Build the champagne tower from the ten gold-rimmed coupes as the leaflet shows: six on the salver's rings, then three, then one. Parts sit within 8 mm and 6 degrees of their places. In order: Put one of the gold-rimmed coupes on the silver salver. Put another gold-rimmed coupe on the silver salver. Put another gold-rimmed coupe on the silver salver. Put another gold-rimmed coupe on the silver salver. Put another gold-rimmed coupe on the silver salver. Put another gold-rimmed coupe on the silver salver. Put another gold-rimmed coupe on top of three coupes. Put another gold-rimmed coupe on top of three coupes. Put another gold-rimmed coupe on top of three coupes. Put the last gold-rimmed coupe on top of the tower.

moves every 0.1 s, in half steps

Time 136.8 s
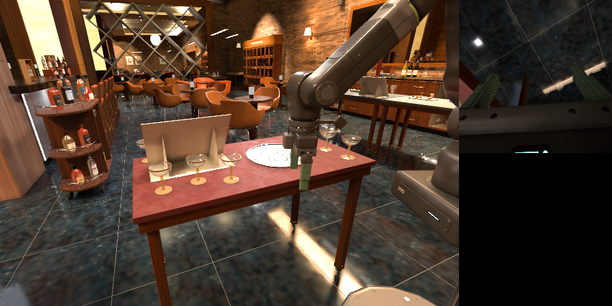C522 R545574389500600500494500400110e604445379

R503498501
B501500498
B502501491
B504501482
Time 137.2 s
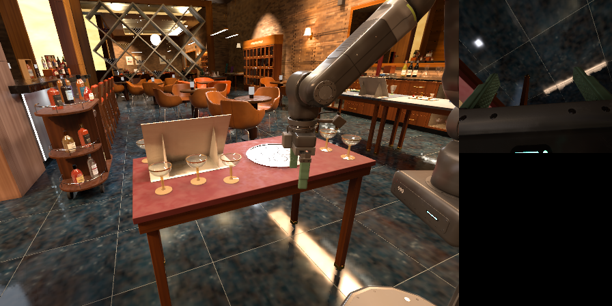C522 R545574391500600500492500400110e604445380

B507502474
R500500500 B510503466
B511503458
B513503450
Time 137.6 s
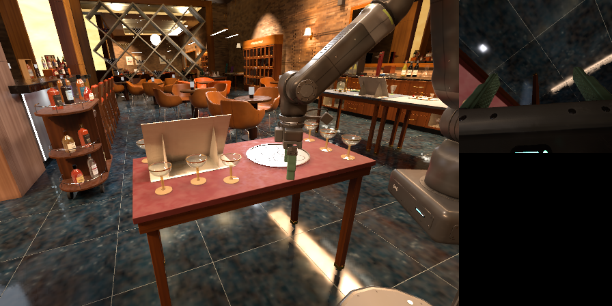C522 R542575404500600500481500402110e600445386

B515504443
B517505437
B518505432
B519505428
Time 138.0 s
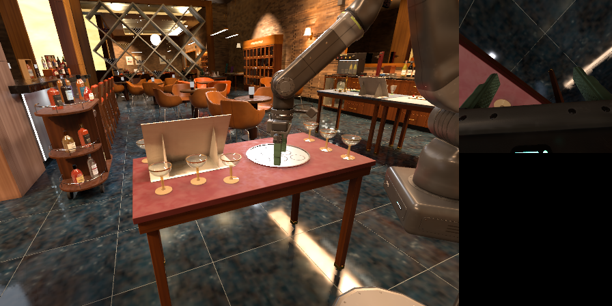C522 R541574428500600500462500407110e594445398

B520505424
B521505421
B522505419
B522505419
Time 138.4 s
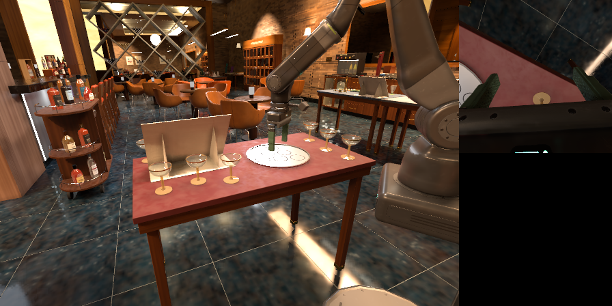C522 R546574458500600500441500419110e590445415

B522505419
B521505420
B521505422
B520505425
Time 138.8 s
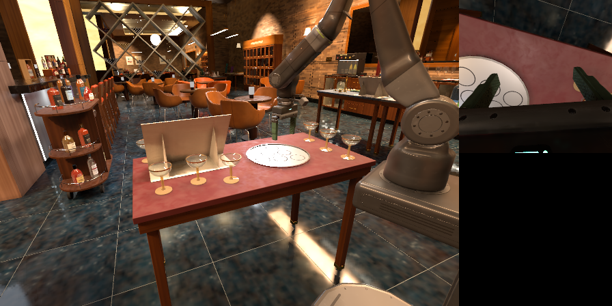C522 R557574485500600500423500436110e591445433

B519505428
B517504433
B516504439
B515504446
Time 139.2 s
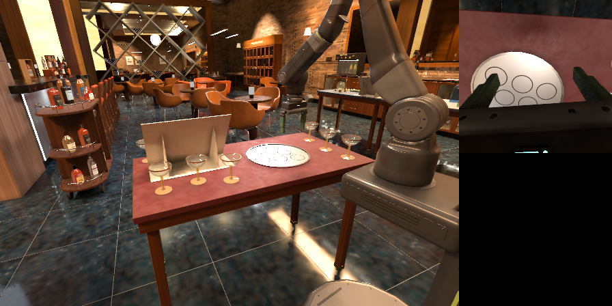C522 R572574504500600500412500452110e595445448

B513503453
B510503460
B508502468
B506502476
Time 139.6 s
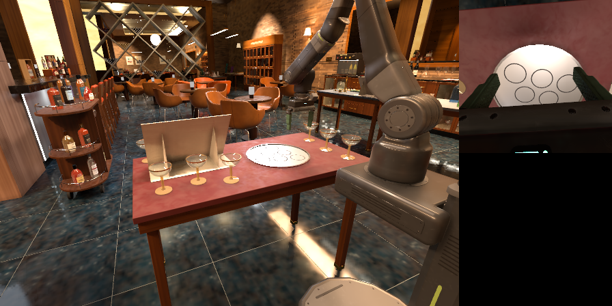C522 R582574514500600500407500463110e598445456

B504501485
B502501493
hold
hold
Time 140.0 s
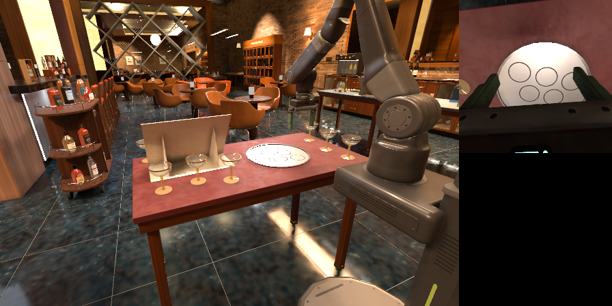C522 R584574516500600500407500464110e599445458

R505500497498504501460
R513502498497506504460
R518506496497510504460
R523508493495514504500
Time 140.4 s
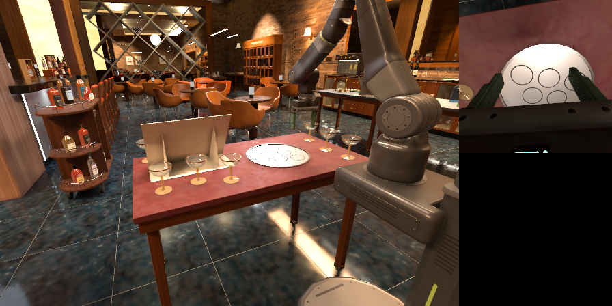C522 R586576515498600498405497470086e600445459

R529508490494518505460
R534508488492522506470
R538508486491526509500
R539510485492530511500
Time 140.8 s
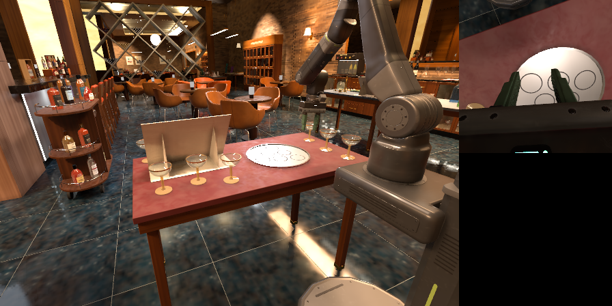C522 R594578513491599493401490488046e605445461

R539510485491530509500
R537510484491530509500
R535510485492530511500
R535508485492530511500
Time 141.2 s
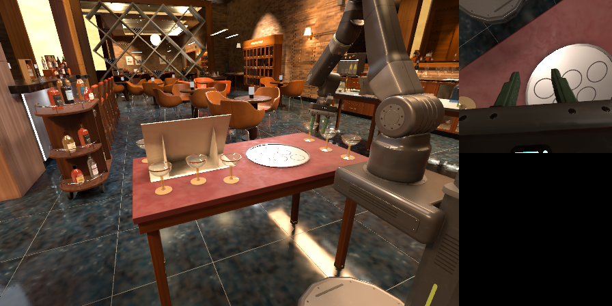C522 R602580510481598489402483512046e611446464

R533508486492530511500
R532508484492530511500
R531508485492530511500
R529506486492530511500
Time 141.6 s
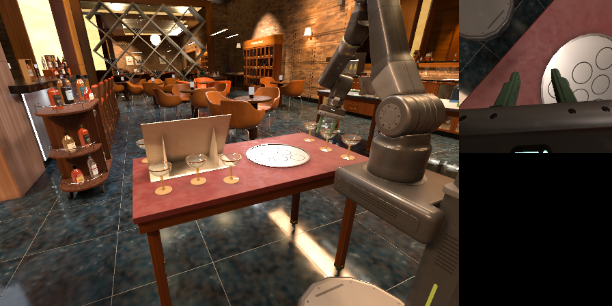C522 R609582508471595489410476535046e617446466

R527506487494530510500
R525504488495530512500
R523504489493530512500
R522504491493530512500
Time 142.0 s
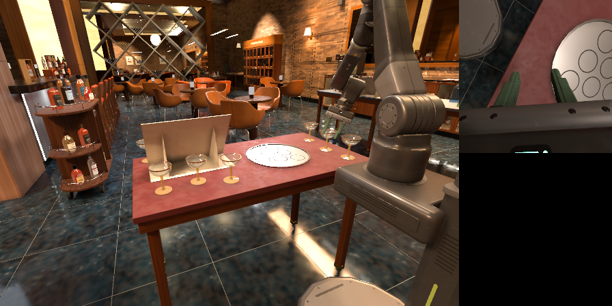C522 R614583505460591492423471556046e624447468

R522504494495530512500
R522502494495530512500
R521502492495530512500
R522502494495530512500
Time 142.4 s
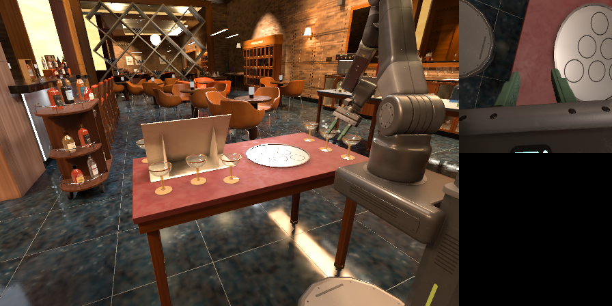C522 R619584504451587498440468574046e631447469

R520502495495530512500
R519502497496530511500
R520502499497530513500
R520502499495530513500
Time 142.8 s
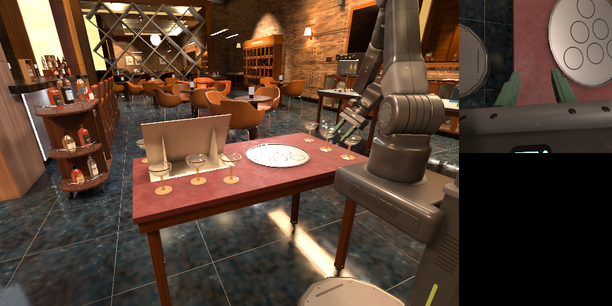C522 R624585504444582508462466586046e638449470

R522502500495530513500
R522502500497530513500
R523500502497530513500
R522498505497530513500
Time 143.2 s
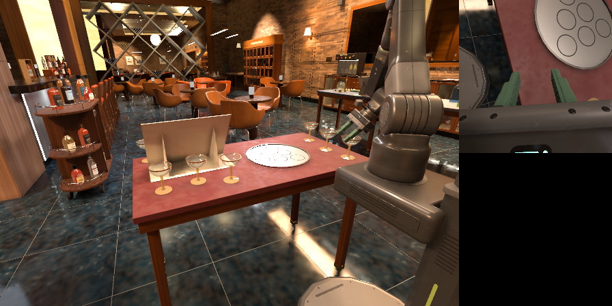C522 R629585505439577519486466593046e646450471

R522498505497530513500
R524500504497530513500
R527500505497530513500
R527500505499530512500
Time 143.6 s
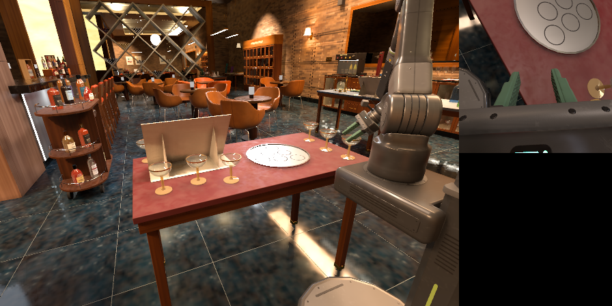C522 R635585507438571532511468594046e654452470

R527500505500530513500
R528500506500530513500
R529502506498530514500
R529502506498530514500
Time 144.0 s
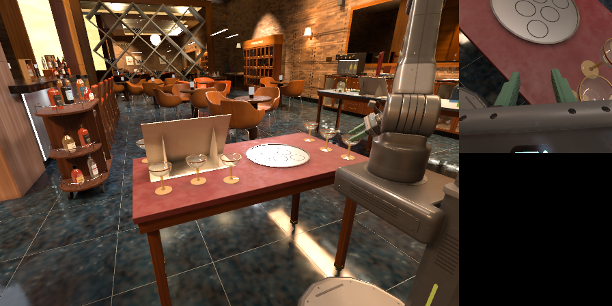C522 R641586508439565545536472589046e662454469

R532502507500530513500
R532502507500530513500
R534502506500530513500
R534502506500530513500
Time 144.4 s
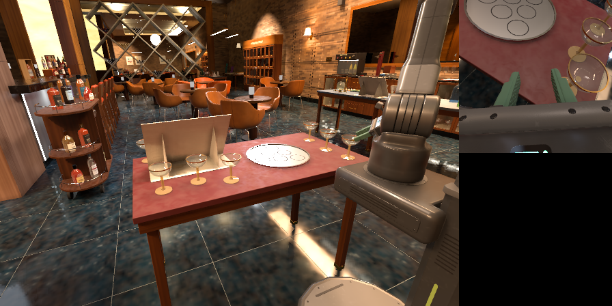C522 R649586510445559558558477578046e670457468

R535506503500530513500
R535508503501530515500
R536510505501530515500
R534512506499528516500
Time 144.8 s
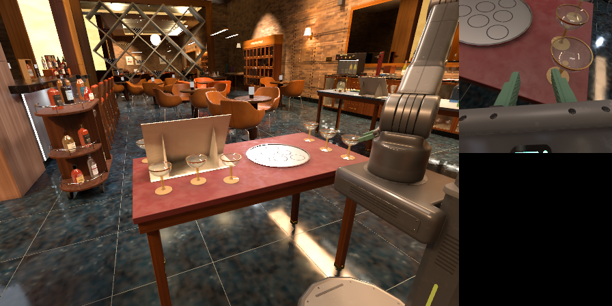C522 R657589511453554570576485563046e679462467

R530514503499528516500
R526518503500528518500
R514524502500524518500
R508530503500520518500
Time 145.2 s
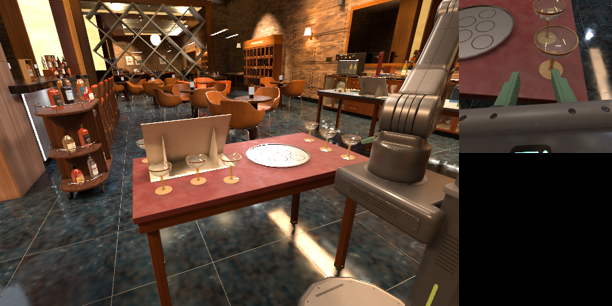C522 R662593512460548578588497547046e688469467

R506538513501514515500
R510542524503510512500
R514540533508504507500
R517534534508502503500
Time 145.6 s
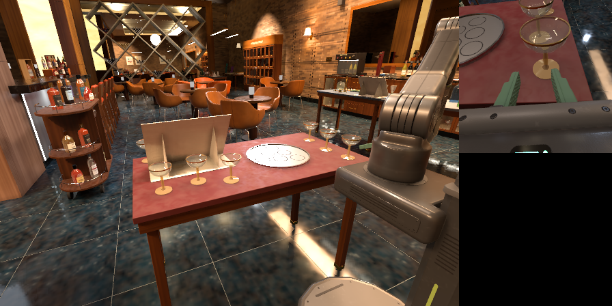C522 R665602518461542582591502542046e695482473

R515528531507500501500
R510524529506498499500
R505522524504498500500
R501518520504498500500
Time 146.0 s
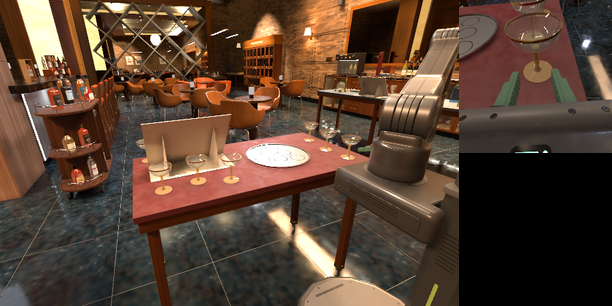C522 R667608524460538583590501543046e698491478

R499514516
R499508512502498499500
R498504505
hold
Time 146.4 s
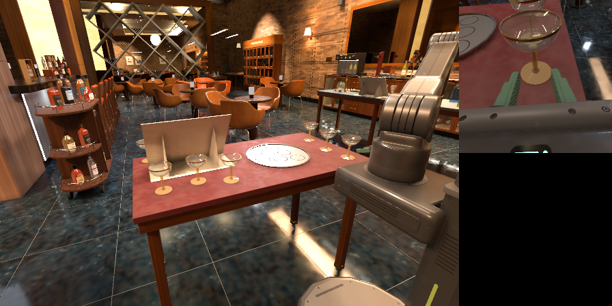C522 R667610526459538583590500544046e697493479

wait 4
R498498496
hold
hold
hold
R495500504
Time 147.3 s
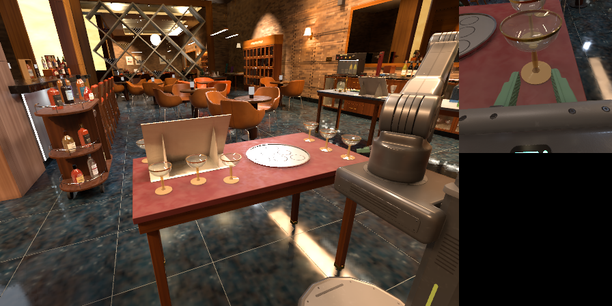C522 R667609526459538583590500544046e698493479

R491504513
R486508520
R484512526
R483512533
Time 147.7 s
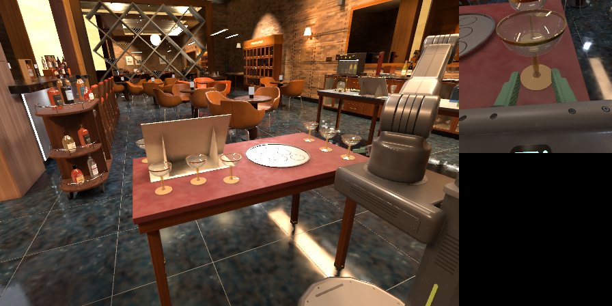C522 R664612531459538583590500544046e695495483

R480512537
R482512536
R483512533
R483510528
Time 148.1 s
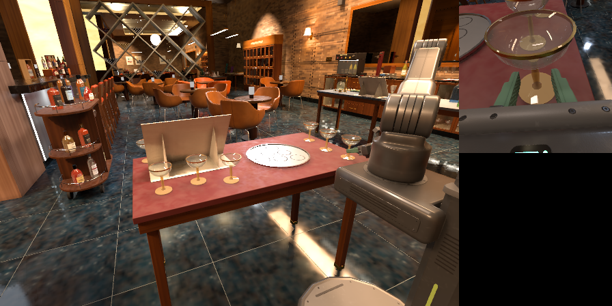C522 R660615540459538583590500544046e689498490

R485510525
R487508520
R490506516
R492504515
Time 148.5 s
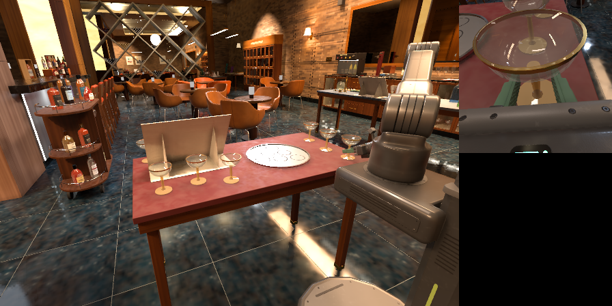C522 R658616544459538583590500544046e687500493

R492502511
R495500504
hold
hold
hold
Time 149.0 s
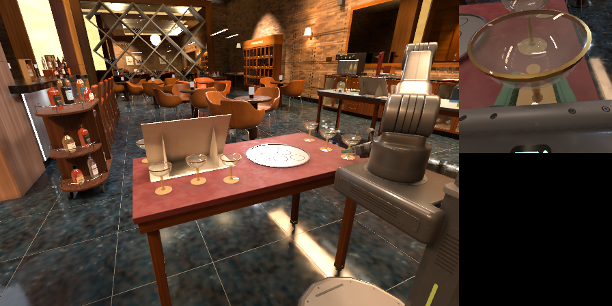C522 R657617545459538583590500544046e686500494

R499498498500498500496
hold
hold
R499498498502502499496
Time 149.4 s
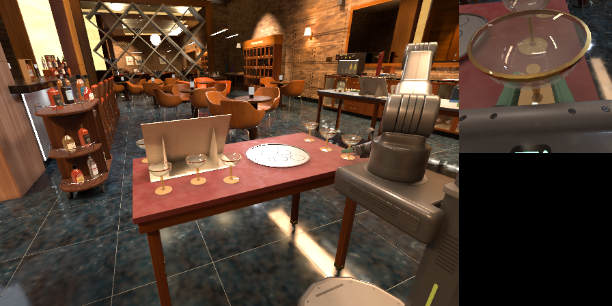C522 R657617545459538583589500545038e686500494

hold
R499500498500500500496
hold
R497498499500500500496
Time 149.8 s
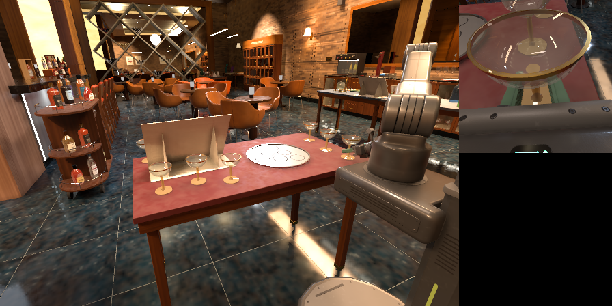C522 R657617545459538583590500544030e686500494

hold
R499498498500500500496
hold
R499498498500500500496
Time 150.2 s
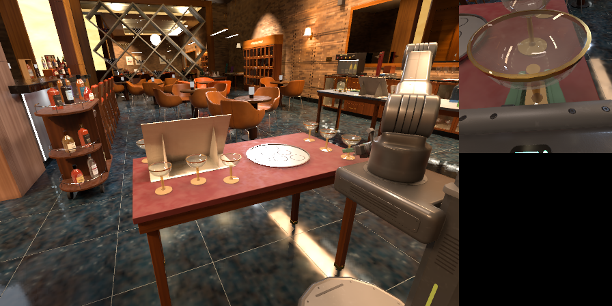C522 R657617545459538583590500544022e686500494

hold
R498498496500500500496
hold
R499498498502500499496
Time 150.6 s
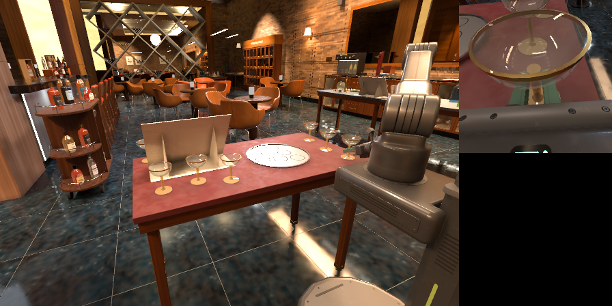C522 R657617545459538583590500544014e686500494

hold
R499500498500500500496
hold
R499500498500500500497
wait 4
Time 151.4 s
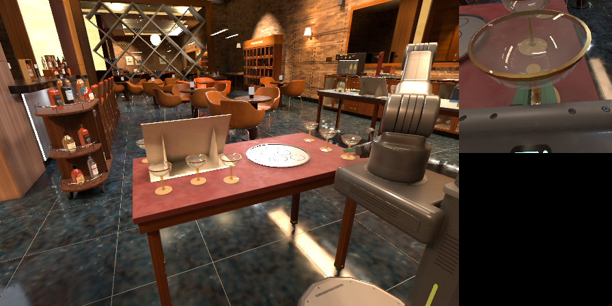C522 R657617545459537583590500544011e686500494

R497490499
R497480499
R493466499
R483458497
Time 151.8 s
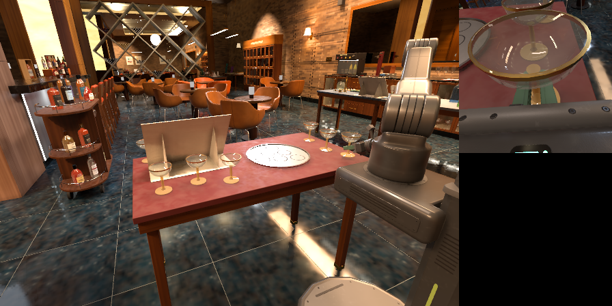C522 R656612545459538583590500544011e685497493

R463460498500498500500
R441470498500496500500
R423486498500494500500
R412496494500492500500
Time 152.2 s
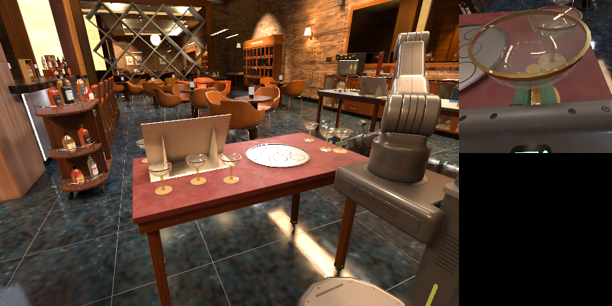C522 R642607545456538582588500547011e676491495

R409498496500488500500
R408496498503484501500
R408496498503482501500
R408498494500480500500
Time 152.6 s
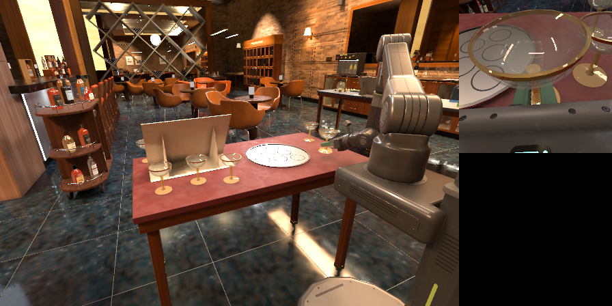C522 R620607544446538575581500559011e661491503

R407496492500478500500
R407496492500476500500
R407496492500476500500
R407496492500476500500
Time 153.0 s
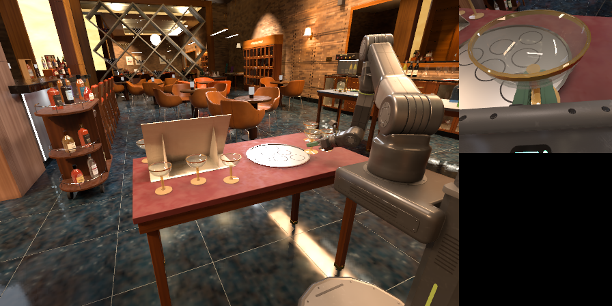C522 R602607543435538565571500571011e650490506

R407496492500476500500
R407496492500476500500
R407500492501476502500
R407502492501478502500
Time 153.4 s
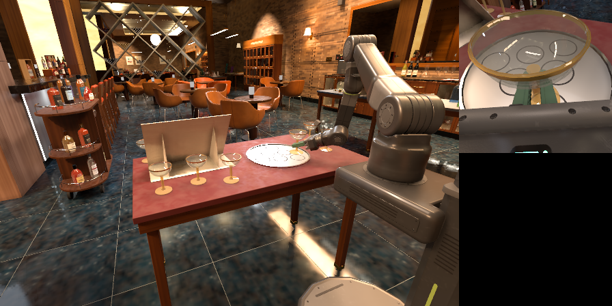C522 R581607542424537553557500582011e634490508

R407500492500480500500
R410498493502482499500
R412498494500484500500
R419498493500486500500
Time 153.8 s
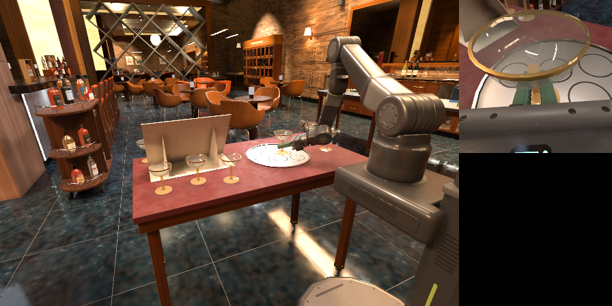C522 R562607541418538542546500589011e619491508

R428500493500490500500
R436502496500494500500
R443508497
R447512497
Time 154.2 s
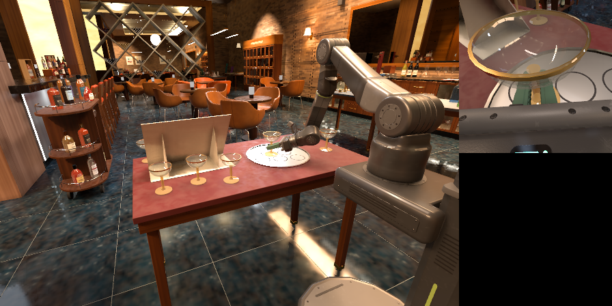C522 R548609541416538539542500591011e607492508

R456514497
R462516496
R470516497
R477514498
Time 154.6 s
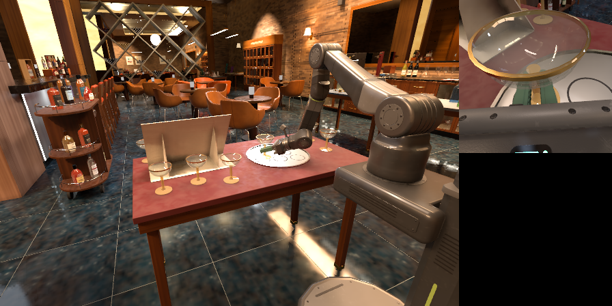C522 R540613540416538539542500591011e600496508

R483512497
R489510496
hold
hold
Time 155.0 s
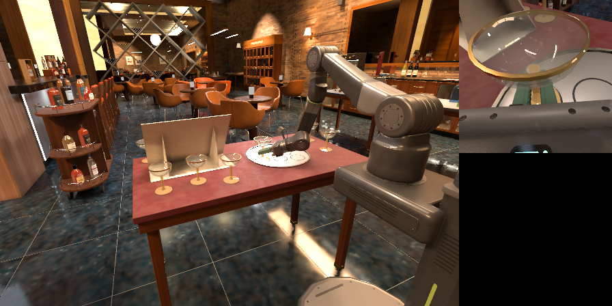C522 R538615540416538539542500591011e598499508

hold
hold
hold
R502498499
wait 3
R502502499
R502504499
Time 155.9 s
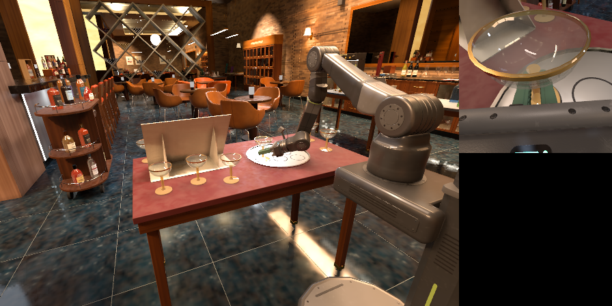C522 R538615540416538539542500591011e598499508

R501504497
hold
hold
R499500498500498500534
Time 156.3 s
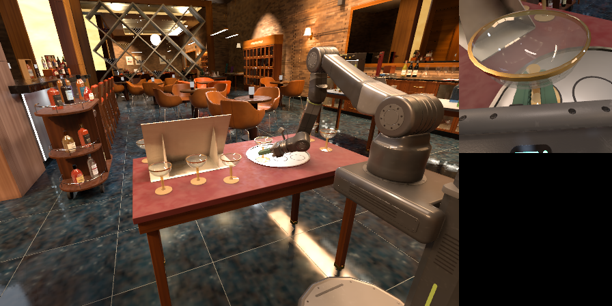C522 R538616540416538539542500591011e598500509

hold
hold
hold
hold
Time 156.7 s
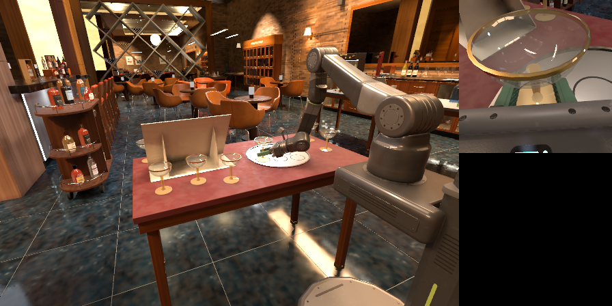C522 R538616540416538538541500591045e598500509

hold
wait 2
R509494496
R518490491
R529486486
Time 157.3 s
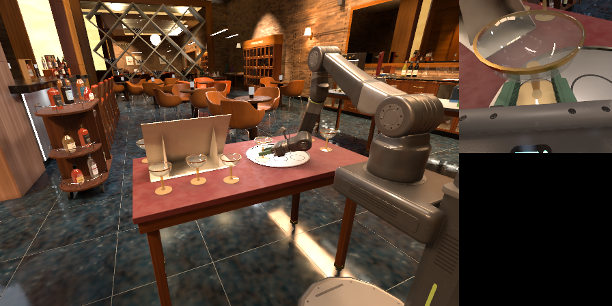C522 R540614539416538538541500591045e600499509

R536482482
R548478479
R560474477
R572474478
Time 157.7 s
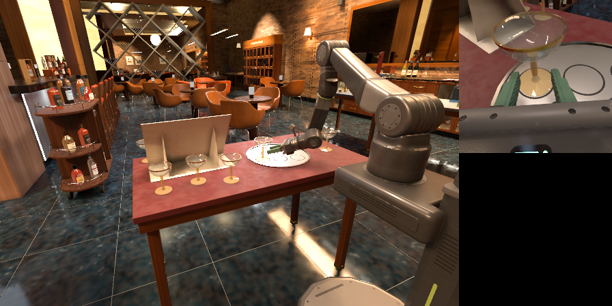C522 R552610535416538538542500591045e608494508

R581476483
R587482491500502500500
R589486501500504500500
R588490512500508500500
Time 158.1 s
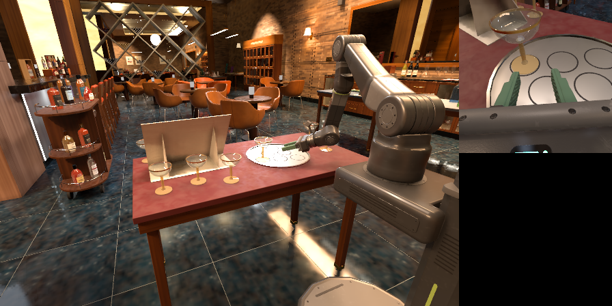C522 R571606534417538540544500590045e623490508

R588494521500512500500
R587500524500514500500
R588502526500516500500
R588502526500520500500
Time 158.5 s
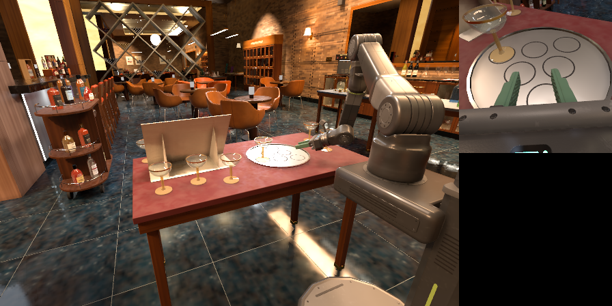C522 R591606540422538550554500584045e639490507

R591500527502522499500
R590502525502522499500
R589502523500522500500
R590500525500522500500
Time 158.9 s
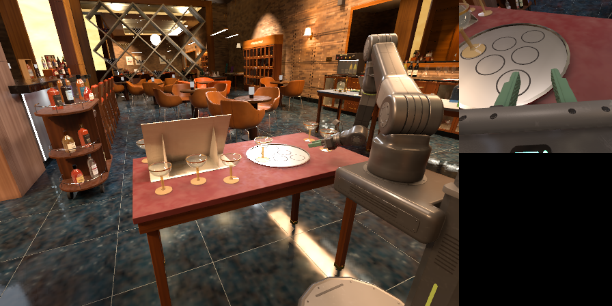C522 R611607546431537562567500574045e653490505

R589500528500522500500
R588500526500520500500
R586500525500518500500
R587500527501516497500
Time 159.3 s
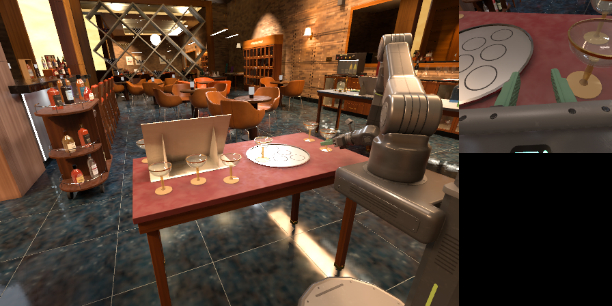C522 R631607552440537571577500564045e665491501

R583502528499512498500
R576506532500508500500
R563510538500506500500
R536516547
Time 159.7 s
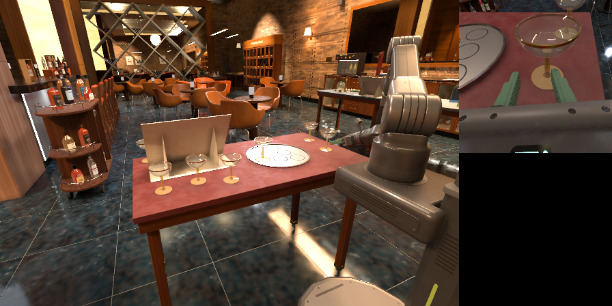C522 R646609560444538574580501560045e673494499

R508520552
R488522548
R480518541502502499500
R476514534
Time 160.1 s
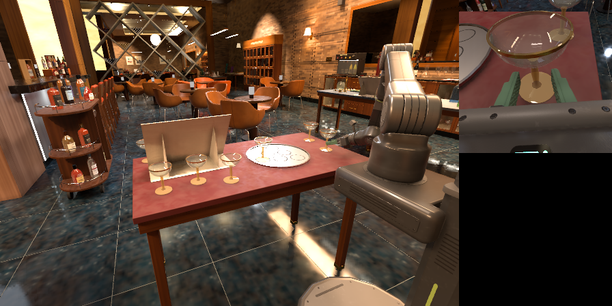C522 R644614571445537574580500560045e670500503

R478512528
R480510523
R483508520
R486506513
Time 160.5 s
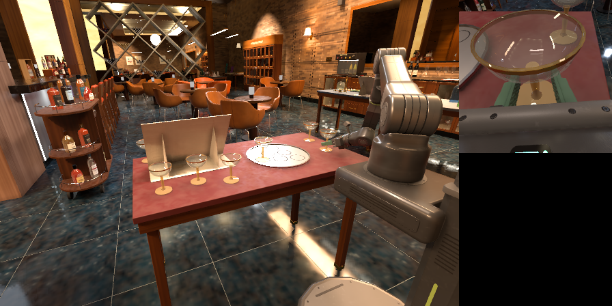C522 R640617576445537575580500559045e666503506

R492502511
R495500504
hold
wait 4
R498498496
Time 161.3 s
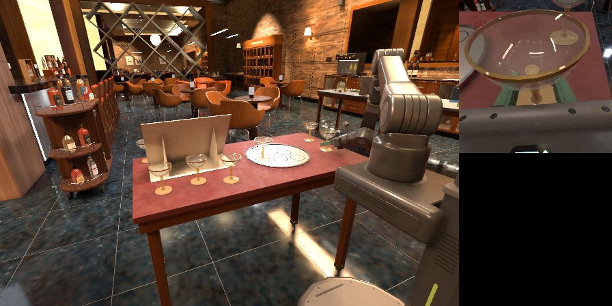C522 R639617577445537575581500559045e665504507

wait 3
R498498496500500500496
R498496496
hold
R497498499500500500496
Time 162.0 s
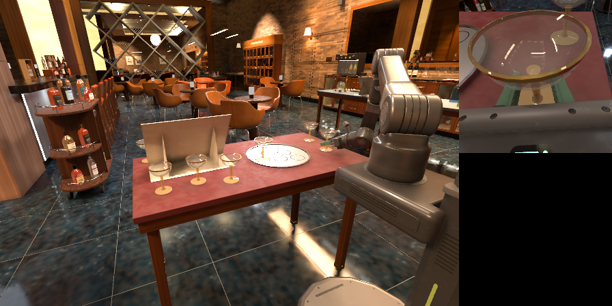C522 R639617577445537575581500559041e665504507

hold
R499498498500500500496
hold
R500498496500500500496
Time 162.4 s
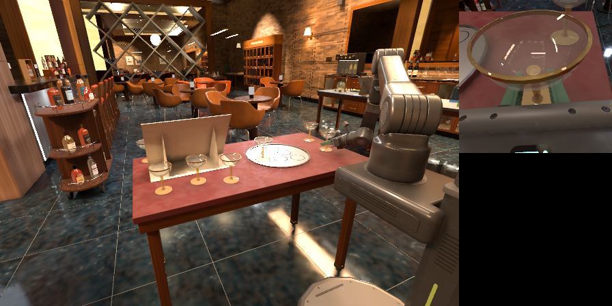C522 R639617577445538575581500559033e665504507

R498498496
R499498498500500500496
hold
R499498498502500499496
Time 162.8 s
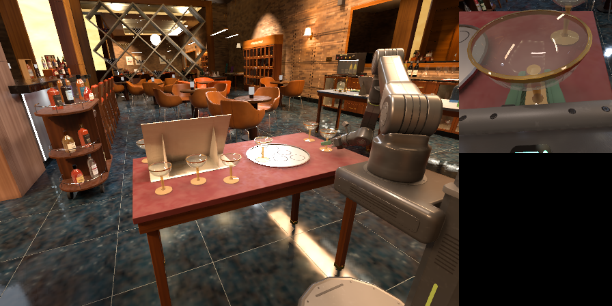C522 R639617577445538575581500559025e665504507

hold
R499498498500500500496
hold
R499496498500500500496
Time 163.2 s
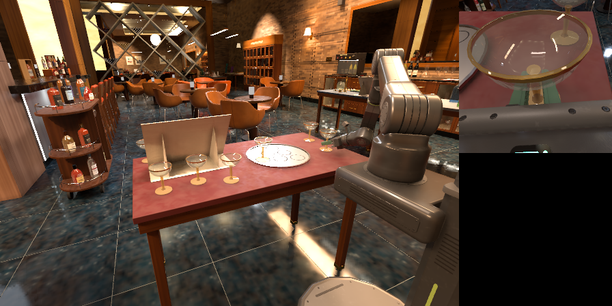C522 R639617577445538575581500559013e665504507

hold
R498498496500500500497
hold
R499498498500500500497
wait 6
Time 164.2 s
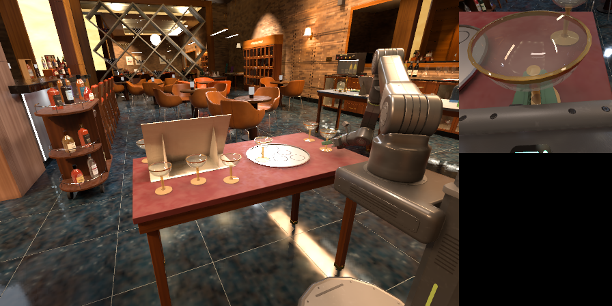C522 R639617577445538575581500559011e665504507

R499490498
R498478496
R492464497
R482456495
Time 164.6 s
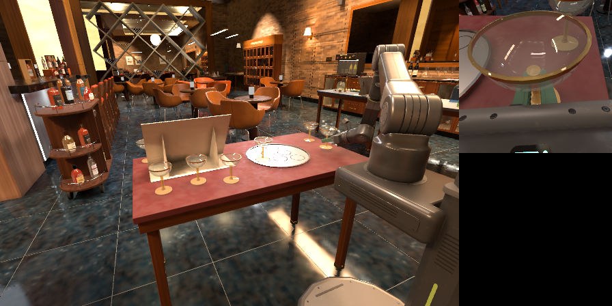C522 R638612577445538575581500559011e664500506

R459462493500498500500
R437472493500496500500
R420486490500492500500
R412494488500488500500
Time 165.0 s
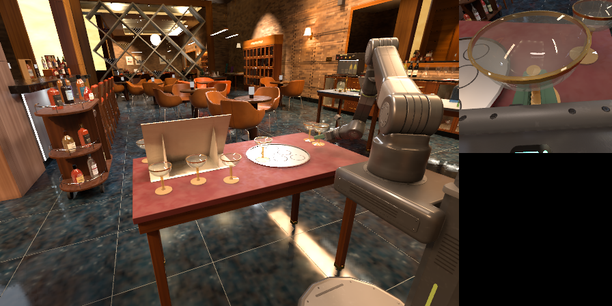C522 R623607575442538572578500563011e656494506

R409500487502482499500
R409500487502478499500
R406500486500476500500
R404498485501476502500
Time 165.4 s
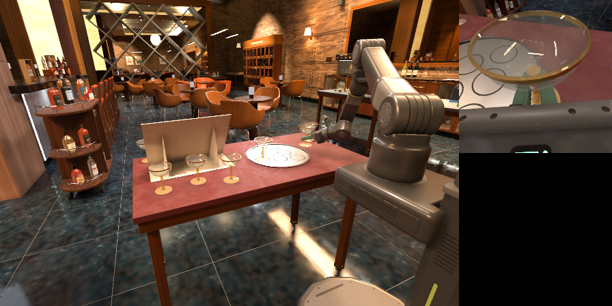C522 R603607573431538562567500574011e644494509

R404498485501476502500
R407498483500474500500
R407498483500476500500
R407498483500478500500
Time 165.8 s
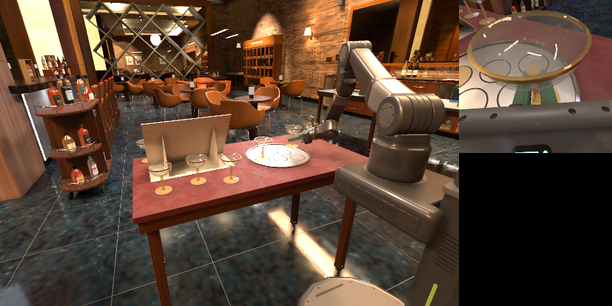C522 R582608570421537548552500585011e632495511

R412500485500480500500
R420502486500484500500
R427504487500490500500
R432506489500492500500
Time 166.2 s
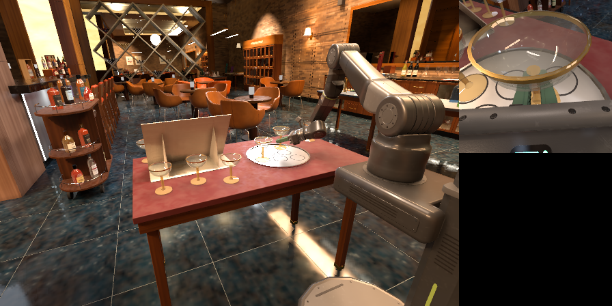C522 R565609567416538540543500590011e620497511

R439510485
R446512484
R454514487
R461514488
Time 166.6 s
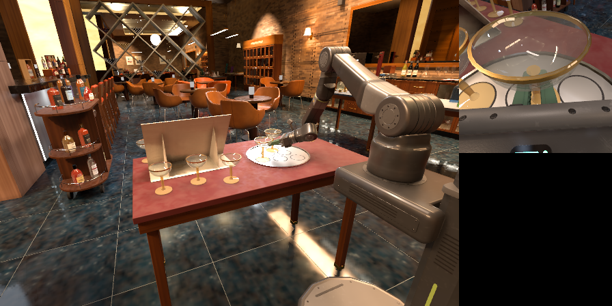C522 R553612564416538538542500591011e612500512

R468512489
R475510490
R480508492
R486506494
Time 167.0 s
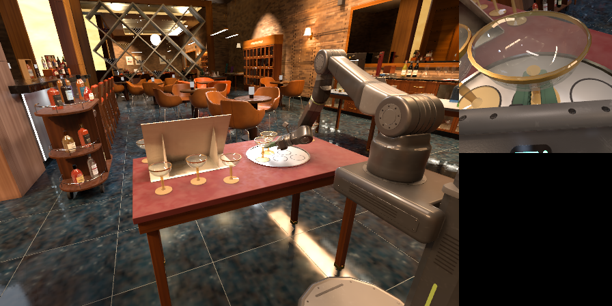C522 R548615563416538538542500591011e608502512

hold
hold
R501498497
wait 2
R501498497
hold
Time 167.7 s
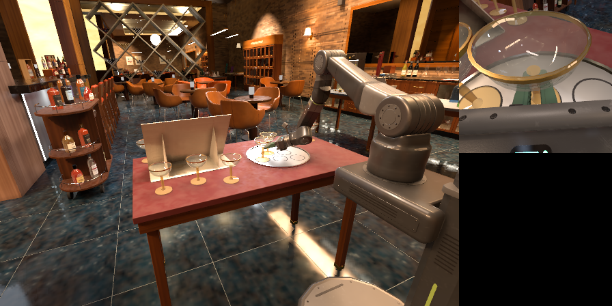C522 R548615562416538538542500591011e607503512

R503500496
hold
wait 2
R499498498502500499534
hold
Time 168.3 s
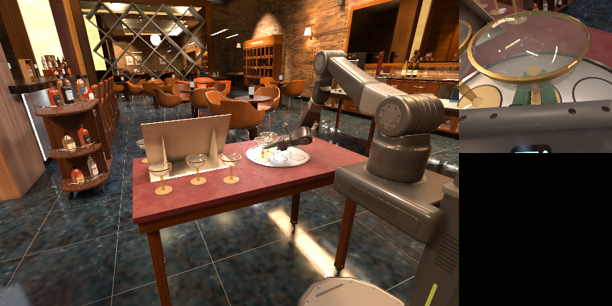C522 R548615562416538539542500591011e607503512

R499498498500500500500
hold
hold
hold
hold
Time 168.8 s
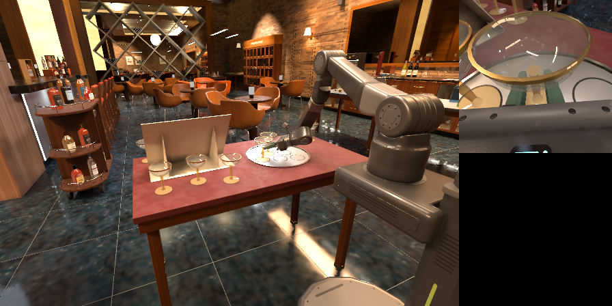C522 R548615562416538539542500591035e607503512

hold
hold
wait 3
R508496494
R517492489
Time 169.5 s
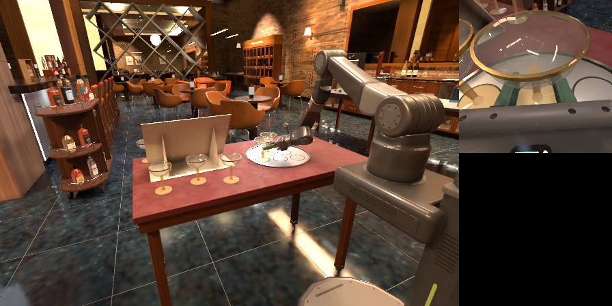C522 R549615562416538539542500591045e608503512

R528486484
R537482480
R548478476
R562474476
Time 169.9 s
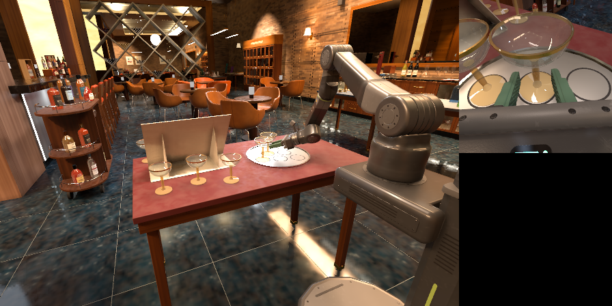C522 R560610557416538539542500591045e616496511

R574476484
R582478495
R586484511500502500500
R585490527500508500500
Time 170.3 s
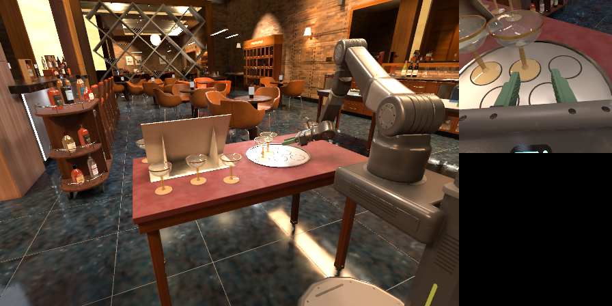C522 R579607560417538541544500590045e629493510

R580496541500512500500
R577498549500516500500
R578496555500522500500
R580494554500526500500
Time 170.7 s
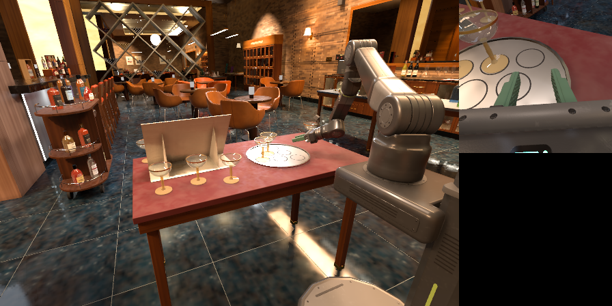C522 R594607570423538551555500583045e637494510

R579496552502528499500
R577500553502530499500
R576500556500528500500
R578500555500528500500
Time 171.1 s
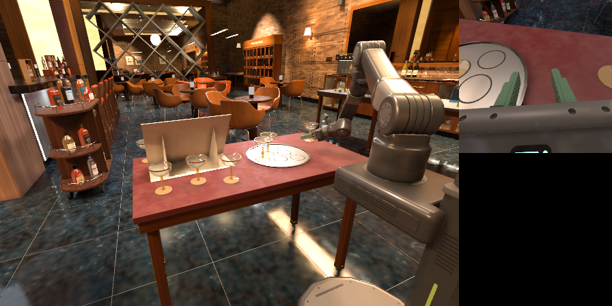C522 R611607583435537566571500570045e645496509

R579502557500528500500
R578502555500526500500
R577502552502522499500
R570504552501518497500
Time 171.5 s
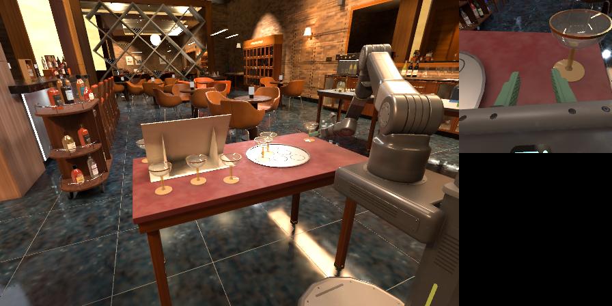C522 R629608595448537577583500556045e652499509

R559508558499512498500
R543510561500508500500
R521516561
R500516558
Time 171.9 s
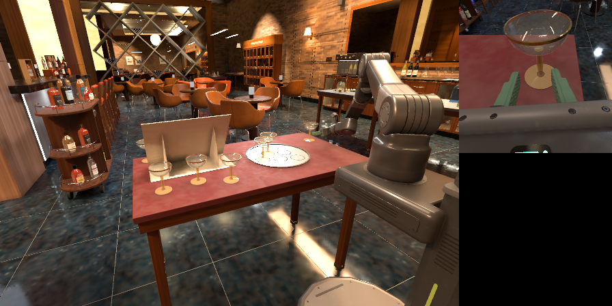C522 R637611609452538579585500552045e654508512

R484516550
R478516542
R479516535
R479512530
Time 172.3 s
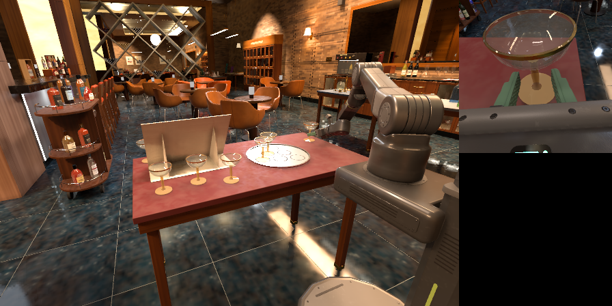C522 R632615618452538579585500552045e650516515

R482510527
R486508520
R489506514
R492502511
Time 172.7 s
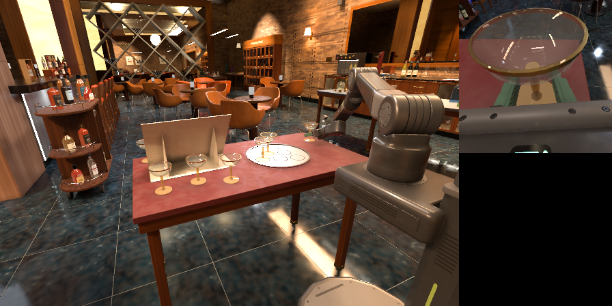C522 R630617623452538579585500552045e648521517

R495502503
R497500499
hold
hold
R499498498500500500496
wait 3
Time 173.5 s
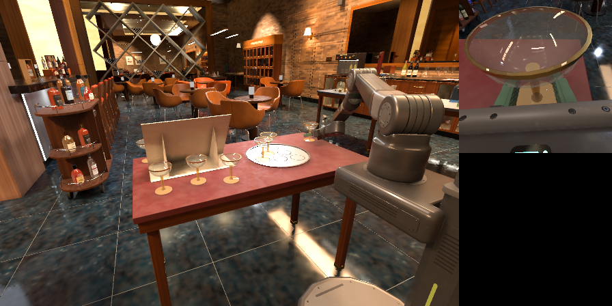C522 R629618623452538579585500552041e647522517

R498496496500500500496
hold
R499496498500500500496
hold
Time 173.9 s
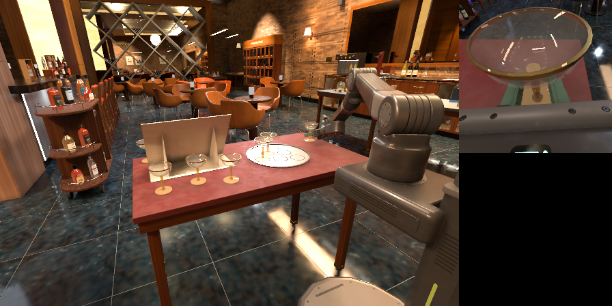C522 R629617623452538579585500552033e647522517

R499498498502500499496
hold
R501498497500500500496
hold
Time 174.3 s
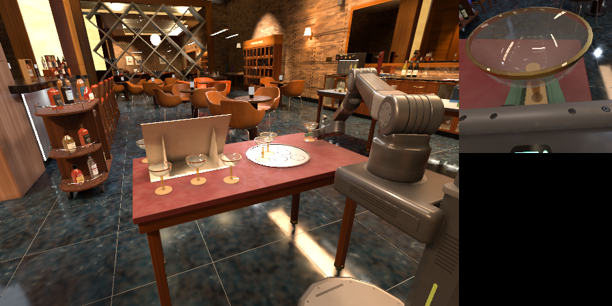C522 R629617623452538579585500552025e647522517

R499498498500500500496
hold
R498498496500500500496
hold
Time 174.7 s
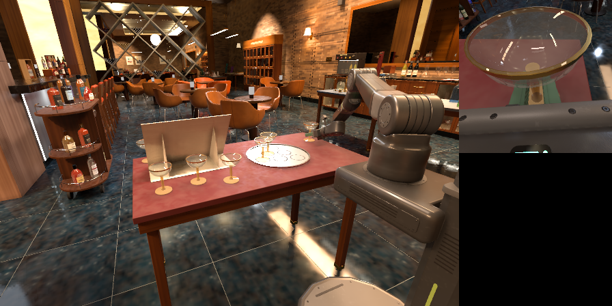C522 R629618623452538579585500552017e647522517

R499496498500500500496
hold
R499498498500500500496
hold
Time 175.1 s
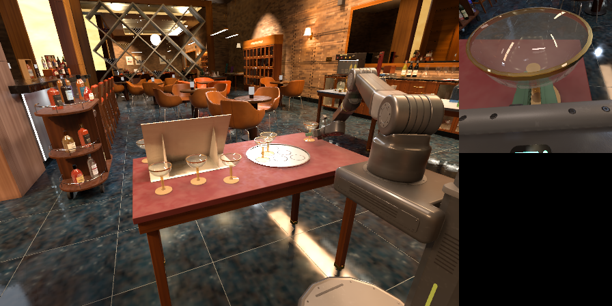C522 R629617623452538579585500552011e647522517

hold
hold
R498498496502500499497
hold
R499498498500500500500
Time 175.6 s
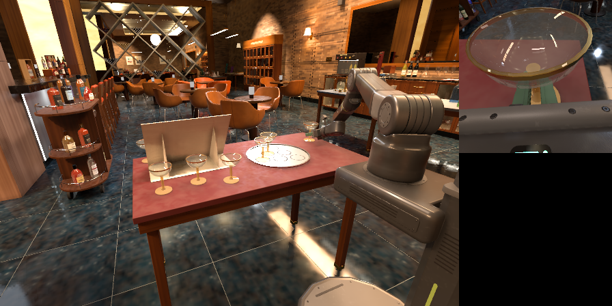C522 R629617623452537579585500552012e647522517

hold
hold
R499488498
R498476496
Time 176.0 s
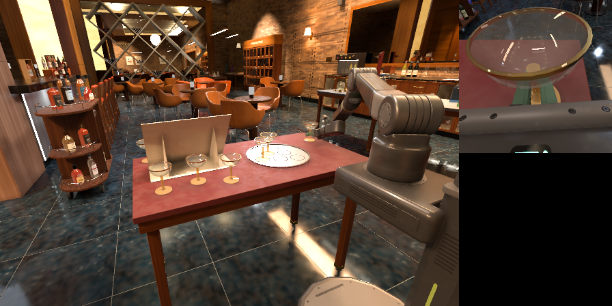C522 R629616623452538579585500552012e647522517

R493462495
R484456490
R465460479500498500500
R447468468500494500500
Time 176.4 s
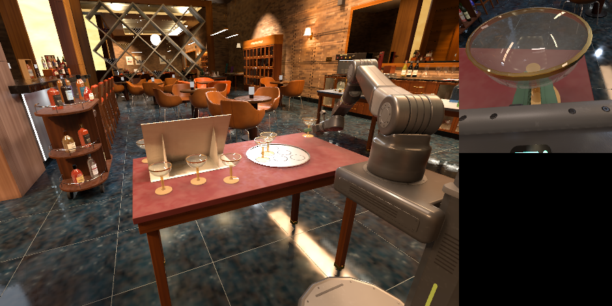C522 R624608620451538579585500553012e645513515

R431482460500488500500
R425496456500482500500
R421502452500476500500
R417502449500472500500
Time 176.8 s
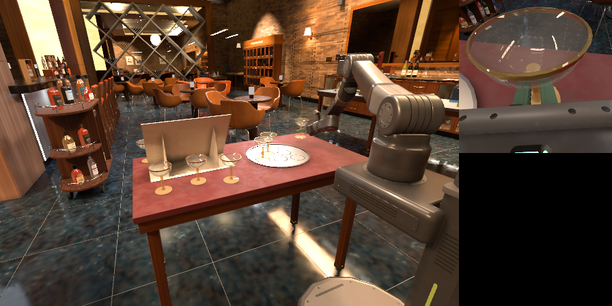C522 R607608611440538571576500565012e639508515

R416500447500468500500
R416498447501466502500
R418498447501466502500
R417498445500468500500
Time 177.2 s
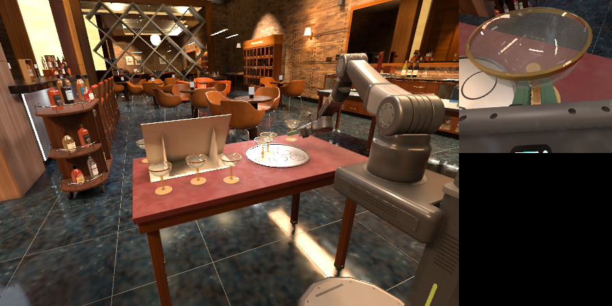C522 R589608599425537554558500581012e633507515

R421496448500472500500
R427496451500476500500
R434498457500482500500
R439500463500486500500
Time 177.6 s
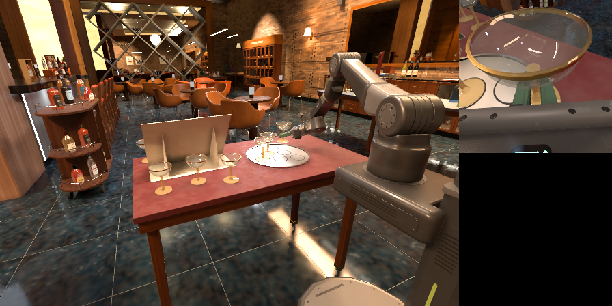C522 R574608590417538541544500590012e625506515

R446506471500492500500
R452512479500496500500
R458516483
R464516486
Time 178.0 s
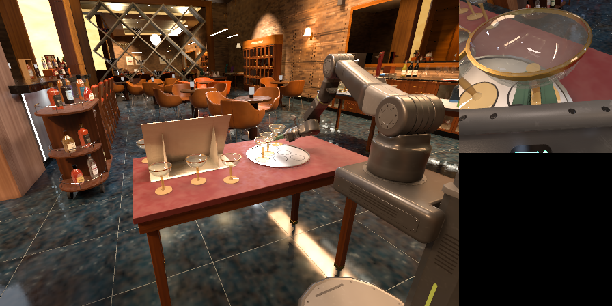C522 R564611586416538539542500591012e618507515

R471516490
R477516494
R482512495
R487508495
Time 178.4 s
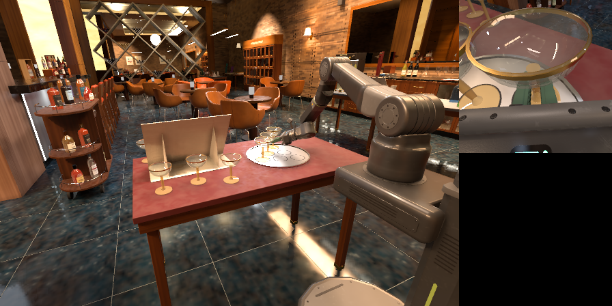C522 R559615585416538539542500591012e615510515

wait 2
R499498498
R499498498
hold
R499498498
R499500498
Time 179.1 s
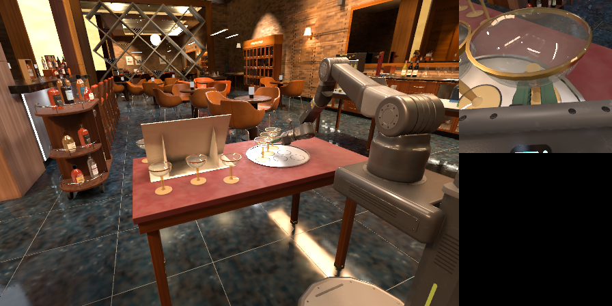C522 R559615584416538539542500591012e614510515

R498502496
hold
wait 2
R499498498500500500534
hold
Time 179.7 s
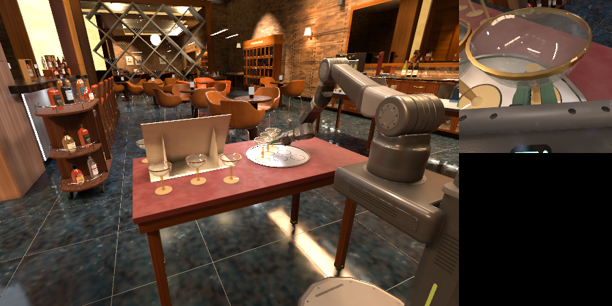C522 R558616584416538539542500591012e614511516

hold
hold
hold
hold
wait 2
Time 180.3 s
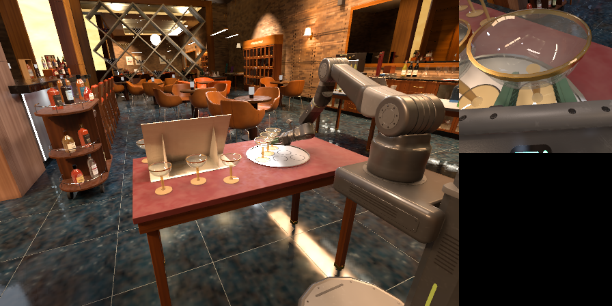C522 R558616584416538539542500591046e614511516

R508496494
R517492489
R528486484
R537482480
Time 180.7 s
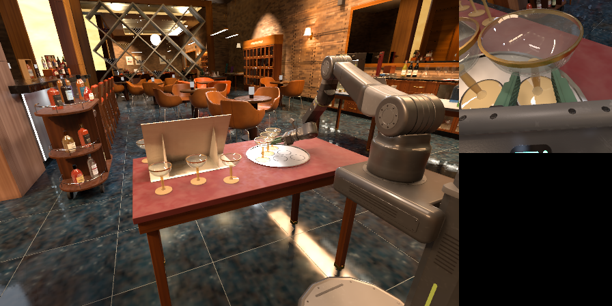C522 R563614582416538539542500591046e617508515

R551474477
R559468471
R560466455
R551468437
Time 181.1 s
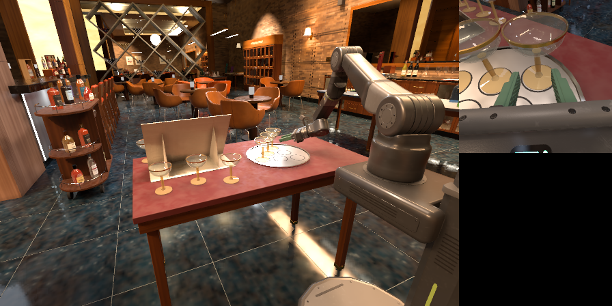C522 R576608574416538539542500591046e625500513

R527476422500498500500
R501484411
R479492408500496500500
R466494412500494500500
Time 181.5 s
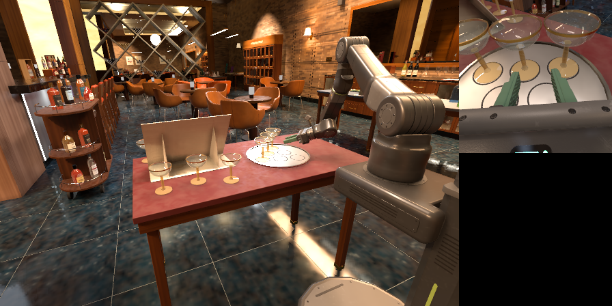C522 R575605555415538537540500591046e627491509

R461498412500492500500
R462500409500490500500
R460498406500488500500
R459496407500488500500
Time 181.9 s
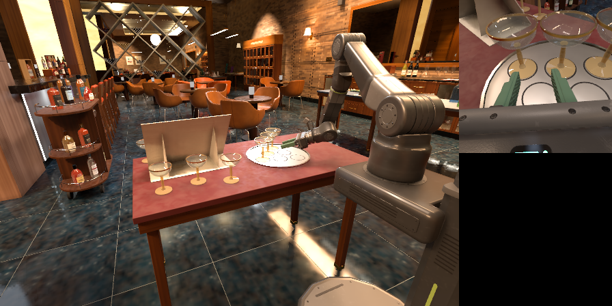C522 R567604536413538531534500594046e622488507

R458498409501488502500
R457502412501488502500
R451502415500488500500
R446502417500488500500
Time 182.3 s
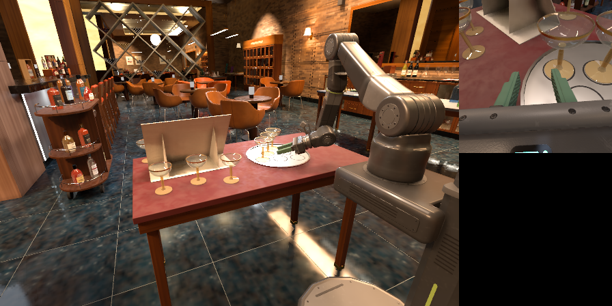C522 R557605517411538524526499597046e615488507

R439502421500488500500
R433502428498488501500
R433500431498488501500
R433498432500490500500
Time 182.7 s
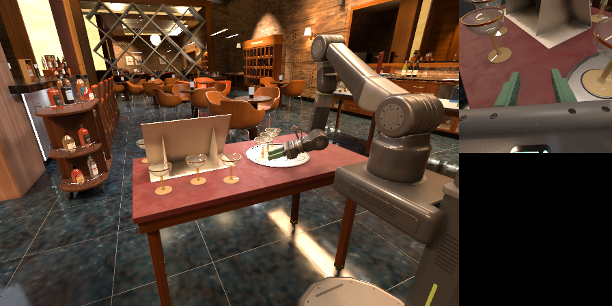C522 R542605501409538516517500598046e600489504

R433498431500492500500
R433500431500492500500
R429502437501494502500
R427506447501496502500
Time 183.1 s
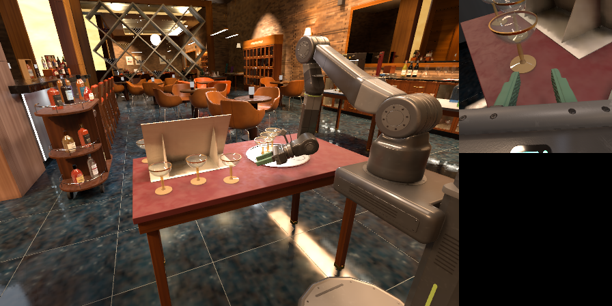C522 R524606486408538512513500599046e579491497

R426512458500496500500
R426516472
R430520485
R436520496
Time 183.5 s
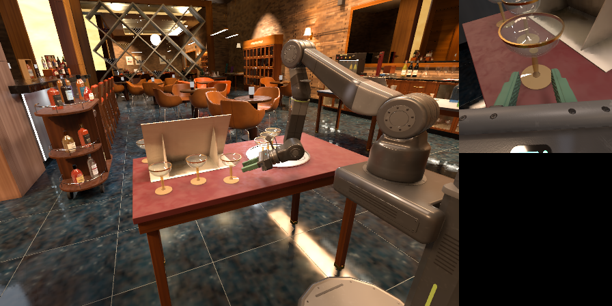C522 R510610482408538511511500599046e568494491

R443518501
R450516502
R460514504
R465512506
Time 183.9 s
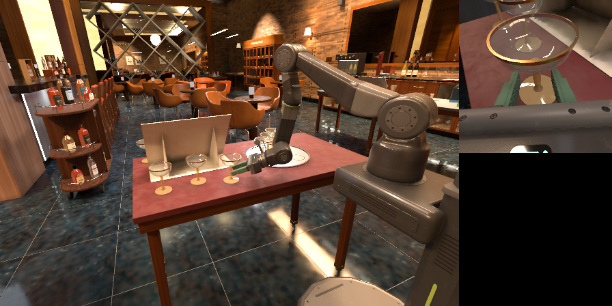C522 R499614483408538510511500599046e560498487

R469512504
R474512502
R480508501
R487504500
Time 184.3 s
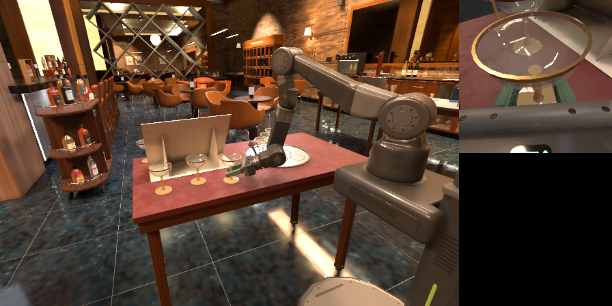C522 R494616484408538510511500599046e557501485

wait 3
R502498499
hold
R503500501
hold
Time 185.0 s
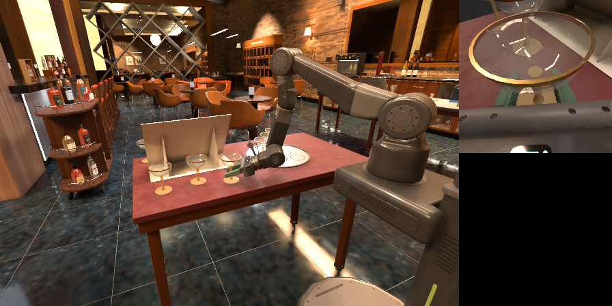C522 R493617484408538511511500599046e556501485

hold
hold
R502498499500500500496
hold
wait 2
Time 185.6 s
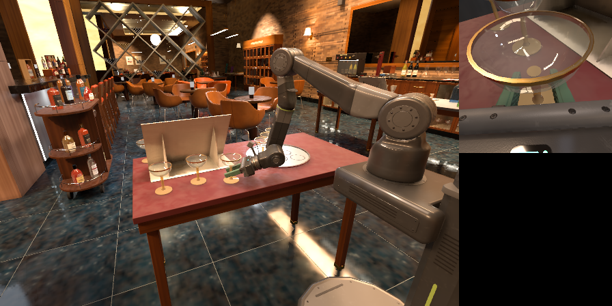C522 R493617484408538510511500599042e556501485

R502498499500500500496
hold
R502498499501500502496
hold
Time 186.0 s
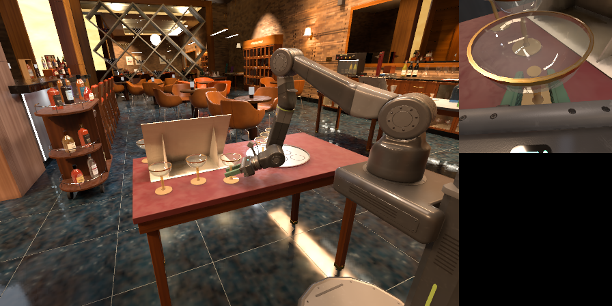C522 R493617484408537511511500599034e556501485

R502498499500500500496
hold
R502498499500500500496
hold
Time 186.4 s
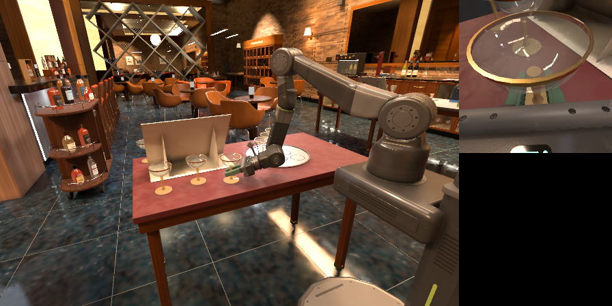C522 R493617484408538511511500599026e556501485

R502498499500500500496
hold
R504498498500500500496
hold
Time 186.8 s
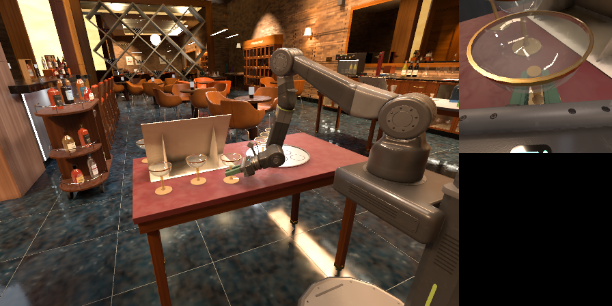C522 R493617484408538510511500599018e556501485

R502498499500500500496
hold
R502498499500500500496
hold
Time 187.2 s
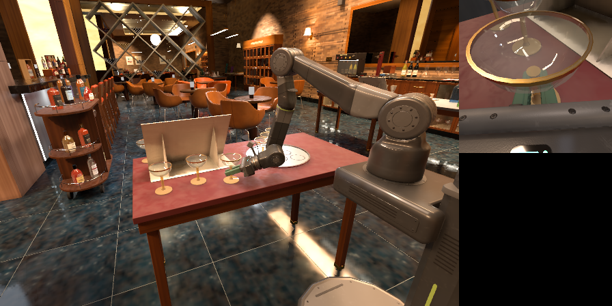C522 R493617484408538510511500599012e556501485

R502498499501500502497
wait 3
R502498499500500500500
hold
hold
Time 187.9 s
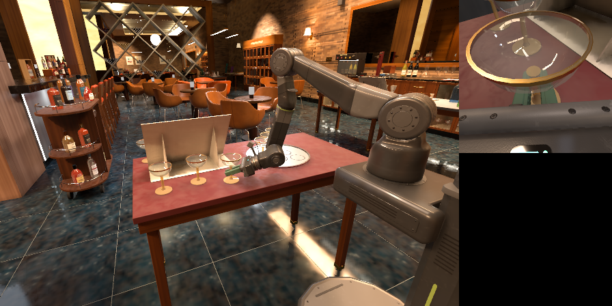C522 R493617484408538511511500599012e556501485

R504490500
R507480501
R513468505
R521460507
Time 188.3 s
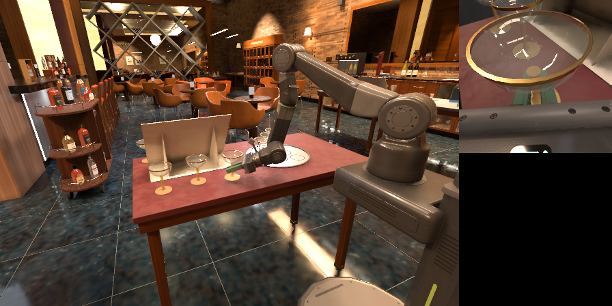C522 R495612485408538511511500599012e558498485

R536462514
R550470520
R564482526500502500500
R577492529500504500500
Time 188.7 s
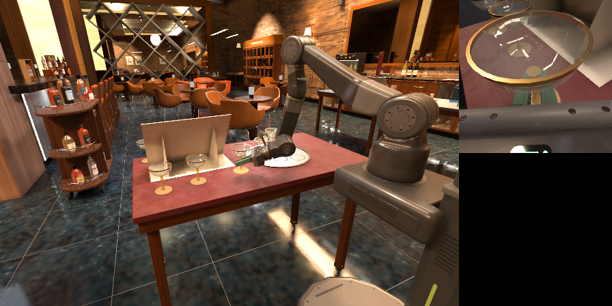C522 R507607490408538512513500599012e567491489

R582496531500504500500
R583496533500504500500
R583498533501506502500
R583500533501508502500
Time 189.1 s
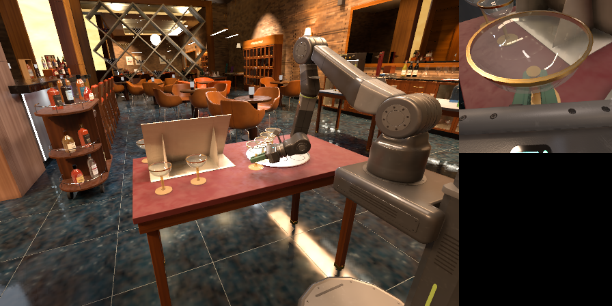C522 R525607497408537515516500599012e581491498

R583498533500508500500
R581494534500508500500
R580496536500510500500
R578500537500510500500
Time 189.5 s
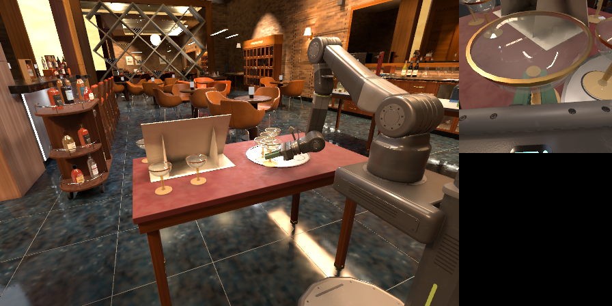C522 R543607506410537522523500597012e597491504

R575502544500510500500
R571502550500510500500
R567502554499510498500
R564502558499510498500
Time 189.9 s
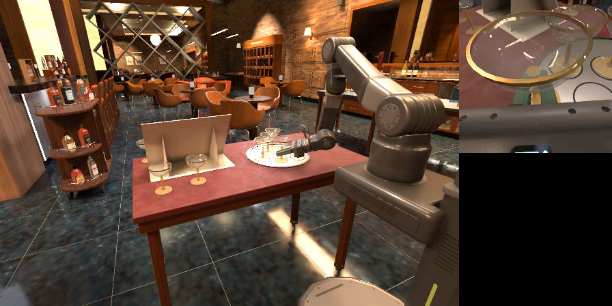C522 R558607517412538528530500595012e613491508

R559500562500510500500
R556500564502510499500
R550502567502508499500
R548502570500508500500
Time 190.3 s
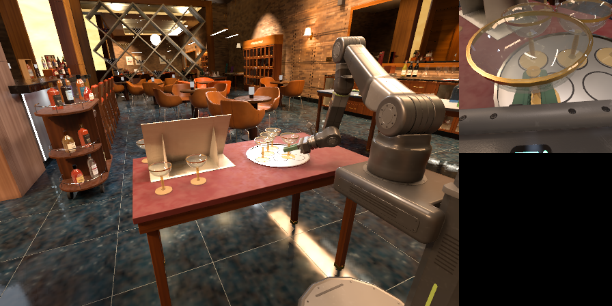C522 R570608532414537534536500593012e624491509

R544502572500508500500
R543500570500506500500
R541500569500506500500
R536500565
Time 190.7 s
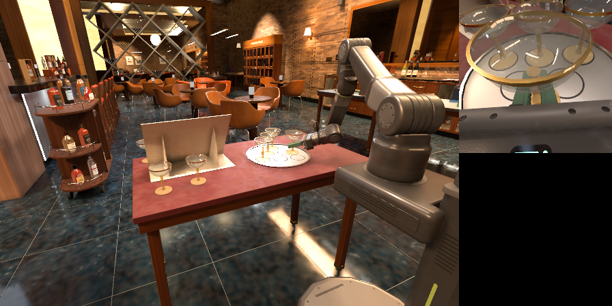C522 R579609548415537537540501591012e630493510

R529502559502504499500
R518504556
R500510549
R484516539
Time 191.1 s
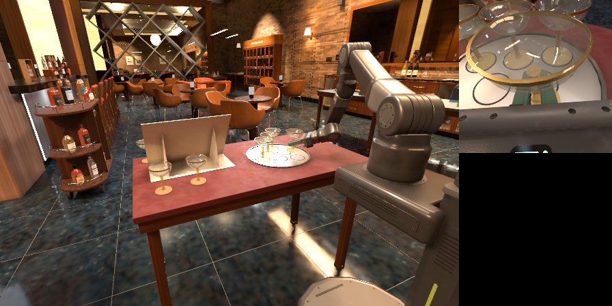C522 R582611560415537538541500591012e632497511

R473516527
R468512516
R469510509
R473506504
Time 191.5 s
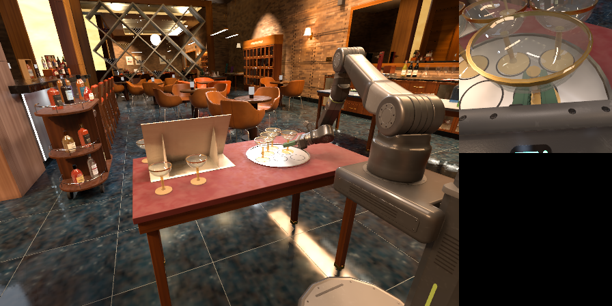C522 R575614563416537538541500591012e627501513

R479504503
R486502503
hold
R496498497
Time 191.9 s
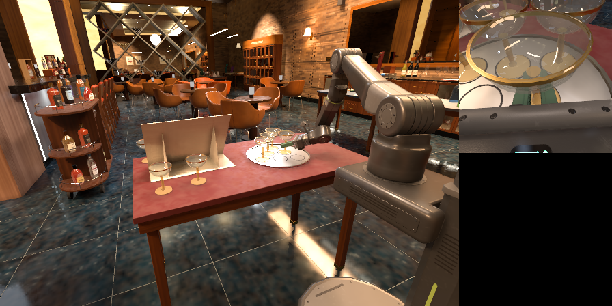C522 R573615564416537539542500591012e625502514

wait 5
R498498496
hold
hold
hold
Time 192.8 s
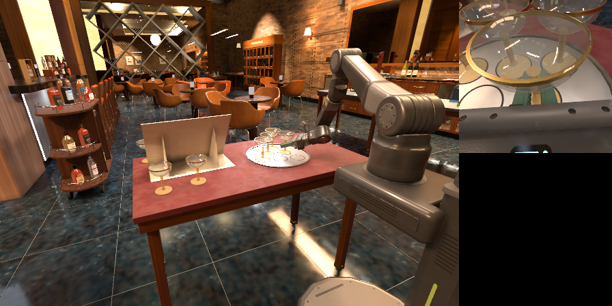C522 R572615564416537539542500591012e625502514

R498502501
R496504502
R496504502
R498502501
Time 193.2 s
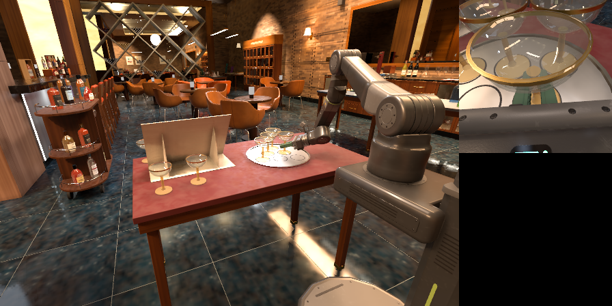C522 R572616565416537539542500591012e624503514

hold
hold
R499502498500500500534
hold
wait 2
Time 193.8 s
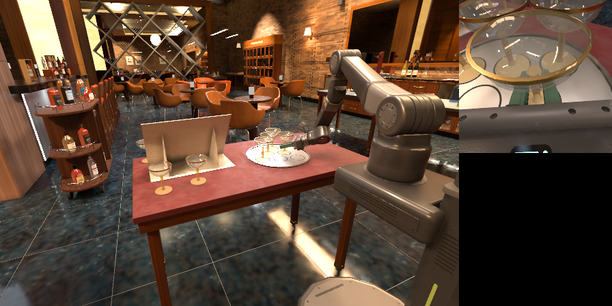C522 R572616565416538539542500591029e624503514

R499498498
hold
hold
hold
R508494494
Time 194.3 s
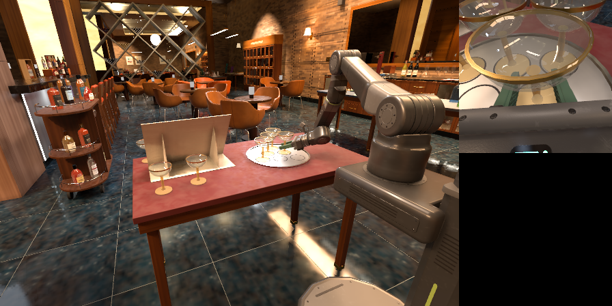C522 R572616565416537539542500591046e624503514

R518490491
R529486486
R539482479
R549476474
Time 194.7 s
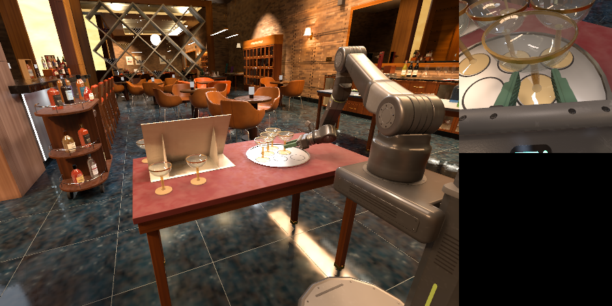C522 R579613561416537539542500591046e629500513

R555472466
R552468452
R539466439
R504474427500498500500
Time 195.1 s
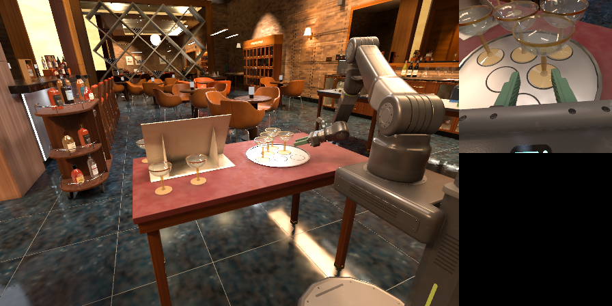C522 R589606550416537539542500591046e637492509

R468488422500496500500
R442496426500494500500
R433498431500492500500
R432500429500492500500
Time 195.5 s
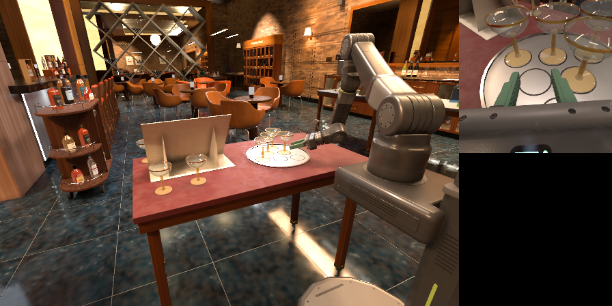C522 R577605535414538535538500593046e631489508

R433502426500490500500
R430502430500488500500
R427500433500486500500
R424498437500486500500
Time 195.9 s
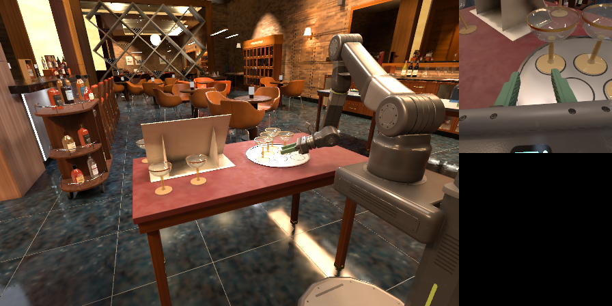C522 R561606520412538527529500596046e619489508

R421498443500484500500
R415498450500484500500
R413498454501484502500
R412498456501484502500
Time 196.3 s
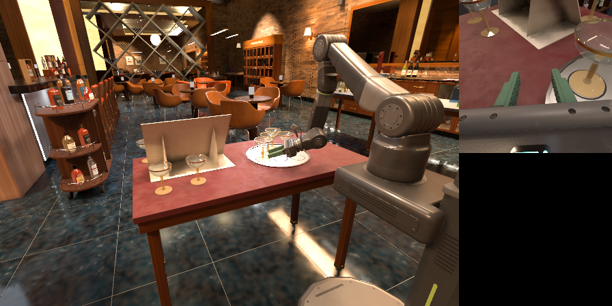C522 R543606509409538517518499598046e603489505

R414500460498484501500
R415498459500484500500
R417496458500486500500
R417494458500486500500
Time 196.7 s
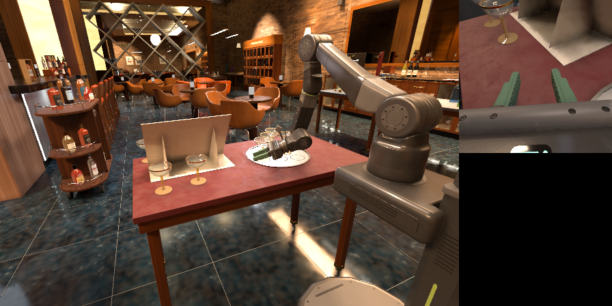C522 R524605500408538506507500600046e586489499

R417496458500486500500
R416496461500488500500
R417496463500490500500
R414498464500492500500
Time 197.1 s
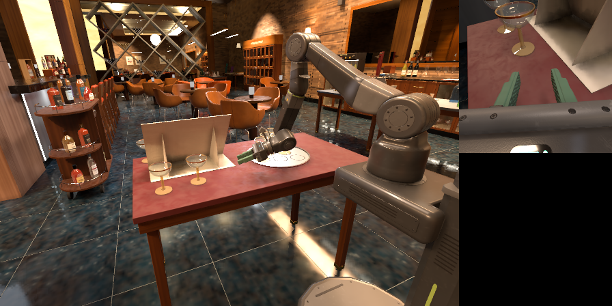C522 R502605491408538497497500600046e568489488

R411500464501492502500
R411504468501494502500
R413508472500496500500
R418512478
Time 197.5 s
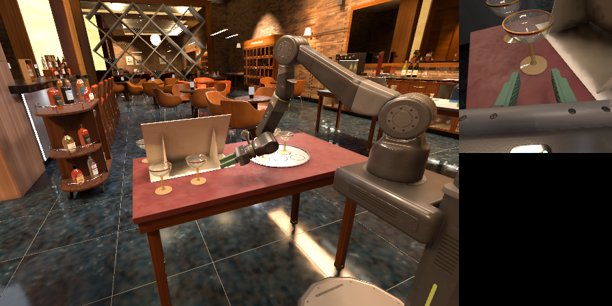C522 R485607485408538494494500600046e559492482

R425516483
R432520489
R438520492
R446520495
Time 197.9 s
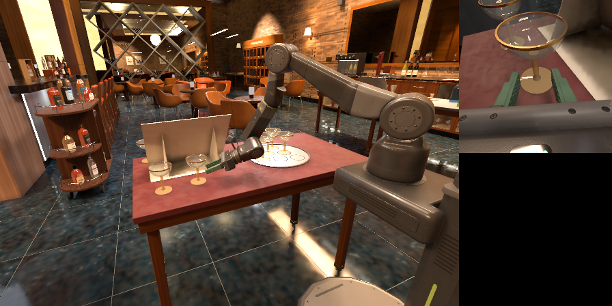C522 R470611483408538494494500600046e550498476

R451516495
R456514497
R462514496
R470514497
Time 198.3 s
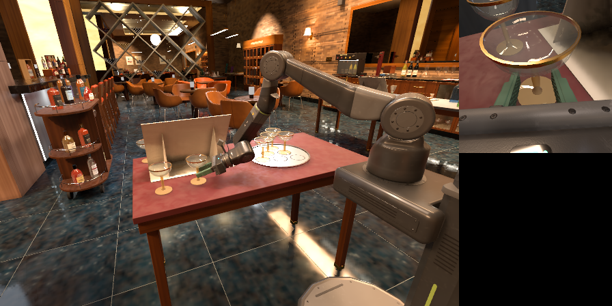C522 R460615483408538494494500600046e545504474

R474510497
R481506498
R489504496
R496500497
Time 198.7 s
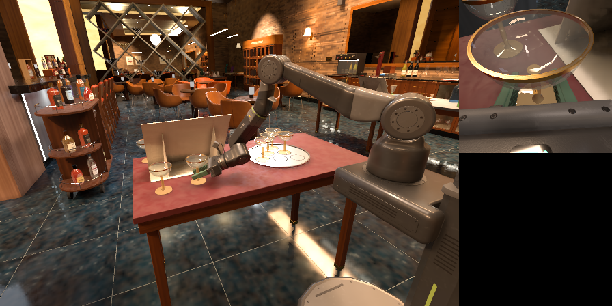C522 R456617482408538494494500600046e543507472

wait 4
R503496501
R504496503
hold
hold
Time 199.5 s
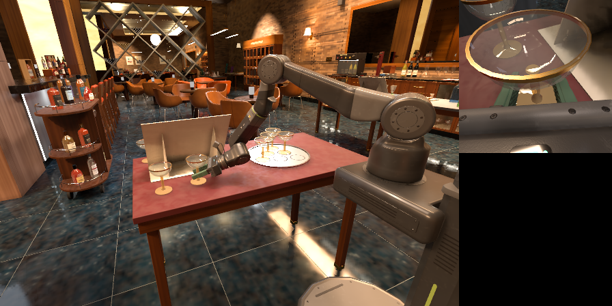C522 R456617483408538494494500600046e543507472

hold
R501498497500500500496
hold
hold
R504498498
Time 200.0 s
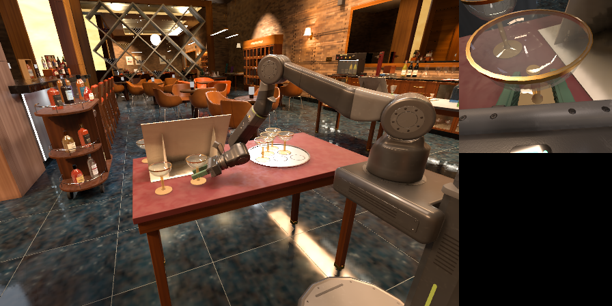C522 R456617482408538494494500600042e543507472

R504498498500500500496
hold
R502498499500500500496
hold
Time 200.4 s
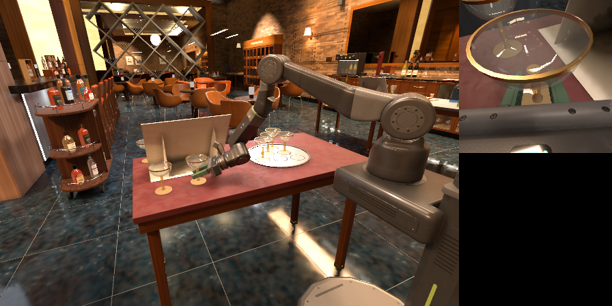C522 R456617482408538494494500600034e543507472

R502498499501500502496
hold
R502498499500500500496
hold
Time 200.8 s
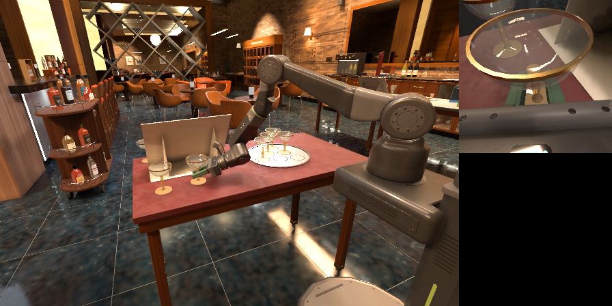C522 R456617482408538494494500600026e543507472

R502496499500500500496
hold
R504498498500500500496
hold
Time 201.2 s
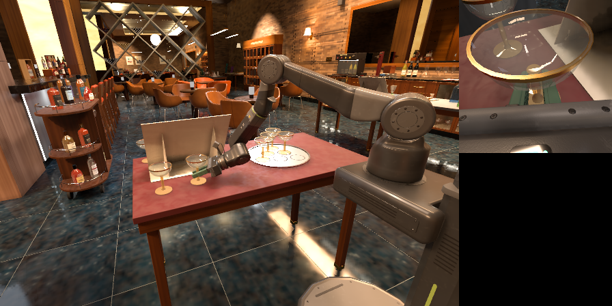C522 R456617482408538494494500600018e543507472

R502498499500500500496
hold
R502496499500500500496
hold
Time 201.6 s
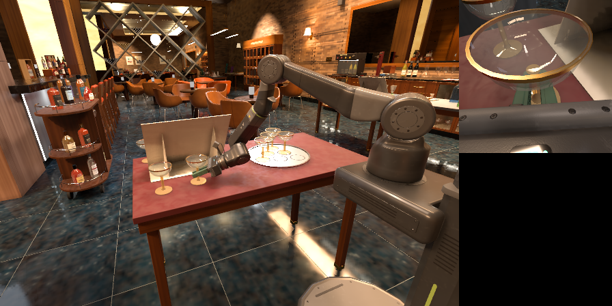C522 R456617482408538494494500600011e543507472

R502496499501500502497
hold
hold
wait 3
R506488499
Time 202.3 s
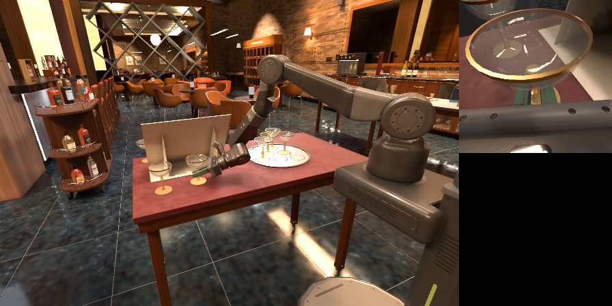C522 R456616482407538494494500600011e543506472

R511478499
R516468501
R525462506
R545460509
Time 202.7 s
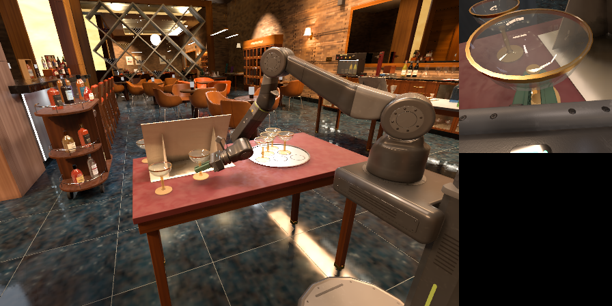C522 R460610483407537495494500600011e545501472

R563466514500502500500
R575480517500504500500
R584492517500506500500
R588498517500508500500
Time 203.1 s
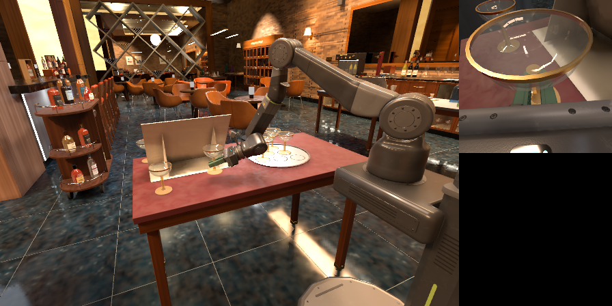C522 R477607487407538498498500600011e553494477

R589496519500510500500
R588498519500512500500
R588500521500514500500
R590502520500516500500
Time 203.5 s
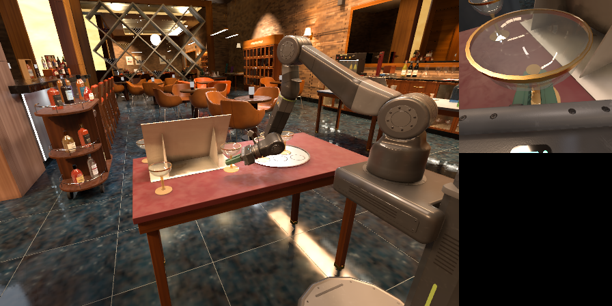C522 R496607492408538507508500600011e563491485

R592500520500516500500
R593498521501518502500
R594498523501518502500
R592498524498518501500
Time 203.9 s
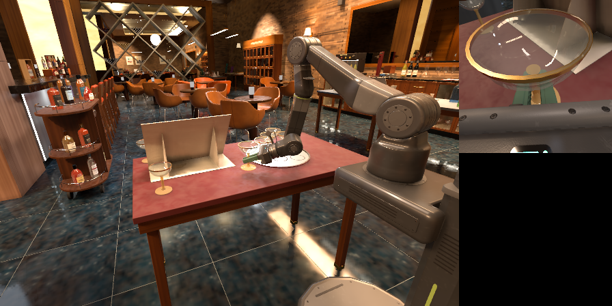C522 R517607497409538520521500598011e574492494

R589498523498520501500
R587500524500520500500
R588502526500518500500
R587500531500518500500
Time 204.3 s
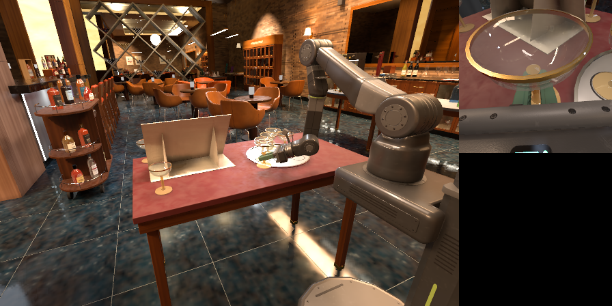C522 R536607503413538532535500594011e588493502

R586500534500518500500
R580500536502516499500
R579502539500514500500
R577502544500512500500
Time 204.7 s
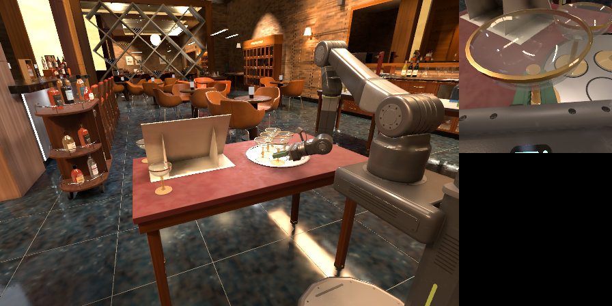C522 R554608511418538542546500589011e606494508

R576500550500510500500
R568500552500508500500
R559500551500506500500
R540506554
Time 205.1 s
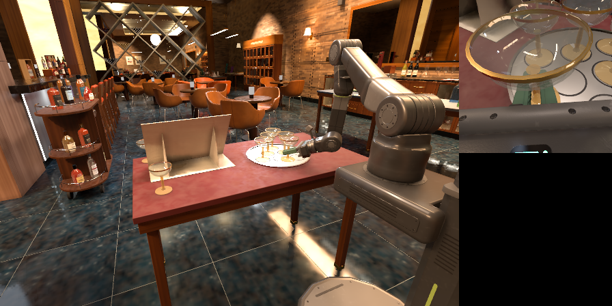C522 R568608523420537547550501586011e621494510

R520510559502502499500
R499516556
R486516549
R482514540
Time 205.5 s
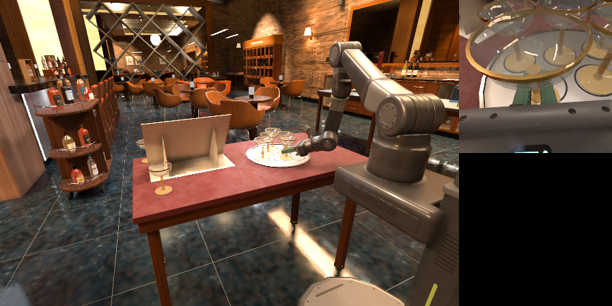C522 R567612535420537547551500586011e622496511

R480512532
R481510525
R486508520
R489504514
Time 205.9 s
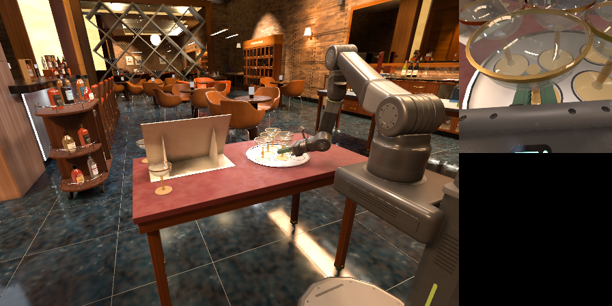C522 R563615541420537547551500586011e618499512

R493502508
R495500504
hold
hold
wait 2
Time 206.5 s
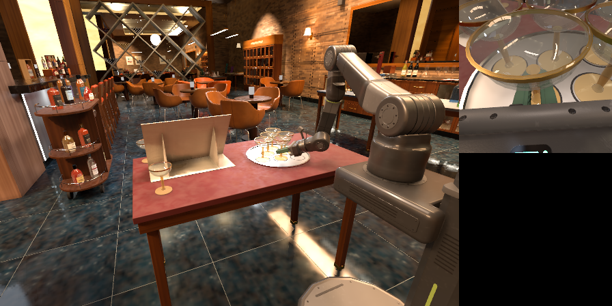C522 R563615542420537547551500586011e617499512

hold
R498500496
hold
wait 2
R498498501
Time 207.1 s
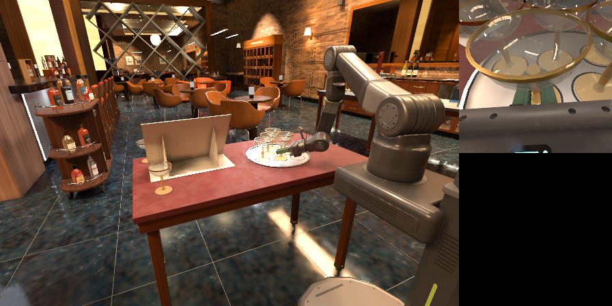C522 R562615542420537547551500586011e617499512

R495500504
R497502504
hold
R500500500
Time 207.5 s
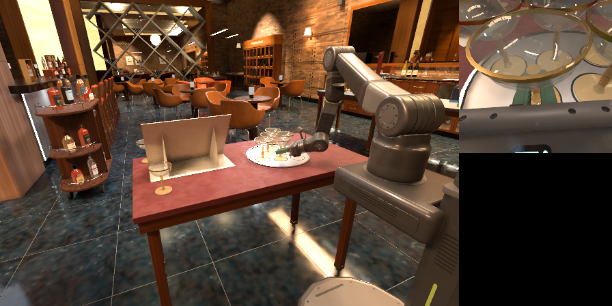C522 R562616543420537547551500586011e617500512

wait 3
R501500497500500500534
hold
hold
R499498498
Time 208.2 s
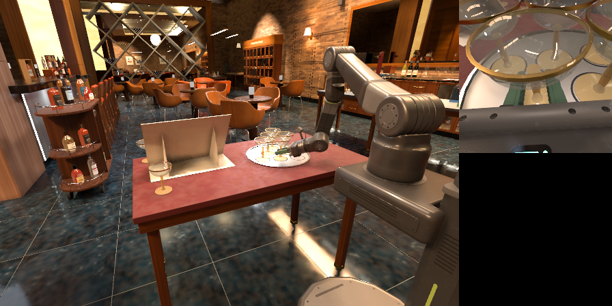C522 R562616543420538547551500586039e617500512

hold
hold
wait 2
R506496495
R514492488
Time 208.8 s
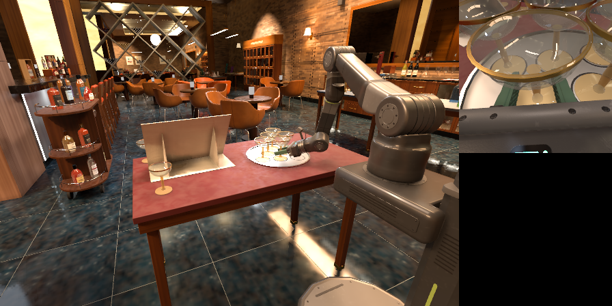C522 R562616543420538547551500586045e617500512

R527486482
R538482477
R548476470
R555470462
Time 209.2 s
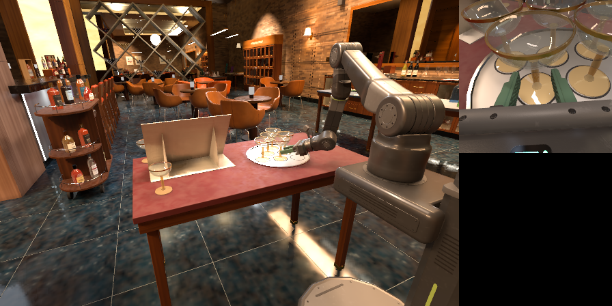C522 R570612538420538547551500586045e624496511

R556466450
R546466440
R508474434
R466484430500498500500
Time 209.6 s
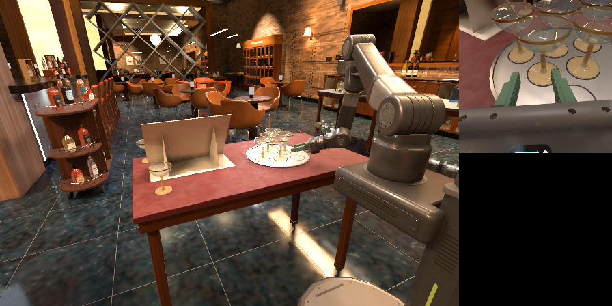C522 R579605526420537547551500586045e632490508

R434494434500494500500
R423498442500492500500
R418500447500490500500
R418500447500490500500
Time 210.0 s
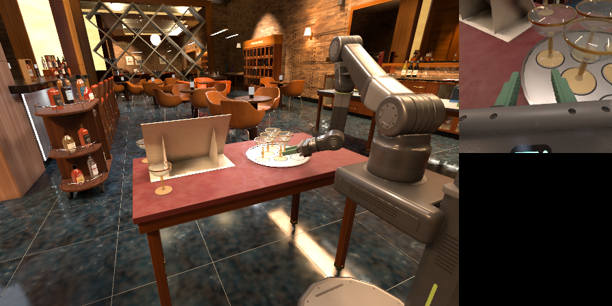C522 R563605513418538543546500589045e618491508

R417500449501488502500
R415498450501484502500
R414500455500482500500
R413502458500482500500
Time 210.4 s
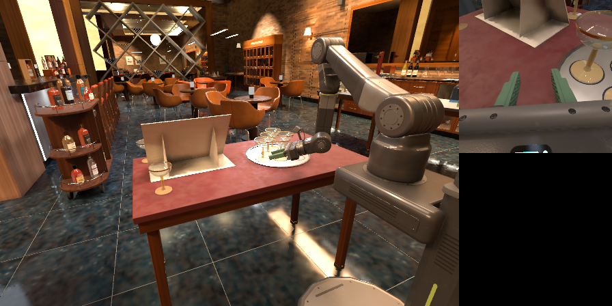C522 R544605503414538534537500593045e599491505

R412500461500482500500
R413498463500482500500
R413496463500480500500
R414498464500480500500
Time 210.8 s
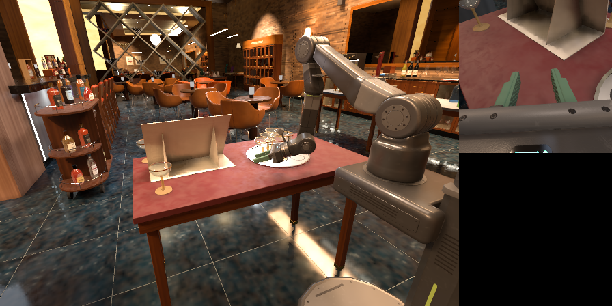C522 R525605495410538521523500597045e581490497

R411498464500480500500
R411498464500480500500
R413498463500480500500
R414496464500480500500
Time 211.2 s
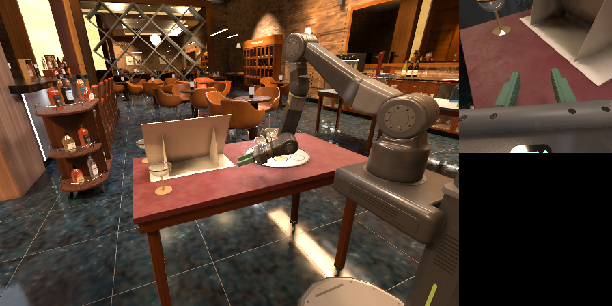C522 R505605487408538508508500600045e567489487

R414494464500482500500
R414494466500484500500
R413496467501484502500
R413498467501484502500
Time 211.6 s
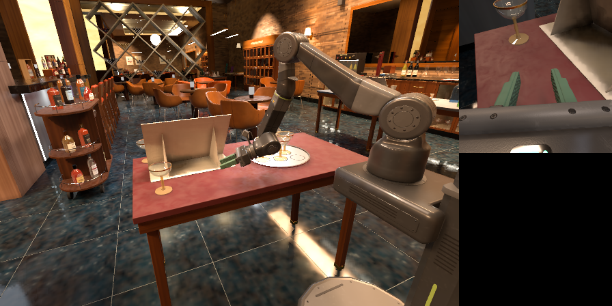C522 R485605480407538495495500600045e557490478

R413498467500486500500
R415498468500490500500
R414498471500492500500
R415498473500492500500
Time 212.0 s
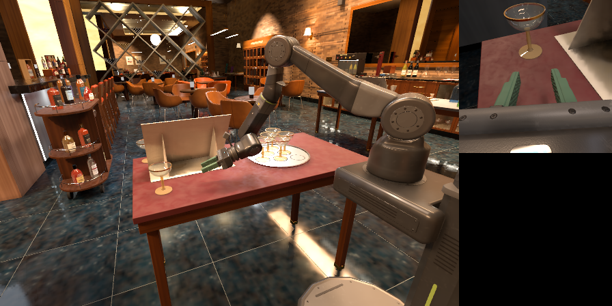C522 R465605473408538487486500599045e547493469

R416502474
R418508473
R423514475500500500500
R428516480
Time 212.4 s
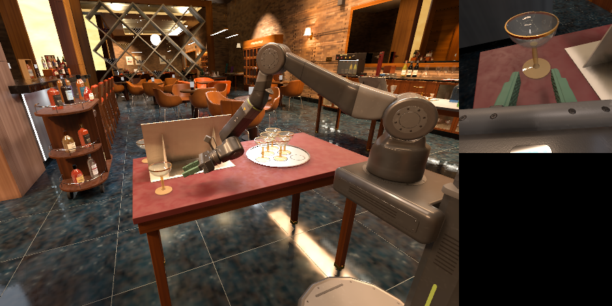C522 R447607467409538485484500599045e539499462

R435522485
R439524490
R447524492
R453520494
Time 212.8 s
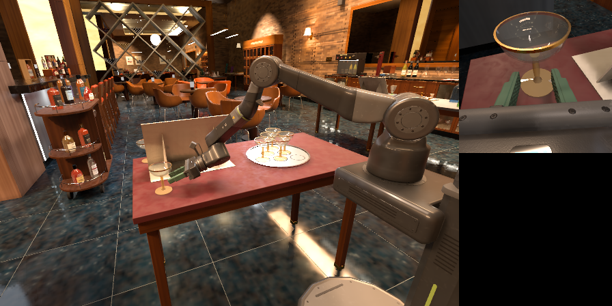C522 R433612465409538485484500599045e533509458

R459516493
R463512493
R469510495
R476508496
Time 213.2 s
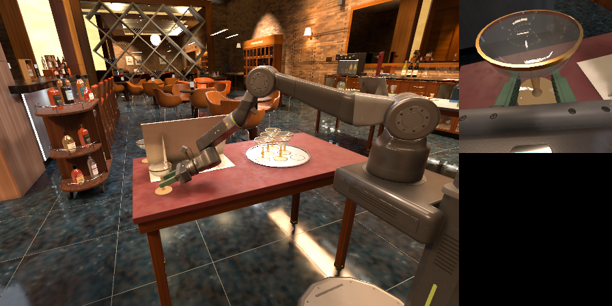C522 R424616464409538485484500599045e530517455

R483506497
R489502496
R495500498
hold
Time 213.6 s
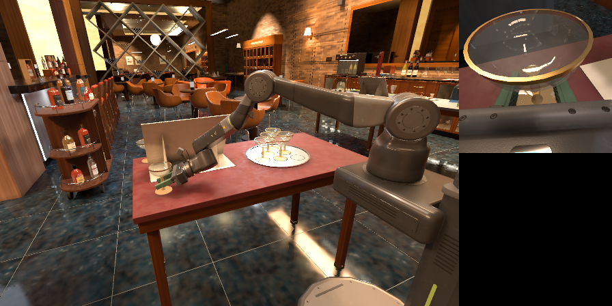C522 R421617463409538485484500599045e529519454

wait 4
R504496500
hold
hold
R502498499
hold
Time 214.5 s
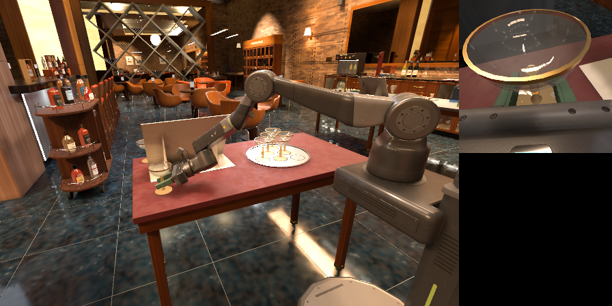C522 R421617463409538485484500599045e529519454

R502498499500500500496
R503498496
hold
R503496496500500500496
hold
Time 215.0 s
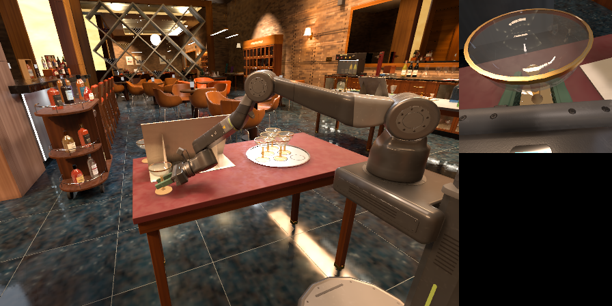C522 R421617463409538485484500599037e529519454

R502498499500500500496
hold
R504498498501500502496
hold
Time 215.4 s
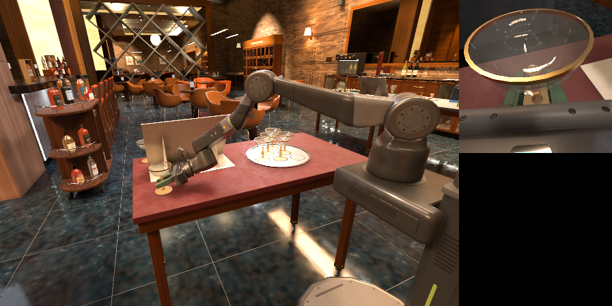C522 R421617463409538485484500599029e529519454

R502498499500500500496
hold
R502496499500500500496
hold
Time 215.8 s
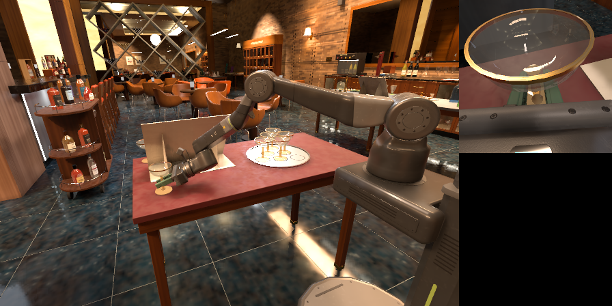C522 R421617463409538485484500599021e529519454

R504496498500500500496
hold
R502498499500500500496
hold
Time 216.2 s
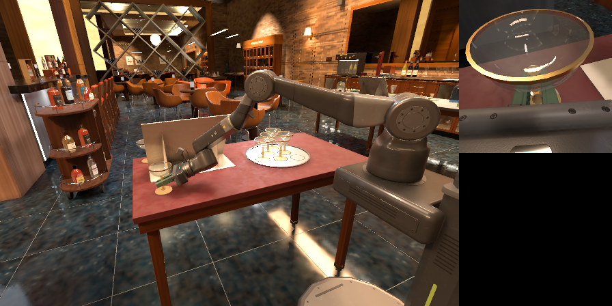C522 R421617463409538485484500599013e529519454

R502498499500500500496
hold
hold
R506488499
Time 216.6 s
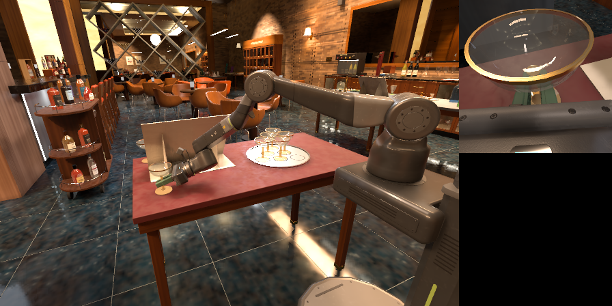C522 R421617463409538485484500599012e529519454

R511478499501500502497
R520466504
R528460506
R543460510
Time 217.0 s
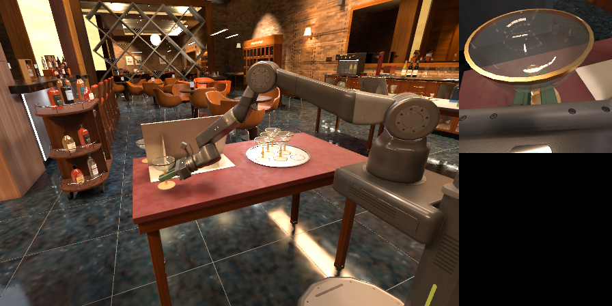C522 R425610464408537485484500599012e531512455

R561468510
R577482516
R587494522500502500500
R592498524500504500500
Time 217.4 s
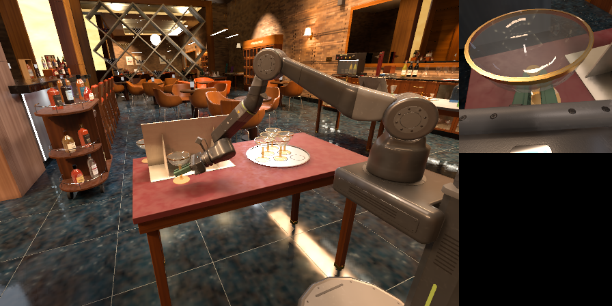C522 R442608468408538487486500599012e537502460

R594496523500506500500
R594498523500506500500
R595498525498508501500
R593498526498510501500
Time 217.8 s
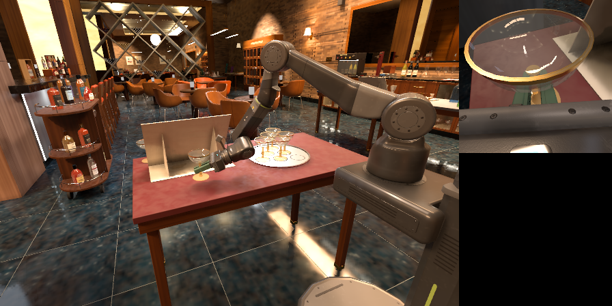C522 R463607474408538492492500600012e545496468

R590496525500510500500
R589496523500510500500
R591494522500510500500
R592496524500512500500
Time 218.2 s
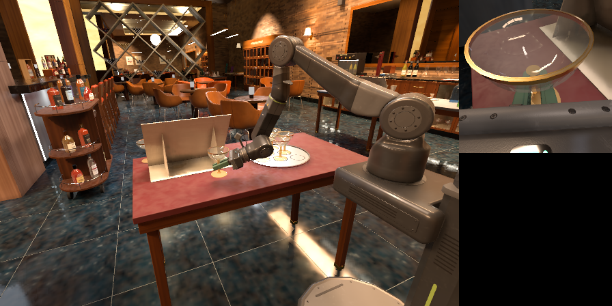C522 R482607479407538500500500600012e553492476

R591498527500514500500
R591500527500514500500
R590500525500514500500
R590500525500514500500
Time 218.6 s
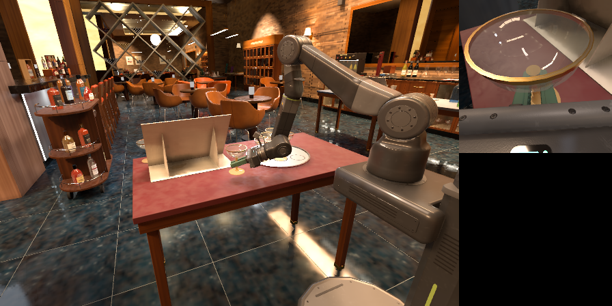C522 R502607486408538510511500599012e563491485

R592500524500514500500
R592498524501514502500
R592498524501514502500
R592498524500514500500
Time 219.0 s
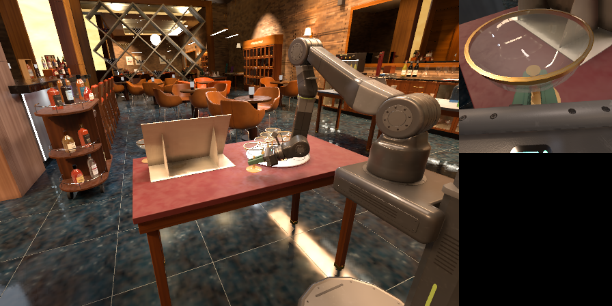C522 R522607491409537520521500598012e576492495

R590498525500514500500
R589498523500514500500
R590498525500514500500
R591498527500514500500
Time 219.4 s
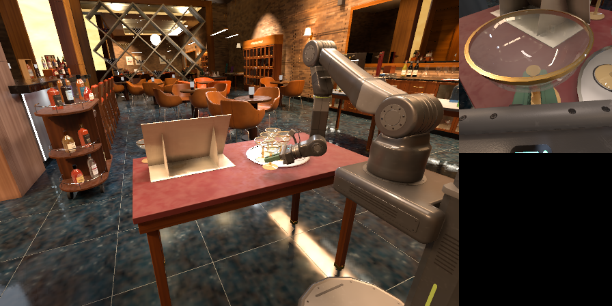C522 R542607497412538529532500595012e593494504

R590502529500514500500
R589502532500512500500
R586502536500512500500
R586498536500510500500
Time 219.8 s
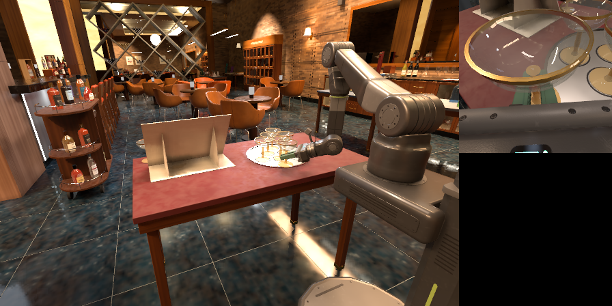C522 R561607505415537537540500592012e614496510

R585496536500510500500
R584494539500510500500
R581496543500508500500
R580498545500506500500
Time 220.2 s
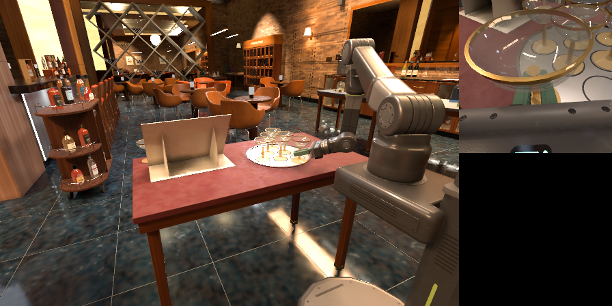C522 R580607514417537543546500589012e634493510

R578502546
R567504550499504498500
R551506555
R526510558
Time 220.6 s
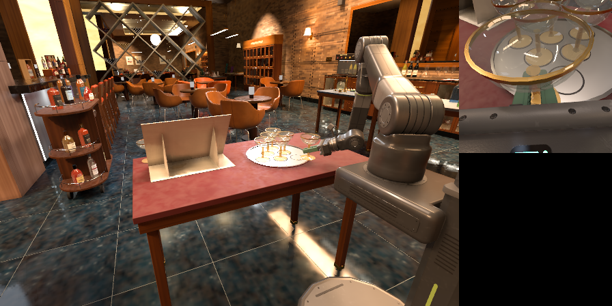C522 R594608526419538544548501588012e646492507

R509514560
R492514553
R484514545
R479514539
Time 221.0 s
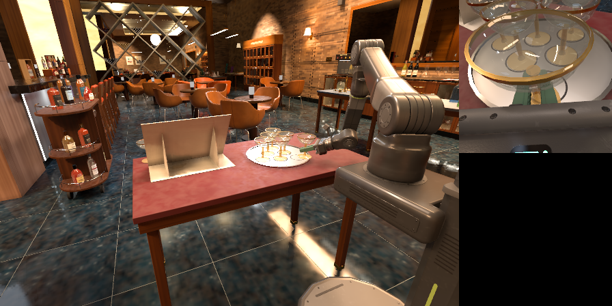C522 R592612537418538544548501588012e643495509

R479512535
R483508528
R485506523
R487504515
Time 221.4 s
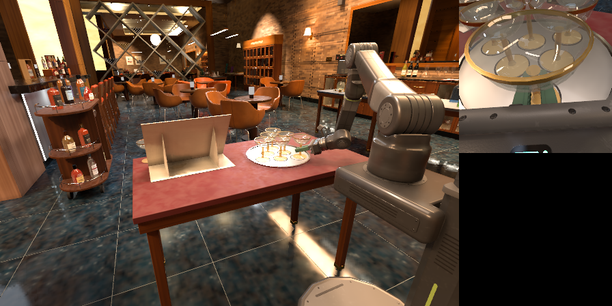C522 R588614544419538544548501588012e639497511

R492502511
R495500504
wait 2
R499498498
hold
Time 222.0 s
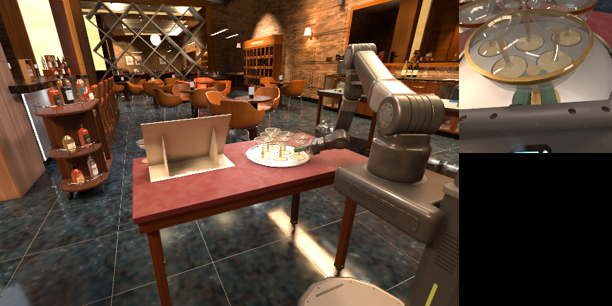C522 R587615545419538544548500588012e638498511

R496500497
R496500495
hold
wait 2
R497500499
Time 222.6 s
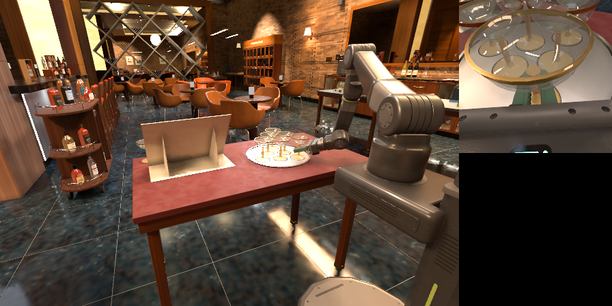C522 R587615545419538544548500588012e637498512

R493500499
R493502499
R497504499
R499504498
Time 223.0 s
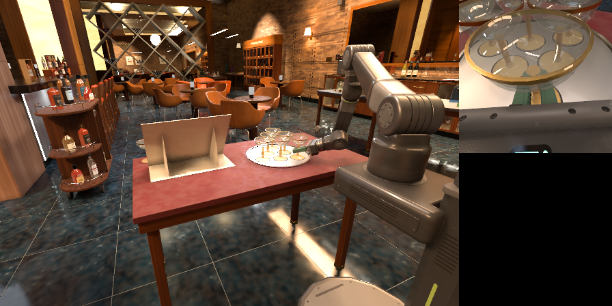C522 R586616545419538544548500588012e636499512

hold
hold
R499500498500500500534
hold
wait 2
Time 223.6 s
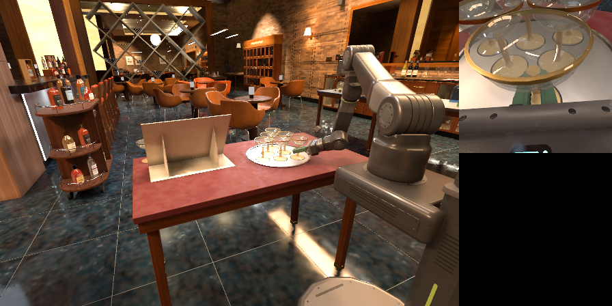C522 R586616545419538544548500588018e636499512

hold
hold
hold
hold
R506496495
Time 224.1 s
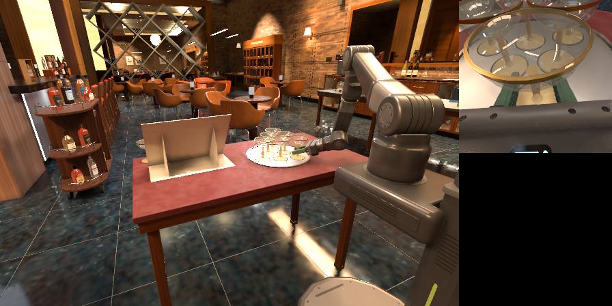C522 R586616545419538544548500588046e636500512

R514492488
R525486483
R534482479
R547478473
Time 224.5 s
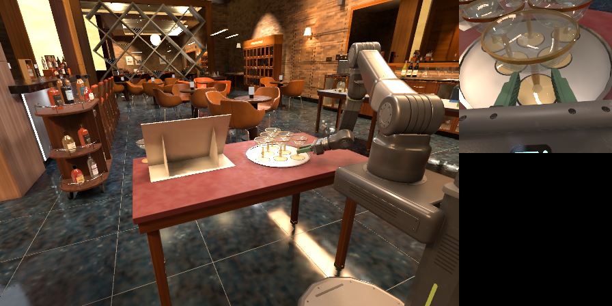C522 R592613541419538544548500588046e641497511

R557472470
R566468461
R570468457
R572466451
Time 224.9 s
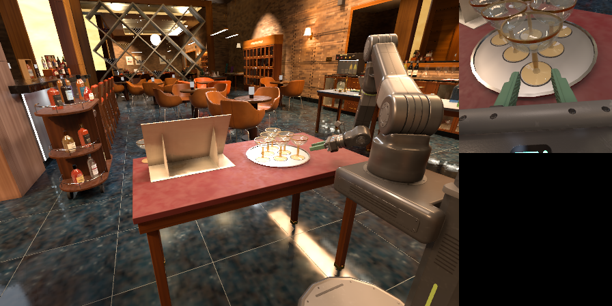C522 R607607533419538544548500588046e653491505

R571462450500502500500
R569462450500510500500
R567462451502518499500
R560464455502526499500
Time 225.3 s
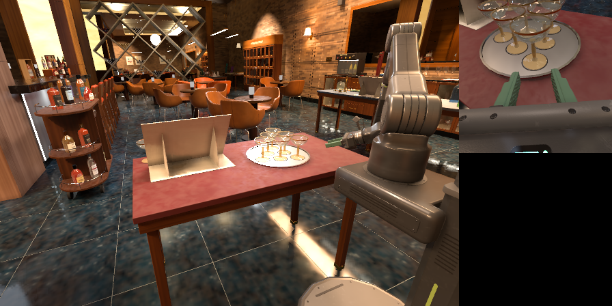C522 R623598523424538553557500582046e667483495

R554468460500532500500
R547472468500530500500
R540476473500528500500
R533480477500526500500
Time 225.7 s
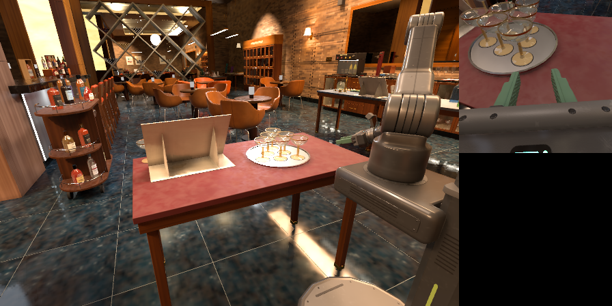C522 R633593516438538568574500567046e677477485

R529484477500526500500
R526486481500522500500
R521486483500520500500
R518488487500518500500
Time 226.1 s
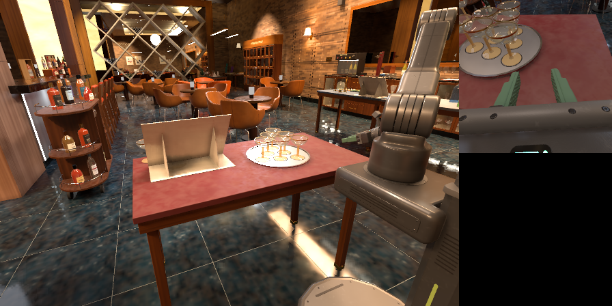C522 R639590512450538578584500554046e683475479

R516492488500516500500
R513492489500512500500
R509492491501510502500
R506494495502508499500
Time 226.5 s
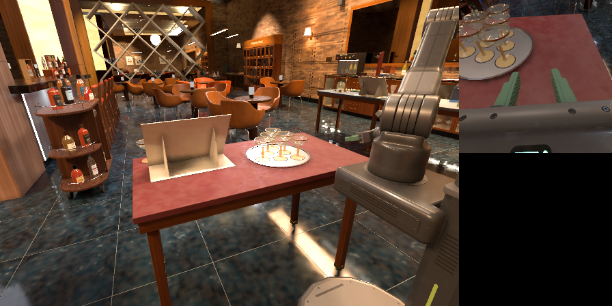C522 R642588510457538582589500546046e686475476

R506496495500506500500
R503498496
hold
hold
hold
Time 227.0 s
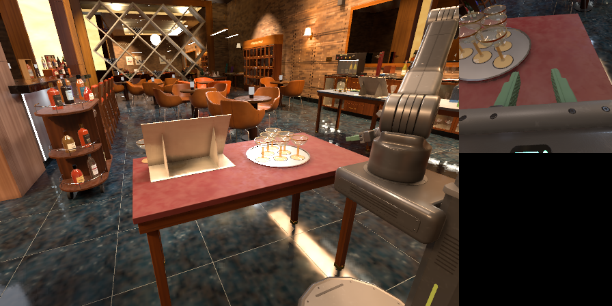C522 R642588510459538583590500545046e686475475

hold
B500499499
B500493500
B499482500
B498468500
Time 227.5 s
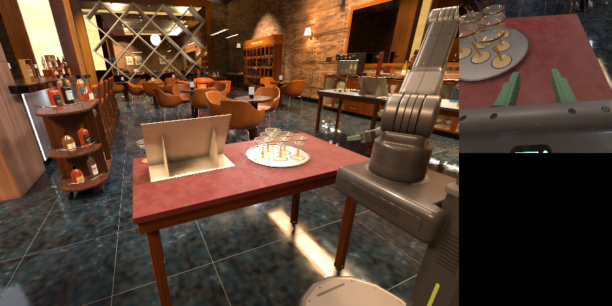C522 R645588511459538583590500545046e690475476

B497456501
B497447501
B497442501
B497439501
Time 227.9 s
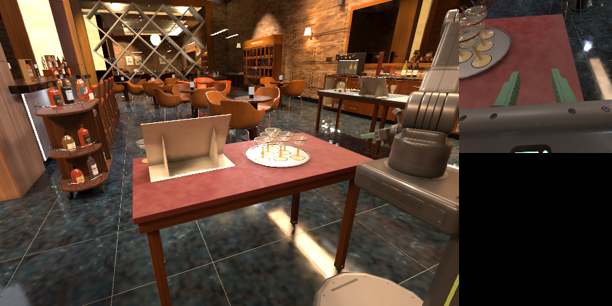C522 R667588518458538583589500545046e711475483

B496439501
B496442500
B497448500
B498457501
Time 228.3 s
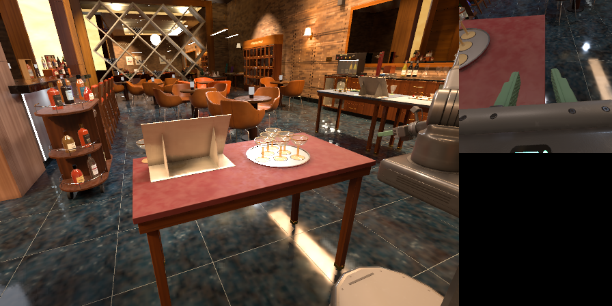C522 R691588526458538583589501545046e735475490

B498468501
B499481500
hold
B500499500
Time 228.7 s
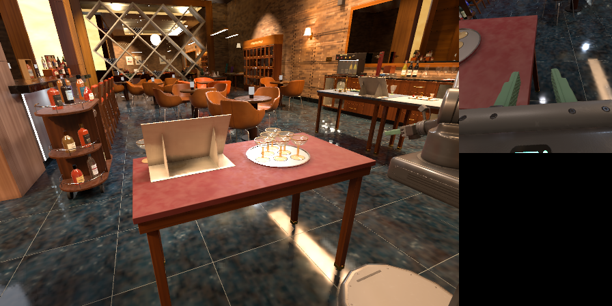C522 R700588529458538583589500545046e743475494

hold
B500498500
B499496500
B499495500
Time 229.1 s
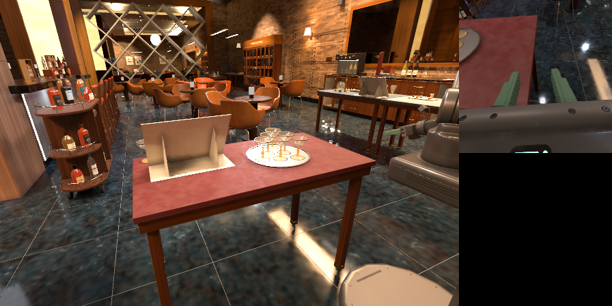C522 R700588529458538583589500545046e744475494

B500495500
B500494500
B500493500
B499492500
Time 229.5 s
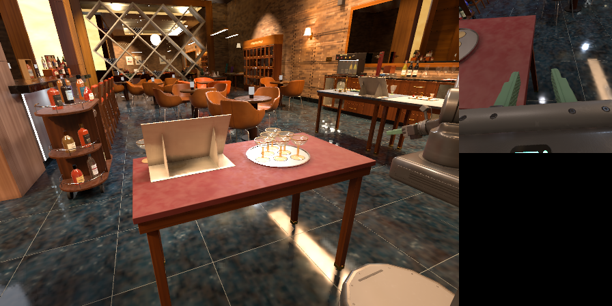C522 R703588530458538583589500545046e748475495

B499492500
B500492500
B500491500
B499490501
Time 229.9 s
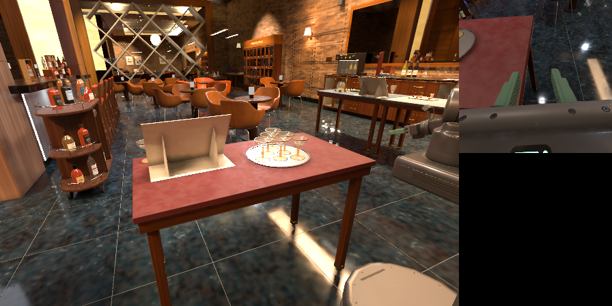C522 R706588531458538583589500545046e750475496

B499490501
B500490500
B500490500
B499489500
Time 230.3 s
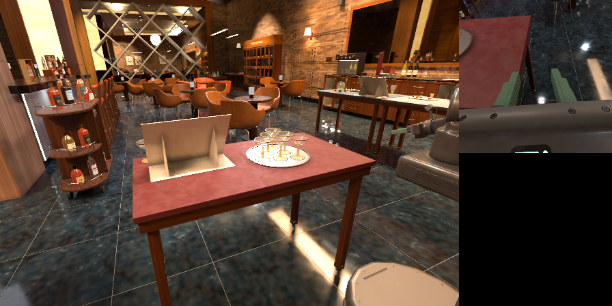C522 R710588532458538583589500545046e754475497

B499489500
B499489500
B499490500
B500490500
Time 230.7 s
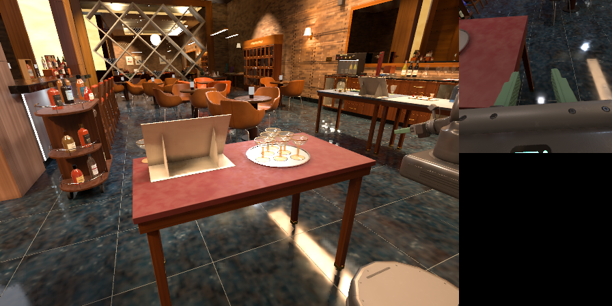C522 R715588533458538583589500545046e759475498

B500490500
B499490500
B499490500
B500491500
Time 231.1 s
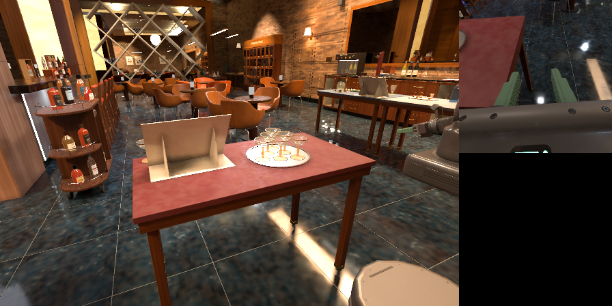C522 R719588535458538583589500545046e763475500

B500492500
B499493500
B499493500
B500494500
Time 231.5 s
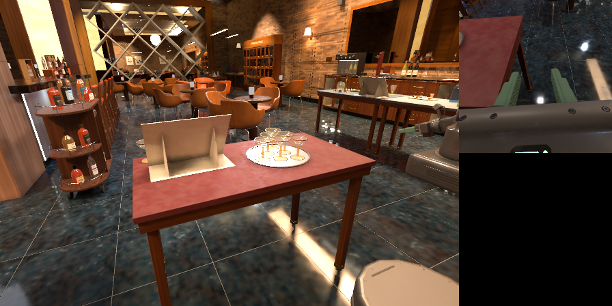C522 R722588536458538583589500545046e766475501

B500494501
B500495501
B500496500
hold
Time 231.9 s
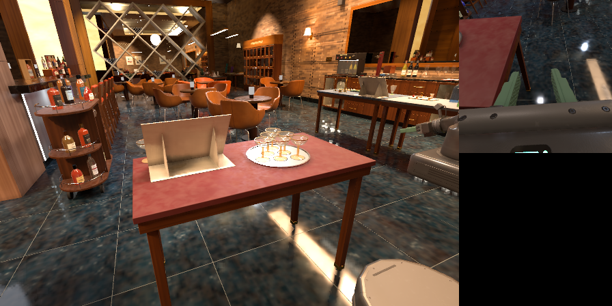C522 R724588537458538583589500545046e768475502

B500498500
hold
hold
hold
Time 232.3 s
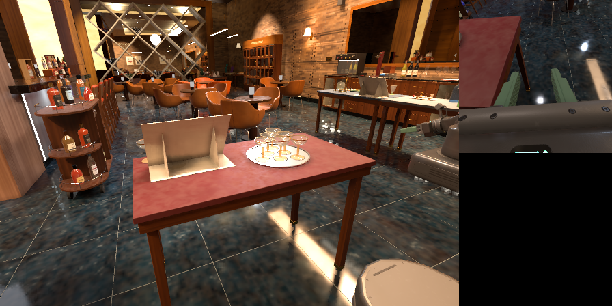C522 R724588537458538583589500545046e769475502

hold
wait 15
B500501500
B500504500
B500509500
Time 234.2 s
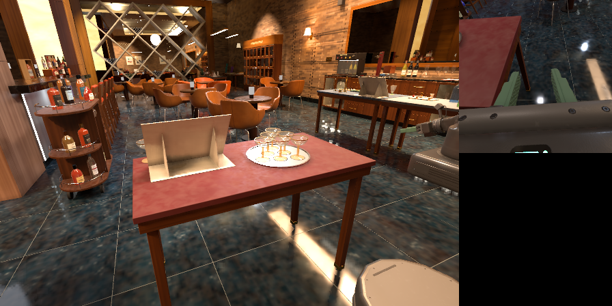C522 R724588537458538583589500545046e768475502

B500513500
B500518500
B500522500
B499526500
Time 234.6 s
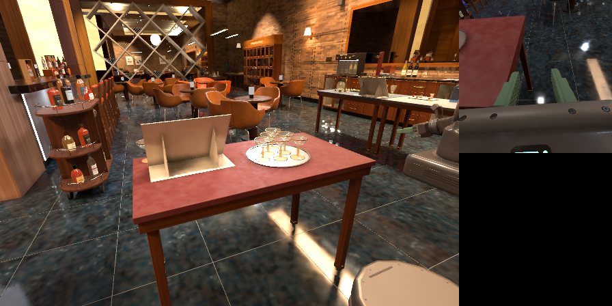C522 R717588534458538583589500545046e761475499

B499530500
B499534500
B500537500
B500541500
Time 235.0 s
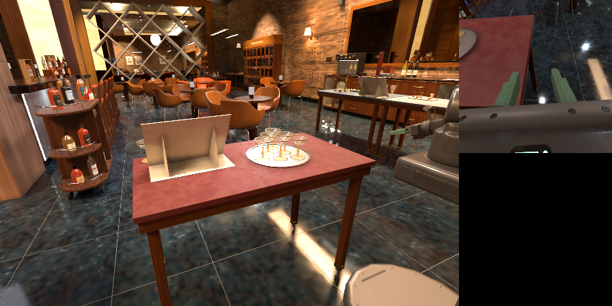C522 R701588527458538583589500545046e743475492

B500545500
B499549500
B499552500
B499555500
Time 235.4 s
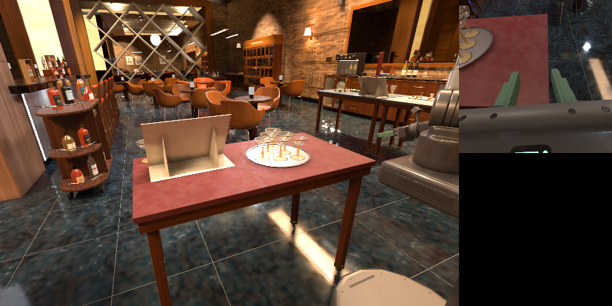C522 R684588520458538583589500545046e728475485

B499557501
B499560501
B499563500
B499565500
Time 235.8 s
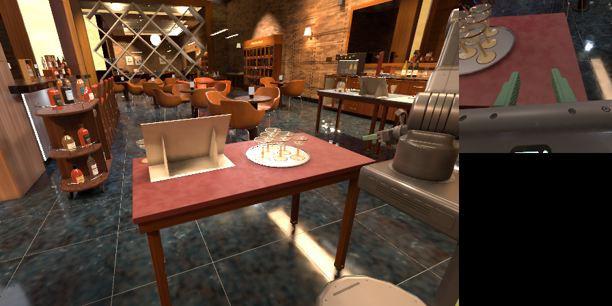C522 R660588510458538582589500545046e704475475

B499567500
B500569500
B500571500
B499572500
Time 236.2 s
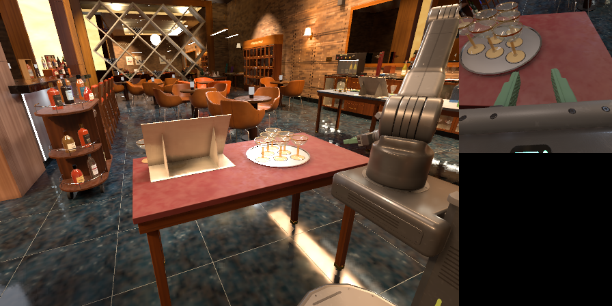C522 R631588499458538582589500545046e676475464

B498573500
B499574500
B499575500
B499575500
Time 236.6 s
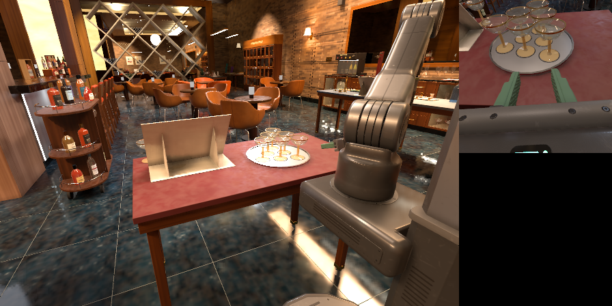C522 R601588487458538582589500545046e646475452

B499575501
B499575501
B499575500
B499574500
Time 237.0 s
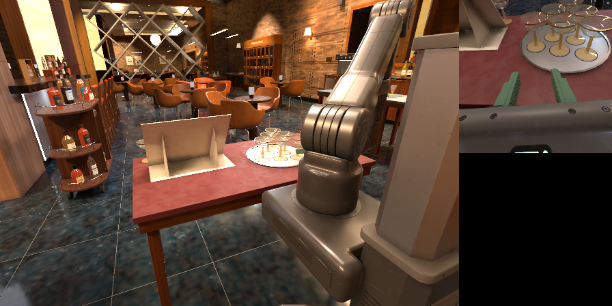C522 R567588473458538582589500545046e608475436

B499573500
B499572500
B499571500
B499569500
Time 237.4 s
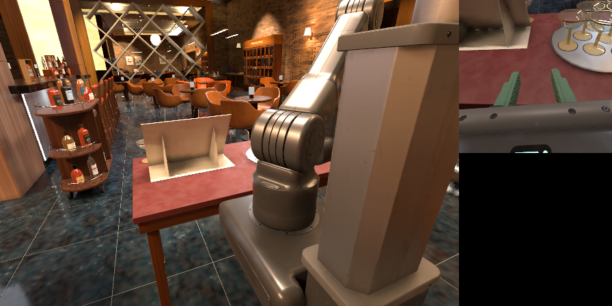C522 R541588462458538582589500546046e586475427

B499567500
B499565500
B499562500
B499560500
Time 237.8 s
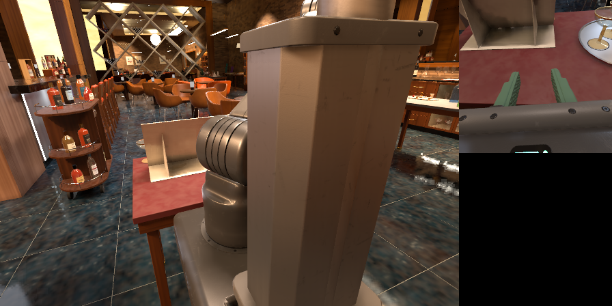C522 R515588451458538582589500546046e559475416

B500557500
B500554501
B499551501
B499548500
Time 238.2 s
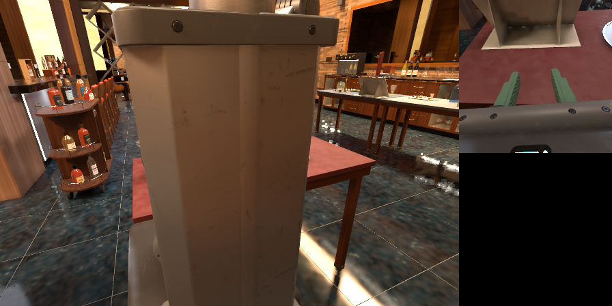C522 R492588442458538582589500546046e537475408

B499545500
B500541500
B500537500
B500533500
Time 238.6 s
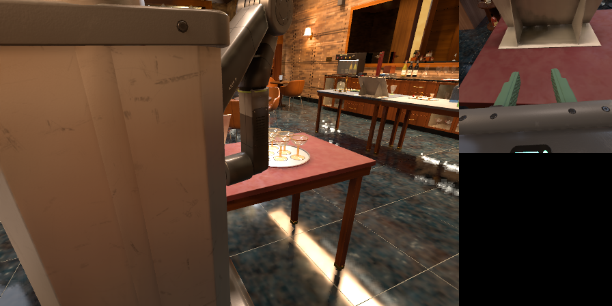C522 R475588435458538582589500546046e520475401

B499530500
B499526500
B500521500
B500517500
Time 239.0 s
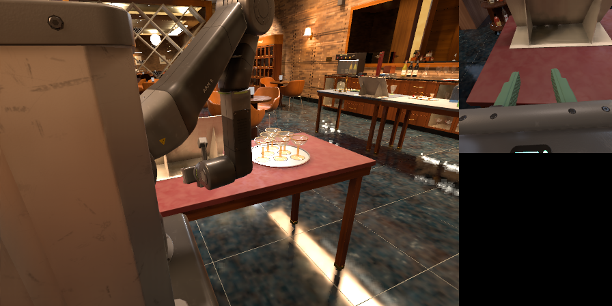C522 R465588431458538582589500546046e509475396

B500512500
B500508500
hold
B500503498
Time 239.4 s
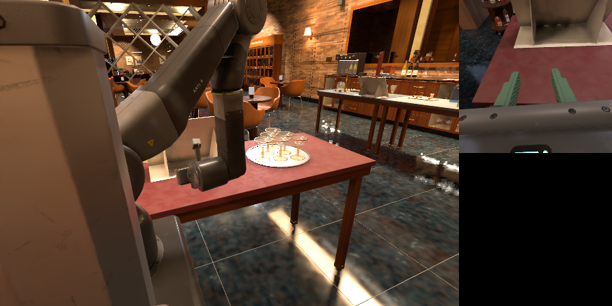C522 R461588430458538582589500546046e506475395

B500506493
B500511486
B500516479
B500521472
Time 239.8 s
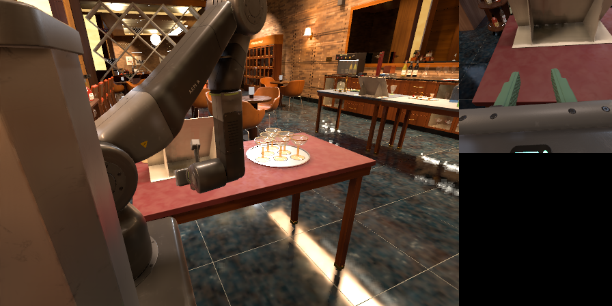C522 R461588428461538584591500542046e504475391

B501525466
B501530460
B501534454
B502539448
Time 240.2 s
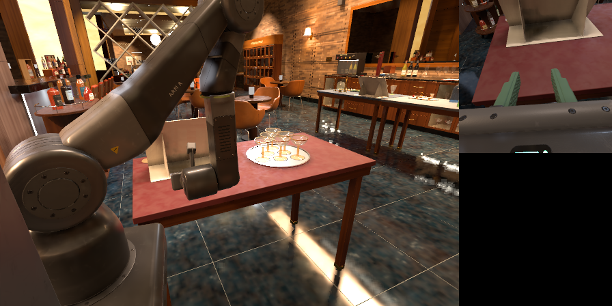C522 R463588421471538588595500531046e501475380

B503543443
B503546438
B503549433
B503552429
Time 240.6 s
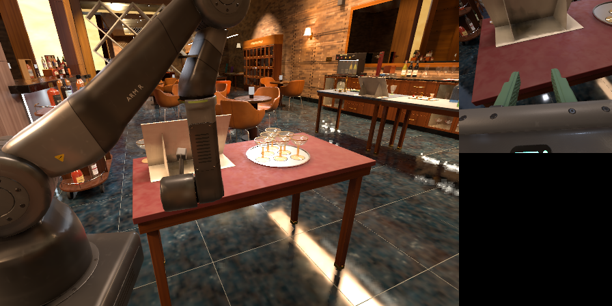C522 R463588412488538592599500513046e493475364

B503555426
B504557423
B505559421
B505561419
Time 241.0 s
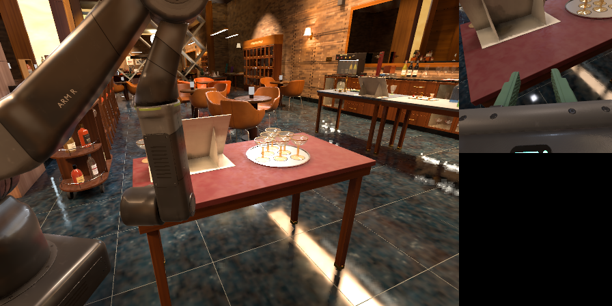C522 R460588400510538592599500489046e478475347

B505562417
B505562416
B504562416
B504562416
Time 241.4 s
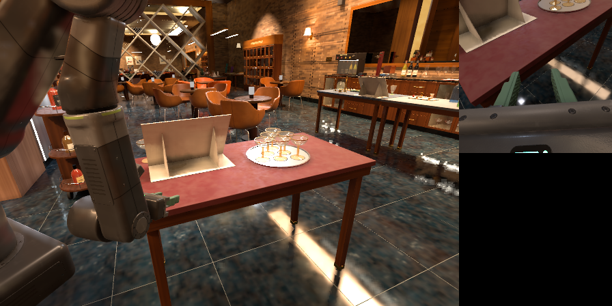C522 R455588389533538587593500465046e459475333

B505562417
B505561419
B504559421
B504557423
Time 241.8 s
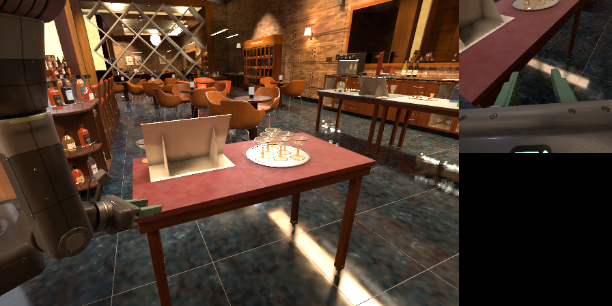C522 R446588380553538576582500443046e436475324

B504555425
B504553429
B503550433
B502546438
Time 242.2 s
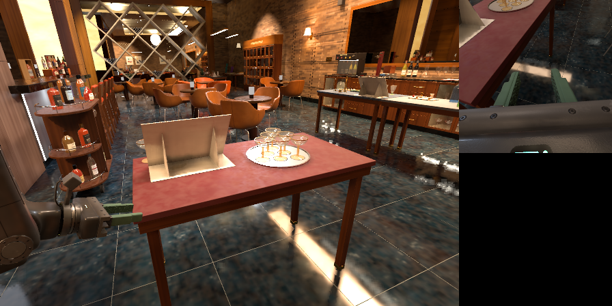C522 R438588373568538562567500426046e416475321

B502543443
B502539448
B502535453
B501530459
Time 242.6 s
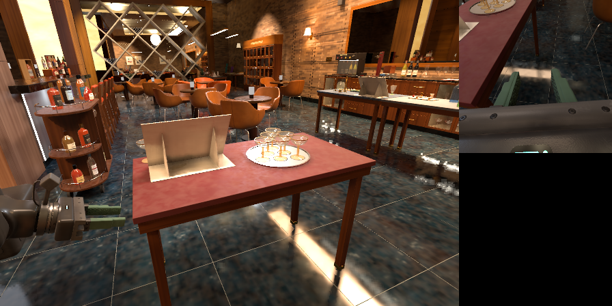C522 R430588370578538551554500416046e400475322

B501526465
B500521472
B500516478
B500511485
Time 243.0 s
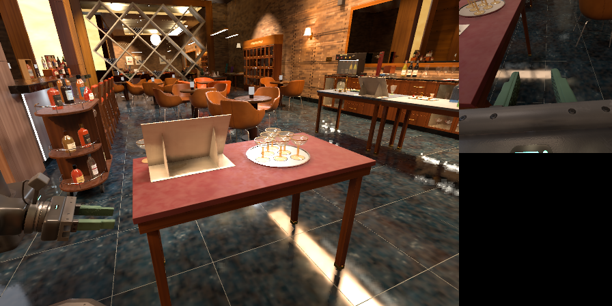C522 R426588368582538543547500412046e392475323

B500506492
B500503498
B500506500
B500513500
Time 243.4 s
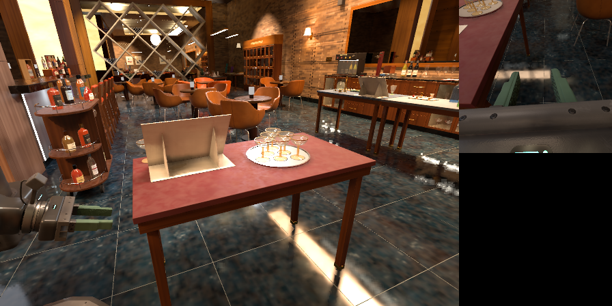C522 R425588368582538542545501411046e390475324

B500521500
B500529500
B500535499
B500541499
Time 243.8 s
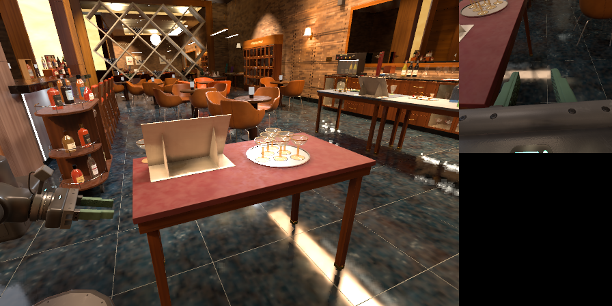C522 R421588380583538542545500411046e386475335

B500547500
B500553500
B500558499
B500562499
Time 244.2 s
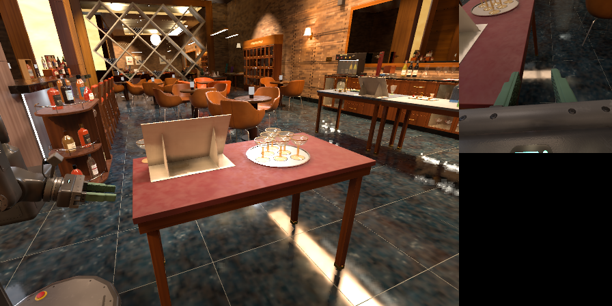C522 R412588401583538542545500411046e377475356

B500565499
B500568499
B500570499
B500571500
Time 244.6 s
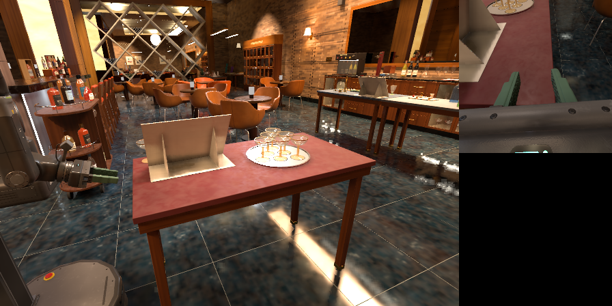C522 R402588428583538542545500411046e367475384

B500571500
B500571499
B501570499
B501568499
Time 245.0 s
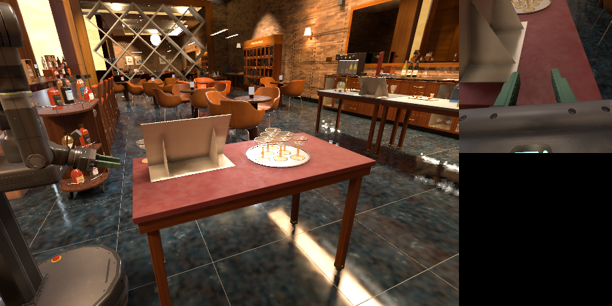C522 R391588457583538541545500411046e355475413

B500565499
B499561499
B500557500
B500553500
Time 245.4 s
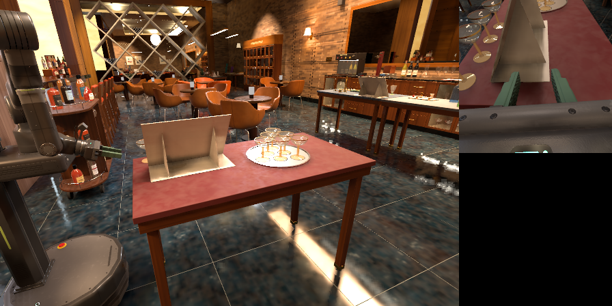C522 R381588482583538541544500410046e345475438

B500547499
B500541499
B500535500
B500528500
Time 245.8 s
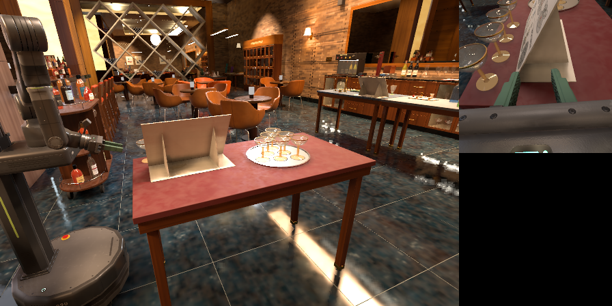C522 R374588499583538541544500410046e339475455

B500521500
B500514500
hold
B500503497
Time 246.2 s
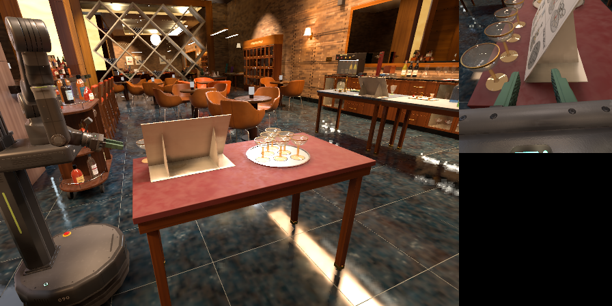C522 R372588506583538541544500410046e336475461

B500505492
B500511485
B501517478
B501522472
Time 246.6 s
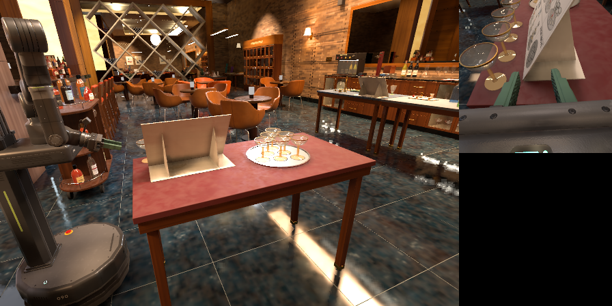C522 R370588504585538538541500409046e333475462

B501527465
B501531459
B501535453
B502540448
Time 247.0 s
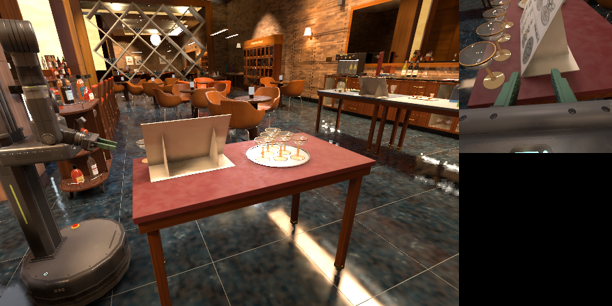C522 R364588504589538527529500404046e322475466

B502544443
B503547438
B503550433
B503554429
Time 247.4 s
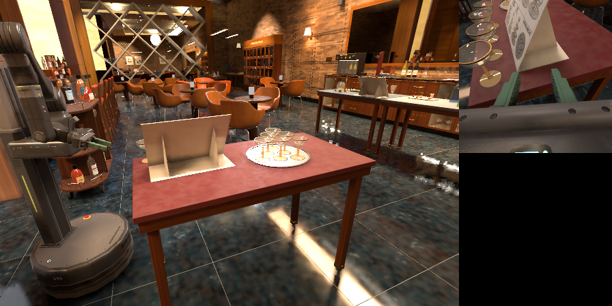C522 R354588504592538510511500401046e306475475

B504556426
B504558423
B504560420
B505562418
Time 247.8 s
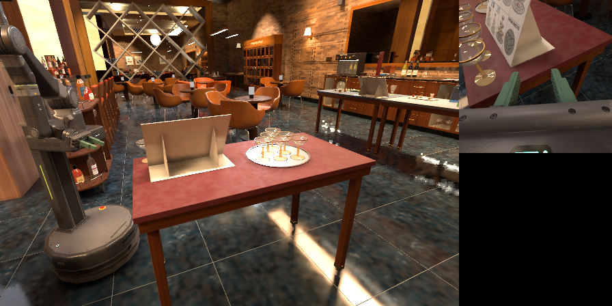C522 R343588507592538488487500401046e289475491

B505563417
B505564416
B505564416
B505563417
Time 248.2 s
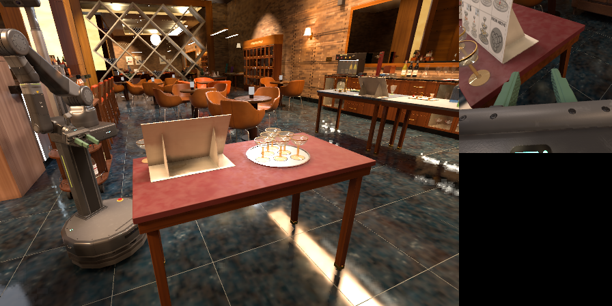C522 R331588514586538465463500407046e275475511

B505562417
B505561418
B504560421
B504558424
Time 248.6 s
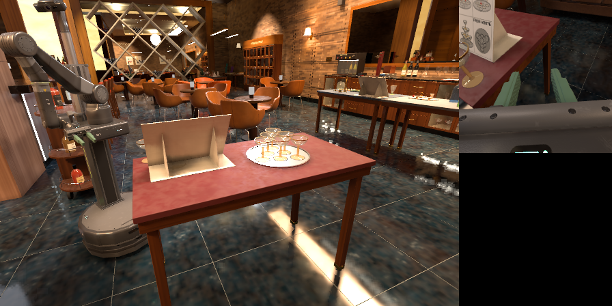C522 R322588522575538445441500419046e267475534

B504556426
B504553429
B503550434
B502547438
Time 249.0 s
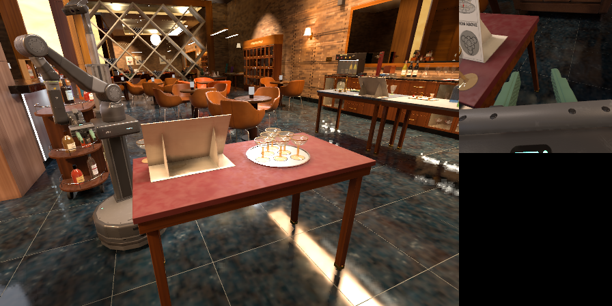C522 R316588531561538430425500434046e265475554

B502543443
B502539448
B502535454
B501531460
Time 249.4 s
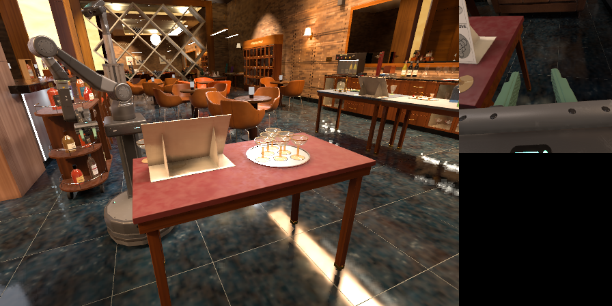C522 R313588539549538421415500447046e266475570

B501526466
B500521472
B500516479
B500511486
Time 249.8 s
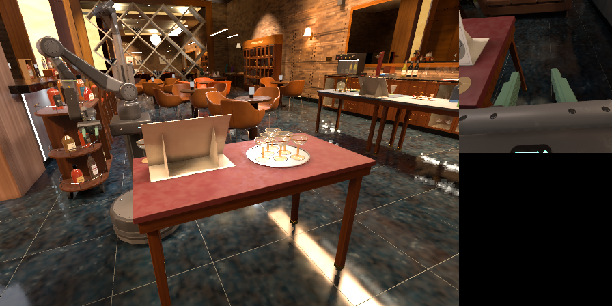C522 R312588543542538417411500455046e268475578

B500505493
B500503498
B500506500
B500512500
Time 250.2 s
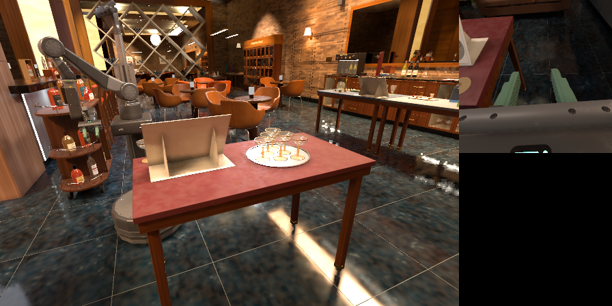C522 R313588544541538417410501456046e269475580

B500519500
B500526500
B500532500
B500538500
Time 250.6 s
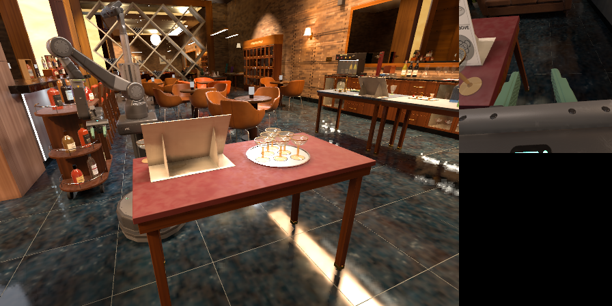C522 R323588548541538417410500456046e279475584

B500543501
B500548501
B500553500
B500557500
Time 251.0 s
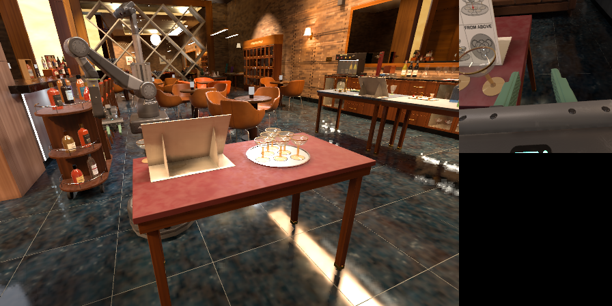C522 R343588555541538417410500456046e299475591

B500561500
B500565500
B500568500
B500569501
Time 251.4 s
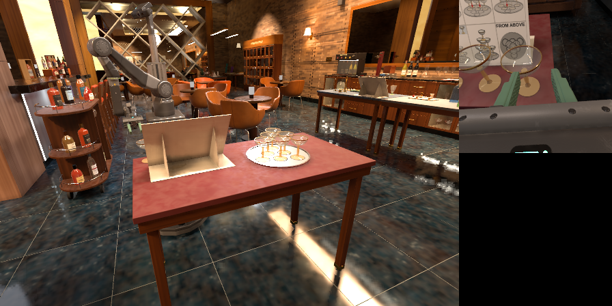C522 R369588565541538417410500456046e325475601

B500571501
B500572500
B500572500
B500572500
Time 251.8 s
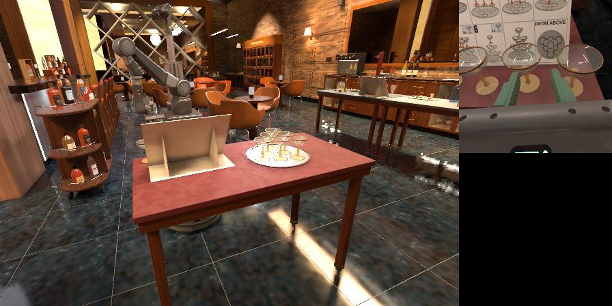C522 R399588576541538417410500456046e355475612

B500571500
B500570500
B500568501
B500565501
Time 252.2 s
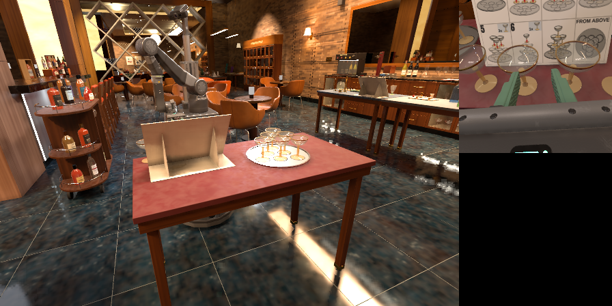C522 R427588587541538417410500456046e383475623

B500562500
B500558500
B500554500
B500549500
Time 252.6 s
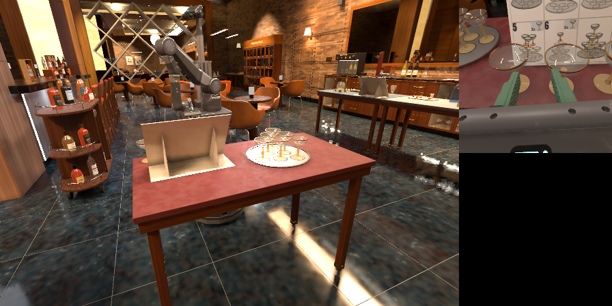C522 R452588596541538417410500456046e408475632

B500544500
B500538501
B500533501
B500527500
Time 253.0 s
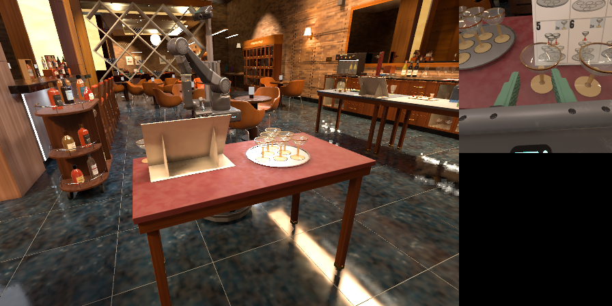C522 R469588603541538417410500455046e426475639

B500520500
B500514500
B500507500
hold
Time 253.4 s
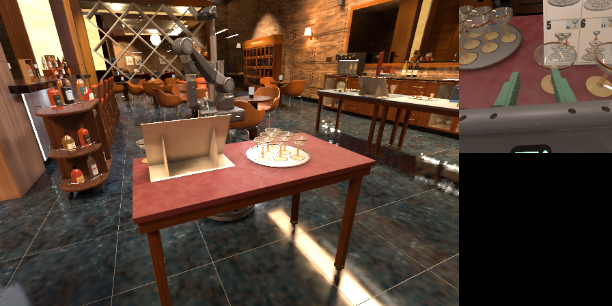C522 R474588605541538417410500455046e430475640

hold
hold
hold
hold
R497508499
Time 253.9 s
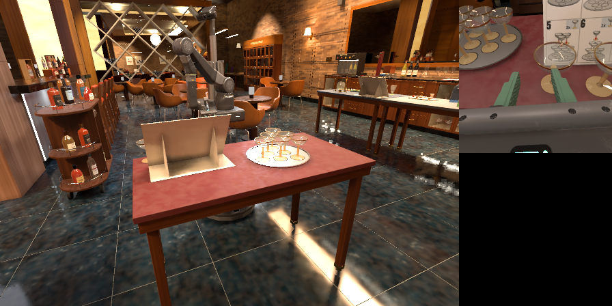C522 R474588605541538417410500455046e430475640

R493518499
R485528496500502500500
R479538494
R478550486
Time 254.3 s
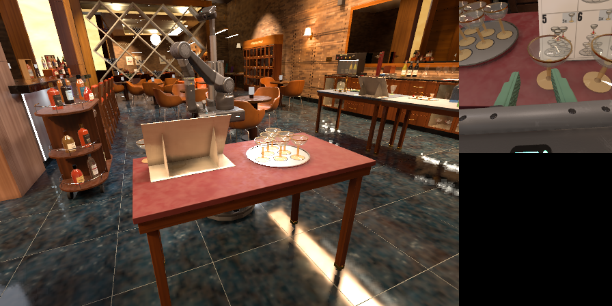C522 R471594604541538417410500456046e425481638

R480558477498502501500
R490558465
R501554453
R514542446
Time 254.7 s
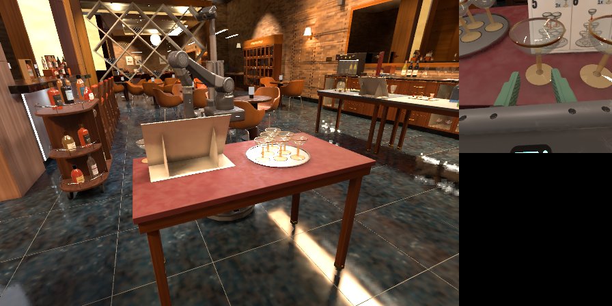C522 R468607596540537416410500457046e423494631

R522530445
R524524448
R521520452
R518518460
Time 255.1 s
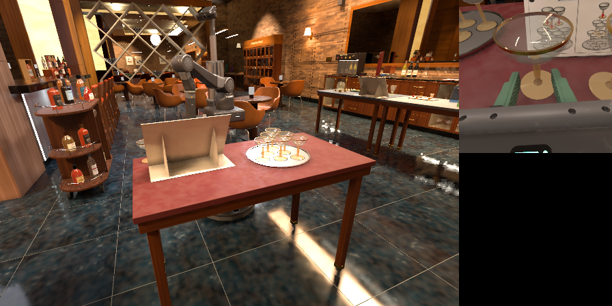C522 R473613584540537416410500457046e431499621

R516516465
R514512473
R512510479
R509508482
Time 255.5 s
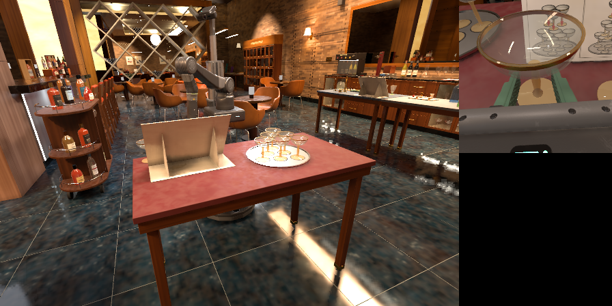C522 R476616577540537416410500457046e436502617

R509506487
R506502495
hold
hold
hold
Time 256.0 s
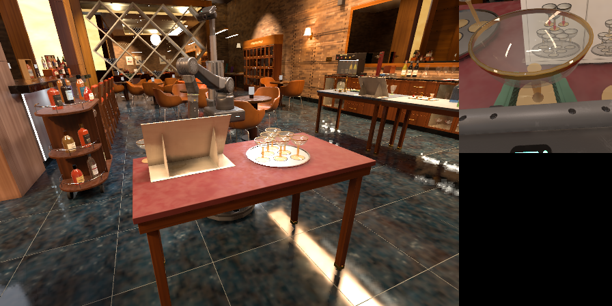C522 R477617575540537416410500457046e438503615

hold
R501498502500500500496
R500498500
hold
R501498502500500500496
R501498502500500500496
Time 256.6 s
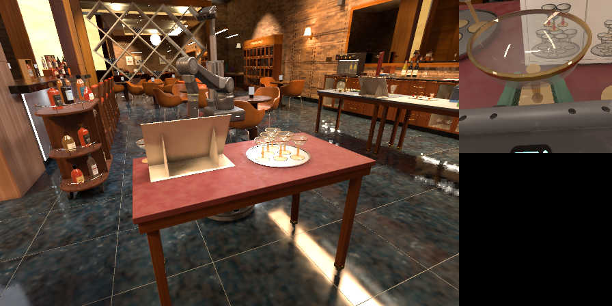C522 R477617575540537416410500457040e438502615

R501500502500500500496
R501500502500500500496
R501498502500500500496
R501498502500500500496
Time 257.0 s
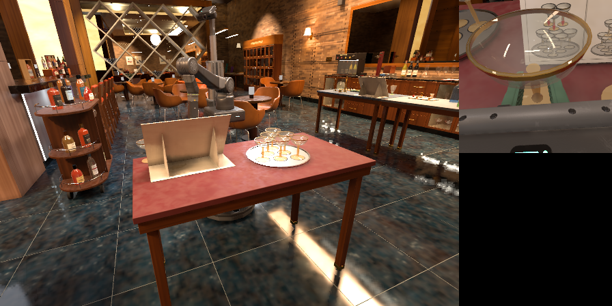C522 R476617575540537416410500457032e438502615

R501498502500500500496
R501498502500500500496
R501498502500500500496
R502500504500500500496
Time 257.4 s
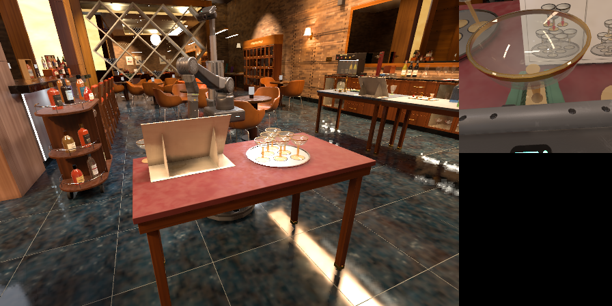C522 R476617575540538416410500457024e438502615

R502500504500500500496
R501498502498500501496
R501498502498500501496
R501498502500500500496
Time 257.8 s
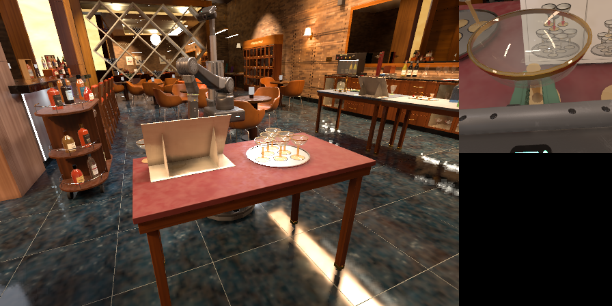C522 R477617575540537416410500457016e438503615

R501498502500500500496
R501498502500500500496
hold
R501498502500500500497
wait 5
R502490504
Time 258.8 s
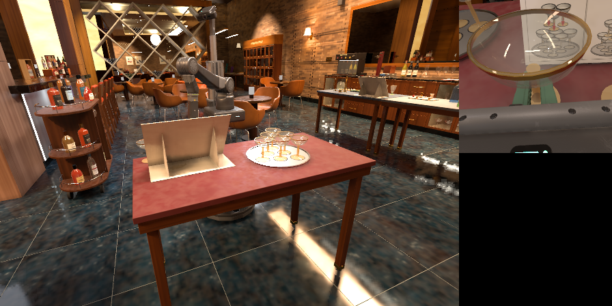C522 R477617575540537416410500457011e438502615

R502478504
R504464505
R506452508
R512438510
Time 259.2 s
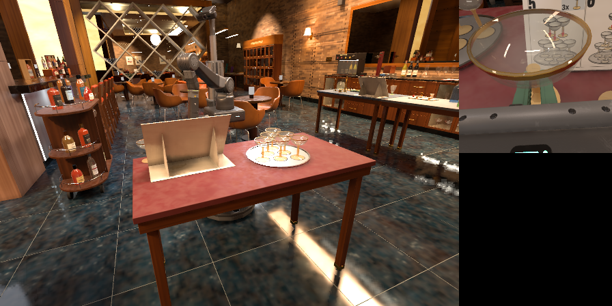C522 R477610576540537416410500457011e440495618

R518430509
R529426506
R542428504500498500500
R556432501500494500500
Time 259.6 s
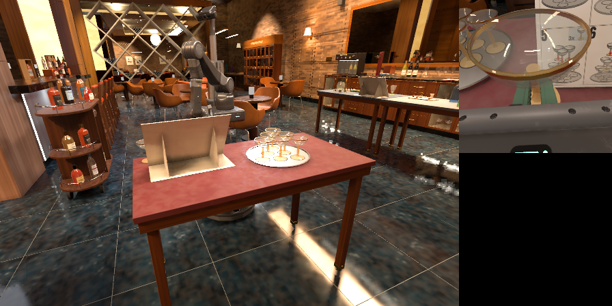C522 R483595577540538417410500457011e448479623

R569438500500490500500
R578448500498484501500
R584456499498480501500
R586462494500480500500
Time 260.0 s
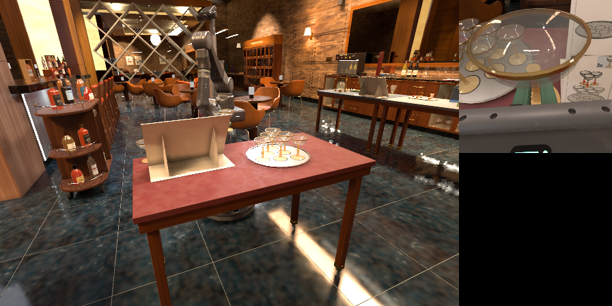C522 R500583577549538421415500447011e463467627

R586464489500480500500
R588472484499482498500
R586482480499484498500
R586488476500484500500
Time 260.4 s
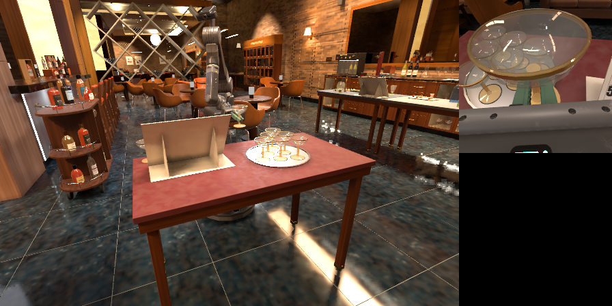C522 R519578573559538429423500436011e478463628

R584492472498484501500
R583494468498484501500
R582496467500482500500
R583496466500482500500
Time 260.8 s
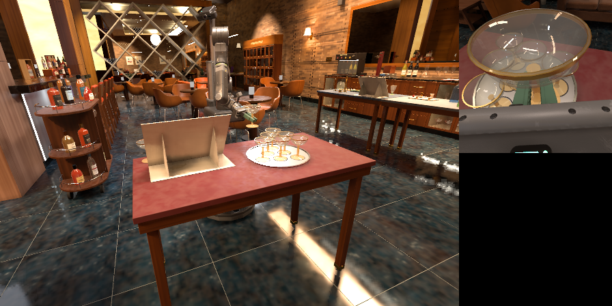C522 R537577565568538437432500427011e490464626

R584498468500484500500
R583500468500486500500
R580502468499488498500
R575502467499488498500
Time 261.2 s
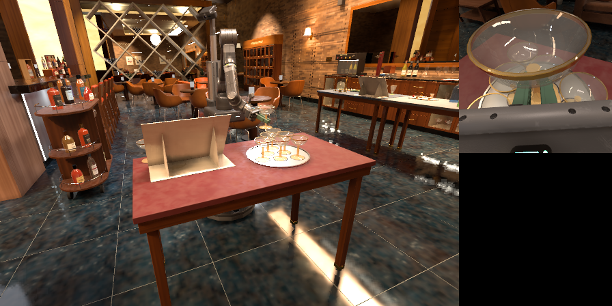C522 R555578558574538445440500420011e501467623

R572500469500490500500
R566500470500492500500
R563502474
R555506475498498501500
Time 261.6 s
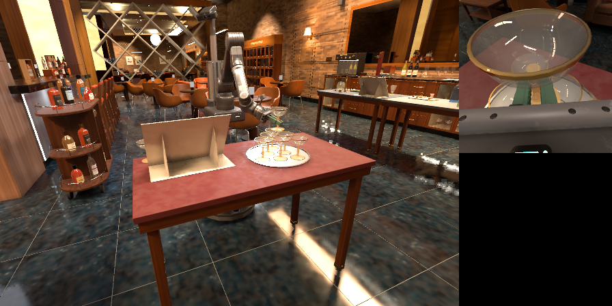C522 R570579550578538450445501416011e510472621

R548508479498498501500
R540514481
R535518485
R526520489
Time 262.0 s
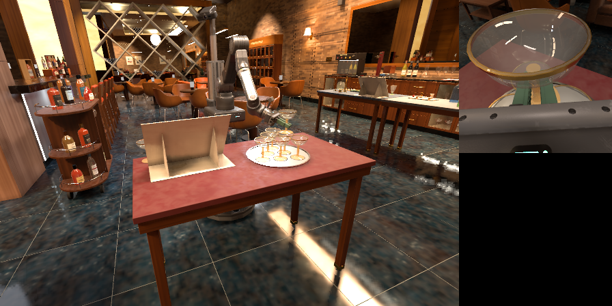C522 R580582546578538450446500416011e516477618

R517516494
R512514497
R508510498
R504506498
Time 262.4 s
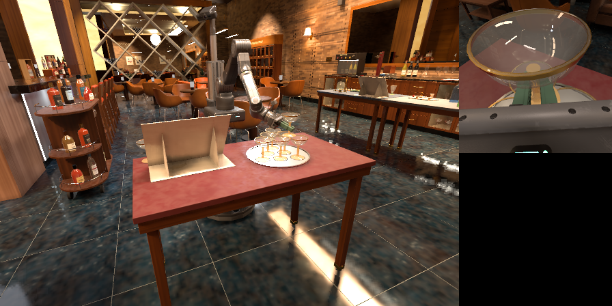C522 R583586544578538450446500416011e518481616

R500500500
hold
hold
hold
R495498504
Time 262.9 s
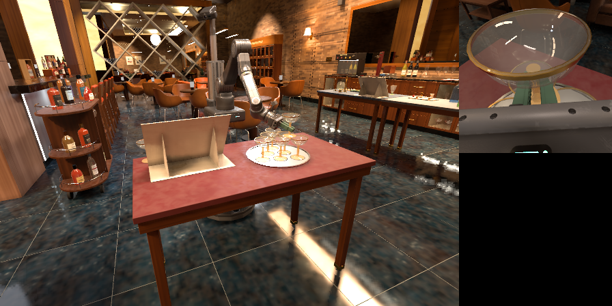C522 R583586544578538450446500416011e518481616

R493500508
R495502507
R498502505
R500502504
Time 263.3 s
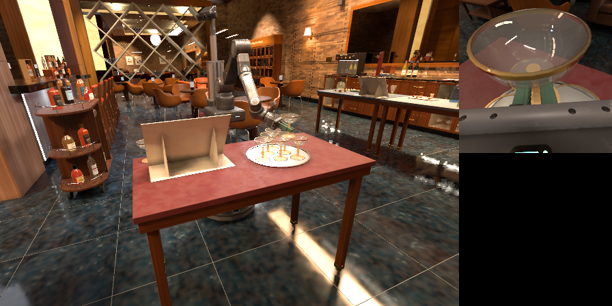C522 R583587545578538450446500416011e517481616

R501500502
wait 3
R499498503500500500534
hold
hold
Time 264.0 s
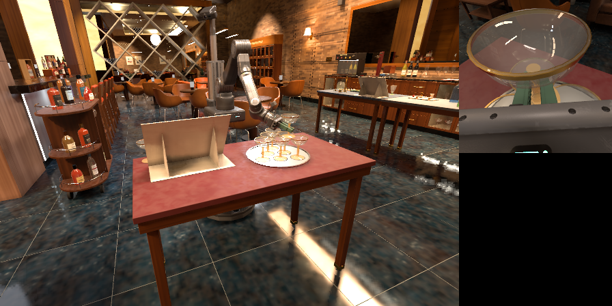C522 R583587545578538450446500416011e518482616

hold
hold
hold
hold
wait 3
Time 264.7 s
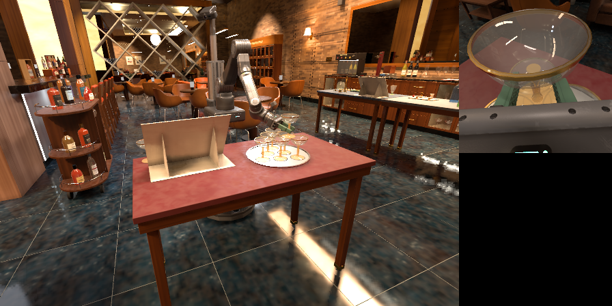C522 R583587545578538450446500416045e518482616

R492496506
R484492512
R474486519
R463480525
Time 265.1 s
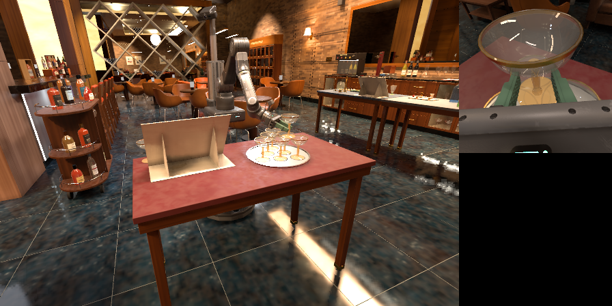C522 R578585548578538450446500416045e516479617

R451474533
R442470537
R434472543
R426476550
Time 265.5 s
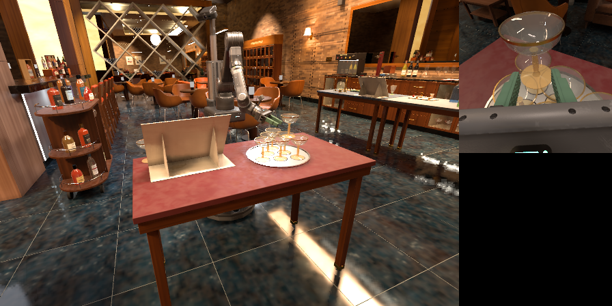C522 R565579556578538450446500416045e508471621

R422480549
R420482546
R421488543500502500500
R420496546500504500500
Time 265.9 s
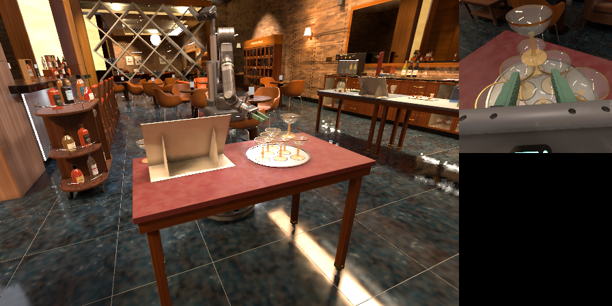C522 R547576566577537449445500417045e496465625

R417504545500506500500
R414508542500510500500
R414510542500512500500
R412510543500512500500
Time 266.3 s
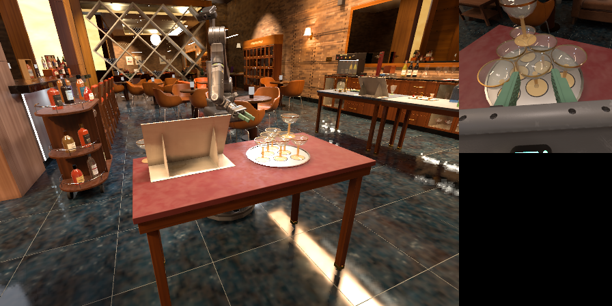C522 R528578576573538443439500421045e484463626

R414510542500514500500
R416508543500516500500
R416508543500518500500
R414510542500518500500
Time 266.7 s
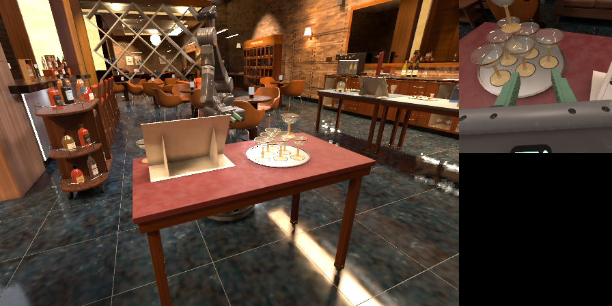C522 R509580585566537434429500429045e469464628

R413512540500520500500
R414512538500520500500
R412514534500520500500
R409516533500518500500
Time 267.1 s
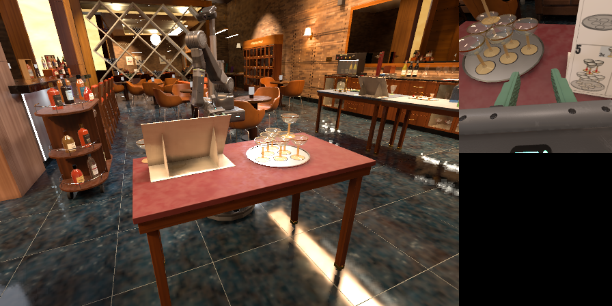C522 R489583592555537425419500441045e452467632

R410518531500518500500
R413522523501520502500
R412526516501518502500
R410528513500516500500
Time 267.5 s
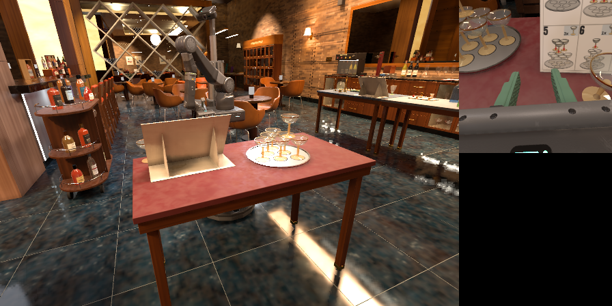C522 R469589597544538419412500452045e435472638

R410530506500516500500
R412532503500514500500
R413534500500512500500
R411536497501510502500
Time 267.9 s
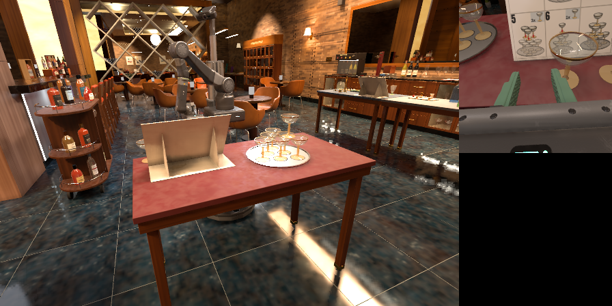C522 R449596597537537415408500461045e422479644

R418540487501506502500
R431544474500504500500
R457546454
R483544442
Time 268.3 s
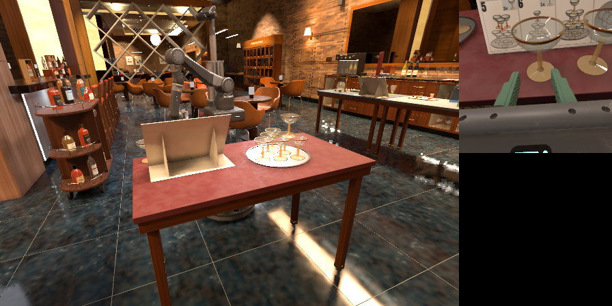C522 R437606589535537414407500463045e415488644

R505538437
R518530442
R523522447
R520516450
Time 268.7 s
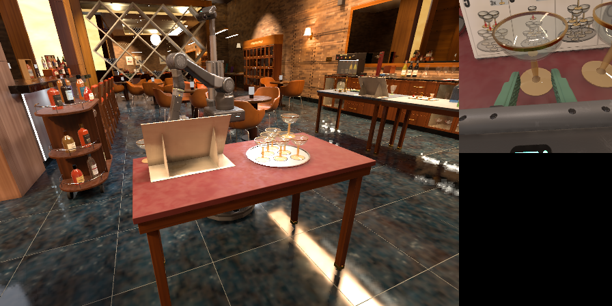C522 R440612577535537414407500463045e419495634

R519516457
R518516464
R515512471
R513510476
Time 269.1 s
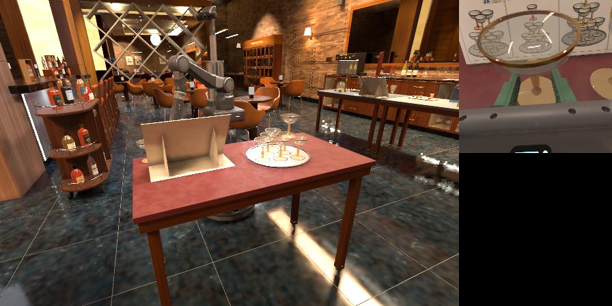C522 R443616569534537414407500463045e423499628

R509508482
R506504486
R505502493
hold
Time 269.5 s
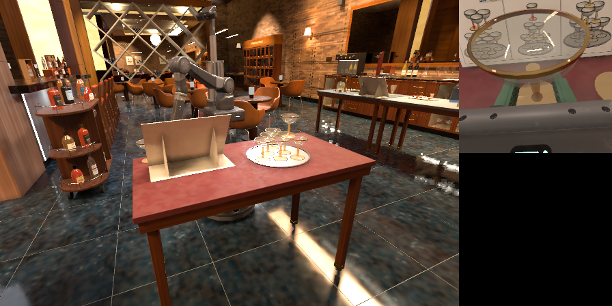C522 R445617566534537414407500463045e425501625

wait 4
R502496504
hold
hold
hold
R501500502500500500496
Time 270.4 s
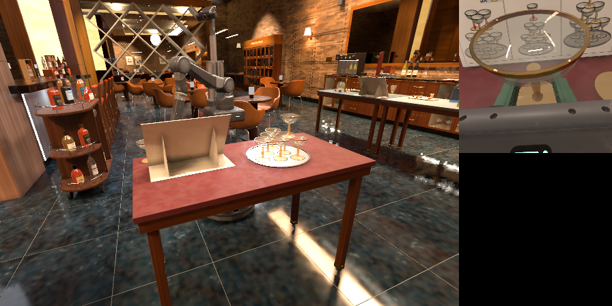C522 R445617566534537414407500463045e425501625

hold
hold
R501498502500500500496
hold
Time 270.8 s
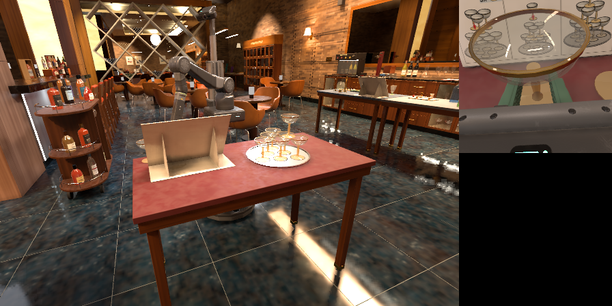C522 R444617566534537414407500463037e425501625

R503498501500500500496
hold
R501498502500500500496
hold
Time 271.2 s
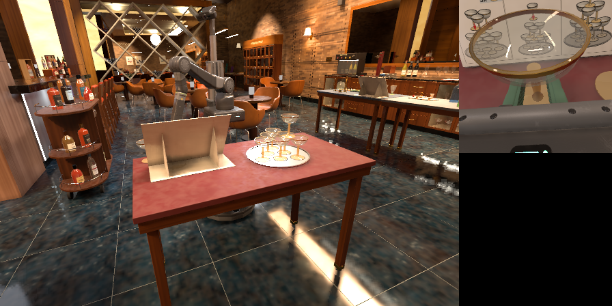C522 R445617566534538414407500463029e425501625

R501498502500500500496
hold
R501498502498500501496
hold
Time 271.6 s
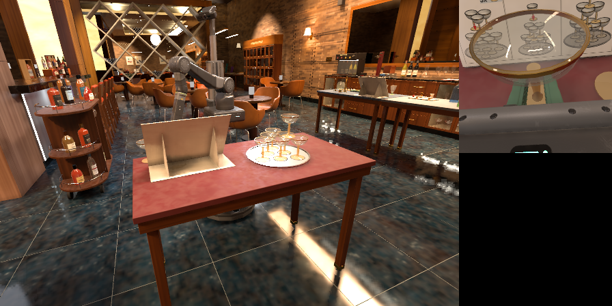C522 R444617566534537414407500463021e425501625

R501498502500500500496
hold
R503498501500500500496
hold
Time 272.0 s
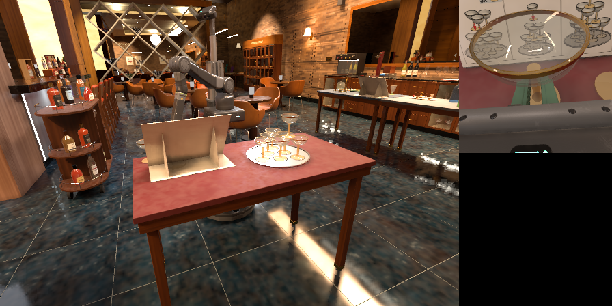C522 R445617566534537414407500463013e425501625

R501500502500500500497
hold
R501500502500500500497
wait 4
R502490504
R504478505
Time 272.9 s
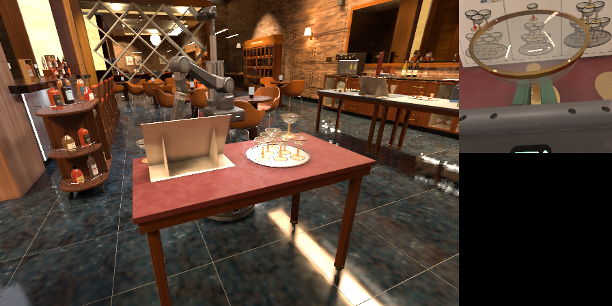C522 R445616566534537414407500463011e425500626

R506462504
R509452505
R512442507
R521434512
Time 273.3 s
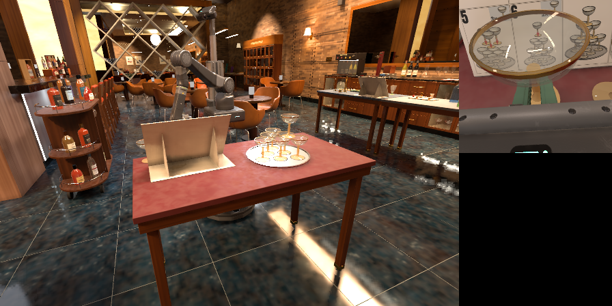C522 R446607567534537414407500463011e429491628

R537432517
R550434520
R562442523500496500500
R571450523500492500500
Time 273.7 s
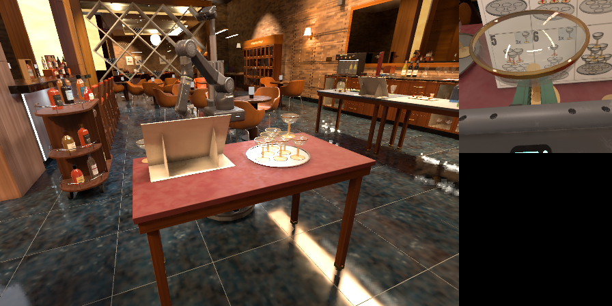C522 R456593571535538414407500462011e437477632

R578458522500488500500
R581464520498486501500
R586466520498484501500
R586466520500484500500
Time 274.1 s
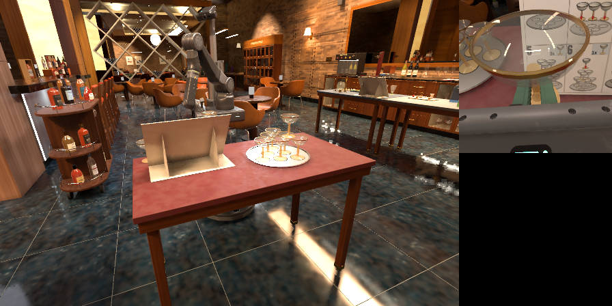C522 R474585575543538418411499453011e448468633

R586468520499482498500
R587472518499482498500
R588476512500484500500
R590482507500484500500
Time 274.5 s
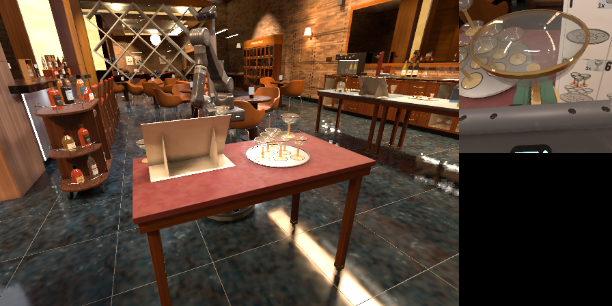C522 R493579579553538424418500443011e460463633

R590488502500482500500
R590490498500482500500
R590492494499482498500
R591496491499480498500
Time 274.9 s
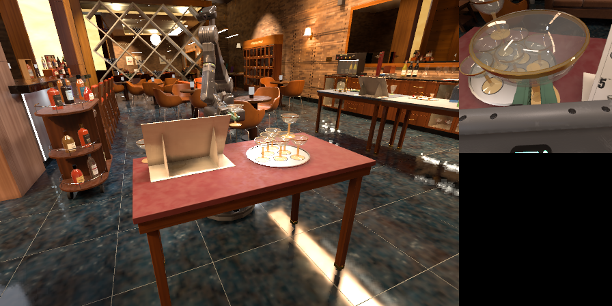C522 R513577578563538432426500433011e472461630

R593500490500480500500
R593500490500480500500
R593498490500480500500
R590496492500482500500
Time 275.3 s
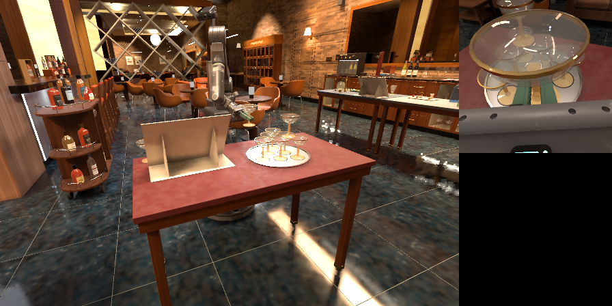C522 R533577575572538442437500422011e486462627

R586496494498486501500
R579498493497488499500
R571504490500490500500
R565506486500494500500
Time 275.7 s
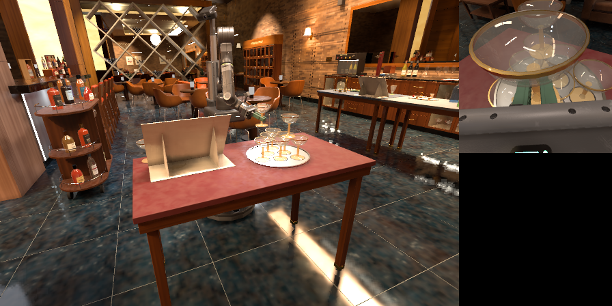C522 R551578572577538449445500417011e497464625

R558508487
R548512490500498500500
R539516490
R534516488
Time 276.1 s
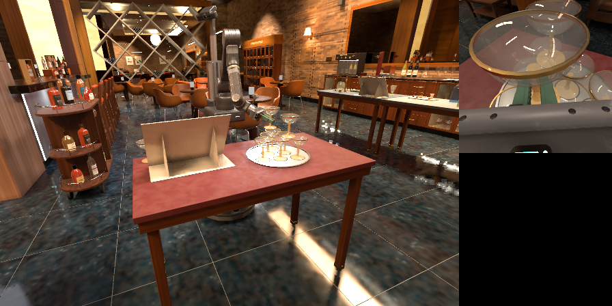C522 R562581569578538450447500415011e505468623

R529516490
R521514492
R513512496
R509508496
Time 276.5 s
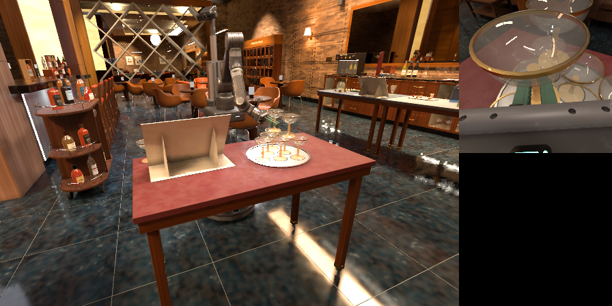C522 R568585567578538450446500416011e509472620

hold
R501500502
hold
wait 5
R499500498499500498500
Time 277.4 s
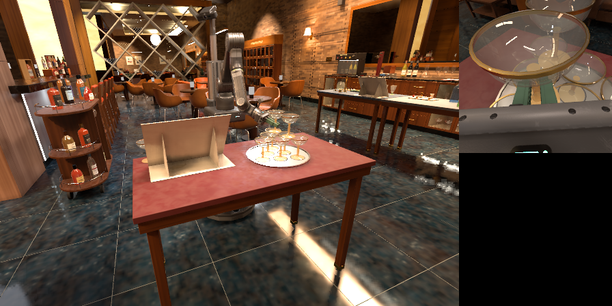C522 R568585567578538450446500416011e509472620

R499502498
R499504498
R499504498
hold
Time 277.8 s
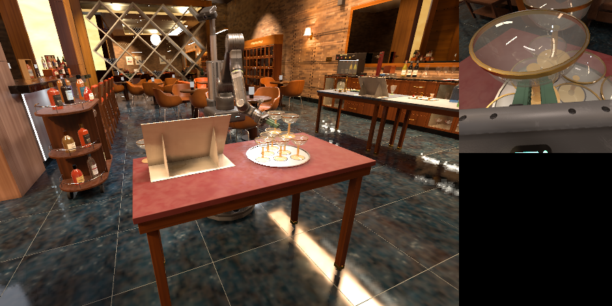C522 R568586566578537450446500416011e509474619

R500500500
R501500502
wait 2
R501500502500500500534
hold
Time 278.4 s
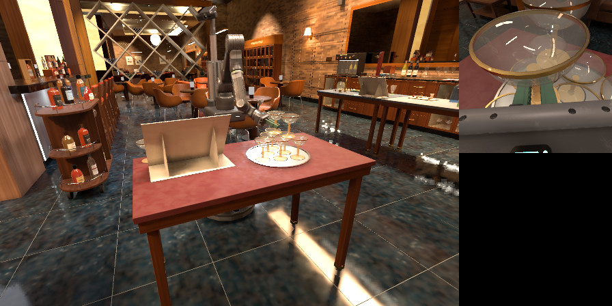C522 R568587566578537450446500416011e509474619

hold
hold
hold
hold
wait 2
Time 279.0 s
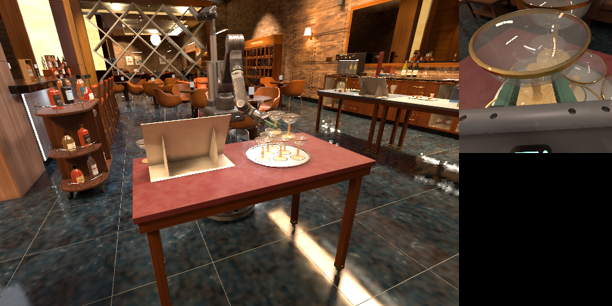C522 R568587566578537450447500416045e509474619

R492494506
R484490512
R473486518
R465482524
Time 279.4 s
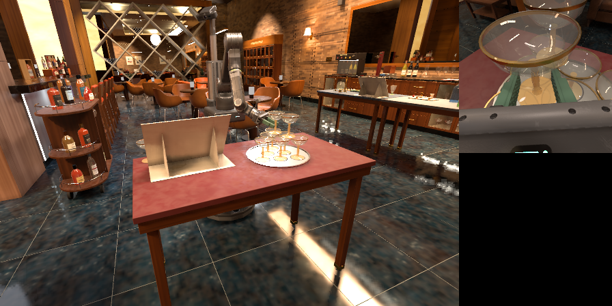C522 R564585568578537450446500416045e507472620

R454476529
R443472534
R433470540
R423472542
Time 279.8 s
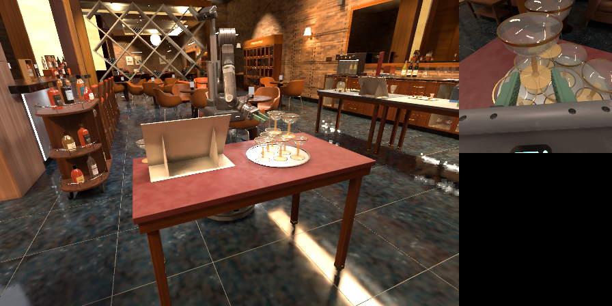C522 R550579576578537450446500416045e498466624

R418478542
R417484539
R415492531500502500500
R412500525500504500500
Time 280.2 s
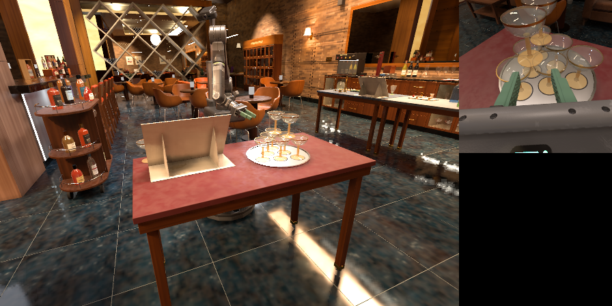C522 R531576583578537449445500416045e485461628

R411506519500508500500
R410512517500510500500
R408514516500510500500
R408512516500512500500
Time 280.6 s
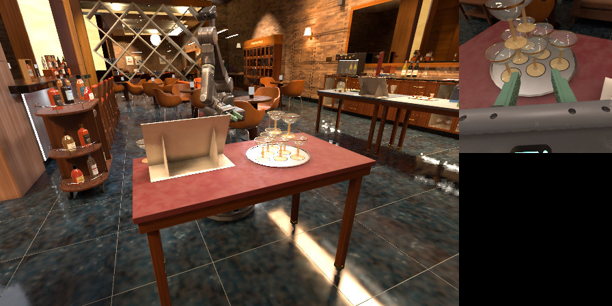C522 R511579586574537444439500420045e470463629

R410512515500516500500
R411512515500518500500
R410512513500518500500
R409512514501518502500
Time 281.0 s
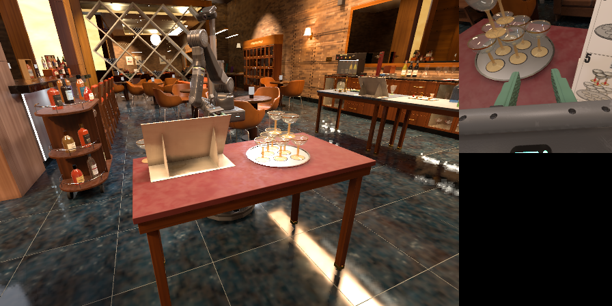C522 R491582589566537435430501429045e454465632

R408512512501520502500
R409514509500520500500
R410518506500520500500
R409520505501520502500
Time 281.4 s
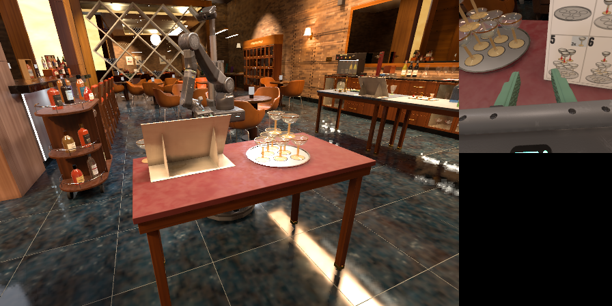C522 R470585591556537426420501440045e440468638

R410520502501522502500
R408522498498522501500
R408524494498520501500
R407524492500518500500
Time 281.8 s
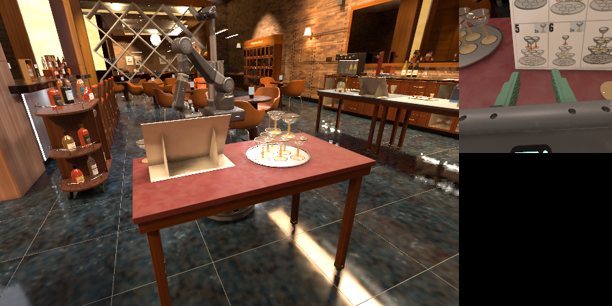C522 R450590590543537418412500453045e428474643

R408524489500518500500
R410524489501516502500
R412524488501514502500
R412524488500514500500
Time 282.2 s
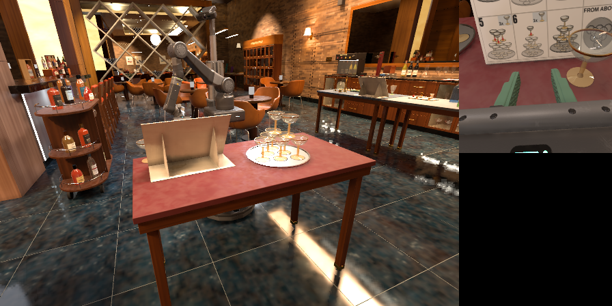C522 R429596587534537414407500463045e420479646

R411524486500512500500
R413526482501510502500
R423530471
R437534457500504500500
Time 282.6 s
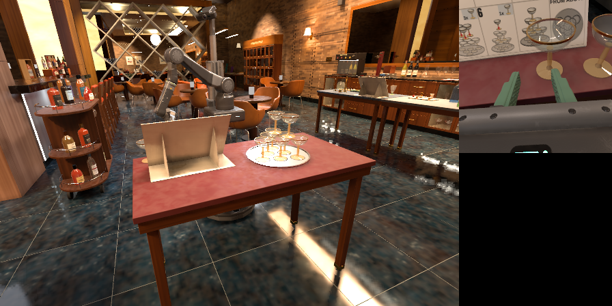C522 R411602582529537412405500469045e413487648

R462538445
R490538438
R509532436
R517524440
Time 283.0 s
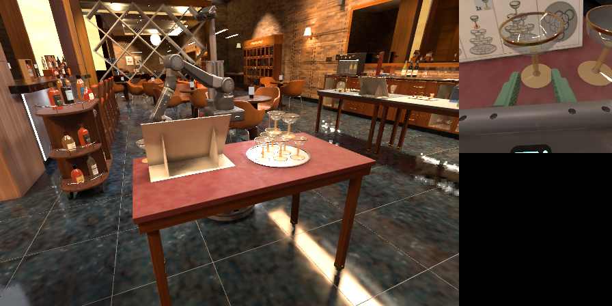C522 R410611566529537412405500469045e414498638

R519520448
R517516454
R515514457
R514514464
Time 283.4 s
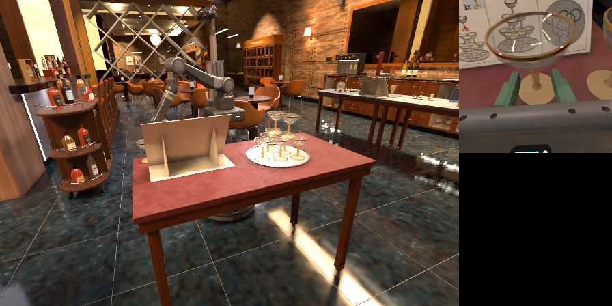C522 R412614558528537412405500469045e416502633

R512512470
R510510475
R506506481
R505504488
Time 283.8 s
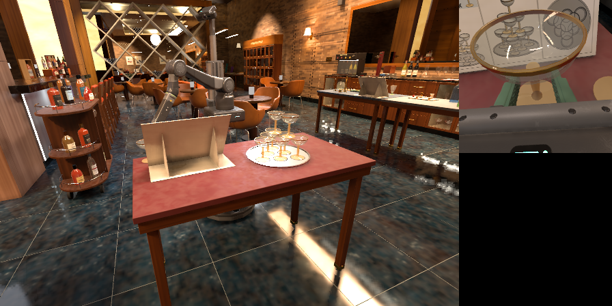C522 R414617552528537412405500470045e418505629

hold
R502498499
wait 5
R504498503
hold
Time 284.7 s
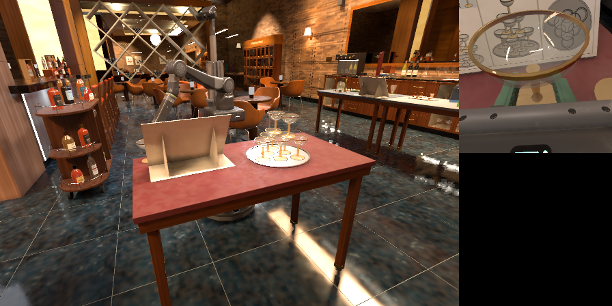C522 R414617552528537412405500470045e419505629

R503498501
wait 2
R501498502500500500496
hold
R498498501
hold
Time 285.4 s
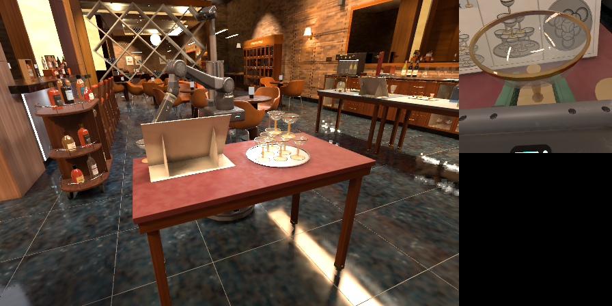C522 R414617552528538412405500470041e419505629

R501498502500500500496
hold
R503498501500500500496
hold
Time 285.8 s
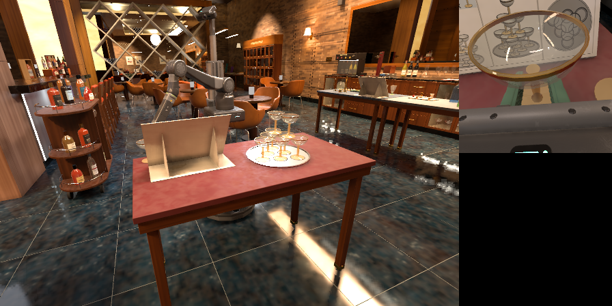C522 R414617552528538412405500470033e419505629

R501498502500500500496
hold
R501498502498500501496
hold
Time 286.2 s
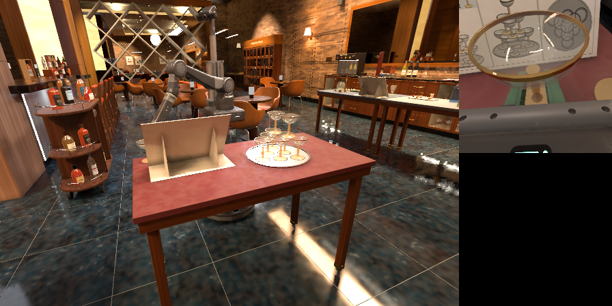C522 R414617552528537412405500470025e419505629

R501498502500500500496
R501498502
R501498502500500500496
hold
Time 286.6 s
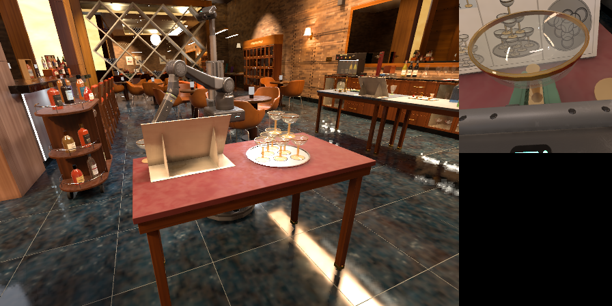C522 R414617552528537412405500470017e419506629

R501498502500500500496
hold
R503498501500500500497
hold
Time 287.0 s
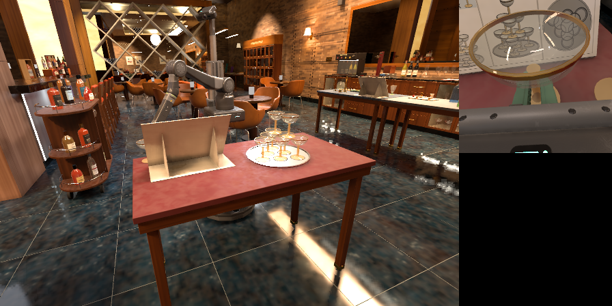C522 R414617552528537412405500470012e419505629

R501498502500500500497
R501498502
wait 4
R502490504
R505480506
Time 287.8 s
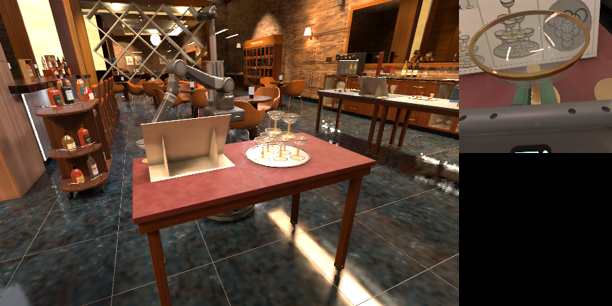C522 R415615552528538412405500470011e419504629

R509468509
R512458512
R519446515
R528438520
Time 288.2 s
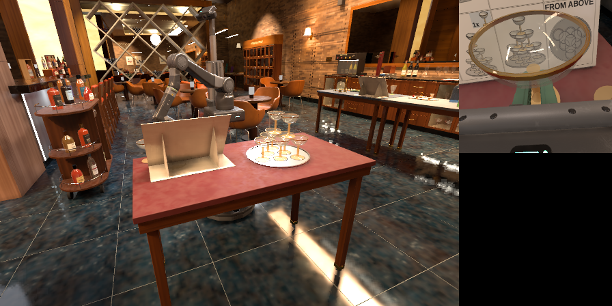C522 R418606555528538412405500470011e421496631

R538434524
R551438526
R563452529500496500500
R575464530500494500500
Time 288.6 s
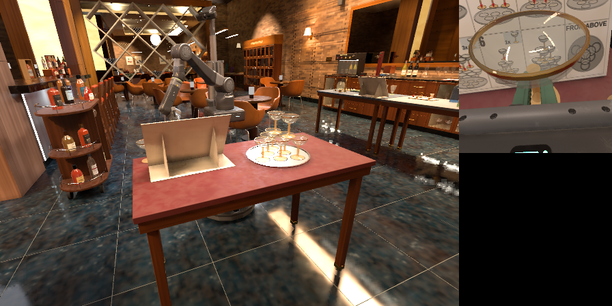C522 R429594560529538412405500469011e428483635

R579472530498492501500
R582474531498490501500
R584476530500488500500
R586476529500486500500
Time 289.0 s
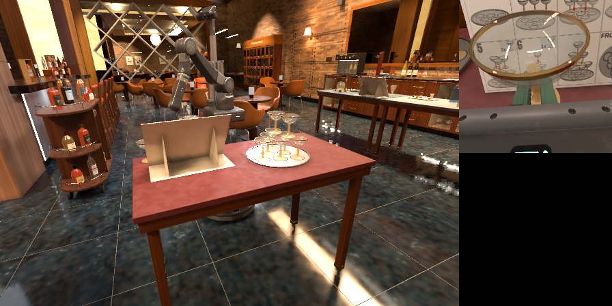C522 R447589567535538414408500462011e435475635

R586476529500486500500
R585476532499486498500
R583476533499484498500
R582474531500482500500
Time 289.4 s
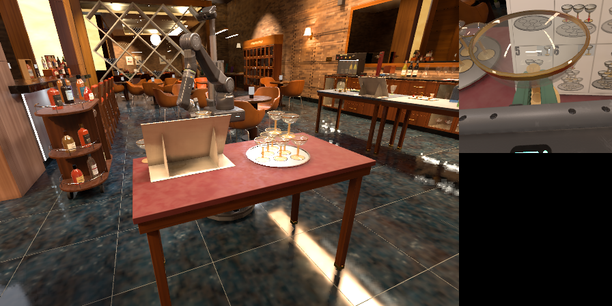C522 R466584573545538419412500452011e443469635

R587476527500482500500
R588476521500482500500
R589480514500482500500
R588482508500482500500
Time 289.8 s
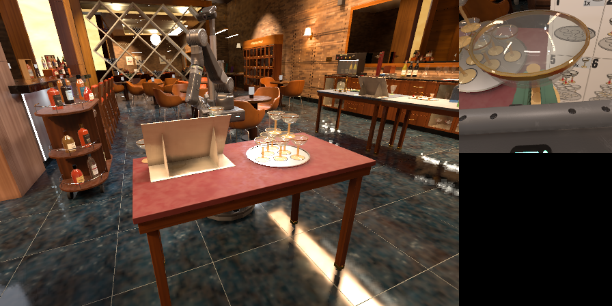C522 R485580577555538426420500440011e453464634

R588486497499484498500
R587486486499484498500
R587488477500482500500
R583490470500480500500
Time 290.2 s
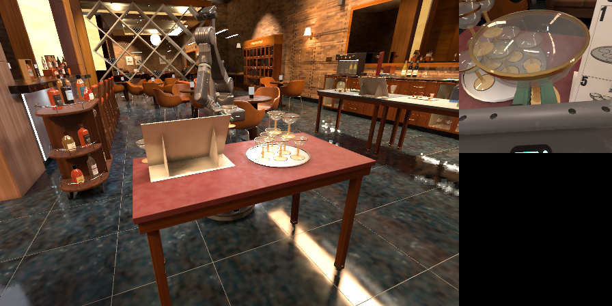C522 R504577573564538433428500431011e466462631

R579494461500480500500
R574496455500480500500
R570498452500478500500
R567498450497478499500
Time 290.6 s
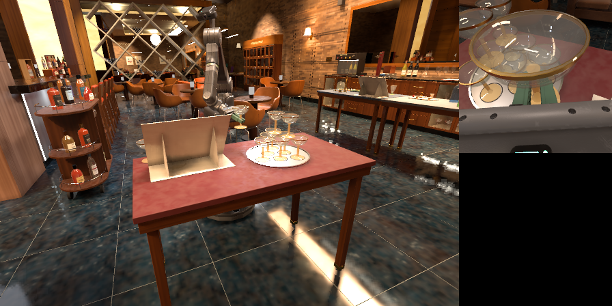C522 R520577562574538445440500420011e477464626

R567500450497480499500
R569500450500482500500
R571504454500486500500
R570506461500488500500
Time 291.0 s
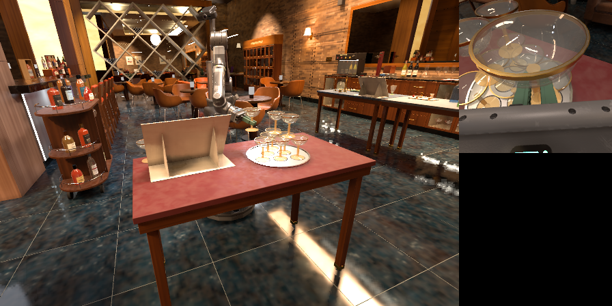C522 R535578551581537455451500413011e486470620

R563510469500490500500
R557510475498492501500
R551512482500494500500
R547510486500496500500
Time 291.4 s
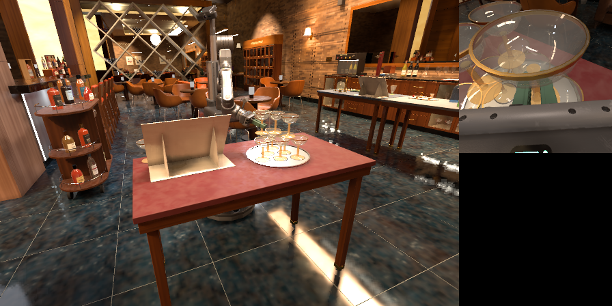C522 R548581546583538460457501410011e494475616

R542512490
R536512491500498500500
R529512495
R523510497498498501500
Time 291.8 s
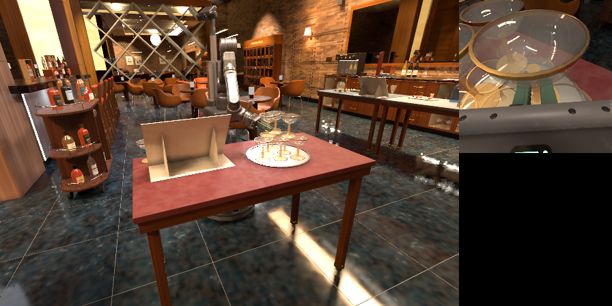C522 R555585544584538461458500409011e499479613

R519506497
R515502499
R509500500
hold
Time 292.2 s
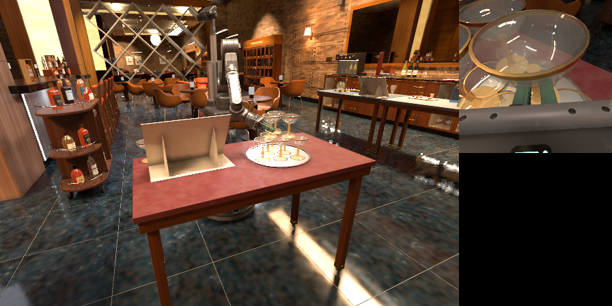C522 R558585543584538461458500409011e501481613

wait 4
R499498503
hold
R499498503
hold
hold
R502500504501500497500
hold
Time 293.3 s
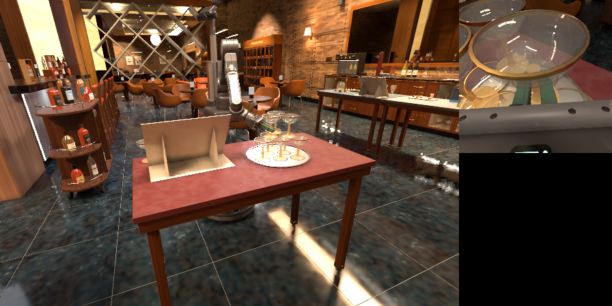C522 R558586543584537462458501409011e501481613

R502502504
R503502505
hold
R499500503
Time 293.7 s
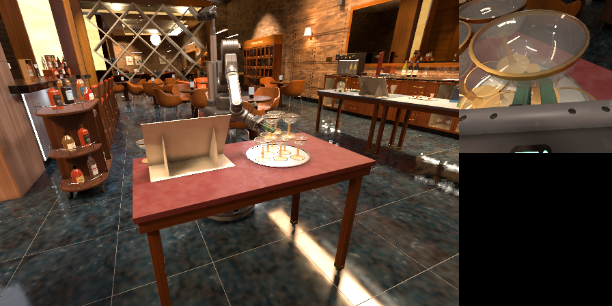C522 R558586544584537462458501409011e501482612

hold
hold
R501498502
hold
hold
R501498502500500500534
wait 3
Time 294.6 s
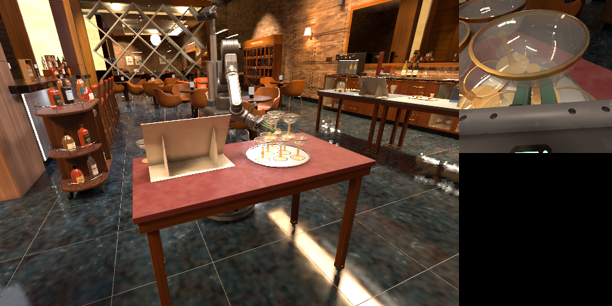C522 R558587544584537462458501409020e501482612

hold
R499500503
hold
hold
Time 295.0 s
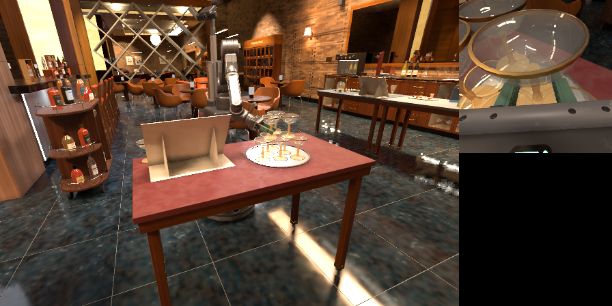C522 R558587544584537462458501409045e501482612

hold
R492494506
R483490511
R472484516
R462480518
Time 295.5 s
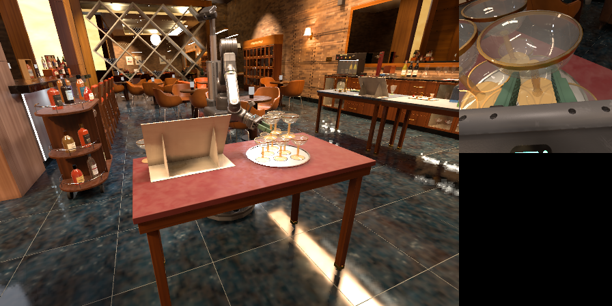C522 R554585545584537461458501409045e499480613

R451476526
R442474531
R433472540
R426472545
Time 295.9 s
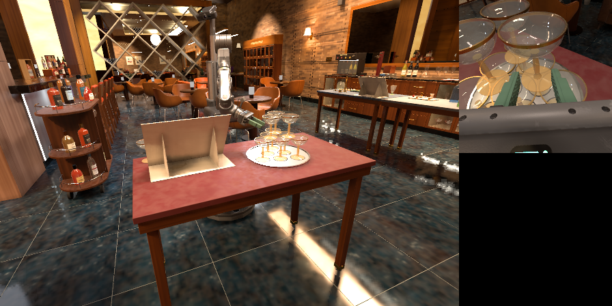C522 R542580552584537461458501409045e491473617

R423478551500502500500
R423488556500504500500
R426494558500510500500
R427498556500516500500
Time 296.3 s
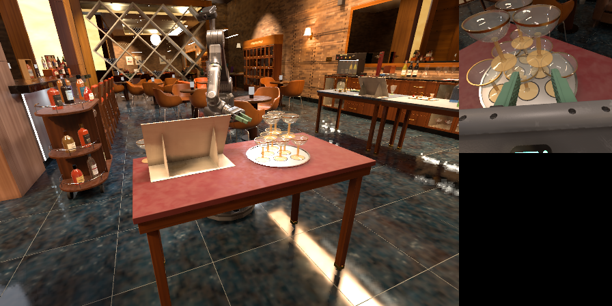C522 R524577563583537458454501411045e480467623

R427504556498520501500
R423506551498522501500
R420508546501520502500
R417508540501518502500
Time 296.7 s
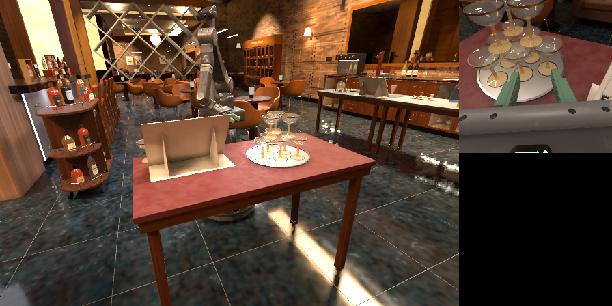C522 R507578574575538445441500419045e468464628

R415512535500518500500
R410516531500518500500
R407516523500518500500
R406516517500518500500
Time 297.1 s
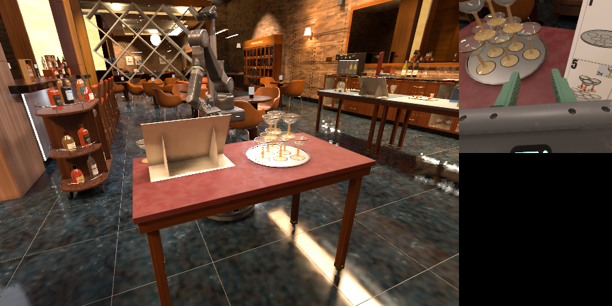C522 R487581580566538435430500428045e454466632

R409516514500518500500
R410518513500518500500
R410516513500518500500
R408514512500520500500
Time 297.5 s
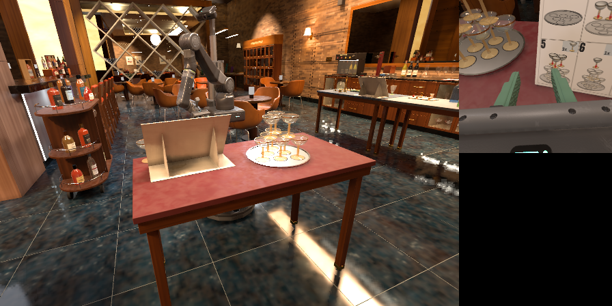C522 R467585583557537427421500438045e440469637

R405514511501520502500
R404516509501520502500
R405516506500518500500
R406518504500518500500
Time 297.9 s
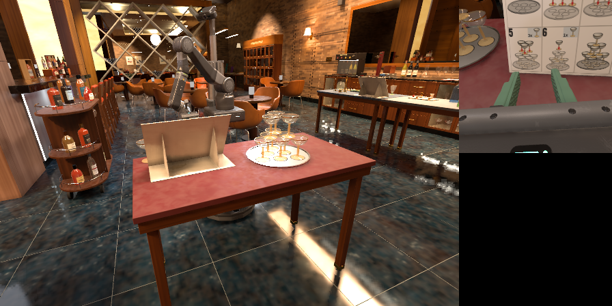C522 R445589585546537420413500450045e429473643

R406518499500518500500
R407516497500518500500
R406518495501516502500
R405520493501516502500
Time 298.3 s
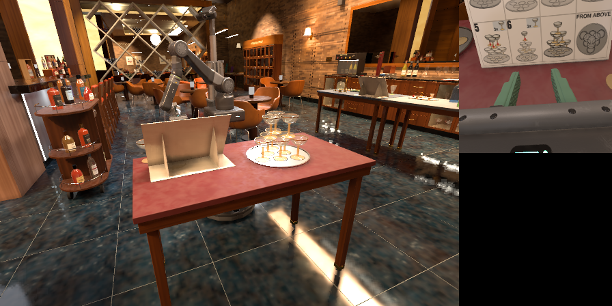C522 R424593584536538414408500462045e420478648

R406520490498514501500
R409518487498514501500
R411518486500512500500
R412520485501510502500
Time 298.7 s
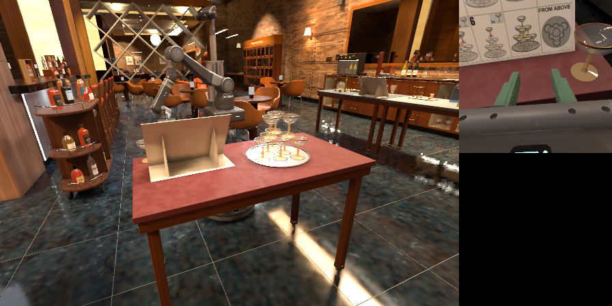C522 R404597581527537411404500471045e412485650

R412522483501508502500
R412524479500508500500
R421526470500506500500
R433528459
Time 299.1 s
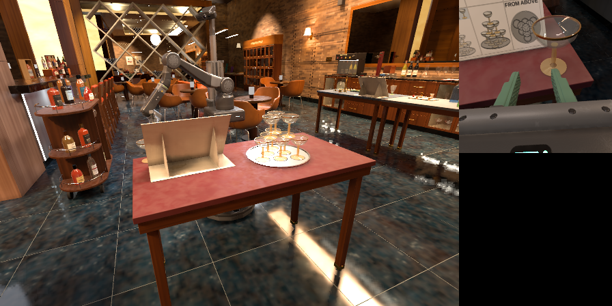C522 R384603576523537410403501476045e406495650

R457528445
R479530435
R501528433
R511524437
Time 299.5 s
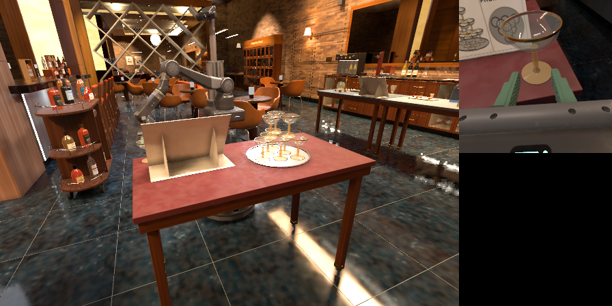C522 R378610563523538410403500476045e406506643

R517520443
R515518448
R511516454
R510514462
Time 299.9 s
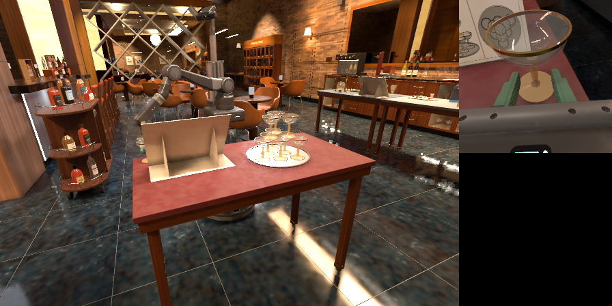C522 R381614551522538410403500476045e409513636

R509512469500502500500
R509510473
R508508480
R505504487
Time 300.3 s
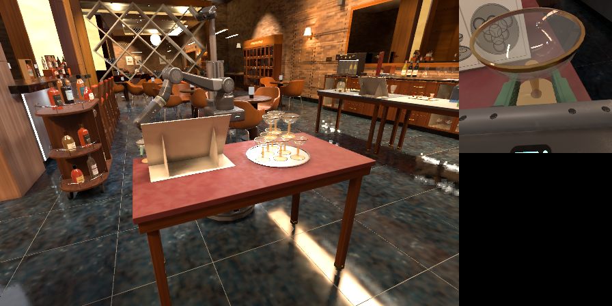C522 R383617544522538410403500477045e411516633

R504500494
hold
hold
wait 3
R503496501
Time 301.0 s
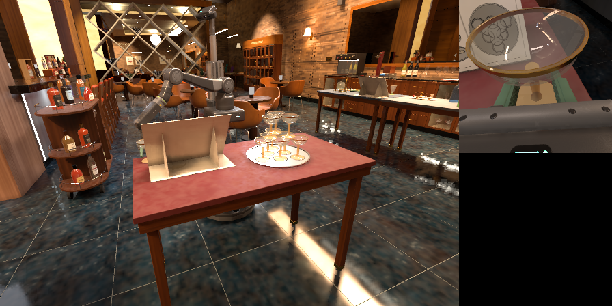C522 R383617543522538410403500477045e411517632

hold
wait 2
R503498501500500500496
R504498503
hold
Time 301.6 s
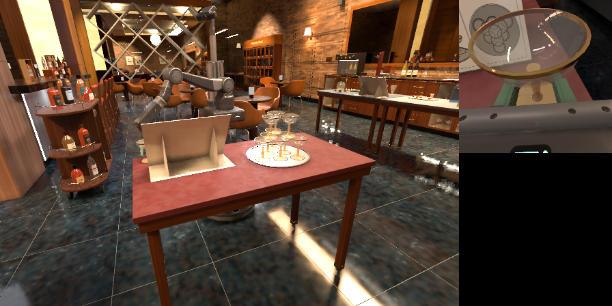C522 R383617544522538410403500477045e411516632

hold
R501498502500500500496
hold
R503498501498500501496
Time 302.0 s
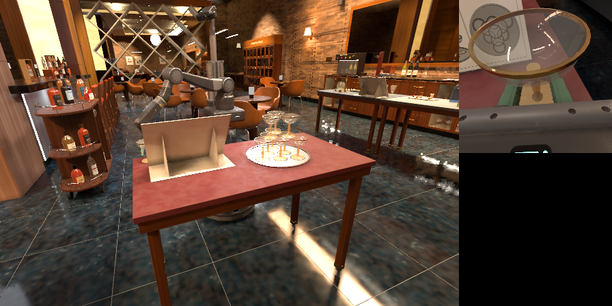C522 R383617543522537410403500477034e411517632

hold
R501498502500500500496
hold
R501498502500500500496
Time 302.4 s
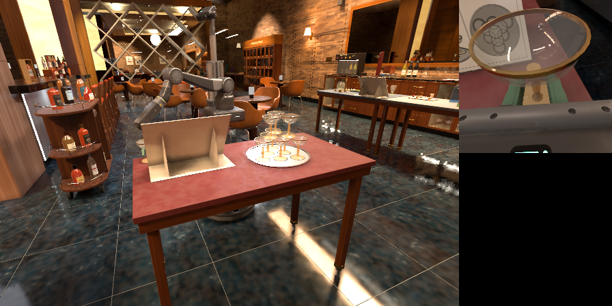C522 R383617544522537410403500477026e411517632

hold
R501498502500500500496
hold
R503498501500500500496
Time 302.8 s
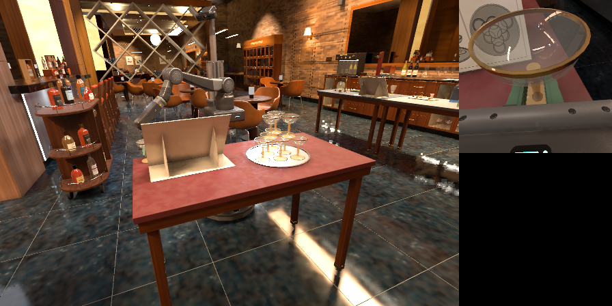C522 R383617544522537410403500477018e411517632

hold
R501498502500500500496
hold
R501498502501500502496
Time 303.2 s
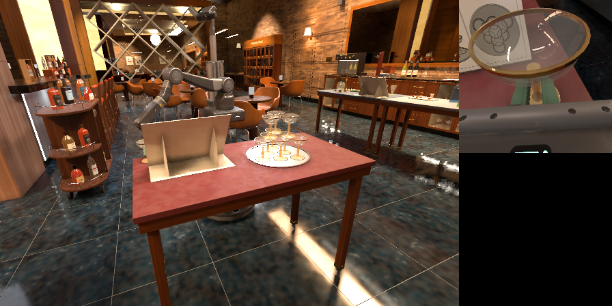C522 R383617544522538410403500477011e411517632

hold
R503498501500500500497
hold
R503494501
R504486505
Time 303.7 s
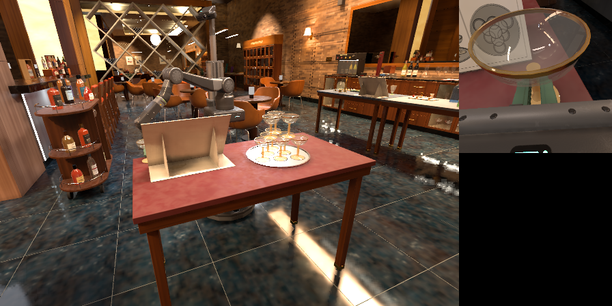C522 R384617544522538410403500477011e411516632

R506474508
R508460512
R512448516
R520436522
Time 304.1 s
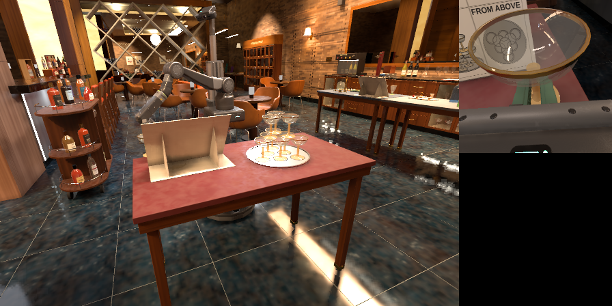C522 R386608546521538410403500477011e413508634

R531432527
R544432530
R557436530500498500500
R567444527500496500500
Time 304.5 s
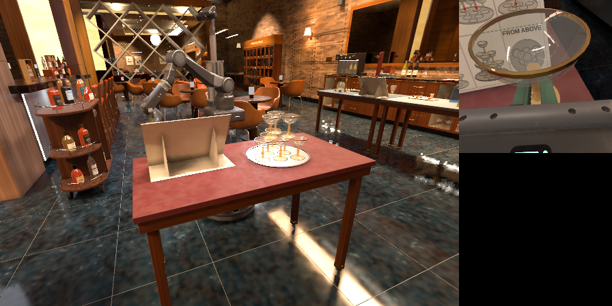C522 R396593553522538410403500477011e418491638

R577454525500494500500
R583458524499494498500
R584458526499492498500
R583458528498490501500
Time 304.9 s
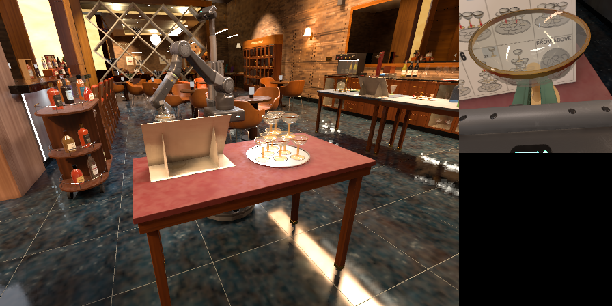C522 R413584558526538411404500472011e426478640

R581460529498490501500
R579462530500488500500
R578462528500488500500
R580460527500488500500
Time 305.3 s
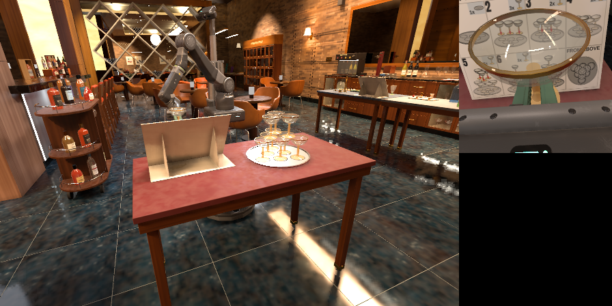C522 R431576564533538413406500465011e434468643

R583460528499486498500
R584460530499486498500
R582460531500486500500
R585460527500486500500
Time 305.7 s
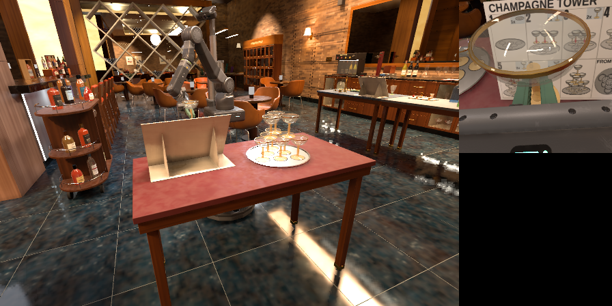C522 R449568570541538417410500455011e444459647

R585460527500486500500
R583458528500484500500
R582458527500484500500
R581460525500486500500
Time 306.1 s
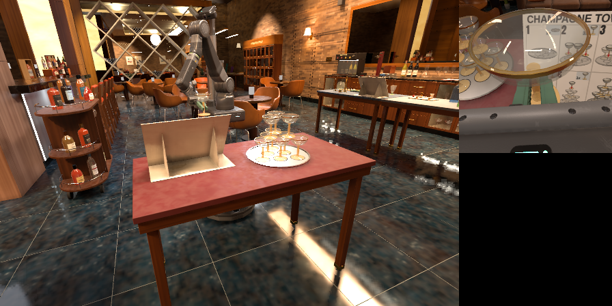C522 R467559576550538422416500446011e455450652

R583464519500486500500
R585468514499486498500
R589470510499488498500
R591470504500490500500
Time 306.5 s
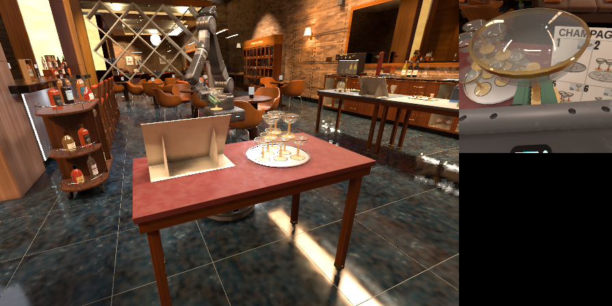C522 R486552578557538427421500439011e466444656

R591474500500488500500
R590480494500488500500
R590484487500488500500
R590486483500488500500
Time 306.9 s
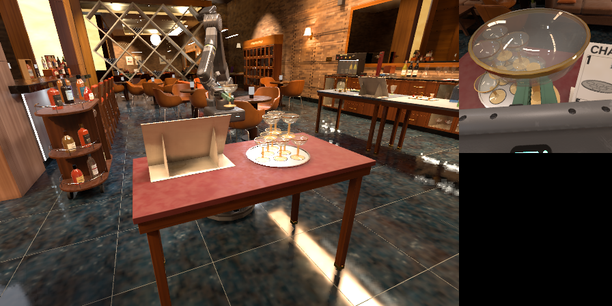C522 R505549576563538432427500432011e477442658

R590492478499486498500
R588496475499486498500
R587500473500488500500
R589500472500488500500
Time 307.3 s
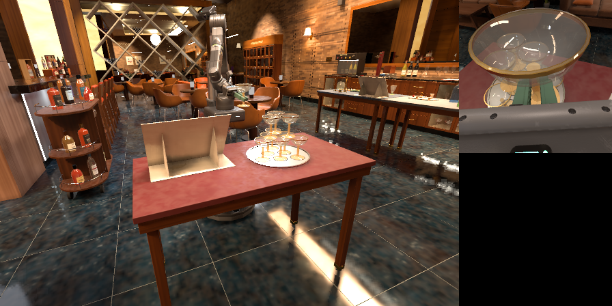C522 R525548570569538439434500425011e485443653

R588500470498488501500
R585500469500488500500
R581498469500490500500
R578496468499492498500
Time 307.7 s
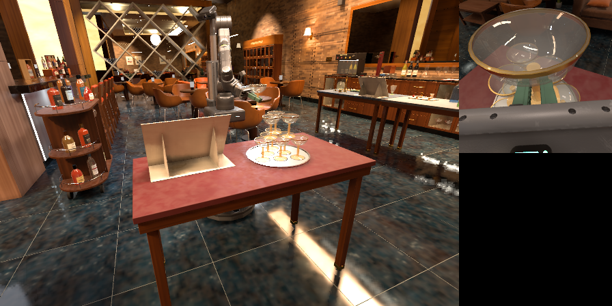C522 R544549563574538445440500420011e493446647

R574496468499492498500
R568500471
R561502475498498501500
R555508480
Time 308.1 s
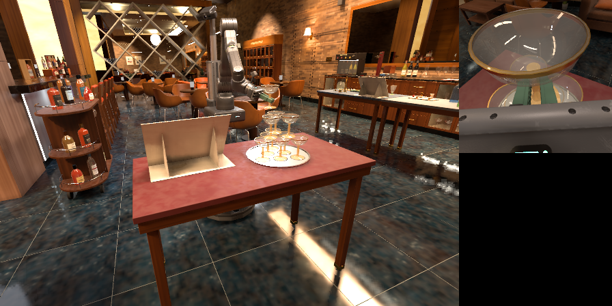C522 R558549556576538447443500418011e501450642

R547512482500498500500
R539518485
R532518489
R525518492
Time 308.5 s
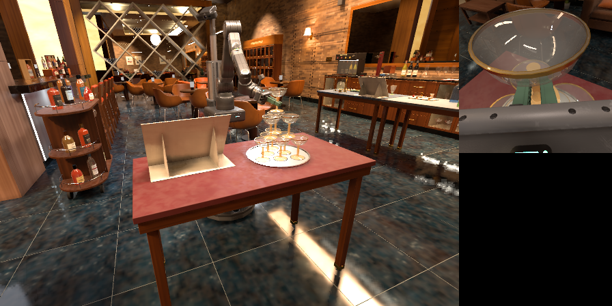C522 R567554552577538448444500417011e506454638

R520516495
R513514496
R507508496
hold
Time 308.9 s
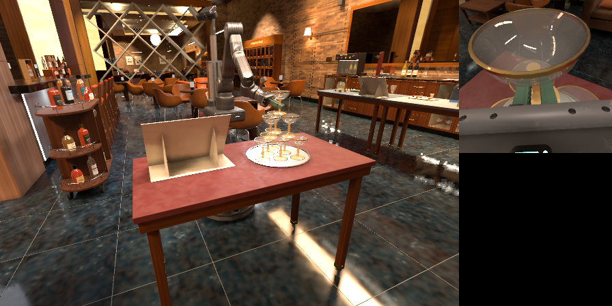C522 R570557551577538448444500417011e508457635

hold
hold
hold
hold
R497500504
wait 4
R498500501
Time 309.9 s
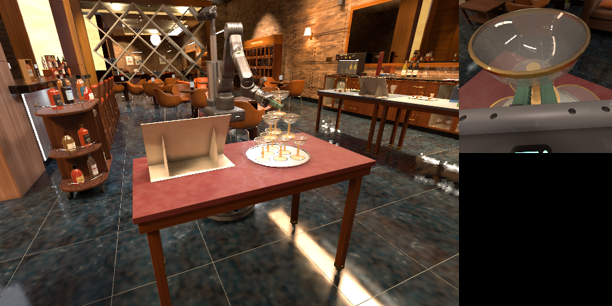C522 R569557551576538448444500417011e508457635

R500502500
R501502502
R501502502
R499502503
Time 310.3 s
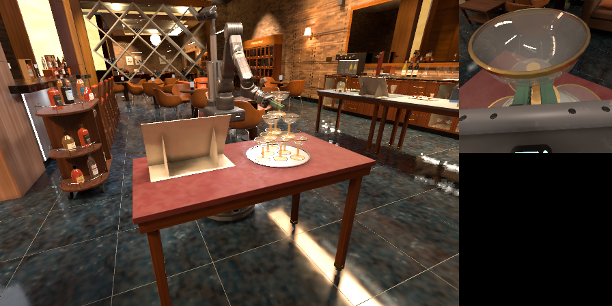C522 R569558551576538448444500417011e508458634

hold
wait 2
R499498503
R499500503
hold
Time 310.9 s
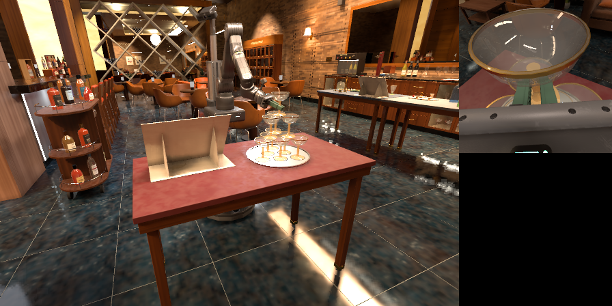C522 R569558551577538448444500417011e508458634

hold
R499498503500500500534
hold
hold
hold
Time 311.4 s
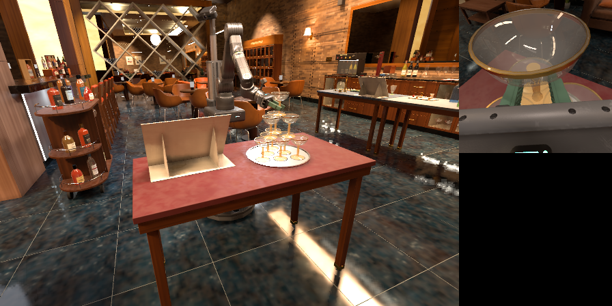C522 R569558551577538448444500417044e508458634

hold
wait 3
R494494505499500498540
R486490512499500498540
R476486519500500500540
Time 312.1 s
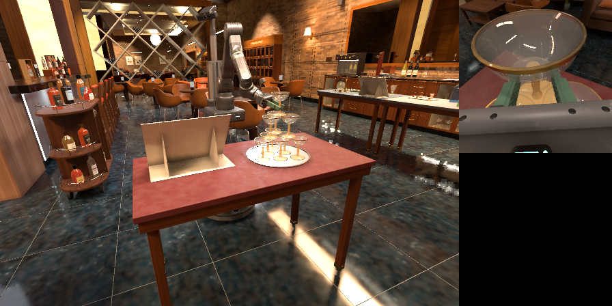C522 R568557552577537448444500417045e507457634

R468482525500500500540
R457478530500500500540
R447474537498500501526
R441472542
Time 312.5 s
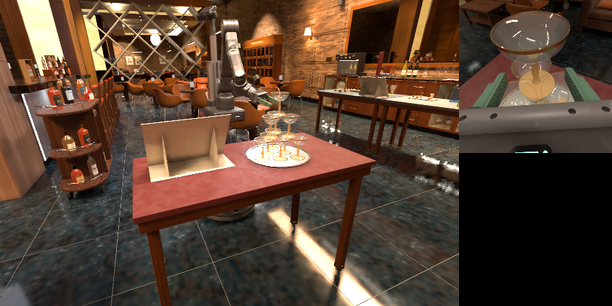C522 R559553558577537447443500417094e501452640

R436472547500500500500
R435472550
R435472550
R435474550
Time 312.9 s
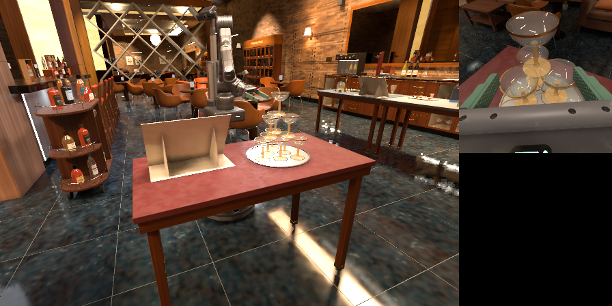C522 R544547568576537447443500418110e494445650

R438478550500502500500
R440482550
R442482546500502500500
R447484542500504500500
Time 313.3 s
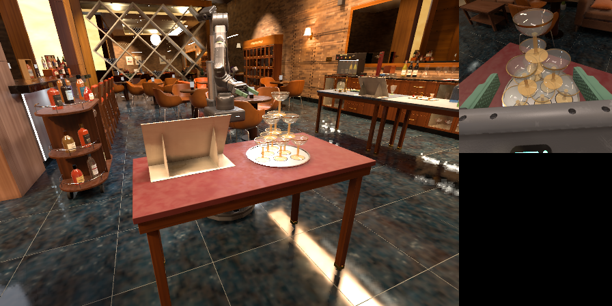C522 R530543579576537446442500418110e488440660

R452486539
R457486535501502502500
R460488531501504502500
R464490527500504500500
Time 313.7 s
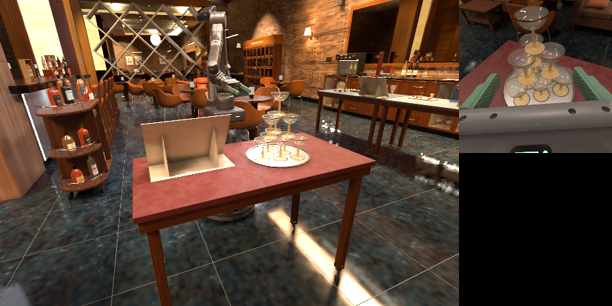C522 R520540586574538444440500420110e484437668

R469492524
R476492519500502500500
R479494517
R485494514500502500500
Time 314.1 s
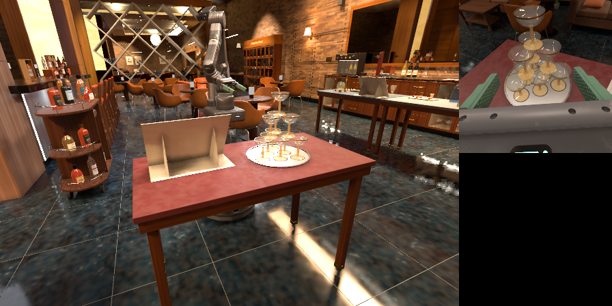C522 R514538591573538443439500421110e483436672

R489494510
R494496505
hold
hold
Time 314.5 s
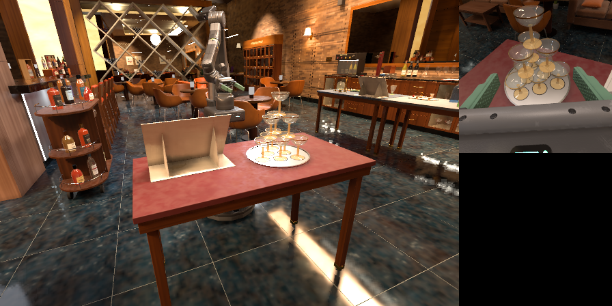C522 R512538592573537442438500422110e483435674

R503500501
hold
hold
hold
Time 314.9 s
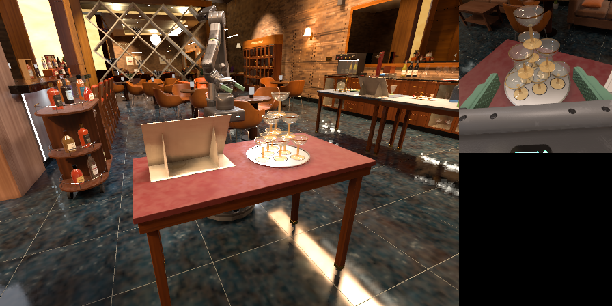C522 R513538592573537442438500422110e483435674

R503500501
hold
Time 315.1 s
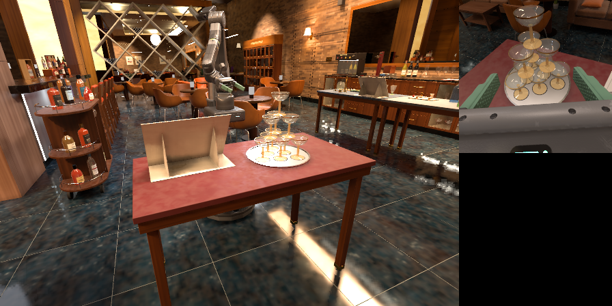C522 R513538592573537442438500422110e483435674

hold
hold
hold
hold
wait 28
done
